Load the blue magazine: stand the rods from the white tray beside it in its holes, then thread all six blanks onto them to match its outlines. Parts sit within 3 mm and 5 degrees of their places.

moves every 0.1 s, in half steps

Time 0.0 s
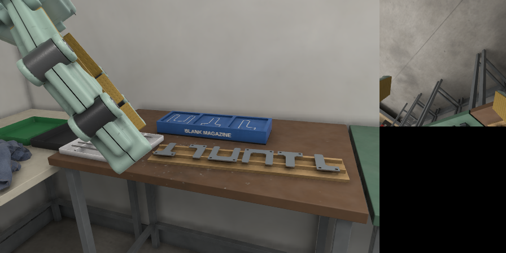C520 R484530324556583491481523595176e394357295

hold
B504500500
B515500500
B529500500
B542500500
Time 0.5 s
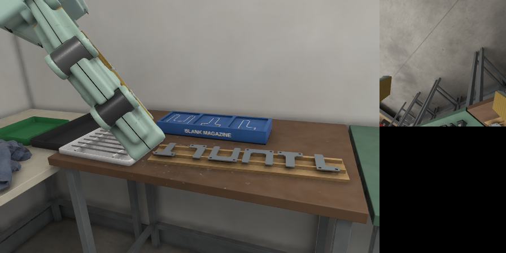C520 R487530332556583491481523595176e396357300

B551500500
B554500500
B553500501
B548500501
B538500500
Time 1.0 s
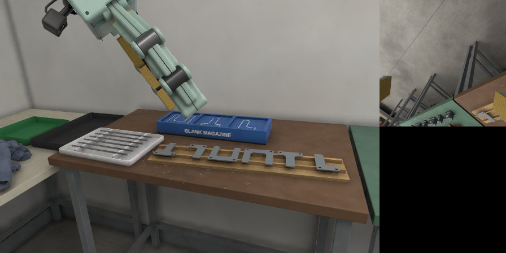C520 R498530358556583491481524595176e407357326

B525500500
B510500500
hold
hold
R494504515500498500460 B501500500
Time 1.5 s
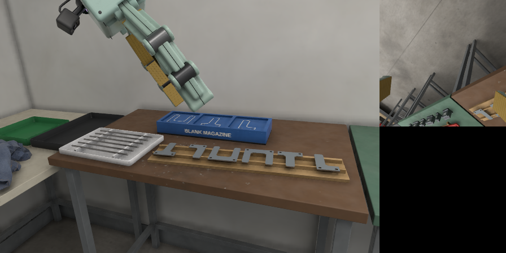C520 R499530362556583491481523595176e410357332

R487508532498496501460
R480510548498494499460
R473512557498492499460
R465514571496492499460
R459518584497492497460
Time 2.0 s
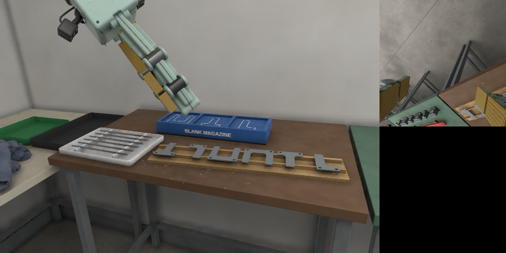C520 R492534378557582491475527593117e408360342

R457518591495494494460
R457518591494496492500
R454520593495500490500
R456520593495502488500
R456520593496502486500
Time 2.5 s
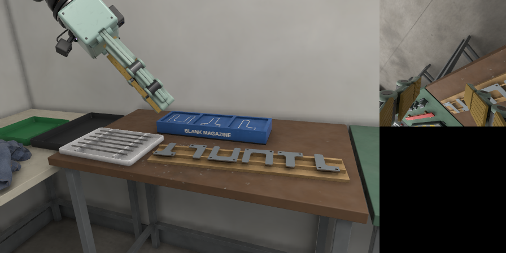C520 R480539404564576486478535591084e401369364

R456520593496504486500
R454520593498506485500
R456520593498506485500
R456520593499506483500
R456520593501508484500
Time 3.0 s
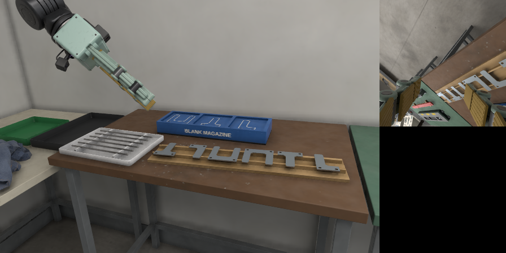C520 R468544429572566479490540591084e390384389

R456520593503510484500
R456520593505510483500
R456520593507510483500
R454520593507510483500
R457520591509512484500
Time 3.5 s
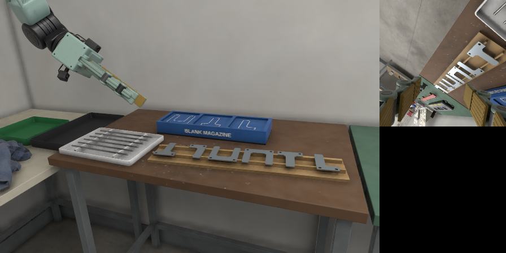C520 R456549455578556472507536593084e378403410

R456520593511514484500
R458520594511514484500
R458520594513516485500
R458520594517516486500
R458520592517516486500
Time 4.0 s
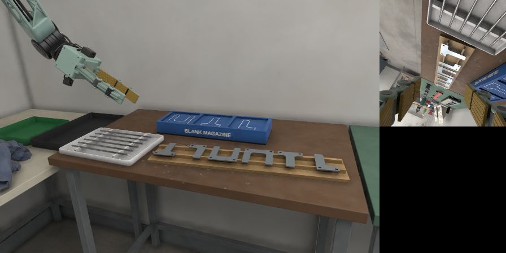C520 R444554480578550464528524593084e369426426

R457522591518516489500
R458522592520514489500
R462520589519510491500
R463522585519506493500
R467524576516502494500
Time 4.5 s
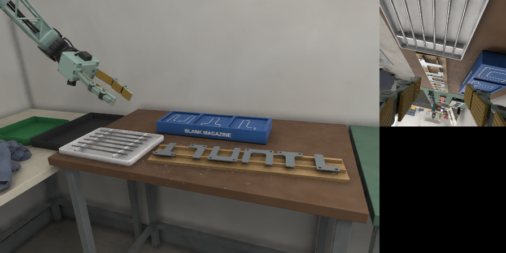C520 R432560504576552460542507590084e362452437

R475526565514498496500
R483528551511494497500
R487528538509494498500
R493524523
R499522512
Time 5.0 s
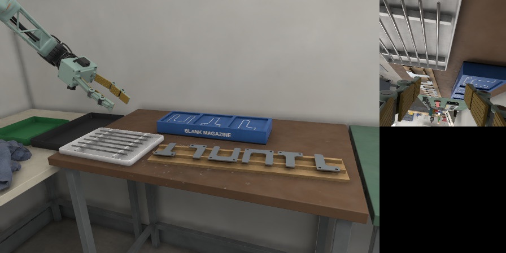C520 R427568515577553464542501591084e358466441

R503512505502496499500
R501502502
hold
hold
R497512497500500500460
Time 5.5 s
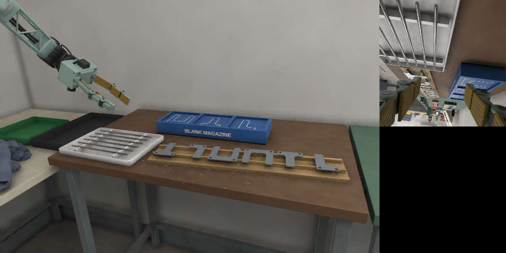C520 R427568515578553466540500591084e358466441

R493526494500500500460
R488538490500500500460
R487542488500500500460
R487544488500500500460
R486546490
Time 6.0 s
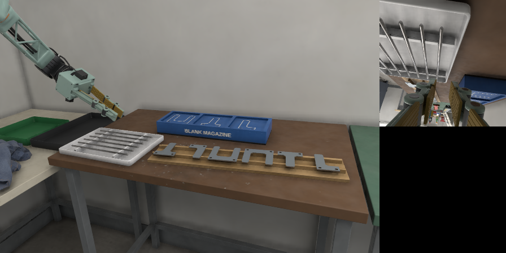C520 R424579513578553466540500591020e356470442

R486544490
R486544490
R488542490
R492540493
R495530496
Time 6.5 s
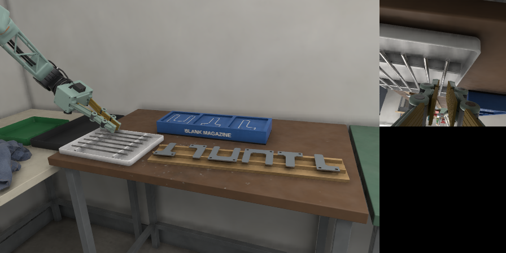C520 R421591510578552465541500591016e354477443

R499520498
R498510499
R500504500
hold
hold
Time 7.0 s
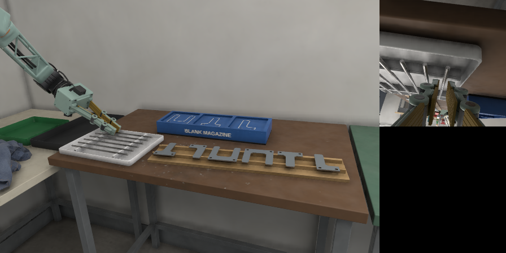C520 R421593510578553466541500591016e354479443

R500500500500500500484
hold
hold
hold
hold
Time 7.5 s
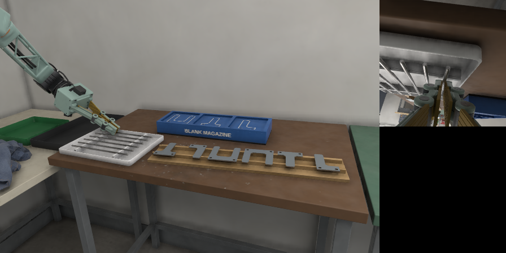C520 R421593510578553466541500591004e354479443

hold
R502492501
R508480500502502501500
R522468502505504504500
R538460507507508506500
R555452512509512513500
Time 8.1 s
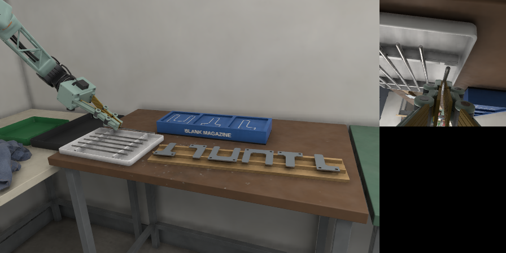C520 R425586511576555465543498590004e358474442

R569450514513516518500
R576448512516518523500
R576446512517518526500
R577446508519516526500
R577446506521514527500
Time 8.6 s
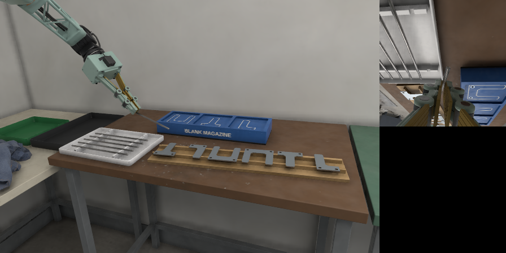C520 R445572514556574463558496582004e379462438

R579448500521514527500
R582450499521514527500
R583452493521514527500
R586452490523514528500
R589454488524514526500
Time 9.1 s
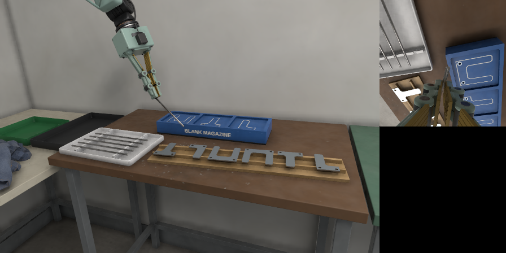C520 R467559513532591473569497572004e403449428

R590456485524514526500
R592460479526512526500
R593460475526512526500
R593464473528514525500
R594468471526514524500
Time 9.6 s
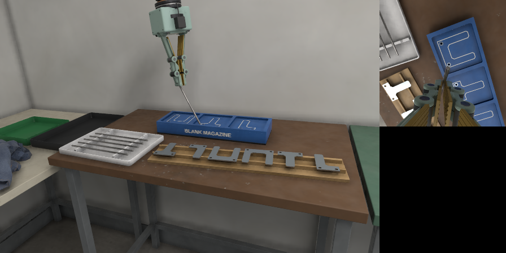C520 R491548507508599492578499562004e427440413

R596468465527514522500
R596472464529514523500
R593476460531514522500
R593480459532514520500
R592482456530514519500
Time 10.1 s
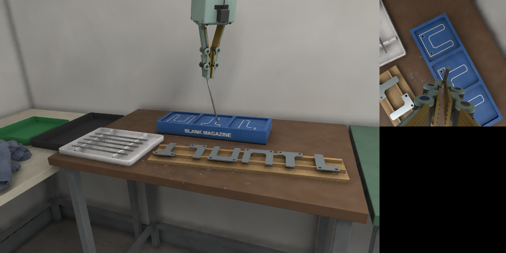C520 R516540497489598518586501552004e450435394

R592486456530516519500
R588490455528516517500
R586492456528516512500
R580498461524514509500
R572504467519512506500
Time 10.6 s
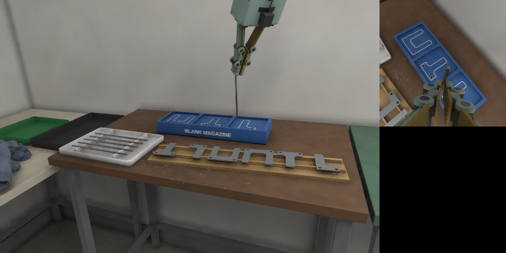C520 R540537485480588543592501540004e468435377

R561512478513510504500
R545518488506506500500
R531524494502504499500
R515524498
R506516500
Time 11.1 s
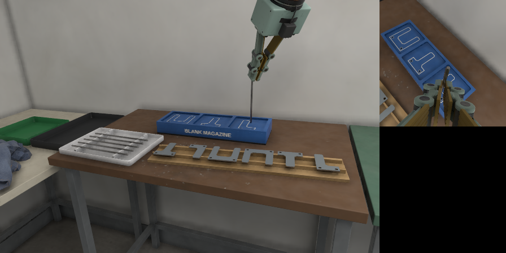C520 R551542482481585549593501536004e475443372

hold
hold
hold
R501508504
R504518507
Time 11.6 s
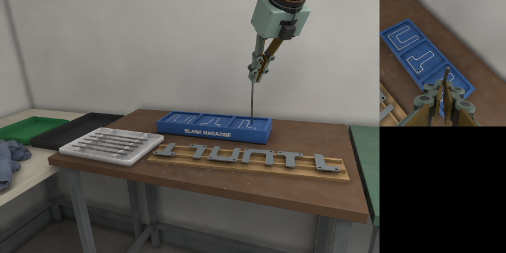C520 R551543482481585549594500535004e475443372

R504522509501500498500
R502520507
R501514504
R500512500
R498514499
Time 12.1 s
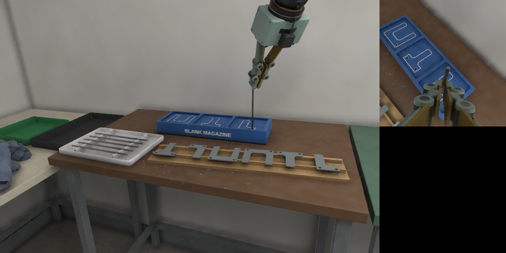C520 R552548484482585549594499535004e475446374

R500518500
R500528500498500499500
R500532500
R500530500
R500526500
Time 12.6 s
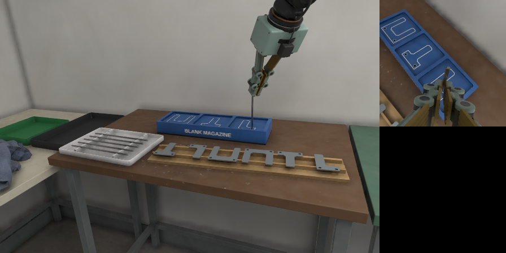C520 R552555484482585549594500535004e476450375

R500514500
hold
hold
R500502500500500500510
hold
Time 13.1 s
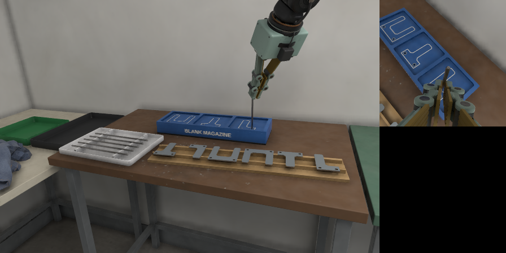C520 R552557483482585549594499535004e476450374

hold
R500502500
R501498498
R504498485
R507496469
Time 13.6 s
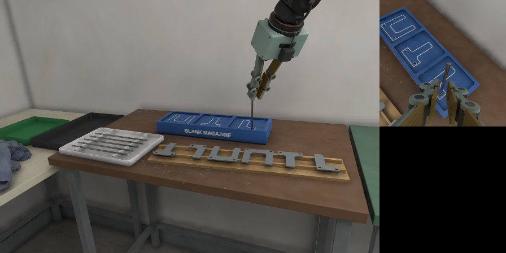C520 R552557482482585549594499535016e476450374

R502496451495502503500
R488500442492502506500
R452506459486498506500
R416510482479492506500
R396514507472486502500
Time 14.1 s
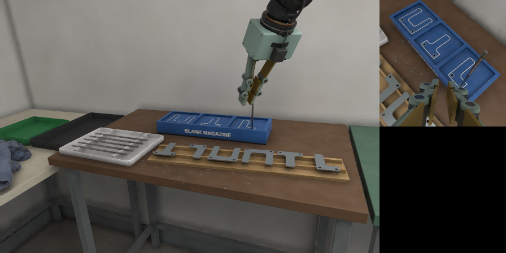C520 R540558472478589540593507537016e473438371

R397516518468482497500
R401516525465480492500
R403514526464480489500
R406516522464482487500
R408516523464482487500
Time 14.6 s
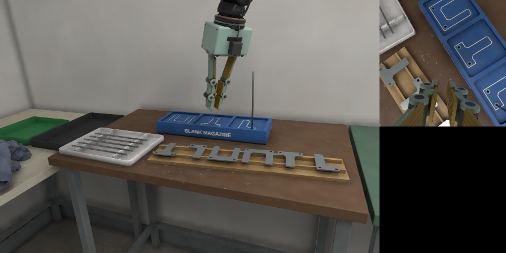C520 R514563478482598510587511549016e456434388

R408514523467482486500
R410516524468482482500
R412514522468482480500
R412514524468482480500
R414516523469482478500
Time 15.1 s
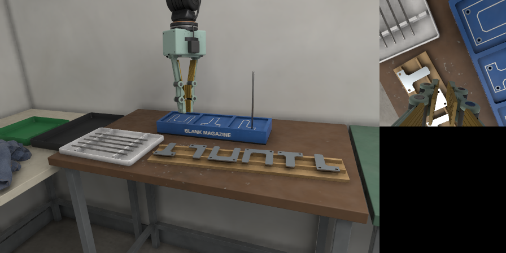C520 R491566484498598482580512559016e436436406

R414514523472482475500
R416512523474482474500
R415512521474482474500
R417514521474482474500
R419514522477482472500
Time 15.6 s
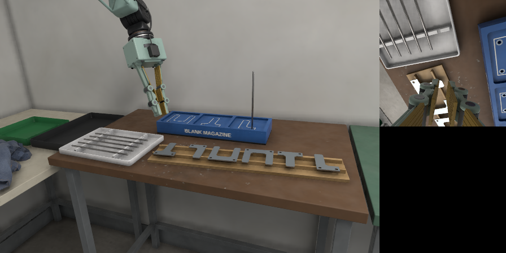C520 R469570489524590463572509569016e411441421

R420514523479482471500
R421510521480482469500
R421512521482480470500
R421514521484480470500
R421512521484480468500
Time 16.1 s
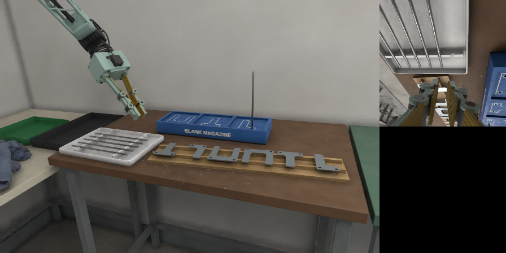C520 R448573495553573457560503580016e386448432

R420514523486478469500
R416516523488478471500
R412516524490478476500
R417522521491482481500
R428522517494486486500
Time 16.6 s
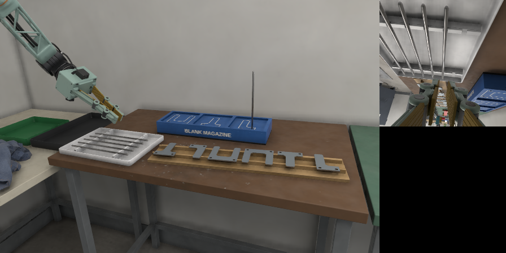C520 R426578501575555463545499589016e361457439

R446524515496490493500
R459526511497494497500
R475526507498496499500
R487524502
R496514501
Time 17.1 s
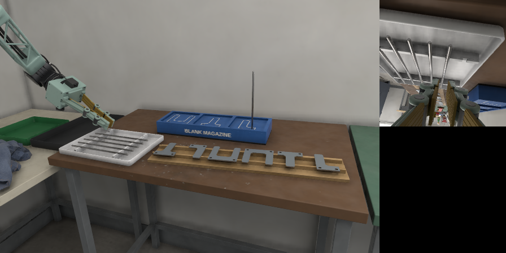C520 R418584503578552465541500591016e352465441

hold
hold
hold
R502512499
R503524497
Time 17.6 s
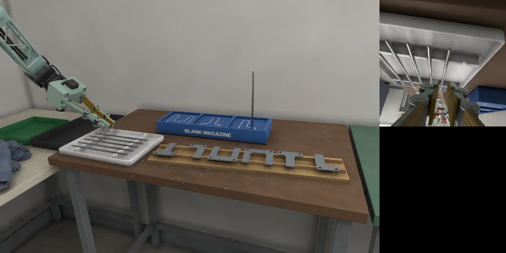C520 R418586503577553465541500591016e352466441

R502532499
R502532499
R502528501
R500520500
R498508499
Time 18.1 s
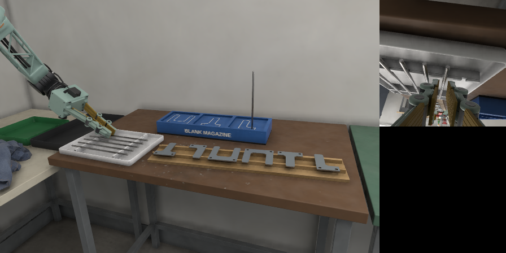C520 R418593503578553465541500591016e352472442

hold
hold
R500500500502500501484
hold
hold
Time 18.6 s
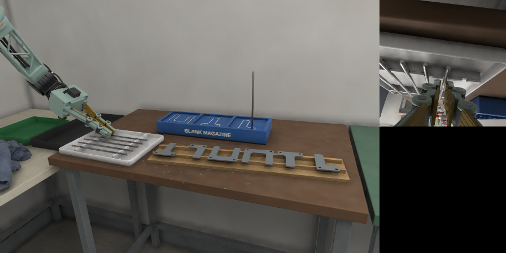C520 R418593503578553466541499591005e352471442

hold
hold
hold
R502498501
R508486502500502500500
R515472504504504501500
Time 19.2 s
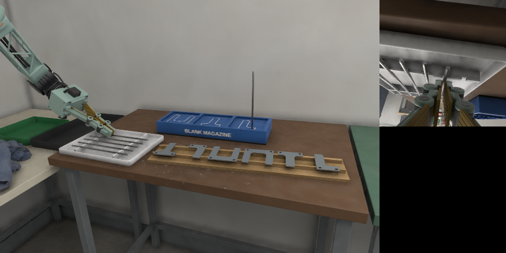C520 R419592503578553465541499591004e353471442

R531460509509506505500
R546452513514510508500
R558450517521514514500
R564448517527518516500
R564448515528518517500
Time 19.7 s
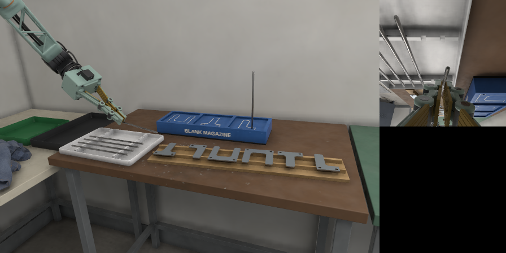C520 R431579507569564466551489585004e365458439

R563450514528518519500
R562452510528518517500
R564454508530518517500
R563454504530518517500
R566454503528520517500
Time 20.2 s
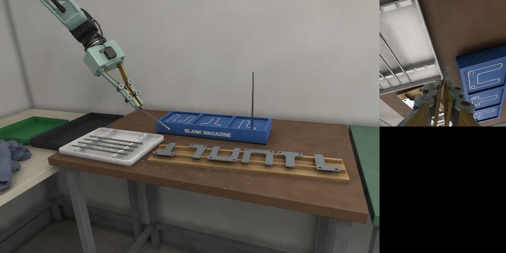C520 R449567509553581475568477570004e383440430

R566456501528520517500
R569460499529520515500
R570460496529522515500
R571462494530522513500
R572466490530522513500
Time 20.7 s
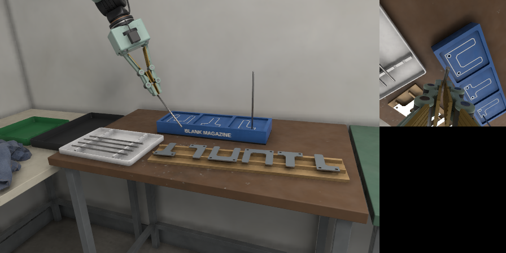C520 R467556509538592489584472547004e400426418

R570466487530522513500
R570468487528522512500
R569470485528524512500
R572474483528524512500
R573474480526524512500
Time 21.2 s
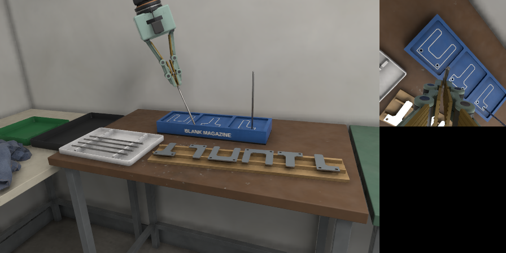C520 R487547505527596506594472519004e415415405

R569476478526526510500
R567478478526526510500
R567480476526526510500
R567482476527528508500
R564484475525528507500
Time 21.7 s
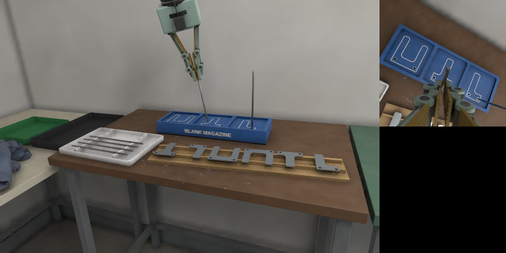C520 R505542499522595523597480488004e427407392

R562486472525528507500
R562490472523528507500
R562488474523528507500
R560490474523528507500
R559494476521526506500
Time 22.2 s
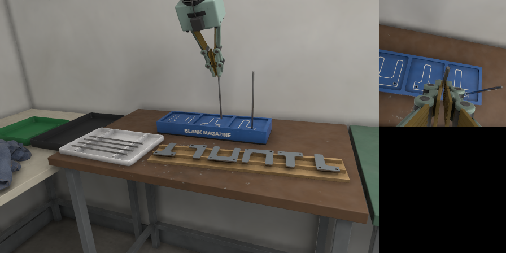C520 R522538492524590538591493459004e436403382

R561498478518524503500
R559502484514520502500
R553514490511514499500
R545520496507510498500
R527522500
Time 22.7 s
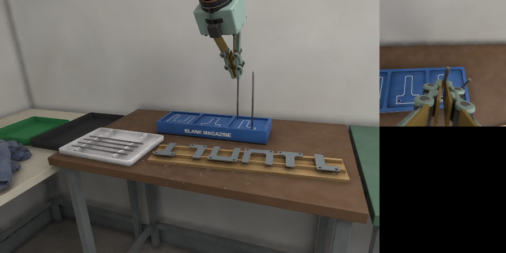C520 R537540488528585544583501445004e444406378

R513518500
R502510501
hold
hold
R498500499
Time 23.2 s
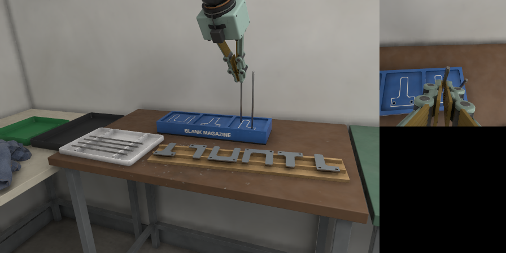C520 R539543488530585544583500444004e445408379

R500502500
R500510500
R498518499
R498522499
R500518500
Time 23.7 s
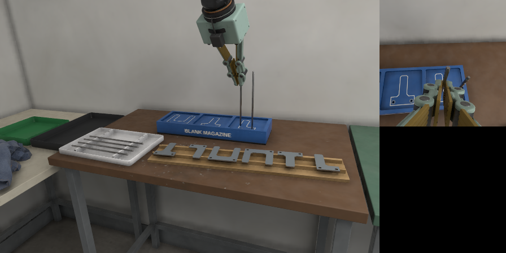C520 R538547488529585544583500444004e445409379

R500514500
R500512500
R500514500
R500520500
R500528500
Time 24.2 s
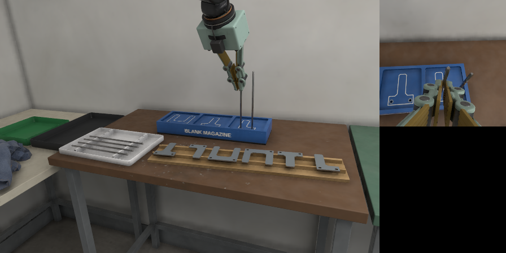C520 R538551488529585544583500444004e446412380

R500532500
R500530500
R501524498
R499512498
hold
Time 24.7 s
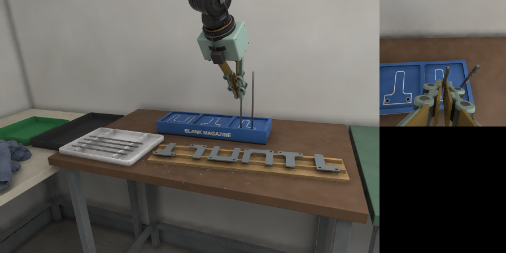C520 R539557488530584545583500444004e448415382

hold
hold
R500502500498500501510
hold
hold
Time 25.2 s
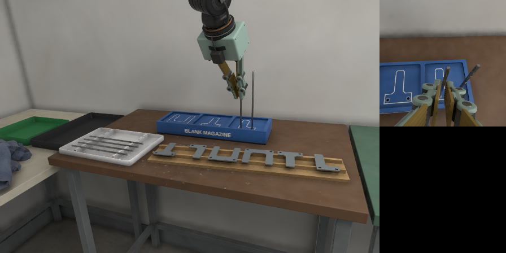C520 R538558488529585544583500444015e448415382

hold
R493500494
R485498481
R472496467499502502500
R458496459498504508500
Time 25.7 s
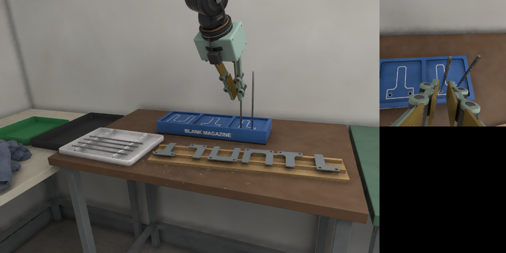C520 R535557484529585544583500444016e446411380

R443502458497508518500
R433506464497514526500
R431510473497518530500
R436512485499520533500
R442512493498520535500
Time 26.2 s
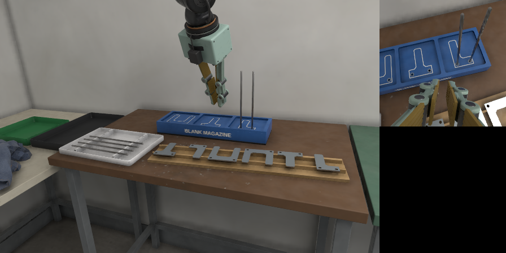C520 R518559475517590540572517433016e443405377

R446512499500520535500
R447514503500522535500
R446514505499520533500
R446512507499520533500
R447512510498520535500
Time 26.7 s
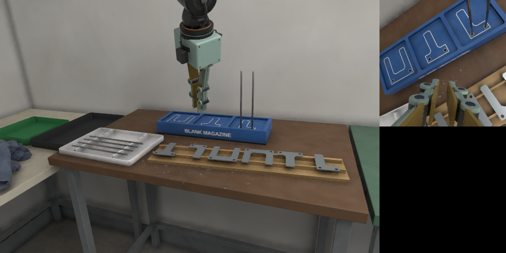C520 R503562476498592538549534420016e443407379

R448514508498520535500
R448516508498520535500
R448514508498518535500
R448514508496518536500
R448514508496518536500
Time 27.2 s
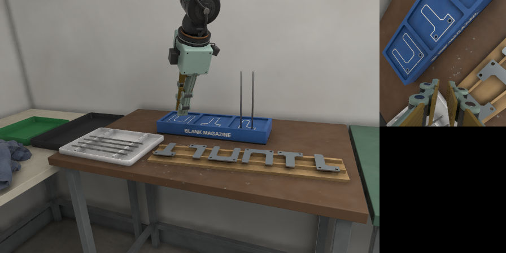C520 R489566478478590538521542412016e446412381

R448514508496518536500
R448514506496518536500
R448514506494518536500
R448514506494516536500
R448512508492516535500
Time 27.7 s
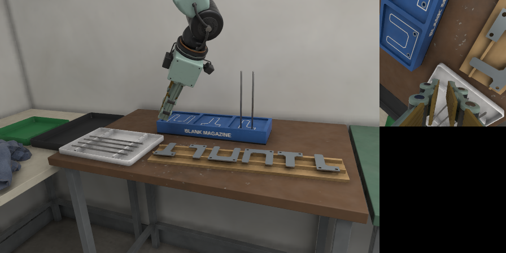C520 R475569480458582538492539408016e450420385

R448512508491516537500
R448516508491514537500
R450514506491514537500
R448514506491514537500
R448514508489512536500
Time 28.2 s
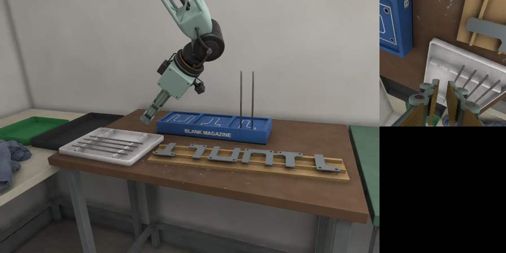C520 R460573482440570538468523408016e453430389

R446518507489510536500
R443520508490508533500
R442524506490506528500
R444528507491502522500
R452532507493500517500
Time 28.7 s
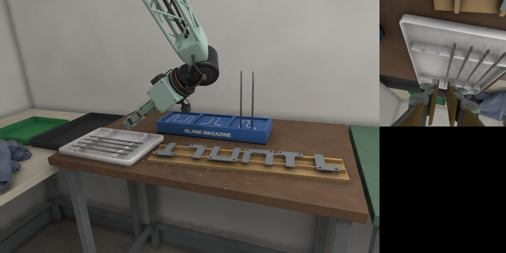C520 R445579484426557536458504409016e454443395

R465530504497498512500
R479526500
R494518500499500502500
hold
R500502500
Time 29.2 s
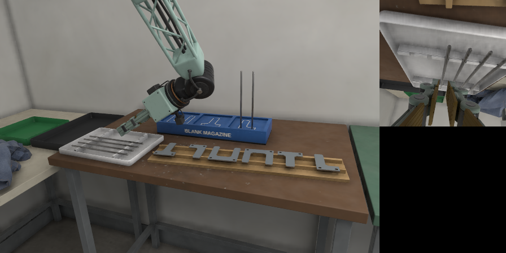C520 R440584485423553534459500409016e454450398

hold
hold
R499512502
R499524502
R499532502
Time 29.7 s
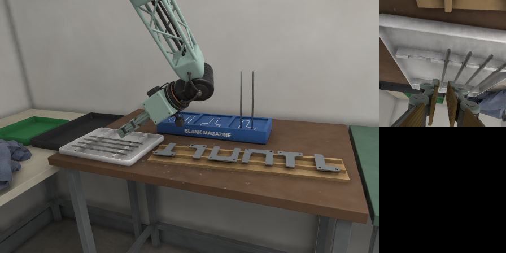C520 R440587485423554534459500409016e455452399

R500530500
R500526500
R500520500
R500510500
hold
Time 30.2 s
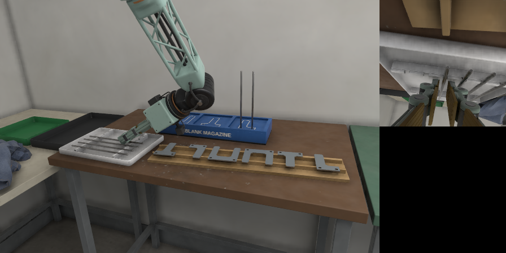C520 R440593485423553534459500409016e456457400

hold
hold
R500500500500500500484
hold
hold
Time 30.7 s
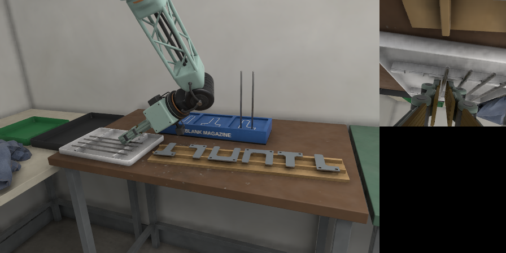C520 R440593485423553534459500409005e456456400

hold
hold
hold
R504492501
R510480501
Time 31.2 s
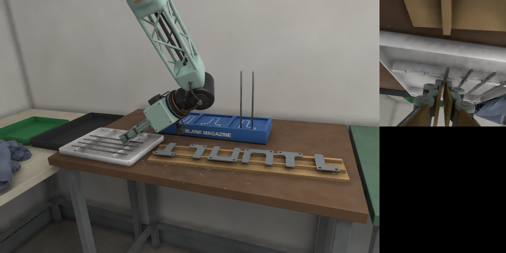C520 R440592485423553535459500409004e456456400

R525468501501498498500
R543462502500496494500
R563460506500494487500
R576456510501492482500
R580452513501490475500
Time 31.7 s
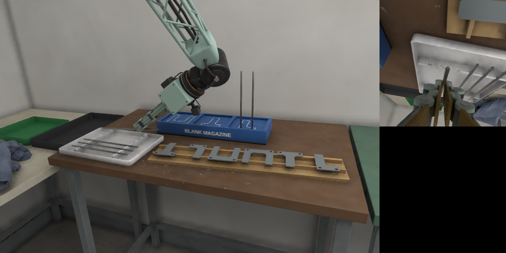C520 R456581486427561531464504407004e457451396

R574448518501488469500
R567448520500488465500
R561448520501486463500
R555448518501486463500
R551450517501486463500
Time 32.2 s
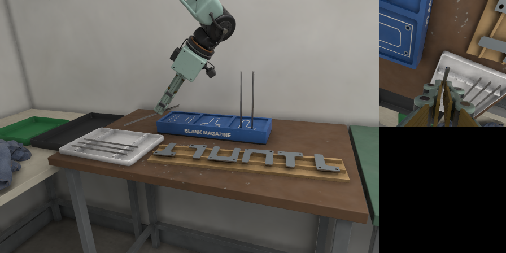C520 R473567491446581523480514403004e452440395

R549450518501486463500
R546452515501486463500
R541452516501486463500
R539454516499488462500
R537458515499488460500
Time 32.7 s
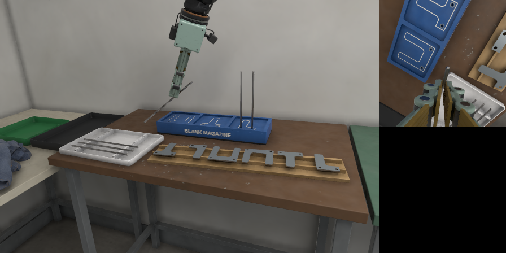C520 R485554495472594518497518402004e443428395

R533460514501486461500
R532462513501486463500
R530464511499486462500
R526468510499486462500
R523470507501486463500
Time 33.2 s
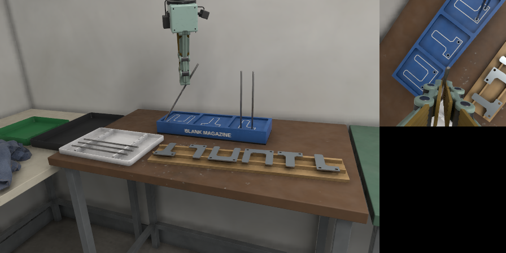C520 R494545498501599516516516403004e432415395

R523474507501486461500
R521476506499486462500
R520478504499486462500
R520482502501486463500
R523488500501488463500
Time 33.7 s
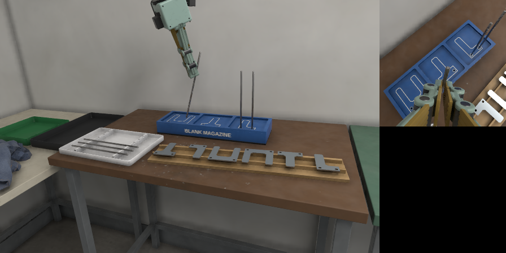C520 R501539498530593519533509406004e422405394

R531488501500488465500
R539494501498488470500
R552502499499492477500
R554510499501494484500
R548520499
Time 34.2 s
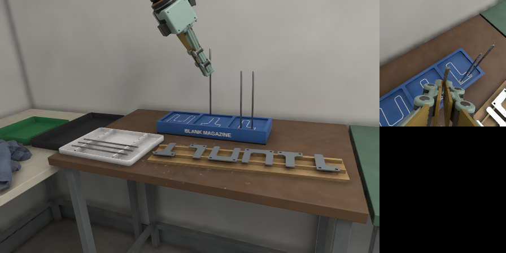C520 R513539498547585522542500409004e420404394

R532524499
R517524499501500496500
R506516500
hold
hold
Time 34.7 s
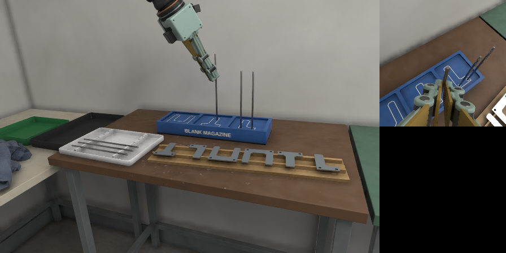C520 R517543498549584522542500409004e423407395

hold
R498510499
R498520499
R500524500
R499520498
R499514498
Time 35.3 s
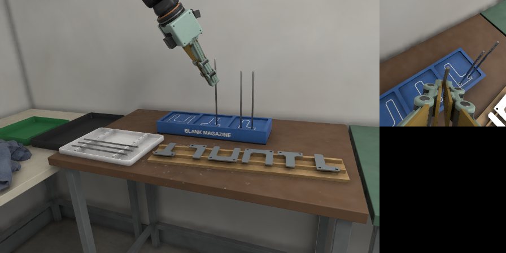C520 R516548498549585522542500409004e424409396

R500512500
R500514500
R500520500
R500526500
R500532500
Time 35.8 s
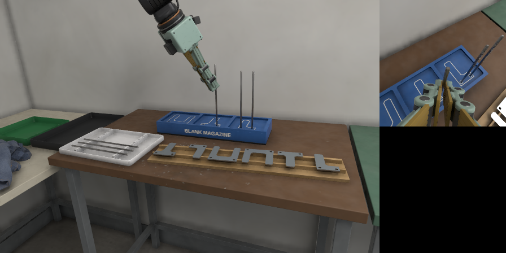C520 R516553498549584523542500409004e424412398

R500532500
R500524500
R500510500
hold
hold
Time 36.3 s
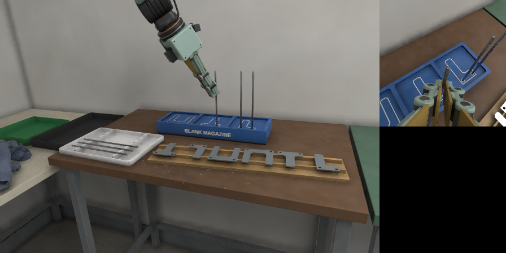C520 R516557498549584523542500409004e425414399

R498504499499500502510
hold
hold
hold
R499498498
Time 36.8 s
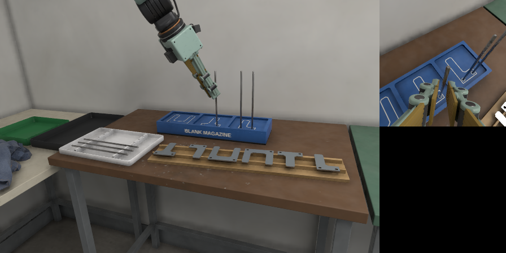C520 R516558498549584523542500409016e425415399

R488498492
R470498487
R450496479499502504500
R438500476499506512500
R438504476498510520500
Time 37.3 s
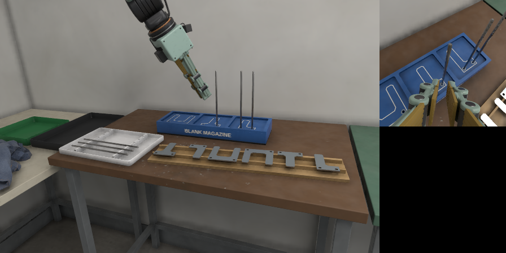C520 R507557494546586522540502408016e421409397

R442508479498512529500
R445510482498512535500
R450510485498514537500
R452510486499514539500
R451512488498512541500
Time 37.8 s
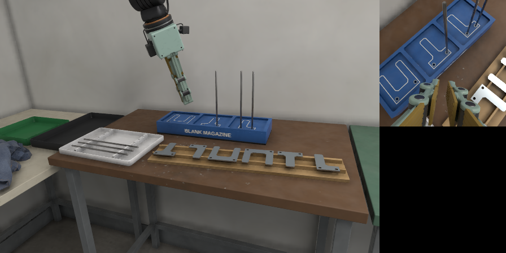C520 R492560489524596517526511404016e422407395

R453514488499512539500
R453516490501514540500
R451518490500514542500
R452516492500514542500
R454516493501514540500
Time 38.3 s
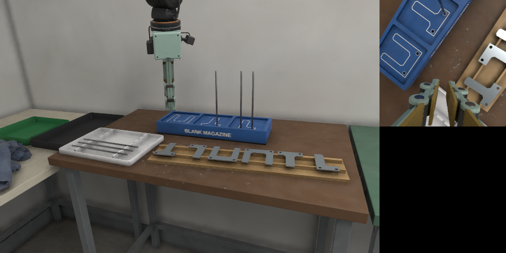C520 R479564486494599516508516402016e430411394

R454516493501512540500
R452518492501512540500
R452518492501514540500
R455516491503514540500
R455516491503514540500
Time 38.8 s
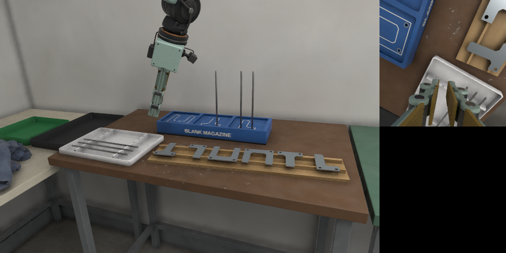C520 R466568484465592519490516402016e438419394

R455516491501514540500
R452516492500514542500
R454518493500514542500
R455518491501514540500
R455518491503514538500
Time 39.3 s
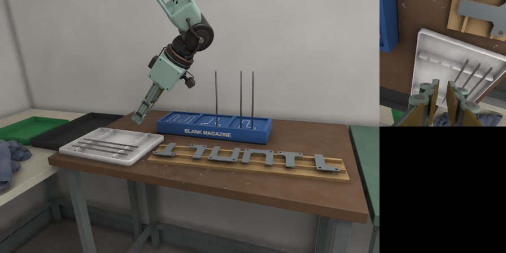C520 R453572481440576525472509404016e447430393

R454518493503514538500
R452522492502512536500
R451526490502510530500
R455532491501508523500
R463532491502506515500
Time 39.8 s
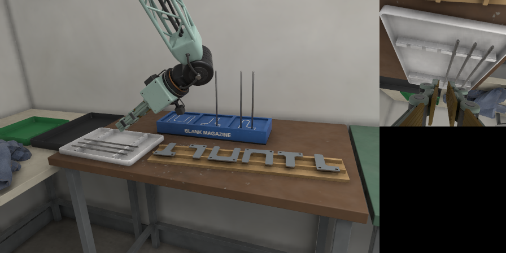C520 R440579479425557533461501408016e453440395

R474532495500502508500
R484524497
R494516500
hold
hold
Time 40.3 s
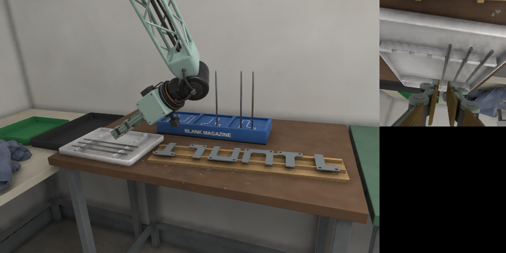C520 R436584478423554534460500408016e454445396

hold
R502512501
R502524499
R502532501
R500532500
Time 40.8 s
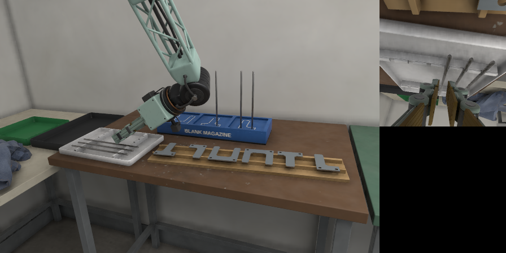C520 R437589478423554533460500408016e455448397

R500528500
R500520500
R500508500
hold
hold
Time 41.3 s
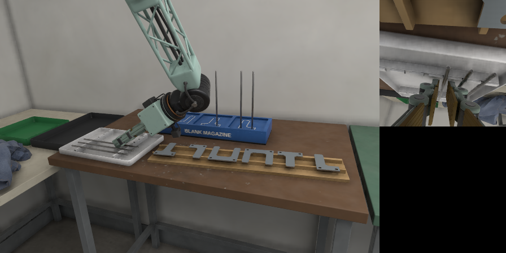C520 R437593478423554534460500408016e455452398

R500500500500500500484
hold
hold
hold
hold
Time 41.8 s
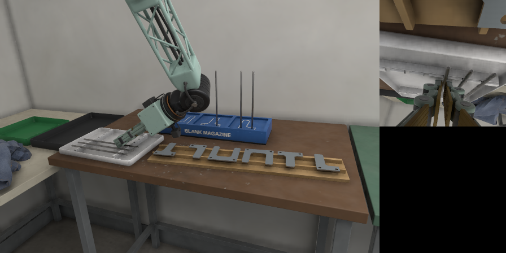C520 R437593478423554534460500408004e455452398

hold
R502498501
R506486500
R514472502501500498500
R532464505502498494500
R550462508500496492500
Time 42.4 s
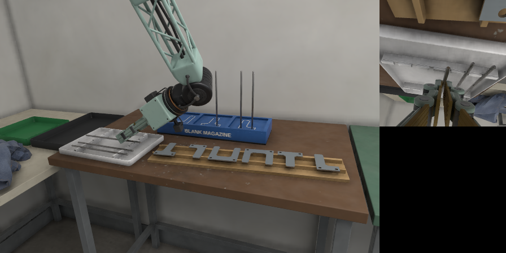C520 R440588479424556534460501408004e456448396

R566458515498492485500
R575452522500490477500
R572448525501488469500
R563446527502488465500
R553448526501488463500
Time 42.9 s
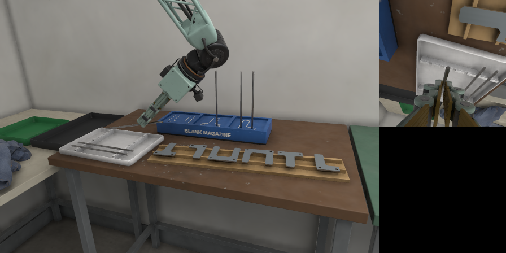C520 R459575484434571527471508405004e453440394

R551448525501488463500
R547450524500486465500
R545450524500486465500
R541452524501486463500
R537452523501486463500
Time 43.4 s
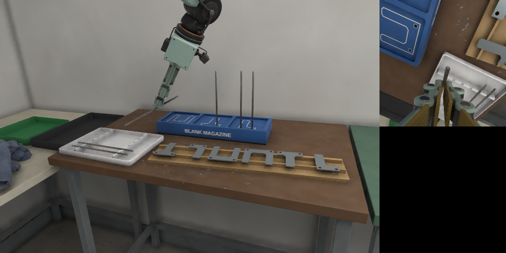C520 R472561490457588520487516402004e444427395

R533456522501486463500
R531458522501486463500
R530458519501488463500
R526460518499488462500
R524464517501486463500
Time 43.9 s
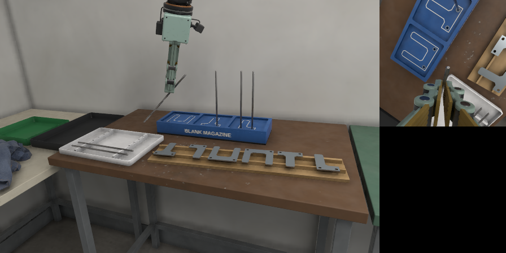C520 R481550496484597517505518402004e433416395

R522468517501486463500
R521470514501486463500
R517472513499486462500
R515474513499486462500
R516478511501486463500
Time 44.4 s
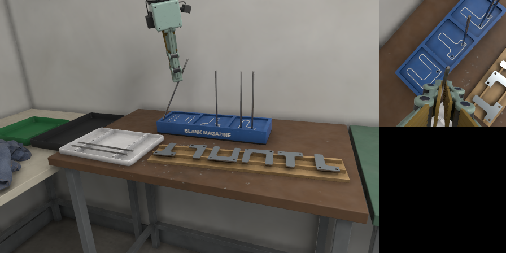C520 R487542500514598517524513404004e421406395

R516482511501486463500
R514484508501488463500
R518488509500488465500
R525492507499488466500
R540498507500490473500
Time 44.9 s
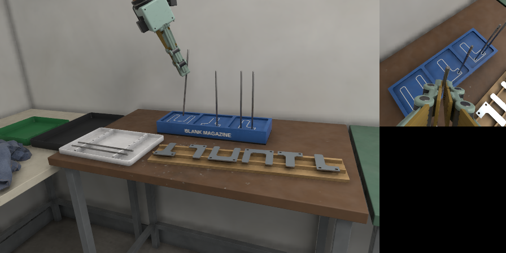C520 R493538502541589521538504408004e412400396

R548504508500492479500
R549516504500496485500
R539522503
R522524502
R510522501
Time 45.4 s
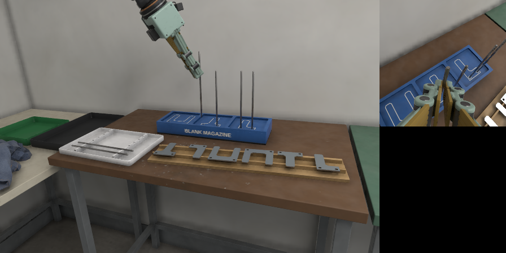C520 R504542503549584522542500409004e415405398

R502512499
hold
hold
R500500500
R500502500
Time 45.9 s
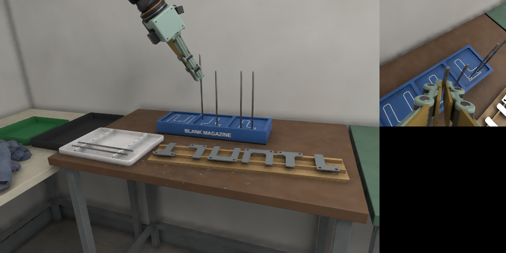C520 R504543503549584522542500409004e415406398

R500510500
R500518500
R501520502
R500518500
R500514500
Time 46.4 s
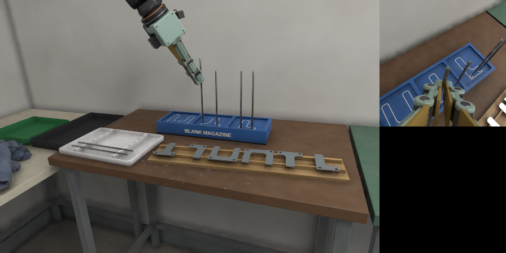C520 R504547503549584522541500409004e416408400

R500514500
R500516500
R500520500
R500528500
R498532499
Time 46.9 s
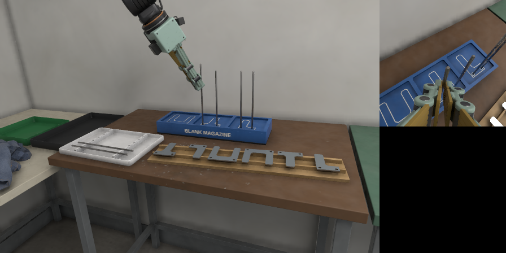C520 R504553503549584522541500409004e417411401

R500532500
R500524500
R500512500
hold
hold
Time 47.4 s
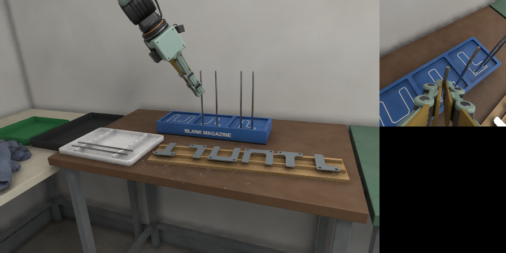C520 R504557503550584523542500409004e418413403

R500504500499500502510
hold
hold
hold
R499498498
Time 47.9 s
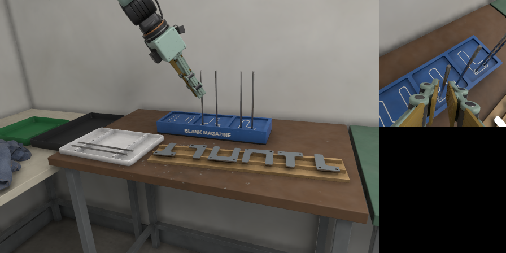C520 R504558504549584522542500409016e418414403

R486496492
R471496485
R452498480501502504500
R441502474500506513500
R441504472498508520500
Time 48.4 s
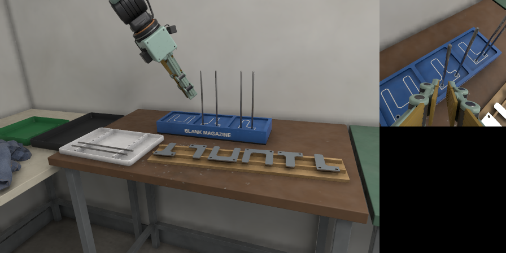C520 R495558499547585523540502408016e414408401

R447506474498510529500
R453510476496512534500
R456508479497514539500
R456508481499514539500
R458512481499514539500
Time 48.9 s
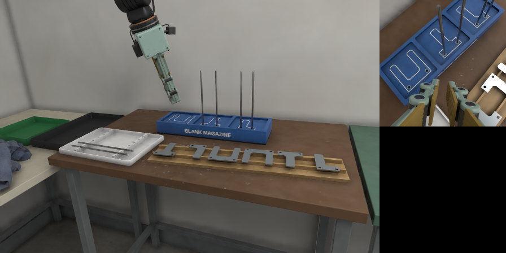C520 R481560493524595518527511404016e416405397

R459514482499514539500
R459514484498514541500
R457514483500512542500
R459516484501512540500
R459516482501514540500
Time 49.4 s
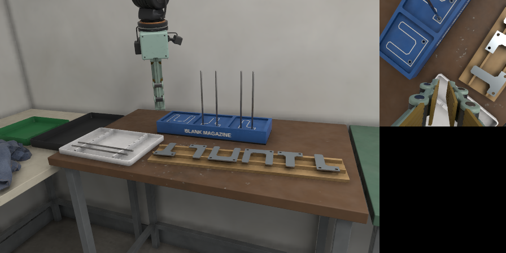C520 R470563488495599516509516402016e424408395

R459518482501514540500
R461516482501512540500
R461516482500512542500
R461516482500514542500
R459516482501514540500
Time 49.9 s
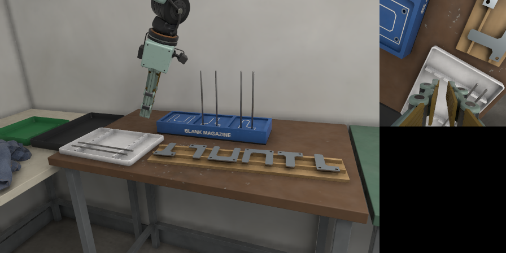C520 R459568483465592518490516402016e434415394

R459516482501514540500
R461518482501514540500
R461518482501514540500
R459516482503514540500
R461518482501514538500
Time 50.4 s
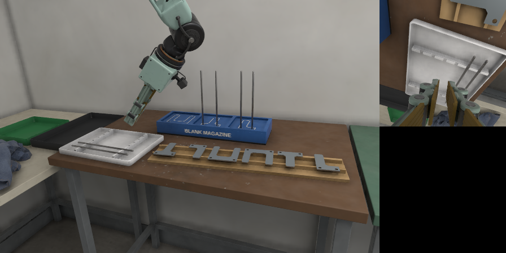C520 R448572478440576525472510404016e444425392

R463520483501514538500
R461522484503512534500
R461526482502510530500
R462528481501508523500
R465532484501504517500
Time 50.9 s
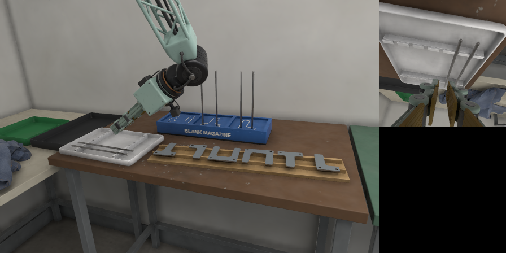C520 R437579473426558533461501408016e452435393

R476532489
R487526494
R495514496
hold
hold
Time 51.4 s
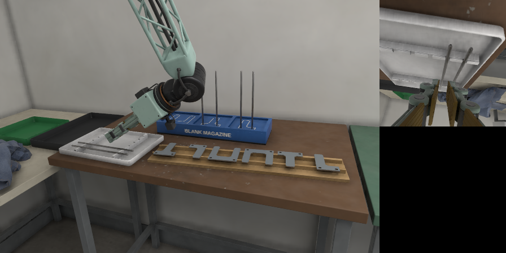C520 R434584471423555533460500408016e454440394

hold
R500512500
R500526500500502500500
R501534502
R502532501
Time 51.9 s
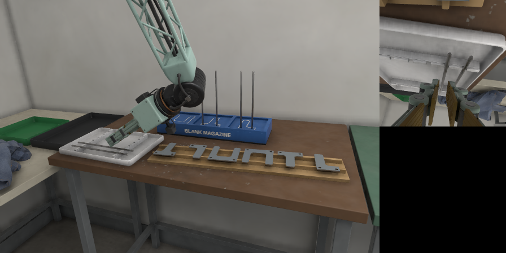C520 R434589472424555534460500408016e455444395

R500526500
R500518500
R500508500
hold
hold
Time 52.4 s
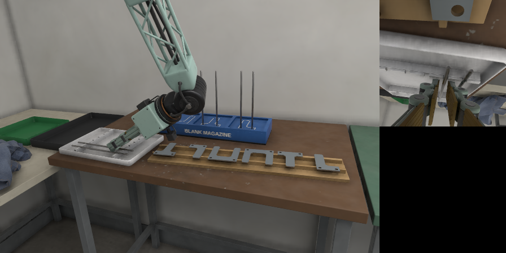C520 R434593472424555534460500409016e456447396

R500500500
R500500500500500500484
hold
hold
hold
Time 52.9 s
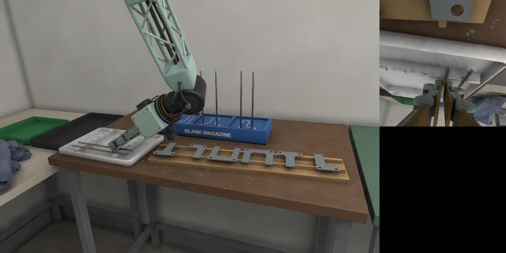C520 R434593472424555534459500409005e456447396

hold
hold
R500498500
R506486502
R515472504501500498500
R535460510500496494500
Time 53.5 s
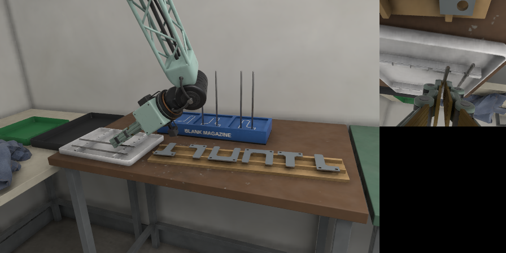C520 R436589472424556534460501409004e455445395

R551456519499494489500
R564452529499490481500
R569446535500488471500
R563442535500488465500
R552444536501488463500
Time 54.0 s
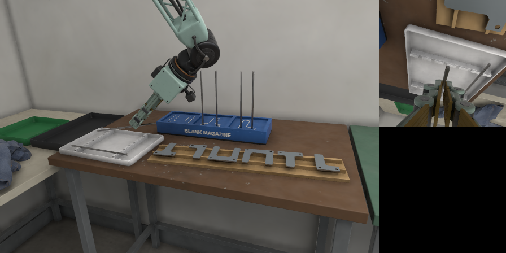C520 R453575480435572526471508405004e451435393

R546446536503486461500
R544446536501486461500
R540446535501486461500
R536450533501486461500
R532452532501486461500
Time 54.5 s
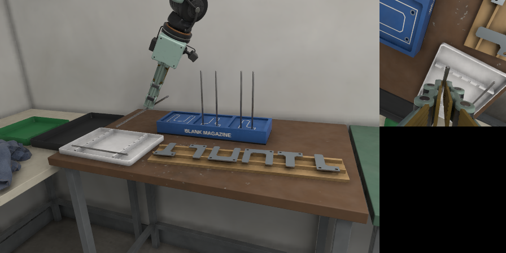C520 R464561489459589520489517402004e440421394

R528452533501486461500
R524454532501486461500
R523456530499486460500
R519460528499486460500
R517464528501486461500
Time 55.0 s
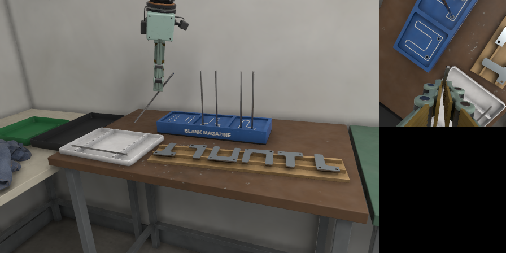C520 R471549497489598517508517402004e426410396

R515466525501486461500
R514468523501488461500
R510472524501486461500
R508476521499486460500
R508478521499486460500
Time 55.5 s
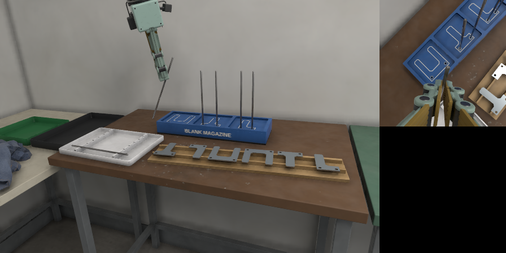C520 R475541503520596518526512404004e412402397

R506482521499486460500
R510484517501486463500
R511490518500488465500
R526496518501490469500
R538504519502490473500
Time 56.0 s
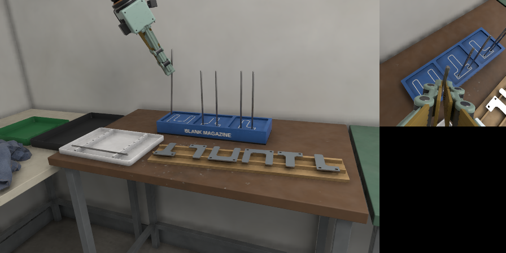C520 R479538508545587522540502408004e403399399

R544514515501494482500
R540522512
R527524506501498496500
R514522502
R502514501
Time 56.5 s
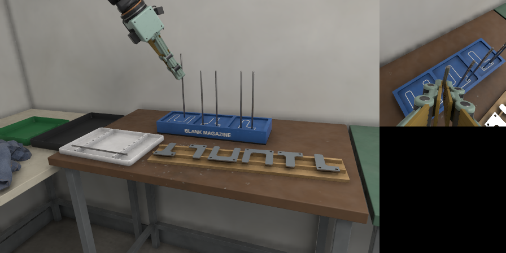C520 R487543510549584523542500409004e406404402

hold
hold
hold
R501508498
R501518498
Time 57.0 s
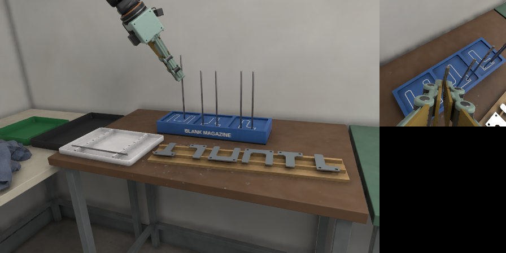C520 R487544510549584523542500409004e406405402

R500522500
R500518500
R501512498
R501512498
R500516500
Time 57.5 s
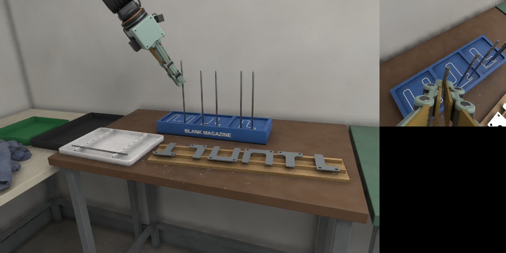C520 R487549510550584523542500409004e407407404

R499522502
R498530499
R498532499
R500528500
R500522500
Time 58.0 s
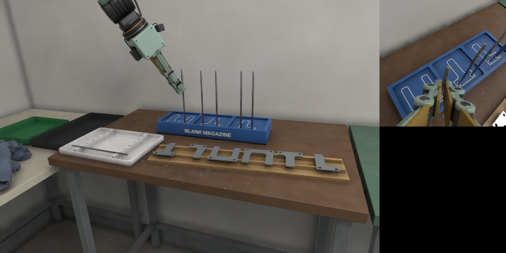C520 R487556510550584523542500409004e407411406

R501512498
hold
hold
R500502500
hold
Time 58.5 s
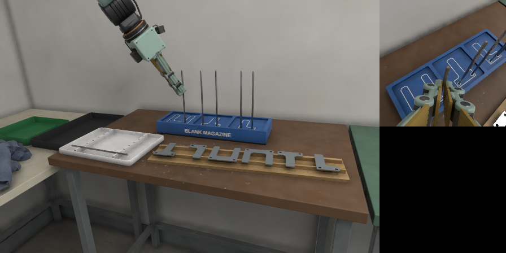C520 R487557510550584523542501409004e408412407

hold
R500502500498500499510
hold
hold
hold
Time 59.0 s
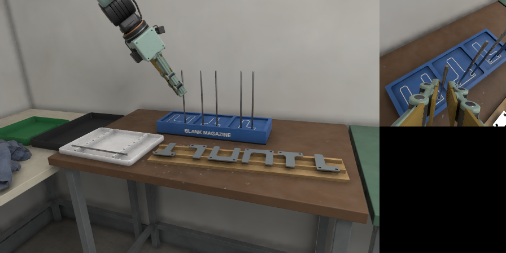C520 R487558510550584523542500409016e408412407

R491498495
R478498489
R464498481501502502500
R450500473502504509500
R446502465499508518500
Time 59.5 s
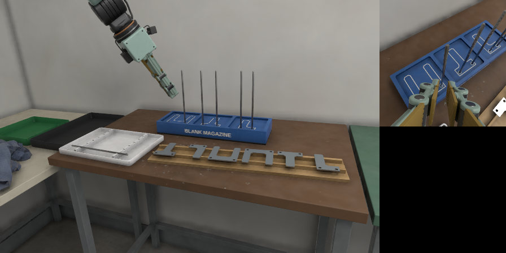C520 R478557505547585523540503408016e404408405

R448504464498512529500
R457510469498512535500
R462510472498512537500
R466510473498514537500
R466510475497514539500
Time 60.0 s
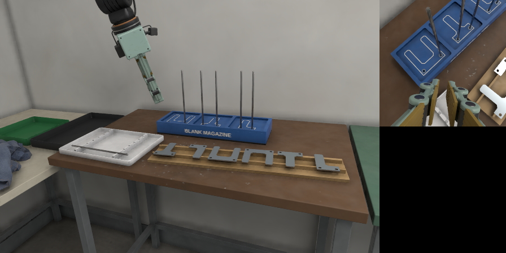C520 R467560497524595518526511404016e407403400

R466512473499512539500
R468514474499512539500
R468514474498514541500
R469514472500514542500
R469516472501514540500
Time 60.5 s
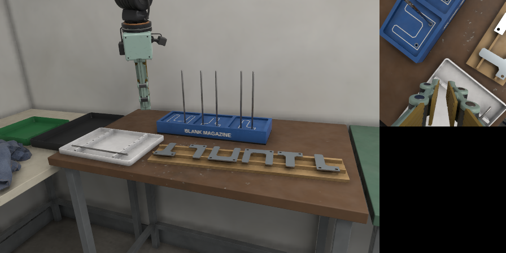C520 R458563490494598517508517402016e416405397

R471516473501514540500
R471518473498512541500
R471516471500512542500
R471516473501514540500
R471516473501514540500
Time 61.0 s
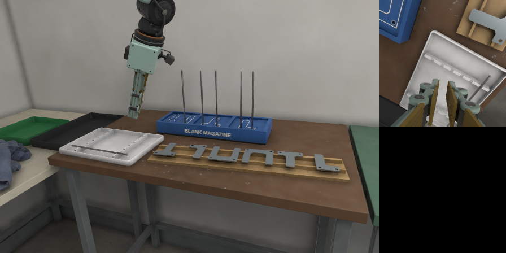C520 R449568482465592519489516402016e428410394

R471516473501514540500
R471516473501514540500
R471516473501514540500
R472516473501512540500
R472520473501512538500
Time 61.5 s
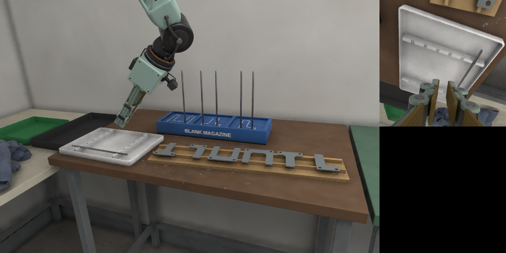C520 R441572474440576525472510404016e440419392

R472520473501514538500
R472520473500514535500
R475522472501512532500
R471528473501508525500
R474532474501506519500
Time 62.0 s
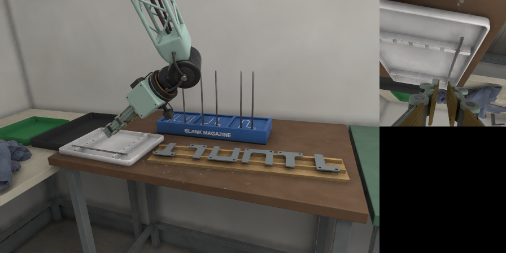C520 R433579467426559533461501408016e451430391

R479532479
R487528488501500504500
R493520494
hold
hold
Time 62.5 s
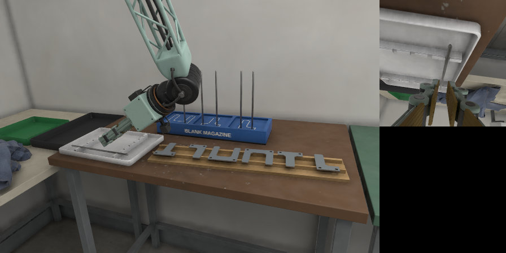C520 R431584464424556533460500408016e454436392

hold
hold
R500512500
R502524501
R501532502499502502500
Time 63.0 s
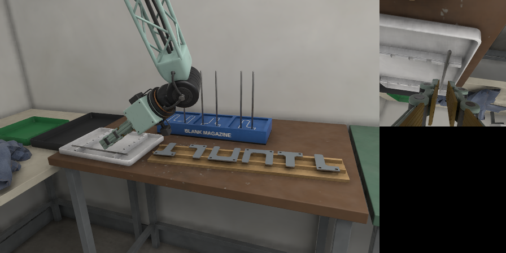C520 R431588465424556533460500408016e454438392

R499532502
R500528500
R500520500
hold
R500504500
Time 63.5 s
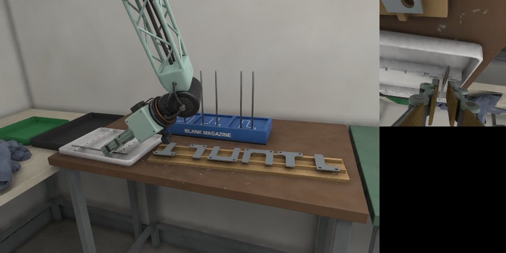C520 R431593465424555534459500409016e456443394

hold
hold
R500500500501500498484
hold
R500498500500500500500
hold
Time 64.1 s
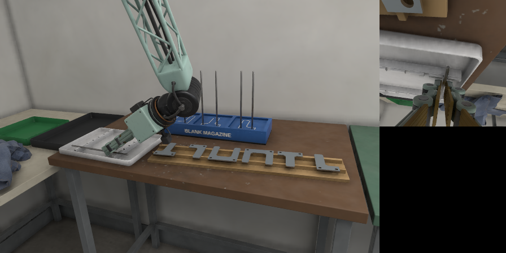C520 R431593465424556534459500409005e455443394

R500500500
hold
R504492501
R509478505
R521464512499498496500
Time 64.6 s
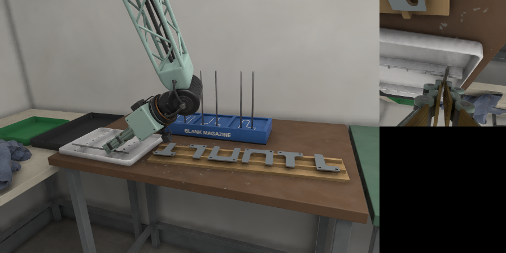C520 R432591465424556534459500409004e455442393

R537458521500496492500
R549454531501492484500
R557448540501488475500
R555444545499488466500
R549444548501488463500
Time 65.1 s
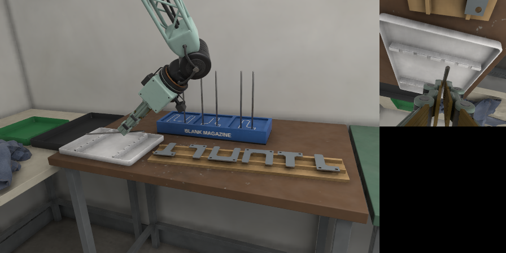C520 R445578474432568528468506406004e450431392

R539446545501486463500
R535446544501486463500
R531446543501486463500
R529448542501486461500
R525450543501486461500
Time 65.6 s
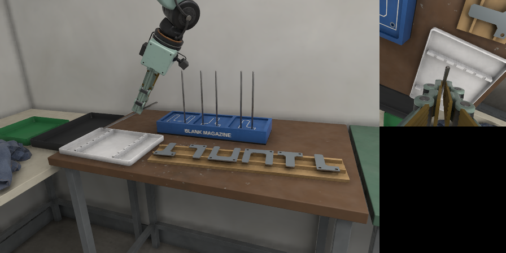C520 R455563485455587520485515402004e437417394

R521452542501486461500
R518456539501486461500
R514456537503486461500
R512458537501486461500
R510462536501486463500
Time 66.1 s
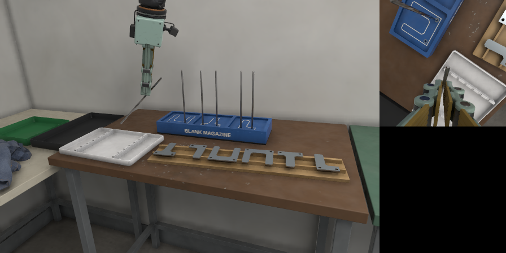C520 R460551495484597517504518402004e421407395

R506466535501486463500
R504468535501486461500
R501468532501486461500
R501474532501486461500
R502478530501486461500
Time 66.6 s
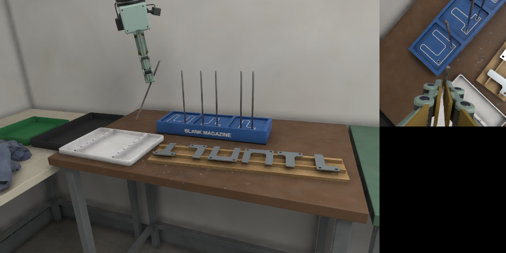C520 R462542504514598517522514404004e407400398

R498480529501486461500
R498484527501486461500
R501488525501486463500
R509492528500488465500
R521498529500490471500
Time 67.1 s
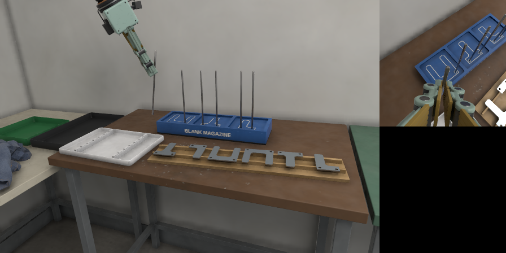C520 R463538511542589521538504408004e395398401

R531508528500492477500
R537520523502496486500
R528526517502498492500
R516524509
R506516502
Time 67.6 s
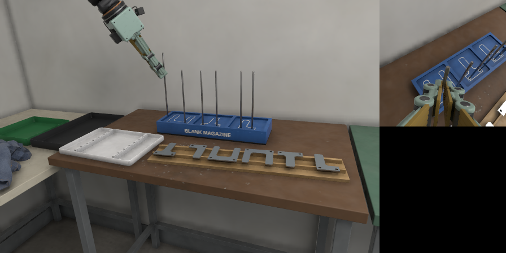C520 R471542517550583523541500409004e396405406

R500510500
hold
hold
hold
R501508498
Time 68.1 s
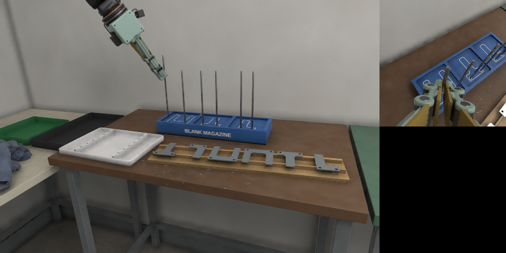C520 R471544517551583523542500409004e396405407

R501516498
R500520500
R500518500
R500514500
R500514500
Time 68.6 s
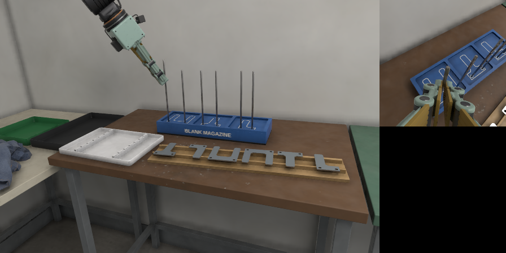C520 R471548517551583523542500409004e396407408

R500516500
R500522500
R500528500
R500530500
R500528500
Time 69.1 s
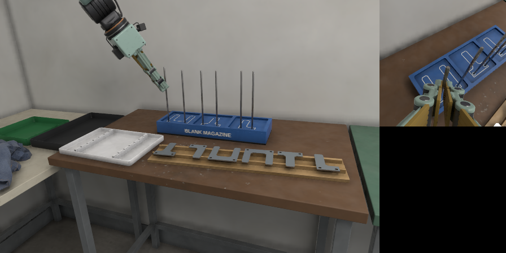C520 R471555517551583523541500409004e397411410

R498522499
R499512498
R501504498
hold
R500502500
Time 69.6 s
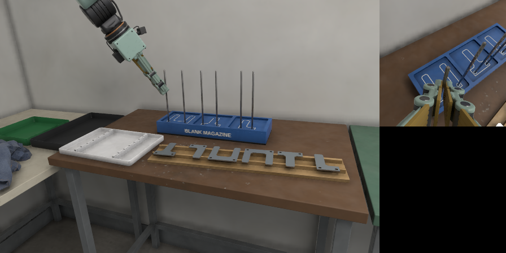C520 R471557517550583523542500409004e398412411

R500502500500500500510
hold
hold
hold
R498500499
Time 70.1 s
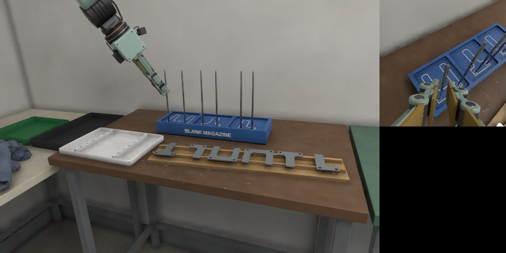C520 R471558517551583523542500409016e398412411

R486498492
R473498484499498502500
R460496472497494503500
R456500458496488507500
R462502451497478512500
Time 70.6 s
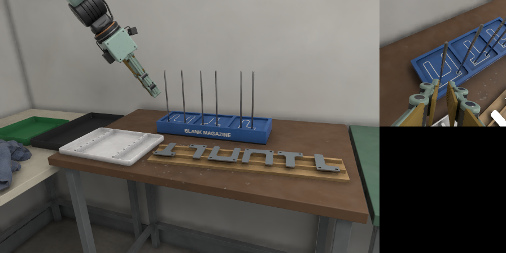C520 R462558510547585526548500412016e395406408

R475506445497472516500
R488510442501468517500
R498514443506466514500
R508516444509468513500
R510518445511470512500
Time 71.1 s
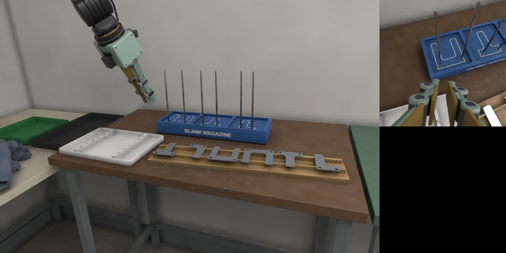C520 R460560496528587541571510430016e403395395

R515520440516470509500
R518524432521470506500
R513530427522472502500
R516524432523474499500
R519522435525476493500
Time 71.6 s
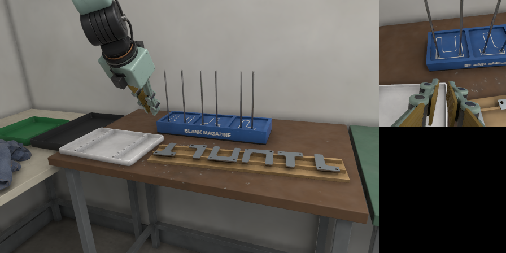C520 R465565478516577562586520453016e420394384

R524522434525478486500
R524522438523482480500
R525522445520488475500
R524522447514492473500
R524528447510496474500
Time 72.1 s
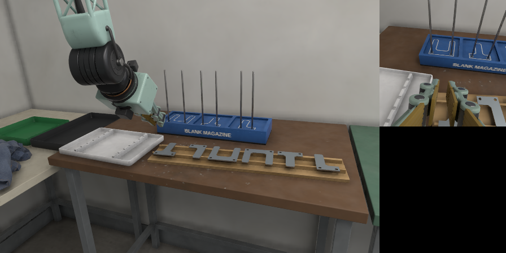C520 R471571462522561576594507467016e436402381

R520530452506498481500
R518536461501502488500
R512532474
R506528487
R504518495
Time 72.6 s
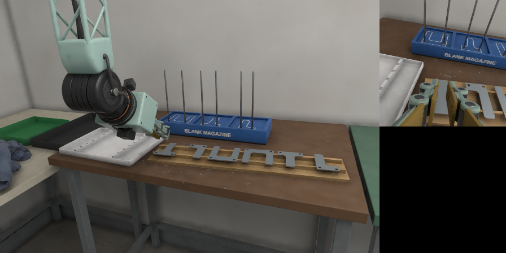C520 R474579454527558577594500467016e444411382

hold
R501502498
hold
R500500500498500499540
R500506500498500499540
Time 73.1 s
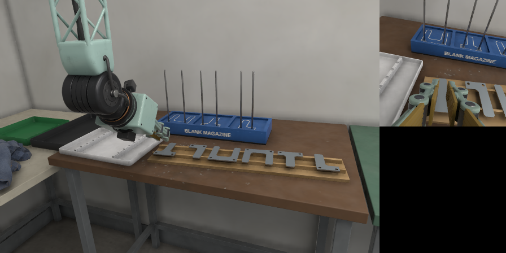C520 R474579454527559576594499467019e445412382

R501514498499500502540
R501520496499498502540
R501520496500498500540
R503518497500498500527
R502520499500496500500
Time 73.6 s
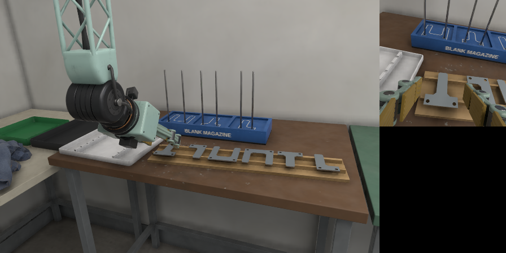C520 R474584453525559577595500469080e447416383

R501520496
R501522498500498500500
R501520498
R501522498
R499516498
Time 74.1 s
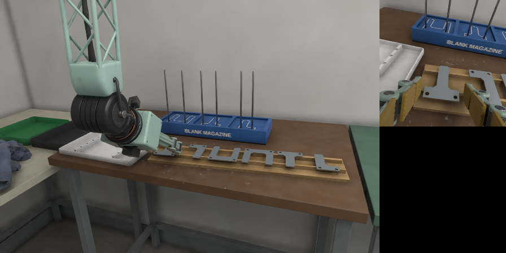C520 R474590453524559577595500470080e451422385

hold
R500500500
hold
R499500502500500500480
hold
hold
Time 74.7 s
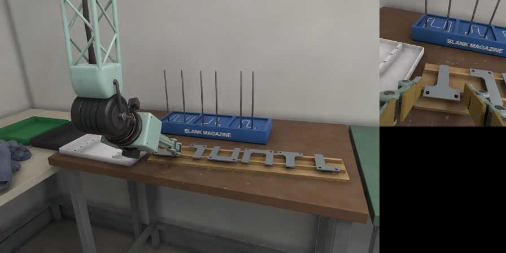C520 R474591453524559577595500470076e451423385

hold
hold
hold
hold
R502490501
R502476501
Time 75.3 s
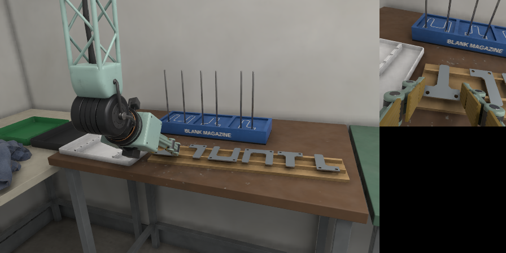C520 R474590453524559577595500470069e451422385

R503458503
R506444508
R511428514
R515414519
R519404522500502500500
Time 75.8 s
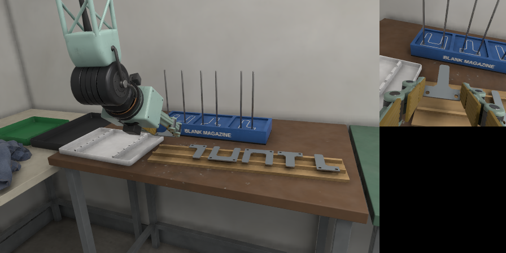C520 R477573456524559577595500470069e444406378

R518402524500504500500
R520402525500504500500
R523400528501504498500
R526402531502504499500
R529406538502504499500
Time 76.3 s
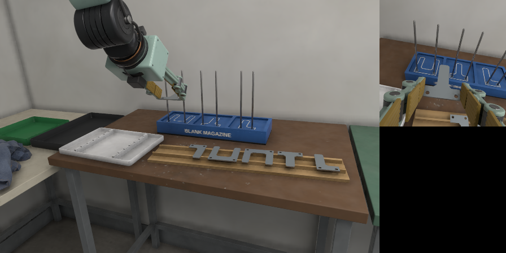C520 R483546463527559576594500467069e431386367

R537416546501504498500
R544424557501504498500
R554440566502504499500
R558460573502504499500
R561478576502504499500
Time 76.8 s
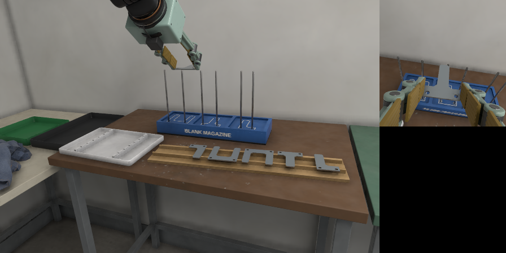C520 R496528479529560575593500464069e426381365

R560492574502504499500
R553500568505504497500
R547506560
R540508549
R531514538
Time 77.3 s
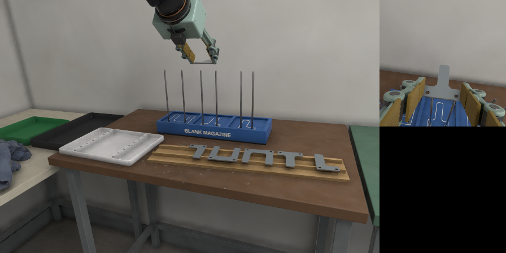C520 R510528496530560574593500462069e431391373

R519518526
R513520514
R507514506
hold
hold
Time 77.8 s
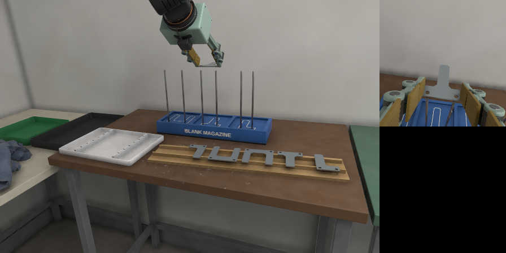C520 R513532500531558575593500462069e434396376

hold
R498508499
R498516499
R500516500500500500500
R500512500
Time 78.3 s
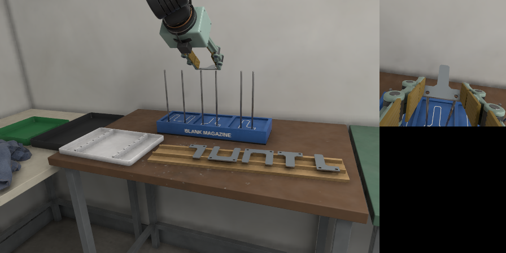C520 R513534500531559575593500462069e435397377

R501510498
R501512498
R500514500
R500516500
hold
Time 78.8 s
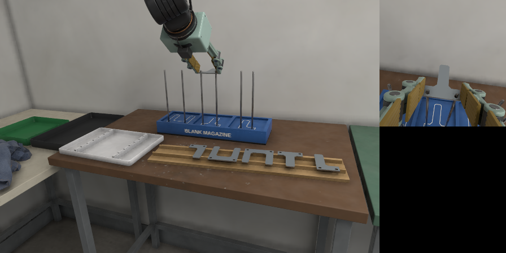C520 R513538500531559575593500462069e436399378

R500504500
hold
hold
R500514500
R500532500
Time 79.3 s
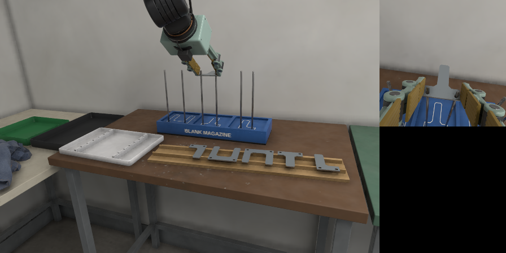C520 R513540500531559575593500462069e436400379

R499552502
R500564500
R500578500
R502588501
R500594500500502500500
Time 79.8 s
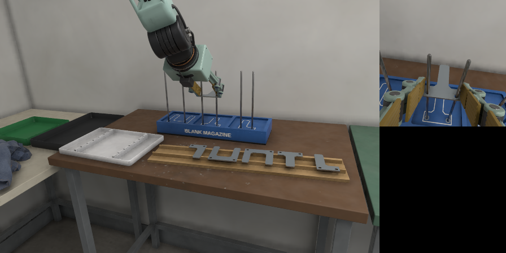C520 R513561500531559575593500462069e442412385

R501590498
R500580500
R500570500
R498560499
R499548498
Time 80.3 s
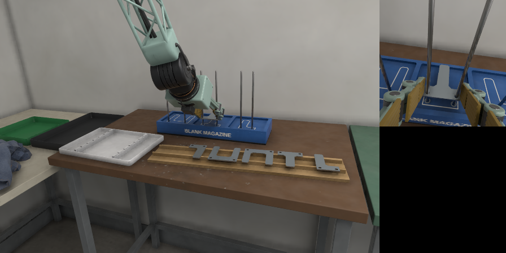C520 R513581500531559575592500461069e448428392

R499534498
R500522500
R500512500
hold
hold
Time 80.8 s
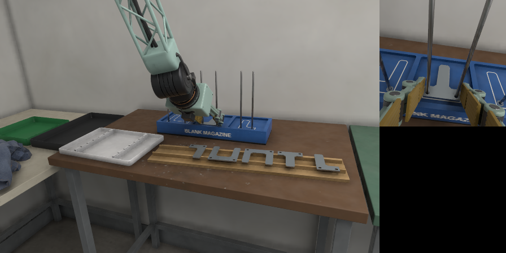C520 R513585500531559575592500461069e449432394

hold
hold
hold
R500500500500500500510
R500500500500500500508
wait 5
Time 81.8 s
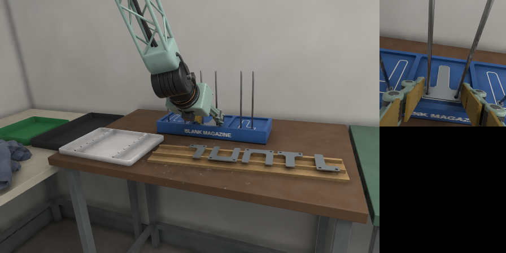C520 R513585500531559574592500461076e449432394

hold
hold
R495494488
R489486474
R483476458
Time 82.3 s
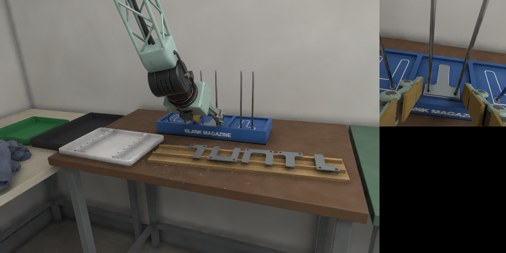C520 R511583496532559575592500461077e448429392

R480474448498500501500
R477466435498496501500
R475462422498492501500
R476462412500490500500
R479468406502490501500
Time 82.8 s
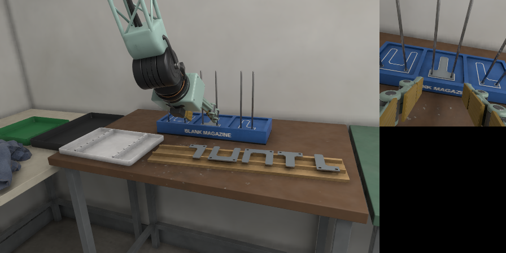C520 R505573476529559575594499465077e448415382

R494480407502492501500
R509494411502494501500
R523512428
R533526445503496503500
R533532460501498502500
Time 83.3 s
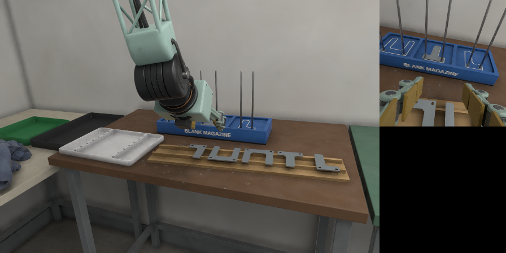C520 R509574456527557578595499468077e458412369

R528532469499502502500
R516524482
R509520490
R504512495
hold
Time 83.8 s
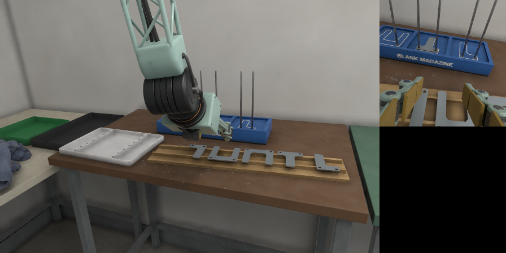C520 R513580452527557577594500467077e464418367

hold
hold
R501508498500500500460
R501518496500498500460
R503522497500498500460
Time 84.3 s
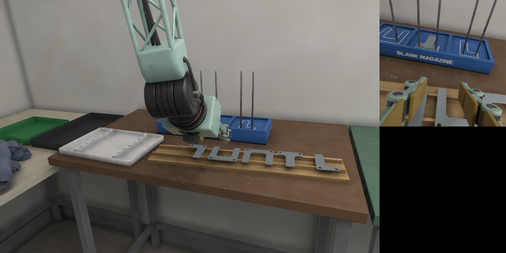C520 R513582452527558577595500468055e465419367

R503520497500498500467
R501522496500496500500
R501524496
R501522498500498500500
R501520498500498500500
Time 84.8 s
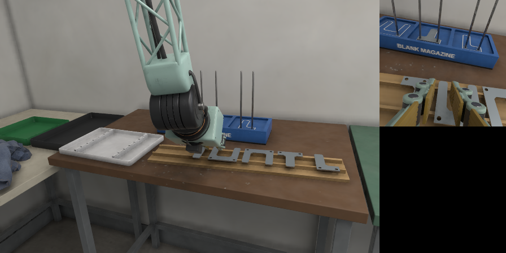C520 R513588451525558578595500470030e468424367

R502520499
R501518498
hold
R501502498
R500500500
hold
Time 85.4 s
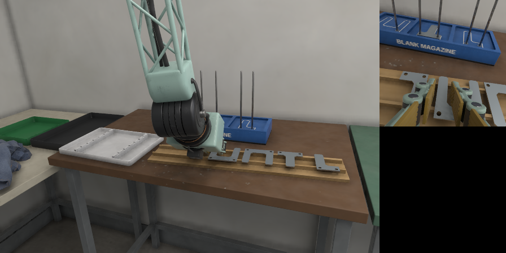C520 R513591451524558578595500470030e470428368

R500500500500500500482
hold
hold
hold
hold
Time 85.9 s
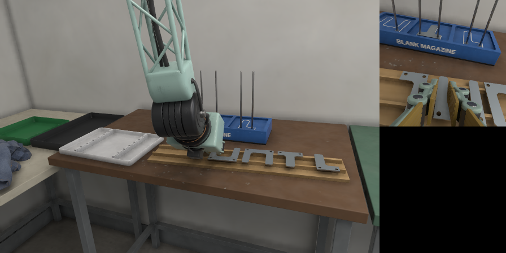C520 R513591451524558578595500470019e470428368

hold
R500498500
R499484502
R498466506
R495448511
R491436518
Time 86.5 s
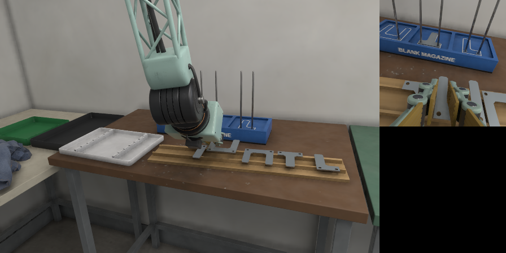C520 R513583452524557578595500470019e467422367

R486420525
R484408533500502500500
R481402536
R481400538500502500500
R480402540500502500500
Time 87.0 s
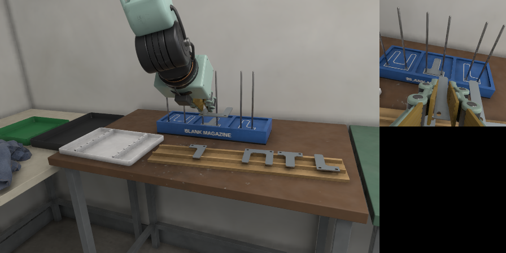C520 R508557462526558578595500468019e452402365

R479404544500502500500
R474408553501502498500
R470414560501504498500
R467424570
R463436577502504499500
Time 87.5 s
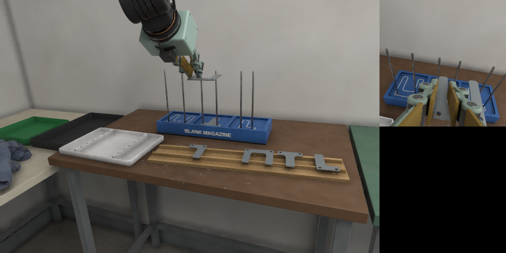C520 R500534478528558576594500466019e434387366

R458450586
R455464591502504499500
R454478595
R453490597502502499500
R454496593502502499500
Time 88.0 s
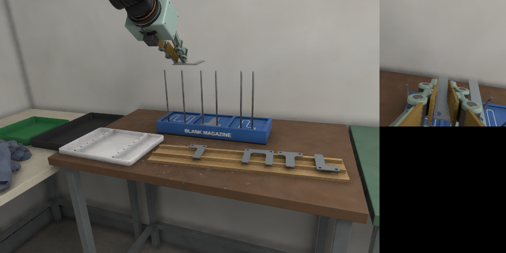C520 R488527503530558576593500463019e421387376

R456500587502502499500
R460502578
R467506570502502499500
R474510553
R478516539
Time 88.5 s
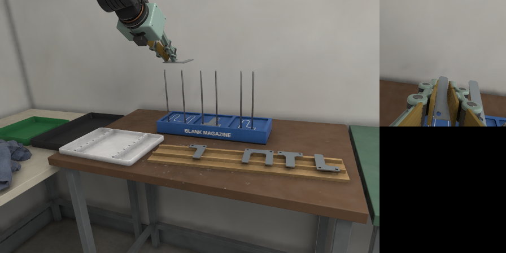C520 R479529522531558575592500462019e413393388

R488518526
R494516513
R499510504
hold
hold
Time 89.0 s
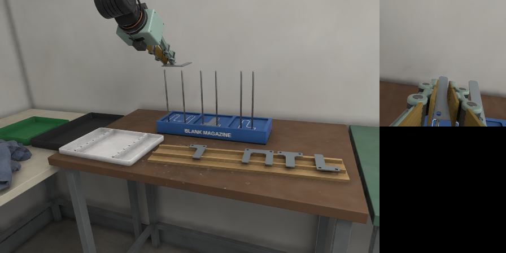C520 R478532525531557576592500462019e413396391

hold
R500508500
R499514498
R500516500
R500512500
R500510500
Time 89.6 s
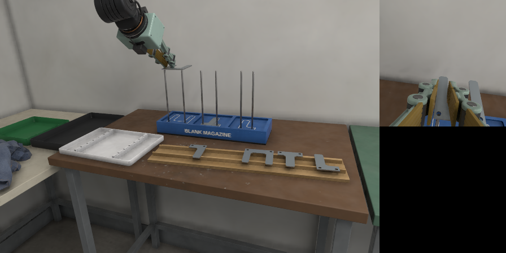C520 R478535525531557576592500462019e413398392

R499510498
R501514498498500499500
R500518500
R500512500
hold
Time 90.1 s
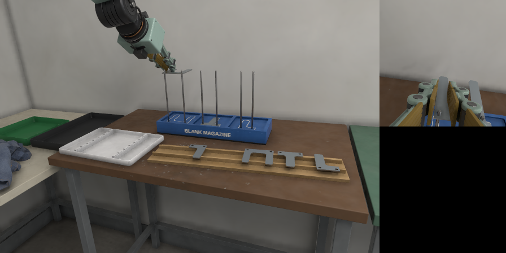C520 R478538525531558576592500462019e414400394

hold
hold
R500514500
R500532500
R499552502
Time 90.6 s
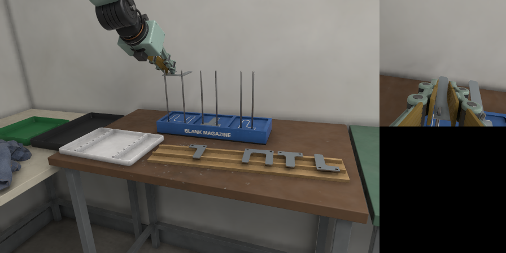C520 R477542525531558575593500462019e415402395

R500564500
R500578500
R502588501
R500594500
R500590500
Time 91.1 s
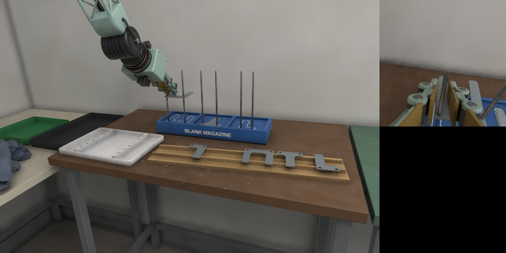C520 R478563525531558575593500462019e420416404

R500580500
R500570500
R499560498
R499548498
R500534500
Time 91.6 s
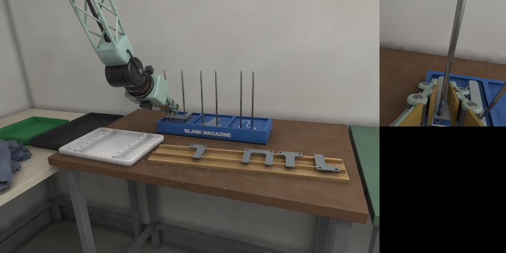C520 R478582525531557576593500462019e423430410

R500524500
hold
hold
hold
R500500500
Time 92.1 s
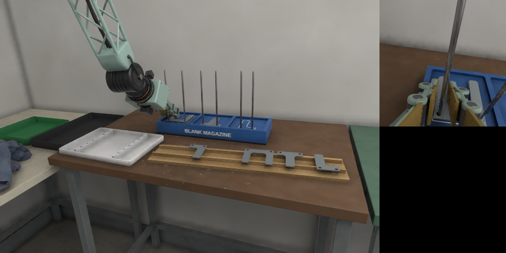C520 R478585525531558576592500462019e424433411

R500500500500500500510
R500500500500500500508
hold
hold
R499500498
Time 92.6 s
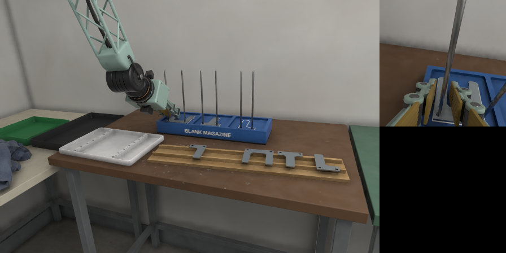C520 R478585525531558575592500462027e424433411

R494494486
R489486472
R482478453
R476476441499500502500
R473470429498506508500
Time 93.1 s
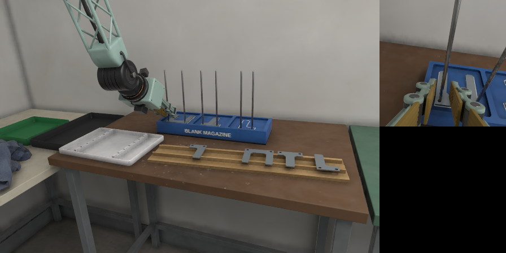C520 R474581515531557576592500462027e423425408

R472468425496512513500
R477474435494518519500
R485484450495522526500
R490490462496526528500
R493488467496528528500
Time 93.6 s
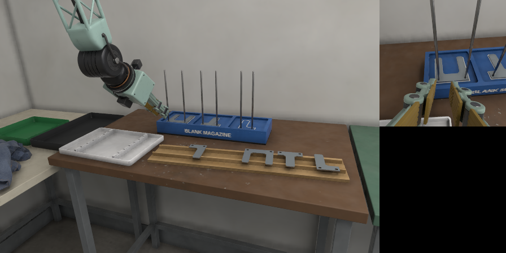C520 R469574499533564569583516446027e418411401

R492490471497528526500
R496490472498528527500
R498492472498528527500
R500492473499530525500
R500492473500530523500
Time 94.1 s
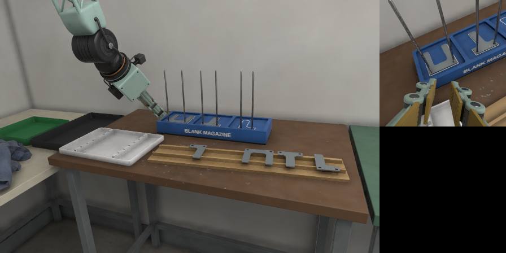C520 R467572491533572560559534427027e415403396

R500494473500528523500
R502494473499528525500
R502494473499530525500
R503494474500530523500
R505496474502530521500
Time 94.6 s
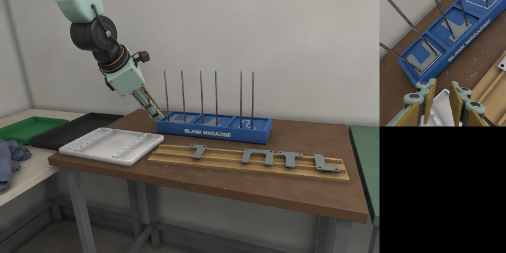C520 R467570484532579552528545415027e414398393

R508498473501530523500
R508498473501530523500
R509498476502530521500
R511498476500530521500
R515500477500530521500
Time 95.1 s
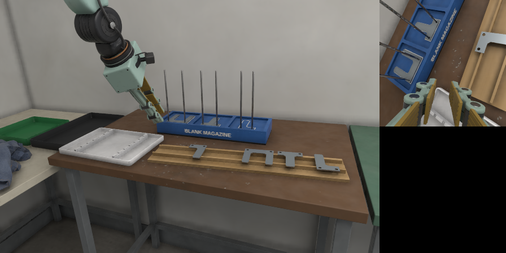C520 R469569477529584546492550414027e415395389

R517502478502530521500
R516504480503532520500
R518504482501532519500
R518504482501532519500
R522506481501532519500
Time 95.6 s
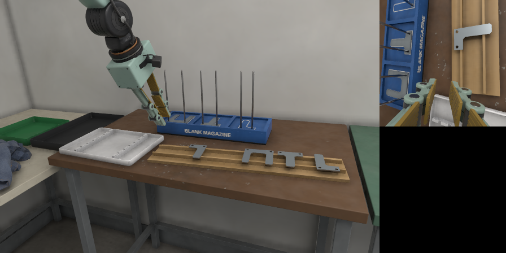C520 R474570472526588539458547422027e419395386

R522506481501532517500
R520506483501532517500
R520506483501532517500
R520506481501534517500
R520506481499534516500
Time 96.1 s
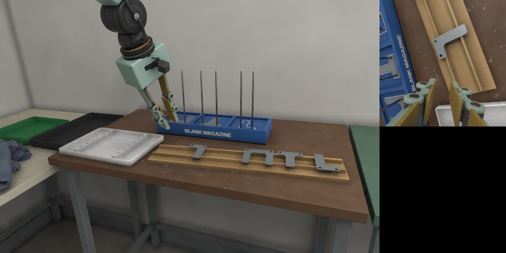C520 R480572467522592534429538441027e423396384

R520504483500534515500
R522504483500534515500
R520504483500534515500
R522504483500534515500
R519504485500534515500
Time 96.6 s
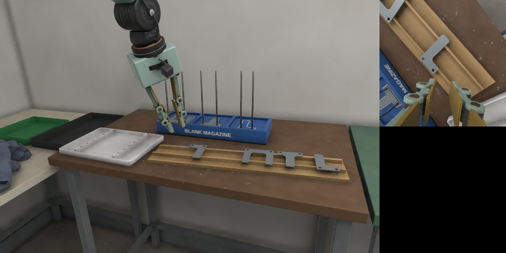C520 R485573462518594527409527469027e428398383

R519504485500534515500
R519504485500534515500
R520506483500534515500
R522506481500532515500
R522506481502532515500
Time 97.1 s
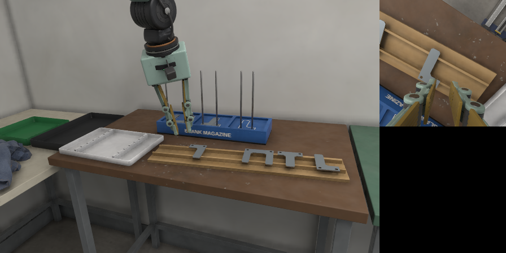C520 R490574458513597523401513500027e433400381

R525508480500532515500
R525508478500528513500
R525508478501524511500
R528510477500520508500
R530514477498516506500
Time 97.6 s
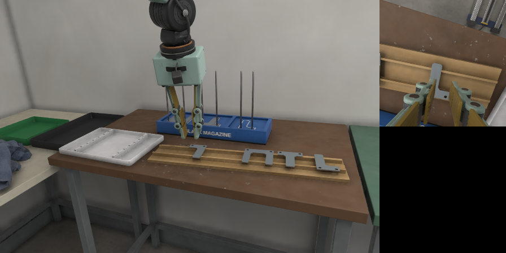C520 R497576452507598521403501525027e440403378

R522518481499510504500
R514518487
R508510494
hold
hold
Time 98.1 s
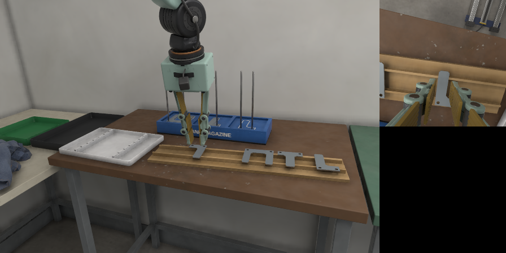C520 R501580449506598520404500530027e444406378

hold
R500516500500500500507
R500532500
R500544500
R498542499
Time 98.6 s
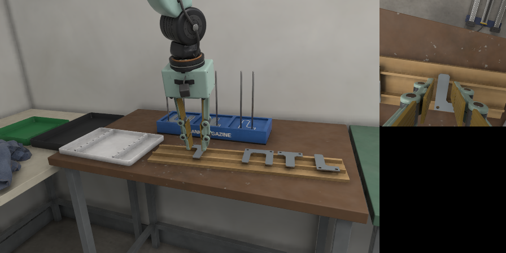C520 R501585449506598520404500530034e446410379

R500534500
R500524500
R500512500
hold
hold
hold
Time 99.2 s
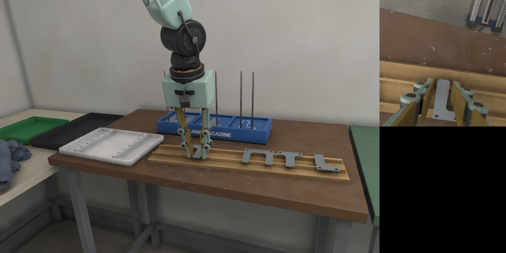C520 R501591449506598520404500530034e447413381

R498502499500500500480
hold
hold
hold
hold
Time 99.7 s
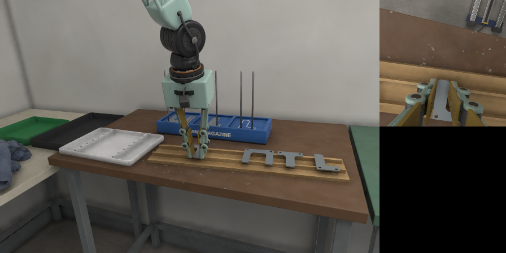C520 R501591449506598520405500530023e447413381

hold
R502498501
R502484501
R501466502500498500500
R503450503500490500500
R505444506500482500500
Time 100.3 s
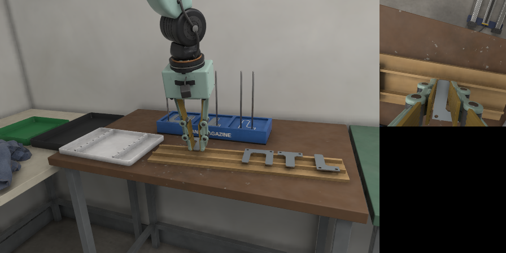C520 R501583449506598520403500525023e445409379

R507446506499474502500
R505452506499468502500
R505462506499464502500
R503466505500464500500
R501468502502464501500
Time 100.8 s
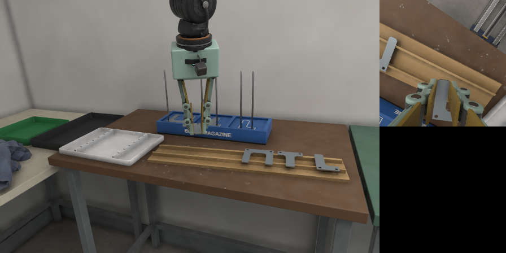C520 R502571451499598520400500493023e445404375

R501472502501462502500
R503472503501462502500
R501474502499464502500
R501474502500464500500
R502474501500462500500
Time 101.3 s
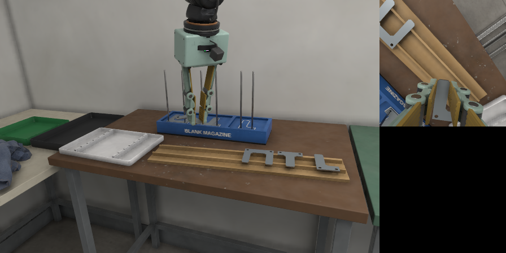C520 R502564451491598519409500458023e446403373

R502474501500462500500
R502472501499464502500
R501472502499464502500
R501474502499464502500
R501474502500462500500
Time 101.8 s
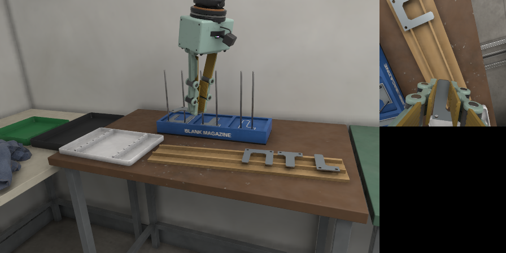C520 R503556451485598514430499429023e447404373

R504472501502462501500
R504472501500464500500
R504472501499464502500
R504474501499464502500
R506474502500462500500
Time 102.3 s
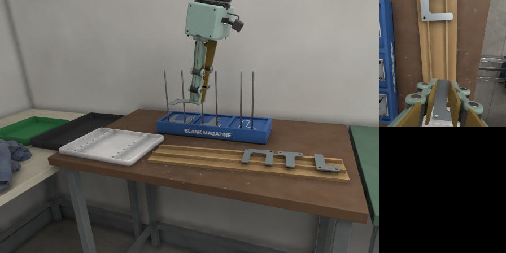C520 R504548452481598508459500409023e447405374

R506474502500462500500
R506474502500464500500
R506474502500464500500
R508474502499464502500
R507474504498464501500
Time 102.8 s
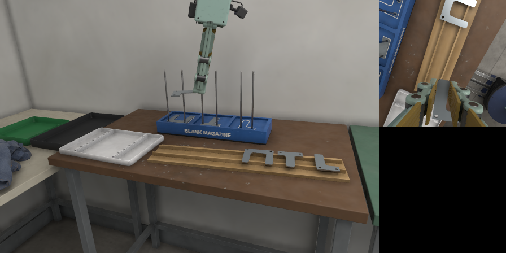C520 R506541452479598502493500400023e447407376

R510476503498462499500
R510476503500462500500
R512476503500464500500
R513476506500464500500
R513476506498464499500
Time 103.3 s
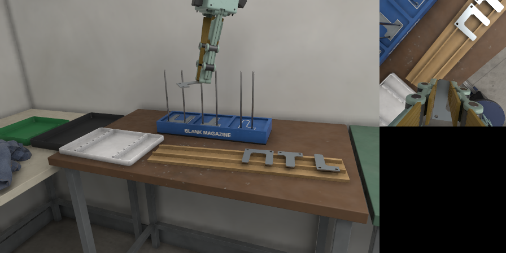C520 R509534453480598494529500404023e448411379

R517478507498462499500
R516482509500462500500
R518484509500464500500
R518484509498464499500
R522486511498462499500
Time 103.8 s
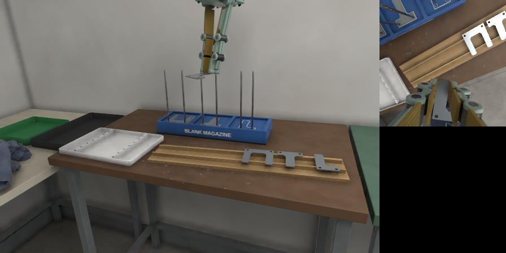C520 R514529456484598487561500421023e449417383

R524490511498462499500
R525494514500464500500
R527496516500464500500
R530500517501464498500
R534502518499466498500
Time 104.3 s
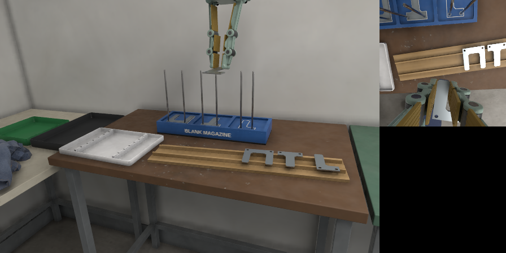C520 R521527459489598482585500447023e451427388

R537504521499470498500
R539508524500476500500
R533510522500484500500
R528514519501490498500
R518516511
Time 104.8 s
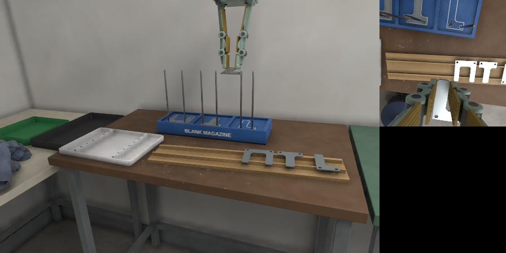C520 R530529465492598481593500462023e456445394

R510516507
R507510504
hold
hold
hold
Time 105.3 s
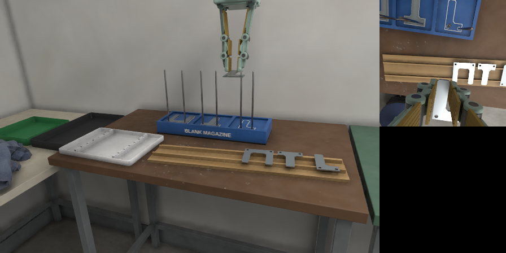C520 R531531466493598481593500462023e457449395

B501500500
B507500500
B519500500
R499500502 B533500500
B544500500
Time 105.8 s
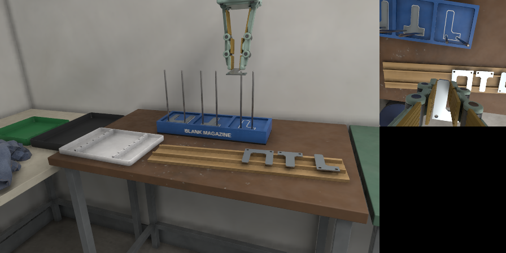C520 R535531475493598482593500462023e460447402

B552500500
B557500500
R500500500498500501500 B557500500
B554500500
B547500500
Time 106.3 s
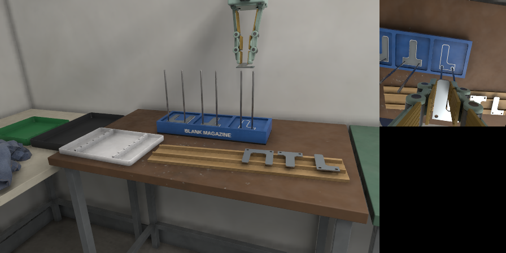C520 R547531503492598480593500462023e471450430

B538500500
B526500500
B512500500
hold
hold
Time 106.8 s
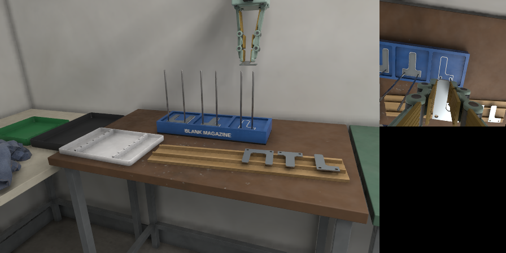C520 R550531511492598480593500462023e476452442

hold
hold
hold
R499502498
R498506493
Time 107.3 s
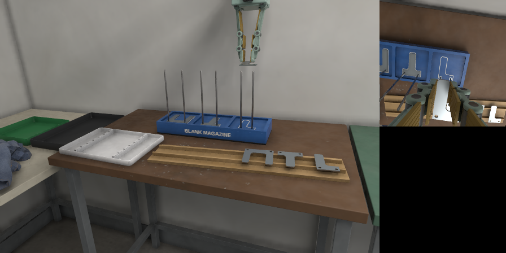C520 R550531511492598480593500462023e476450441

R496510491
R497512489
R497510489
R496506491
R498506493
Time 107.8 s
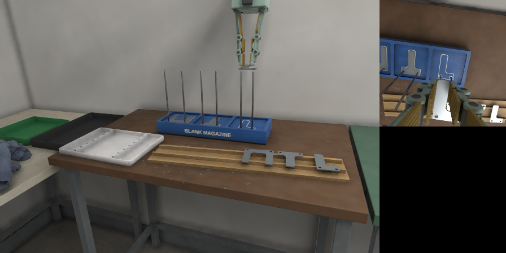C520 R549534508492598480593500462023e475443439

R499510498
R500510500
R500510500
R500514500
R500516500
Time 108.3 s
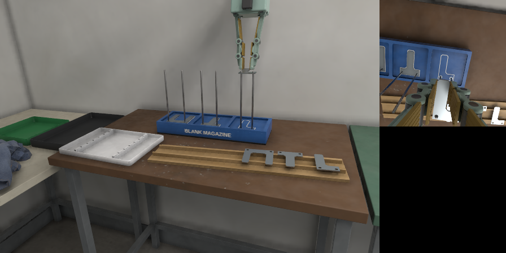C520 R549537508492598480593500462023e475443439

hold
R500502500
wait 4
R501500498
hold
hold
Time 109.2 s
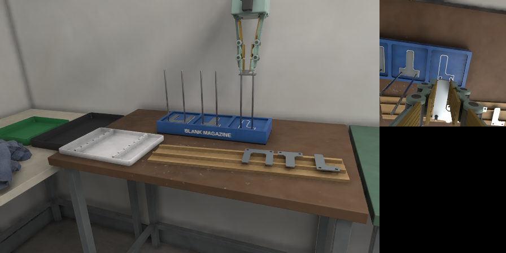C520 R549538508492598480593500462023e475443438

hold
R498514499
R498532499
R500552500
R502564501
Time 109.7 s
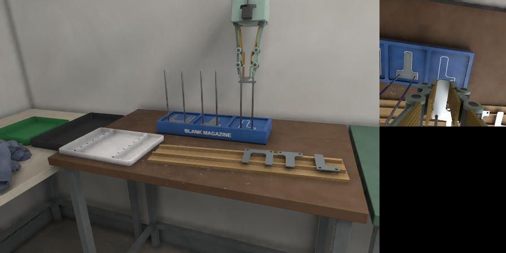C520 R549546507492598480593500462023e475445439

R500580500
R500588500
R500590500
R500590500
R500580500
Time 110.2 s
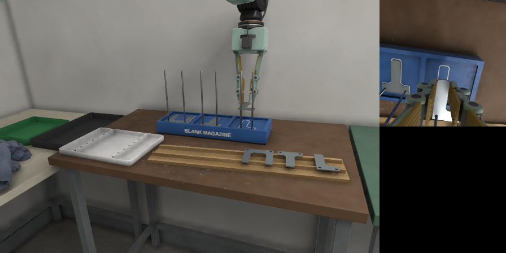C520 R548571507492598480593500462023e478455441

R499572502
R499556502
R500548500
R501534498
R500522500
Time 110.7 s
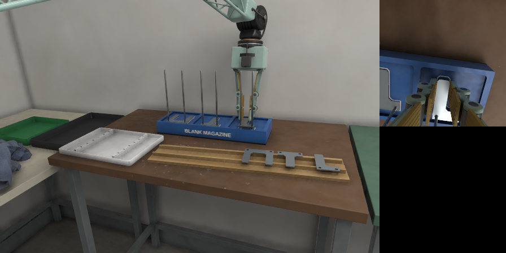C520 R548584507492598480593500462023e479462443

hold
R500502500
hold
hold
hold
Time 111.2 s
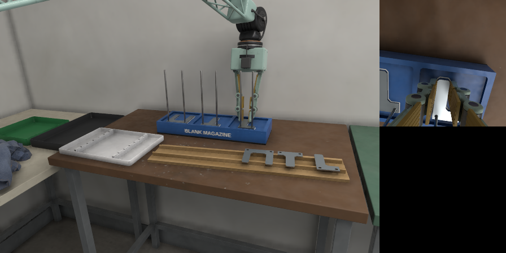C520 R548585507492598480593500462023e479462443

R500500500500498500510
R500500500500498500508
R500500500500500500500
hold
R500498500
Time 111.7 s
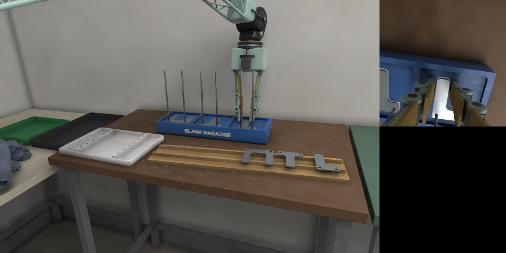C520 R548585507493598480593500463031e479462443

R500484500
R500468500
R500450500
R500436500
R500420500500500500500
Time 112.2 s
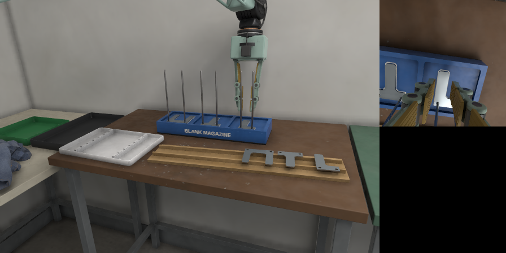C520 R548573507493598481593499463031e478456442

R500406500501500496500
R500398500501500490500
R500396500501500482500
R498402499502498473500
R499410498503494470500
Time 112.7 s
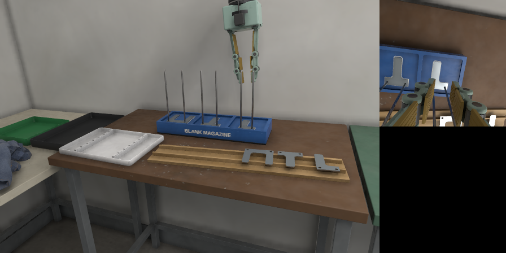C520 R549546507509598484592485463031e468430437

R496418491503492468500
R495426482503492468500
R485438466503490470500
R479452450504488472500
R475468434505486474500
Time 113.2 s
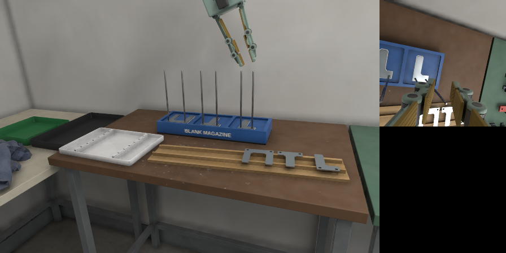C520 R546530498537592490588461471031e450399427

R473484421506484479500
R475500414509484484500
R492516408512484489500
R509528405516484494500
R529540408520486502500
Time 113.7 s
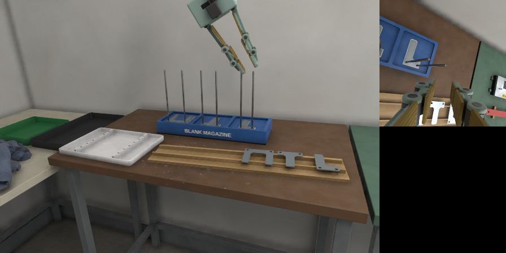C520 R543533474550586509585453479031e443378407

R542544412526488505500
R550548421528490510500
R550550427530492513500
R554552430531494509500
R556554429533494508500
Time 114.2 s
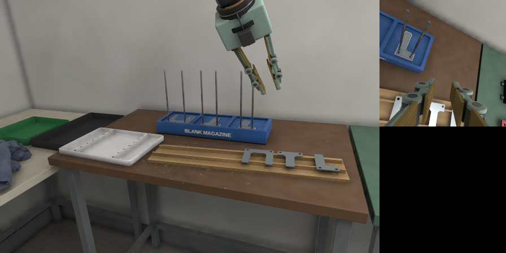C520 R556546454542583536590465475031e460379388

R558552431536494506500
R555550435535494508500
R555544441535494510500
R554544443534494512500
R555544441534494512500
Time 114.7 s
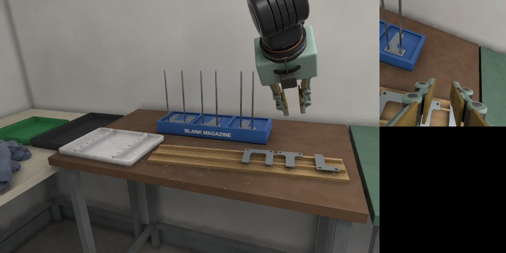C520 R569558438533571562594482471031e485392369

R555544441534494512500
R555546439530494511500
R553550440524494509500
R549550448519496508500
R542548456513500504500
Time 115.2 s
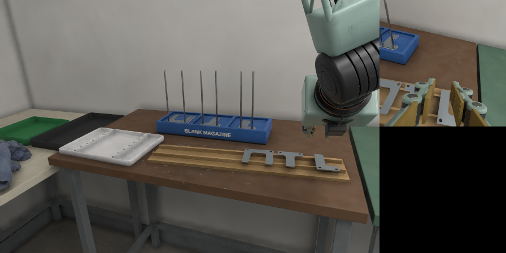C520 R581571423522559578596498474031e507414350

R530542467508502502500
R521538477504504501500
R514532487
R509526492
R505512497498502499500
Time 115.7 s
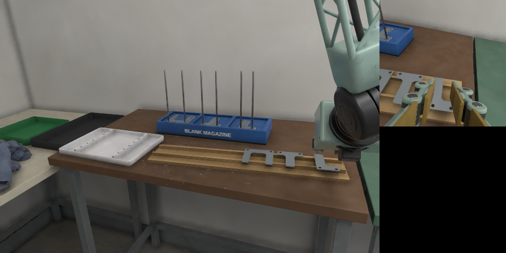C520 R585579418523557579596500472031e514425345

R502504499
hold
hold
R502512501500502500535
R502522501
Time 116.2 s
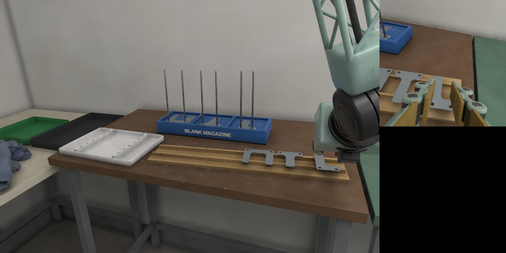C520 R586581418523557578596500471031e514426345

R504528501
R504526499
R502528499500502500500
R502530501
R502526501
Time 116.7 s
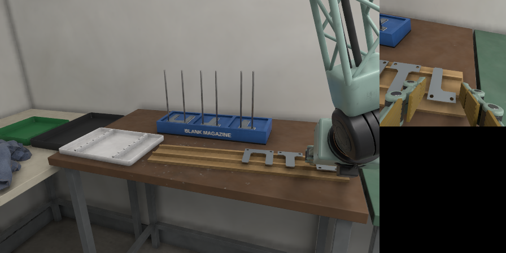C520 R587589418524557579596501471066e517432346

R500520500
R498510499
hold
R500500500
hold
R500500500500500500480
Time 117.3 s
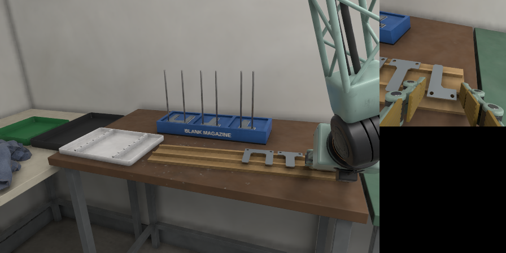C520 R587591418524557578596500471066e518434346

R500500500
hold
hold
hold
hold
R500498500
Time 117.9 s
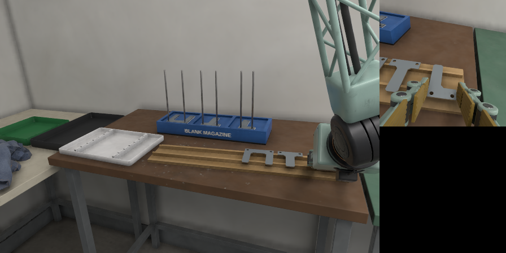C520 R587591418524557578596500471055e518434346

R499486502
R496468505
R493450510
R491434516
R487420523500500500500
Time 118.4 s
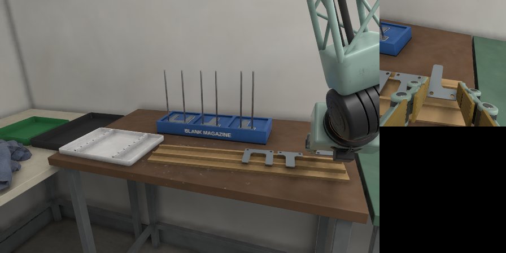C520 R585578421525557578595500470055e514426347

R481410530
R479404536500502500500
R479402536
R477400537501502502500
R474402540
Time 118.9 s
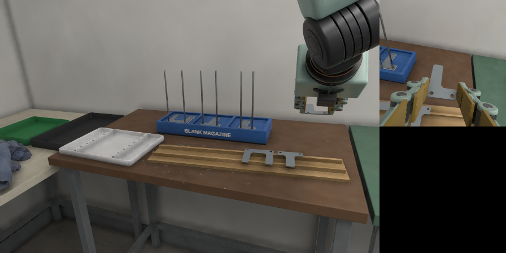C520 R579552430527558577594500467055e499404353

R471408548502500501500
R467414555500502500500
R462424566
R456434573502502501500
R452450580
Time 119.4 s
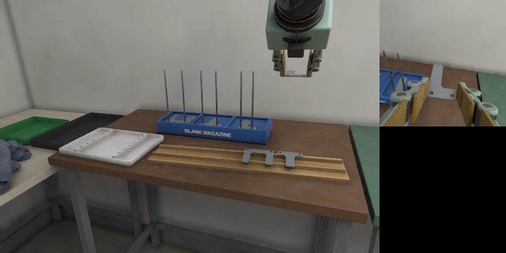C520 R569531447529558576593500464055e482386361

R448464585502502499500
R444480590
R444490590502502501500
R448496587502502501500
R449500581
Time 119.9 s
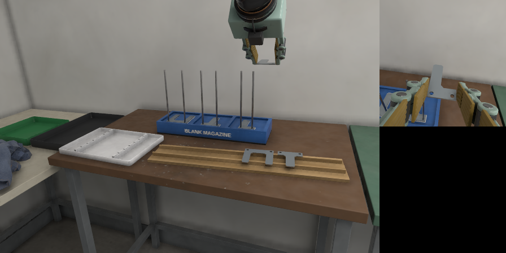C520 R554527471530557576593500462055e470381376

R453502574
R461504563500500500500
R469510549
R476514539
R484516525
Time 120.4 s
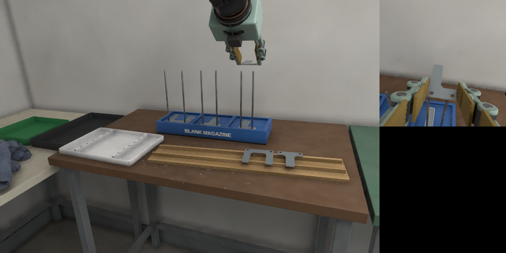C520 R545530486531558576593500462055e465382387

R492516512
R499510504
R500504500502500501500
hold
hold
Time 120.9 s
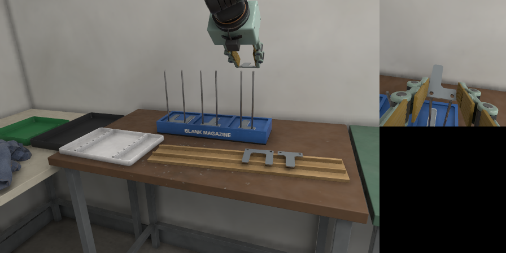C520 R545532487531557576593501462055e466383389

R500506500
R500512500
R500514500
R500514500
R500512500
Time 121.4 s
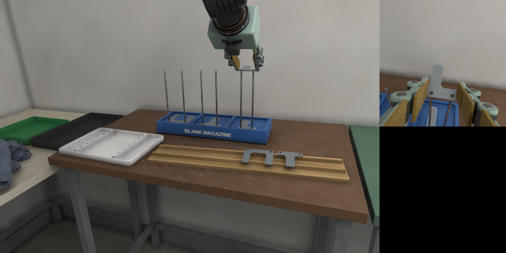C520 R545535487531557576593501462055e467385390

R500512500
R498514499
R500516500
R500510500
hold
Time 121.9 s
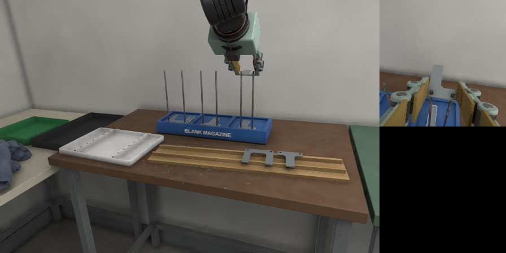C520 R545538487531557576593501462055e469387391

hold
hold
R500516500
R500532500
R502550501
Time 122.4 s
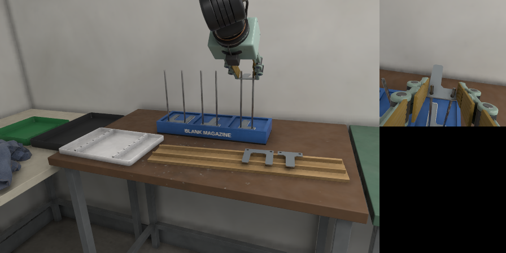C520 R545543487531557576593501462055e471389392

R500564500
R500578500
R500588500
R500592500
R501590498
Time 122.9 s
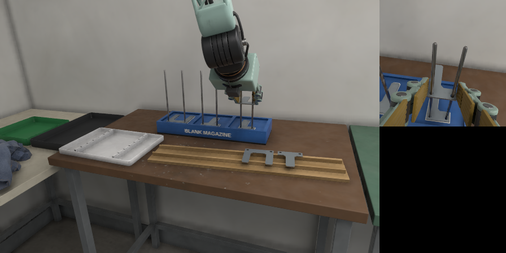C520 R545565487530557576593501463055e482405399

R500580500
R500570500
R500558500498500499500
R500548500
R498534499
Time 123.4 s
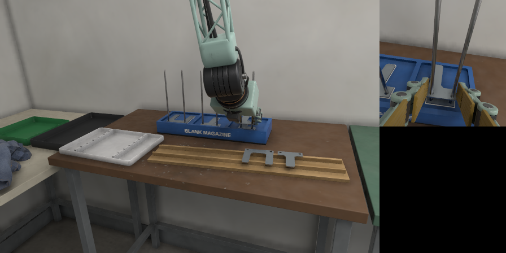C520 R545582487530557576593500463055e490420404

R498522499
R500512500500500500500
hold
hold
R500498500
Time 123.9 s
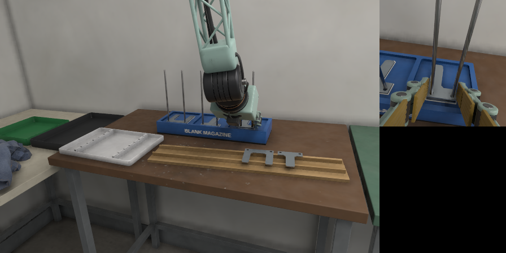C520 R545584487530557576593500463055e491423405

R500500500500500500510
R500498500500500500508
hold
hold
R499500498
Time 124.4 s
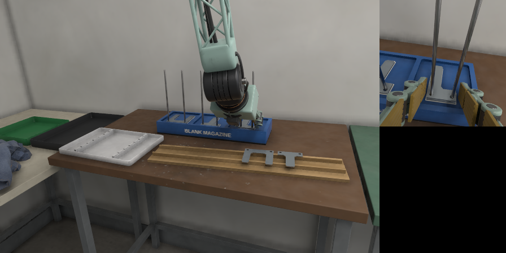C520 R545584487530557576593500463063e491422405

R496494486
R491486474
R484480462499504504500
R482478455496510507500
R485478458495518511500
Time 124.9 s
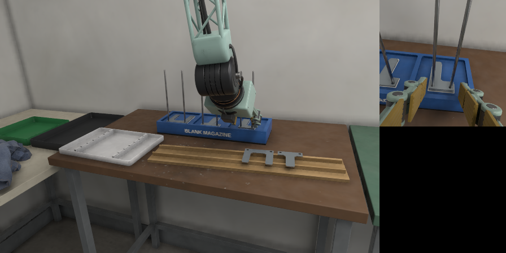C520 R541579478533559574590503457063e489416401

R489482466494526515500
R491488474492530519500
R492490477492532519500
R494490479493532517500
R493492481493532517500
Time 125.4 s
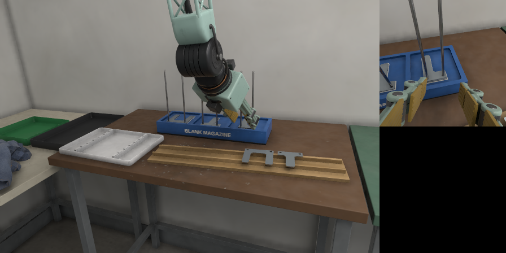C520 R539576471541568561574514434063e480406402

R495492480495534517500
R495492480495534517500
R495492482497534518500
R495492482497534518500
R495494480497534516500
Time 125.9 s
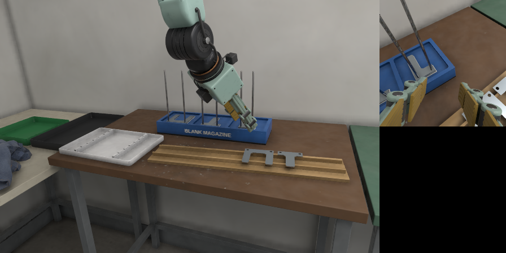C520 R538574466546576547547524415063e471398404

R497494482499532516500
R497492480501532517500
R497494480501534517500
R497494482502532515500
R499494483504532516500
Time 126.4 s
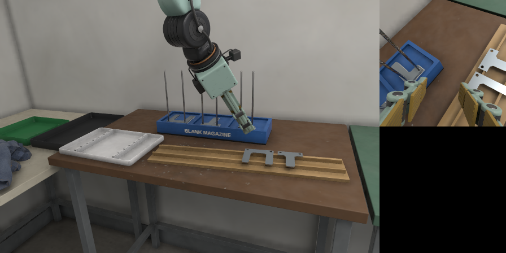C520 R537572460546582535516532407063e466393404

R501494482506532516500
R499494483505530518500
R501496484507530519500
R501496482508530517500
R501498482508530517500
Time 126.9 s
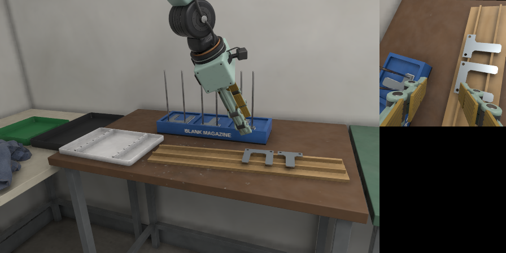C520 R537571455541586529482539410063e464390402

R501498482508530517500
R503496482508530517500
R503496482508530517500
R503498482508530517500
R505500483508532517500
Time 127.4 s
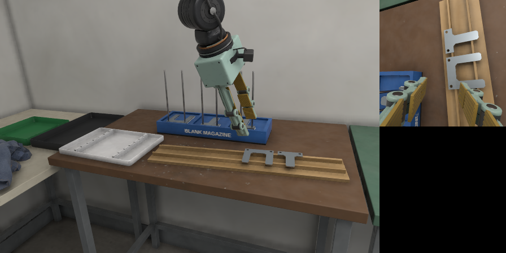C520 R538570451535590525451540423063e465388398

R505502483508532517500
R504502485508530517500
R507502483506530516500
R509502484506532514500
R509504484506532514500
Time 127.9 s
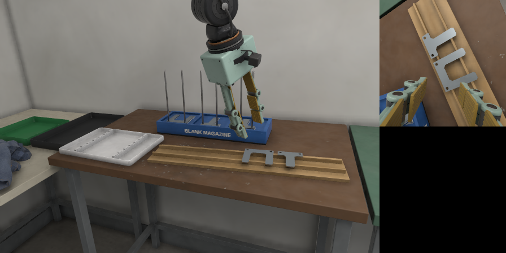C520 R539571446529593522425536445063e467389395

R508504486504532514500
R510504486504534516500
R512506487504534516500
R512506487504532514500
R512506487504532514500
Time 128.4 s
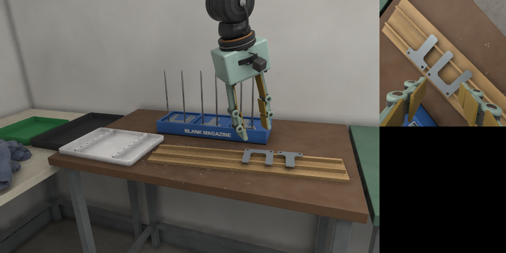C520 R542572443522596518407526473063e471391394

R510506488504532514500
R512506489504532514500
R512506487504532514500
R512508487506534514500
R512508487506532514500
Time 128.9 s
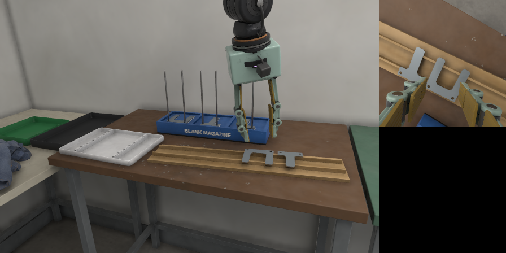C520 R545574439514598517401513505063e476394391

R514508487506528514500
R515508486507526512500
R515512484507522512500
R515514484505518510500
R518516482504514507500
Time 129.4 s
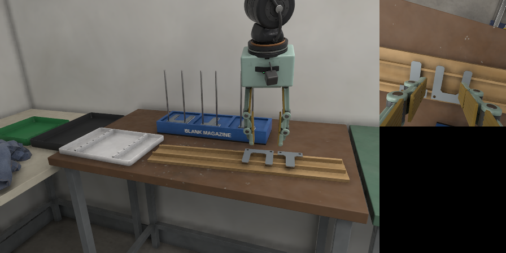C520 R549577435506598519404501527063e482398387

R515516486503508503500
R509516490500504500500
R504512495
R502504499
hold
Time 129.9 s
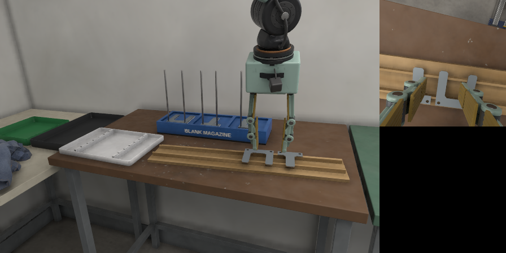C520 R551580433506598520405500530063e485401386

hold
R500512500500500500467
R500522500
R500528500
R500526500
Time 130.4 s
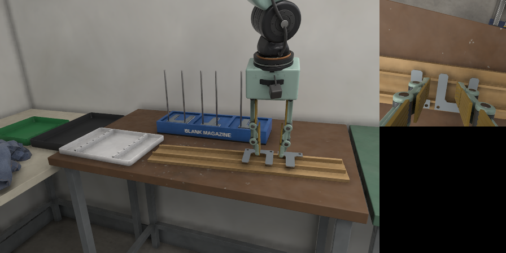C520 R551584433506598520404500530043e487403386

R500528500
R500530500
R499524502
R502518501
R500512500
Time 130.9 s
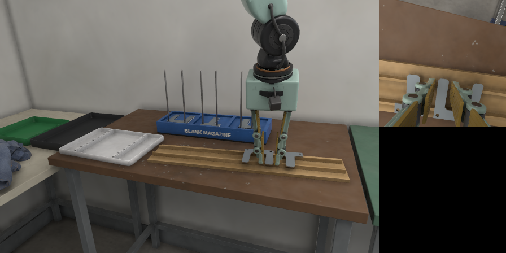C520 R551591433506598520404500530030e490408388

hold
hold
R500502500500500500482
hold
hold
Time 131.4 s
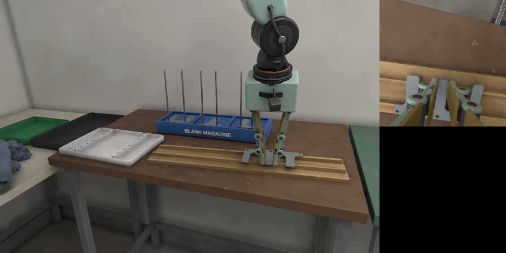C520 R551591433506598520404500530019e490408388

hold
hold
hold
R499492502500500500490
R499476504
R493456510500498500500
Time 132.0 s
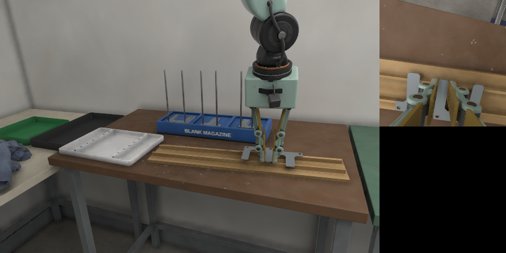C520 R551588434506598520404500530019e489407388

R488442521500496500500
R480432532499488502500
R474424540499476502500
R473424542499468502500
R474430538501466502500
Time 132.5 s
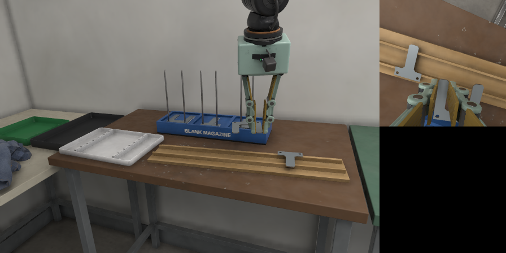C520 R545568443503598520401501511019e478395389

R476442533501464502500
R479450529501462502500
R481454528501462502500
R482458526501462502500
R480456525501462502500
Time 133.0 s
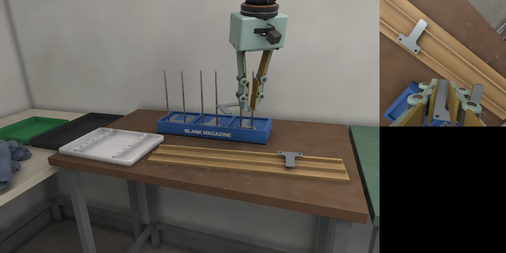C520 R539555451495598520403501475019e472390390

R480456525501462502500
R482458526501464502500
R480460525501464502500
R479462529500464500500
R478462531500462500500
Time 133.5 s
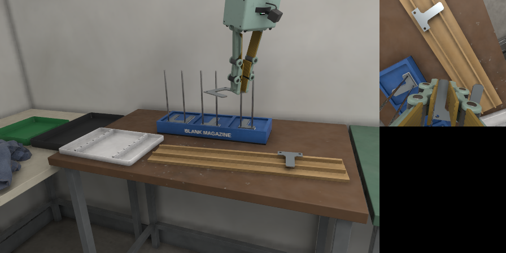C520 R534544458489598517418501443019e468387392

R478464533499462502500
R476466531501464502500
R476470533501464502500
R475470534502464501500
R477472537500464500500
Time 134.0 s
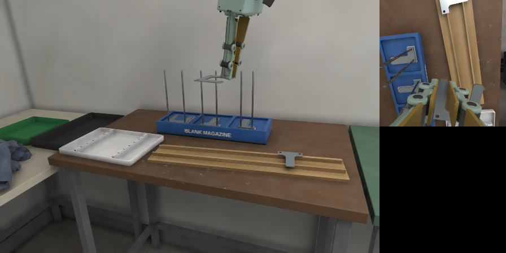C520 R527535467484598512443500418019e463386397

R472476538499462502500
R474480538499462502500
R474482540501464502500
R472482540501464502500
R474486540502464501500
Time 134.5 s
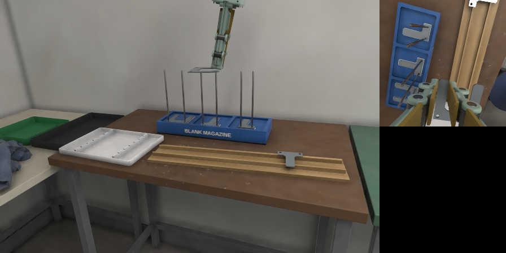C520 R520529478480598505476500403019e460388405

R474490540500464500500
R472490540499464502500
R471494542499464502500
R473496542500462500500
R473498542502462501500
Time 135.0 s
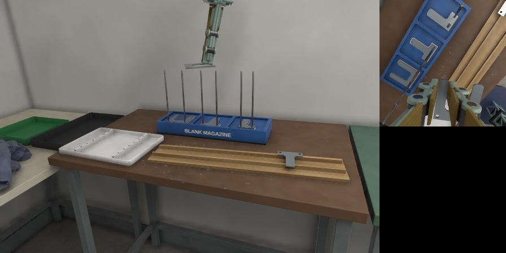C520 R513527490480598497512500401019e456393414

R473498542502464501500
R473500542500464500500
R473500542500464500500
R473502542499464502500
R475500543500464500500
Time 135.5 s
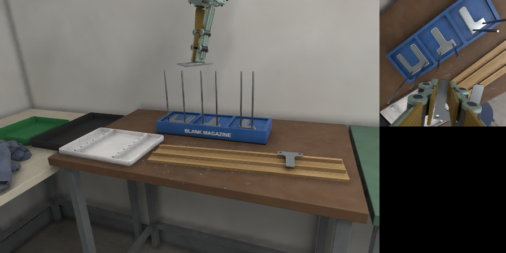C520 R506527501481598490545500411019e452398424

R475500543500464500500
R473500542500464500500
R475500543502464501500
R475500543502462501500
R474498545500462500500
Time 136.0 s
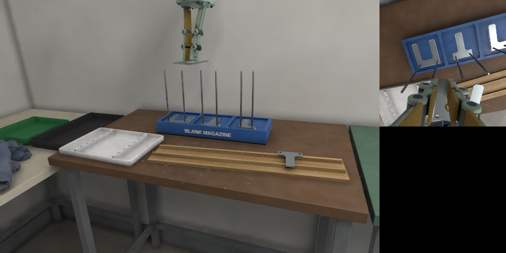C520 R499527513486598485574500433019e447404434

R471502550500464500500
R464502558500464500500
R462500566500466500500
R458502571500472500500
R461506568501480498500
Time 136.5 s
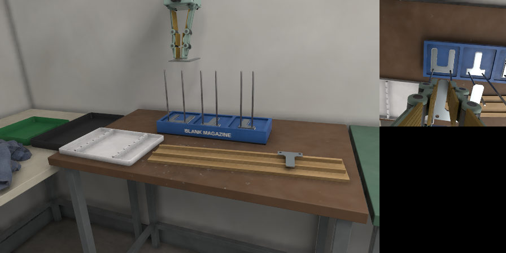C520 R489527530491598480591500458019e440413446

R467512557502488499500
R472518546
R480522532
R491520518502500501500
R496514505
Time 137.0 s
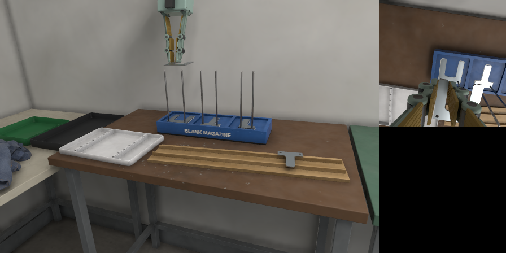C520 R484532539492598481592500462019e437422454

R500506500
hold
hold
R500500500
R497502495
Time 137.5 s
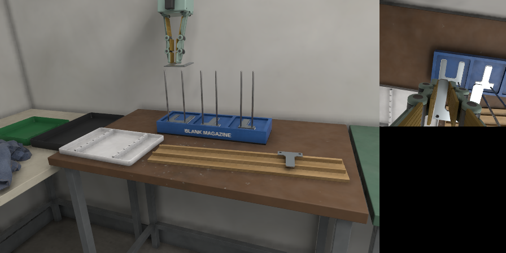C520 R484533539492598481592500462019e437421453

R495504488
R493504481500498500500
R493502481
R492504483
R496506491
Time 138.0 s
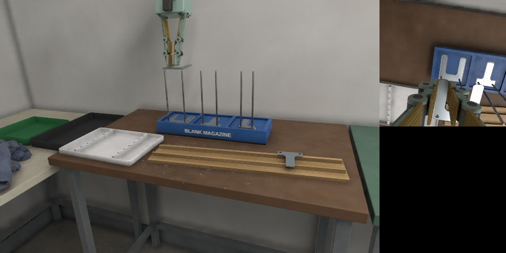C520 R482534535492598482593500463019e436416451

R499510496
R500512500
R500512500
R500514500
R500512500
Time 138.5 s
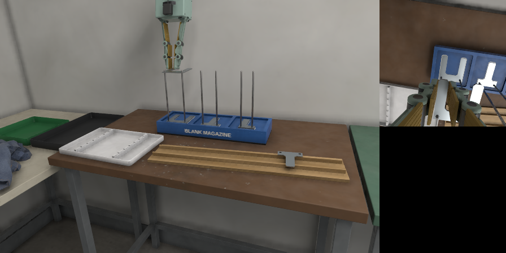C520 R482538535492598481593500463019e436417451

R500506500
hold
hold
R500514500
R500532500
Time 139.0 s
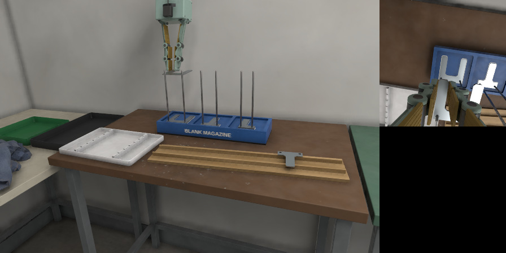C520 R482540535492598481593500463019e436418452

R500552500
R500562500
R500578500
R500588500
R499588502
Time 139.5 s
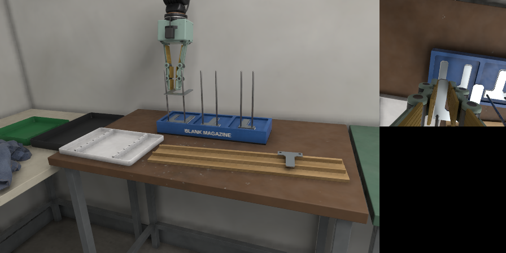C520 R482561535492598480593500463019e438427456

R499586502
R500578500
R501570498
R500556500
R498546499
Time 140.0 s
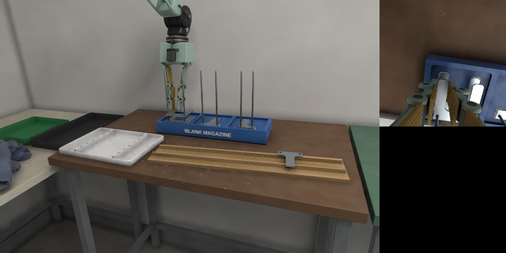C520 R482580535492598481593500463019e441437460

R500532500
R500522500
R500512500
hold
hold
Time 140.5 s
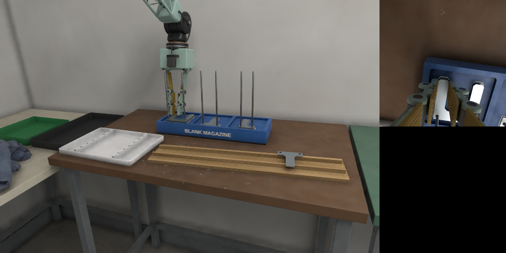C520 R482584535492598481593500463019e441440461

hold
R500500500498500499510
R500500500498500499508
hold
hold
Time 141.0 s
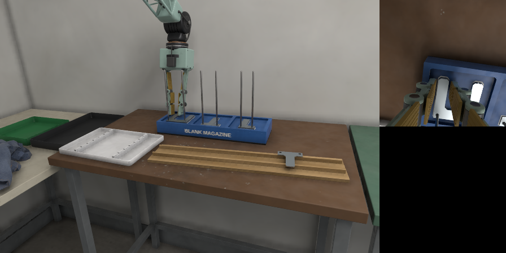C520 R482584535493598481593500463027e441440461

R500498500
R500484500
R500466500
R499446502502500501500
R499432502504502499500
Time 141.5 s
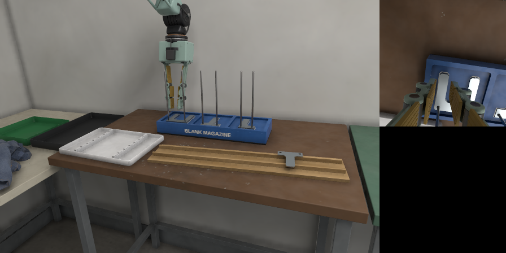C520 R482576535493598482593500462027e440436460

R500414500507506498500
R501402498507512496500
R502394501510518495500
R500392500512524495500
R497396497512530495500
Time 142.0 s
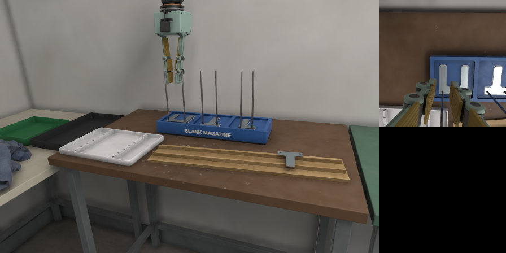C520 R482548535496600493585500448027e436414449

R496404493511534497500
R492416479511534499500
R486428463508536502500
R478448446503536503500
R474470434498536506500
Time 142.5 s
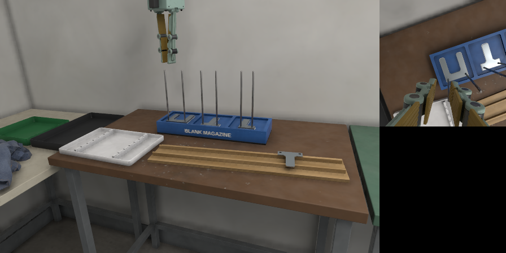C520 R477529525496600503563504422027e430392433

R474488424496536507500
R481498424496536507500
R492508427495536509500
R508514431493536508500
R524516438494536507500
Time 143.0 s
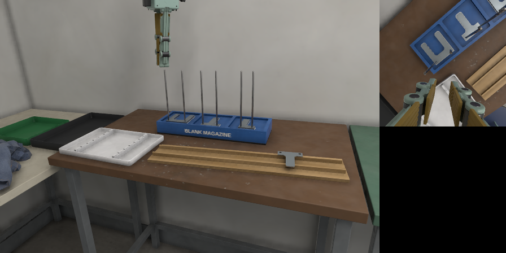C520 R475530506492600503532506405027e429381421

R529518444494536505500
R536520448496536505500
R541522452497536503500
R544522457497536503500
R543522459498538501500
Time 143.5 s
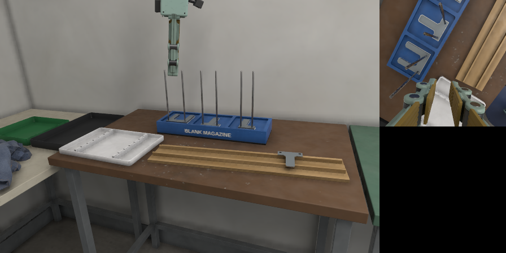C520 R486536492489599505497504400027e437380415

R547522460499538502500
R549522460500536500500
R549522462500536500500
R546522463499536502500
R549522462500536500500
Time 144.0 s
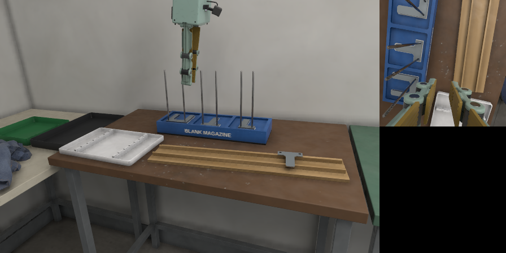C520 R499542482490599509462504408027e446381409

R549522462500536500500
R547520462500538500500
R549522462500538500500
R549522462500536500500
R548522464500536500500
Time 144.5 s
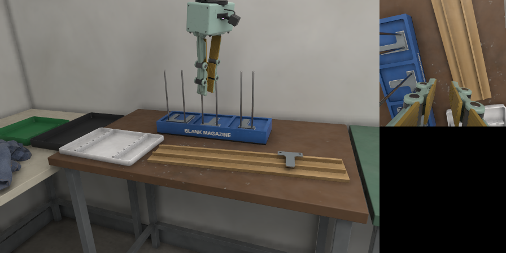C520 R512548471492599513432504427027e454383404

R549522462500536500500
R549522462500536500500
R549522462502538501500
R549522462502538501500
R549522462502536499500
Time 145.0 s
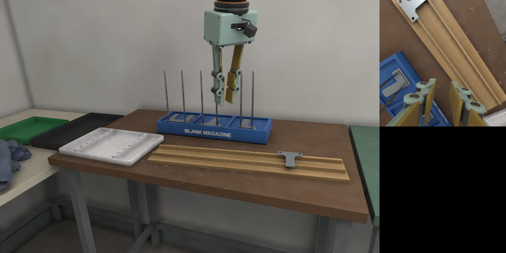C520 R525554461495599516411503455027e463386398

R549522462501536498500
R549522462500538500500
R551522461502538501500
R551524461502536499500
R552522459502536499500
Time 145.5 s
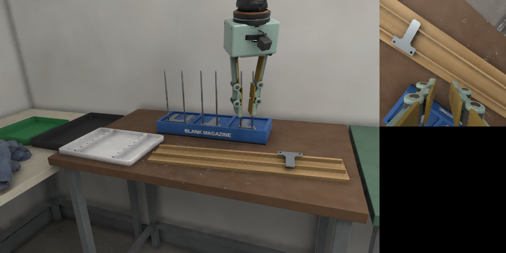C520 R539561450500598519401502489027e471390392

R557524456502536499500
R560528451502536501500
R565534448502536501500
R568536447502532499500
R565536450501526498500
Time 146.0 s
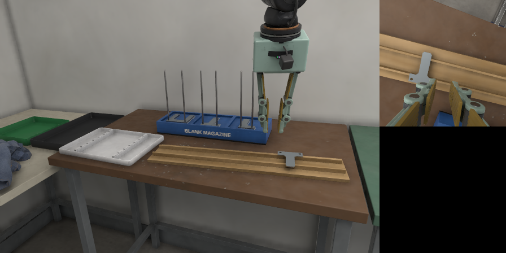C520 R556569436504598521402500521027e482396385

R556538458501520498500
R543538469499512498500
R528536475499506498500
R517530486499504498500
R508524494
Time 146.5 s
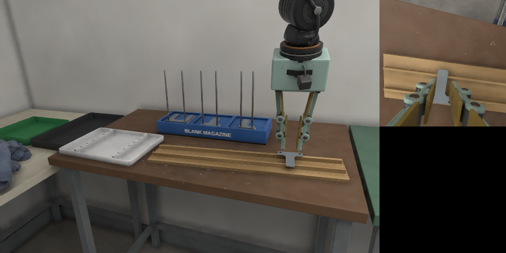C520 R565579429505598520405499530027e491405381

R502512501
hold
R500500500
hold
R500502500500500500507
R498514499
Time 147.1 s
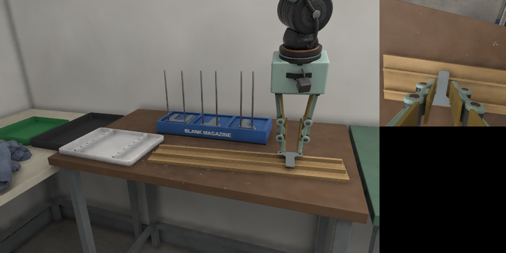C520 R565580429506598520405500530027e491406382

R500530500
R500542500
R500542500
R500534500
R500524500
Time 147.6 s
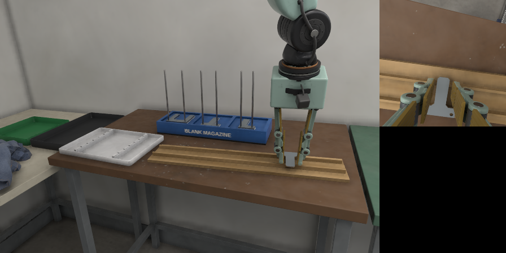C520 R565589429506598520405500530034e495412383

hold
R500504500
hold
hold
R500500500500500500490
R500500500500500500490
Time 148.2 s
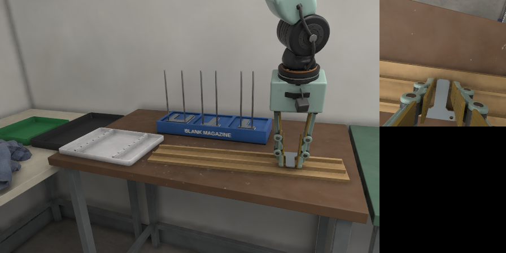C520 R565591429506598520405500530034e496413383

R500500500500500500490
R500502500500500500484
hold
R500500500
hold
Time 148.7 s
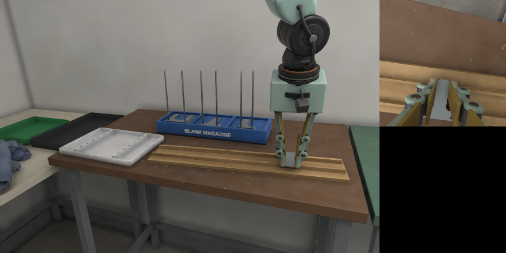C520 R565591429506598520405500530023e496413384

hold
R500498500
R499484502
R498468508
R492450514500496500500
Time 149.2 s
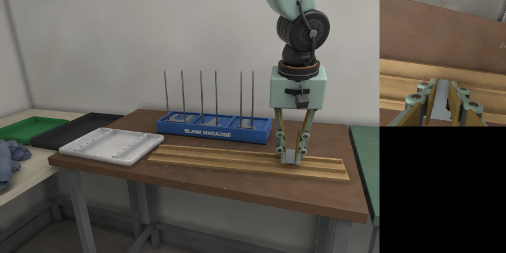C520 R565587430506598520405500530023e494411383

R489438522500490500500
R485428531499480502500
R484426535499470502500
R484434533499466502500
R485444529501464502500
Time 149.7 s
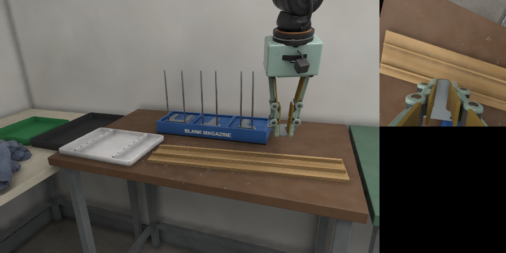C520 R561569437503598520400501509023e486401384

R488454526501462502500
R489458522501462502500
R488460519501464502500
R488460519502464501500
R488460519502464501500
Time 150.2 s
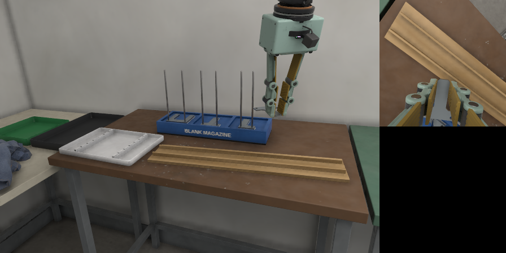C520 R557557444495598520403500474023e482397385

R488460519500464500500
R489462522499464502500
R487464523499464502500
R487464523499462502500
R486466525502462501500
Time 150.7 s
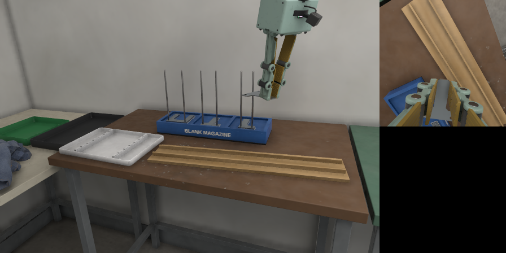C520 R554547449488598516419500442023e479396388

R486468525501464502500
R486468527499464502500
R485470529499464502500
R485470529500464500500
R485474531502464501500
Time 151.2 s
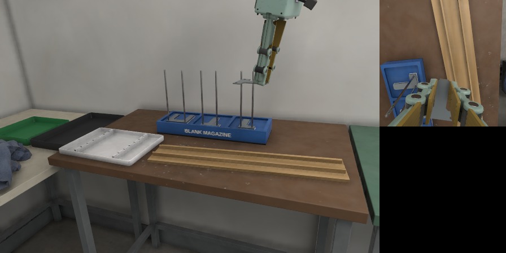C520 R550538457483598511444500417023e477396393

R482474532501464502500
R484476533499464502500
R484478533500464500500
R483482537500464500500
R483484537500464500500
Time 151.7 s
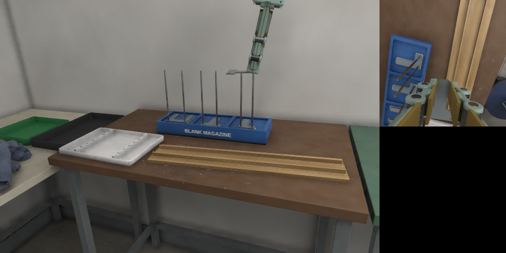C520 R545531466480598505476500403023e475399400

R483486537499464502500
R481488536499464502500
R483490537502462501500
R482490539502464501500
R484492539500464500500
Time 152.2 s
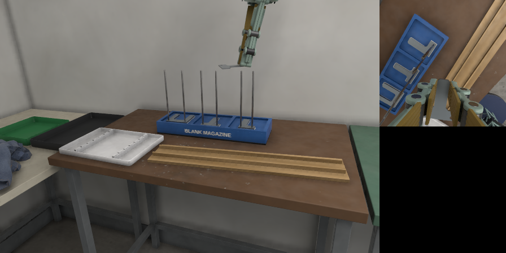C520 R541528476479598498511500401023e472403409

R484496539500464500500
R482500539500464500500
R482498539500464500500
R484498539500464500500
R484500539500464500500
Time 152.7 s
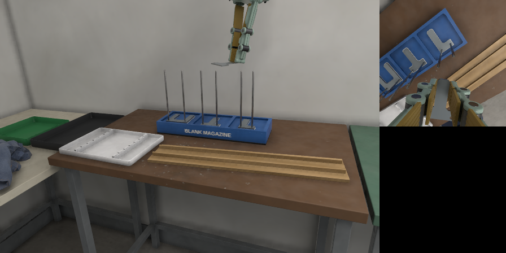C520 R537527487482598490545500411023e469409419

R484502539500464500500
R484500539500464500500
R484500539500464500500
R484500541500464500500
R483500545500464500500
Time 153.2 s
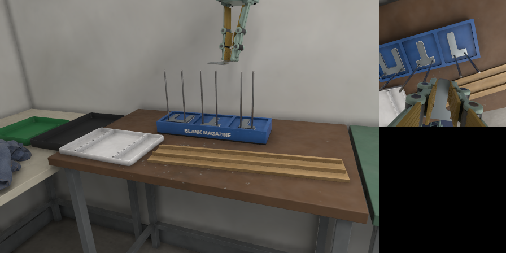C520 R532527498486598484573500431023e466415428

R482500549500464500500
R478502554500464500500
R476502562500466500500
R475504565500474500500
R475510565501482498500
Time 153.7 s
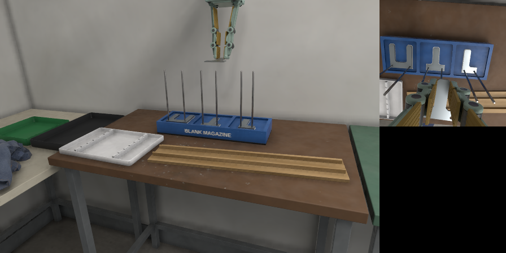C520 R526527513491598480591500458023e461425440

R477516556502490499500
R482520541502496501500
R491520524
R497520512
R499510504
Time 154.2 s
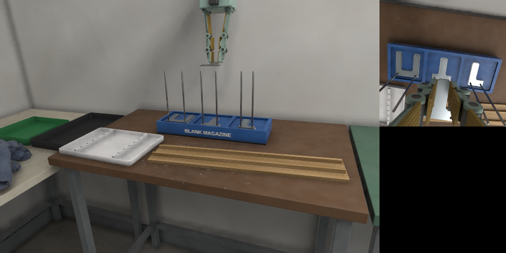C520 R523532523492598480593500462023e459433446

R500504500
hold
hold
R496500493
R494502484
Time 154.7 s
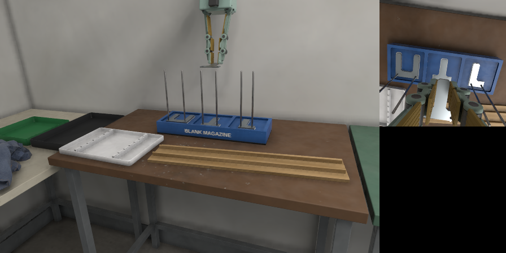C520 R522533523492598480592500462023e459432446

R493502481500498500500
R493502481
R493506488
R498506493
R499510498
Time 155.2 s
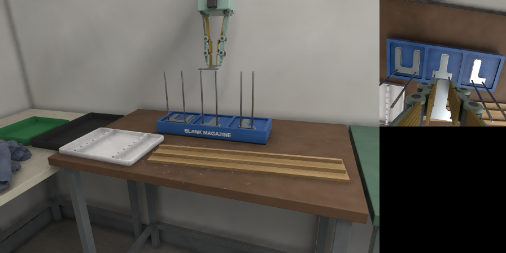C520 R521534519492598481593500463023e458426443

R500512500
R500514500
R500516500
R500512500
hold
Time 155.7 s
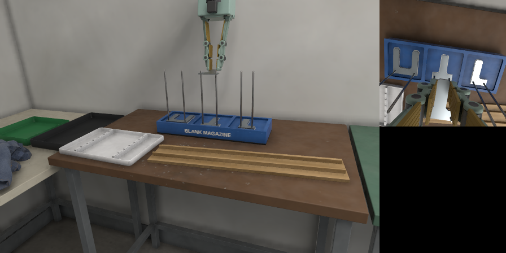C520 R521538519492598480593500463023e458428444

hold
hold
hold
R500514500
R500532500
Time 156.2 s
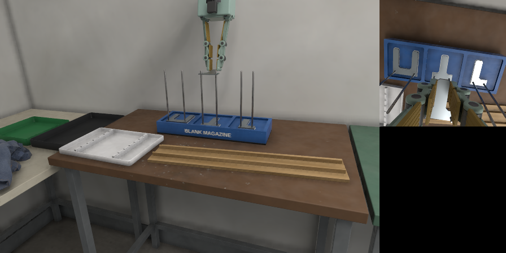C520 R521539519492598481593500463023e458428444

R500552500
R500562500
R500578500
R500588500
R500590500
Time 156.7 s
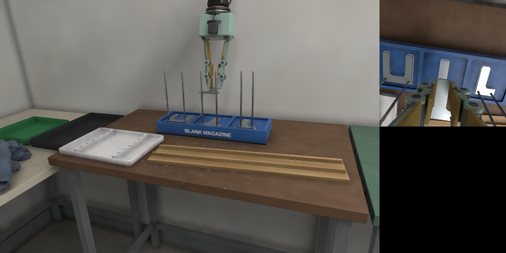C520 R521558519491598480593500463023e461436447

R500588500
R500578500
R500570500
R502556501
R502546501
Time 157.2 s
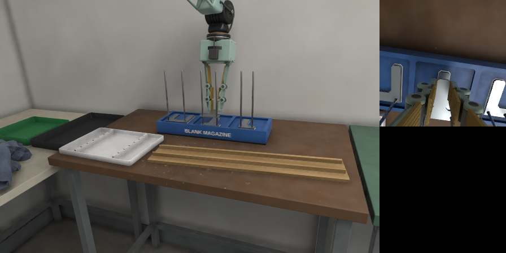C520 R521579519492598480593500463023e463447450

R500532500
R498522499
R500512500
hold
hold
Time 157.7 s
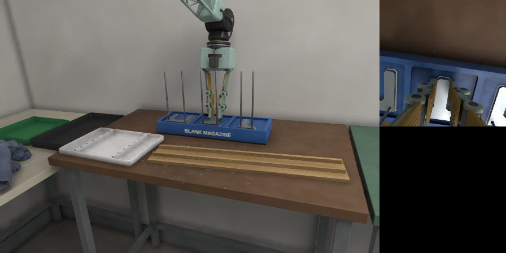C520 R521584519492598480593500463023e464449451

R498500499500500500510
R498500499500500500508
hold
hold
R500498500
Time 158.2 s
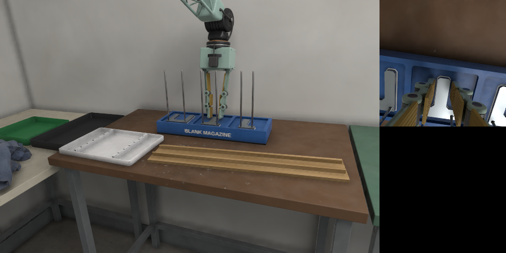C520 R521584519492598481593500463031e464449451

R500484500
R502466501
R500446500
R500430500
R500412500
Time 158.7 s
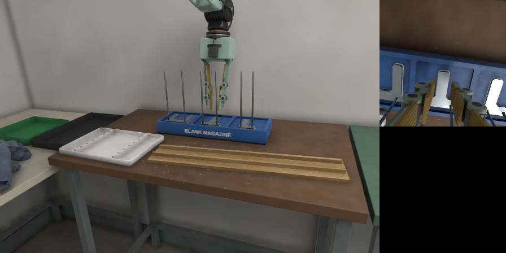C520 R521573519492598481593500463031e462442449

R500402500
R500394500
R500390500
R500390500
R500390500
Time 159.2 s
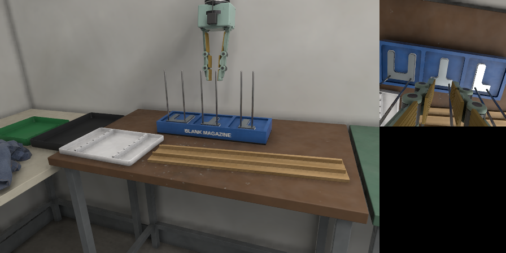C520 R521544519493598482593500463031e459428444

R500392500
R500392500
R498396493
R494400484
R489414472
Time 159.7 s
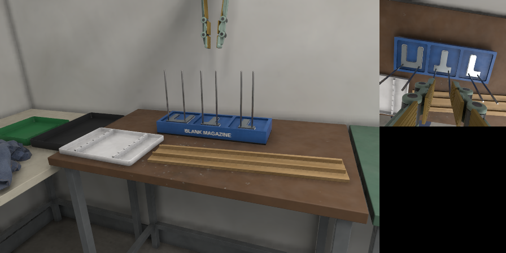C520 R520515517493598482593500463031e455418439

R487432465
R485448464
R487458467
R491472474
R494482479
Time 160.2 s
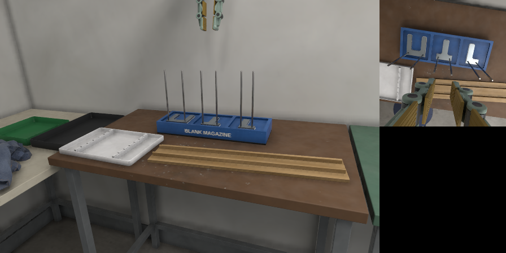C520 R517502509493598482593500463031e451404431

R496492491
hold
hold
hold
hold
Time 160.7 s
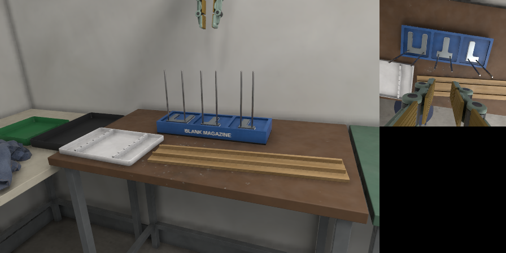C520 R516500507492598481593500463031e451404431

hold
R501500498
hold
hold
hold
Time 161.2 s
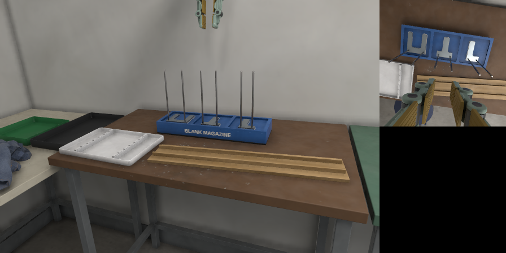C520 R516500507492598481593500463031e451404431

hold
hold
hold
hold
hold
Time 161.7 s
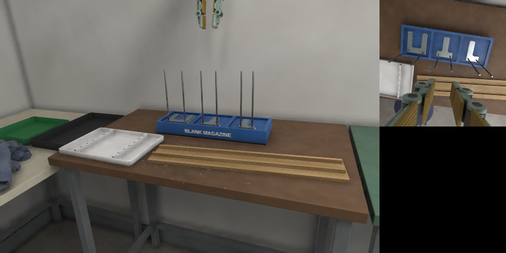C520 R516500507492598481593500463031e451404431

done
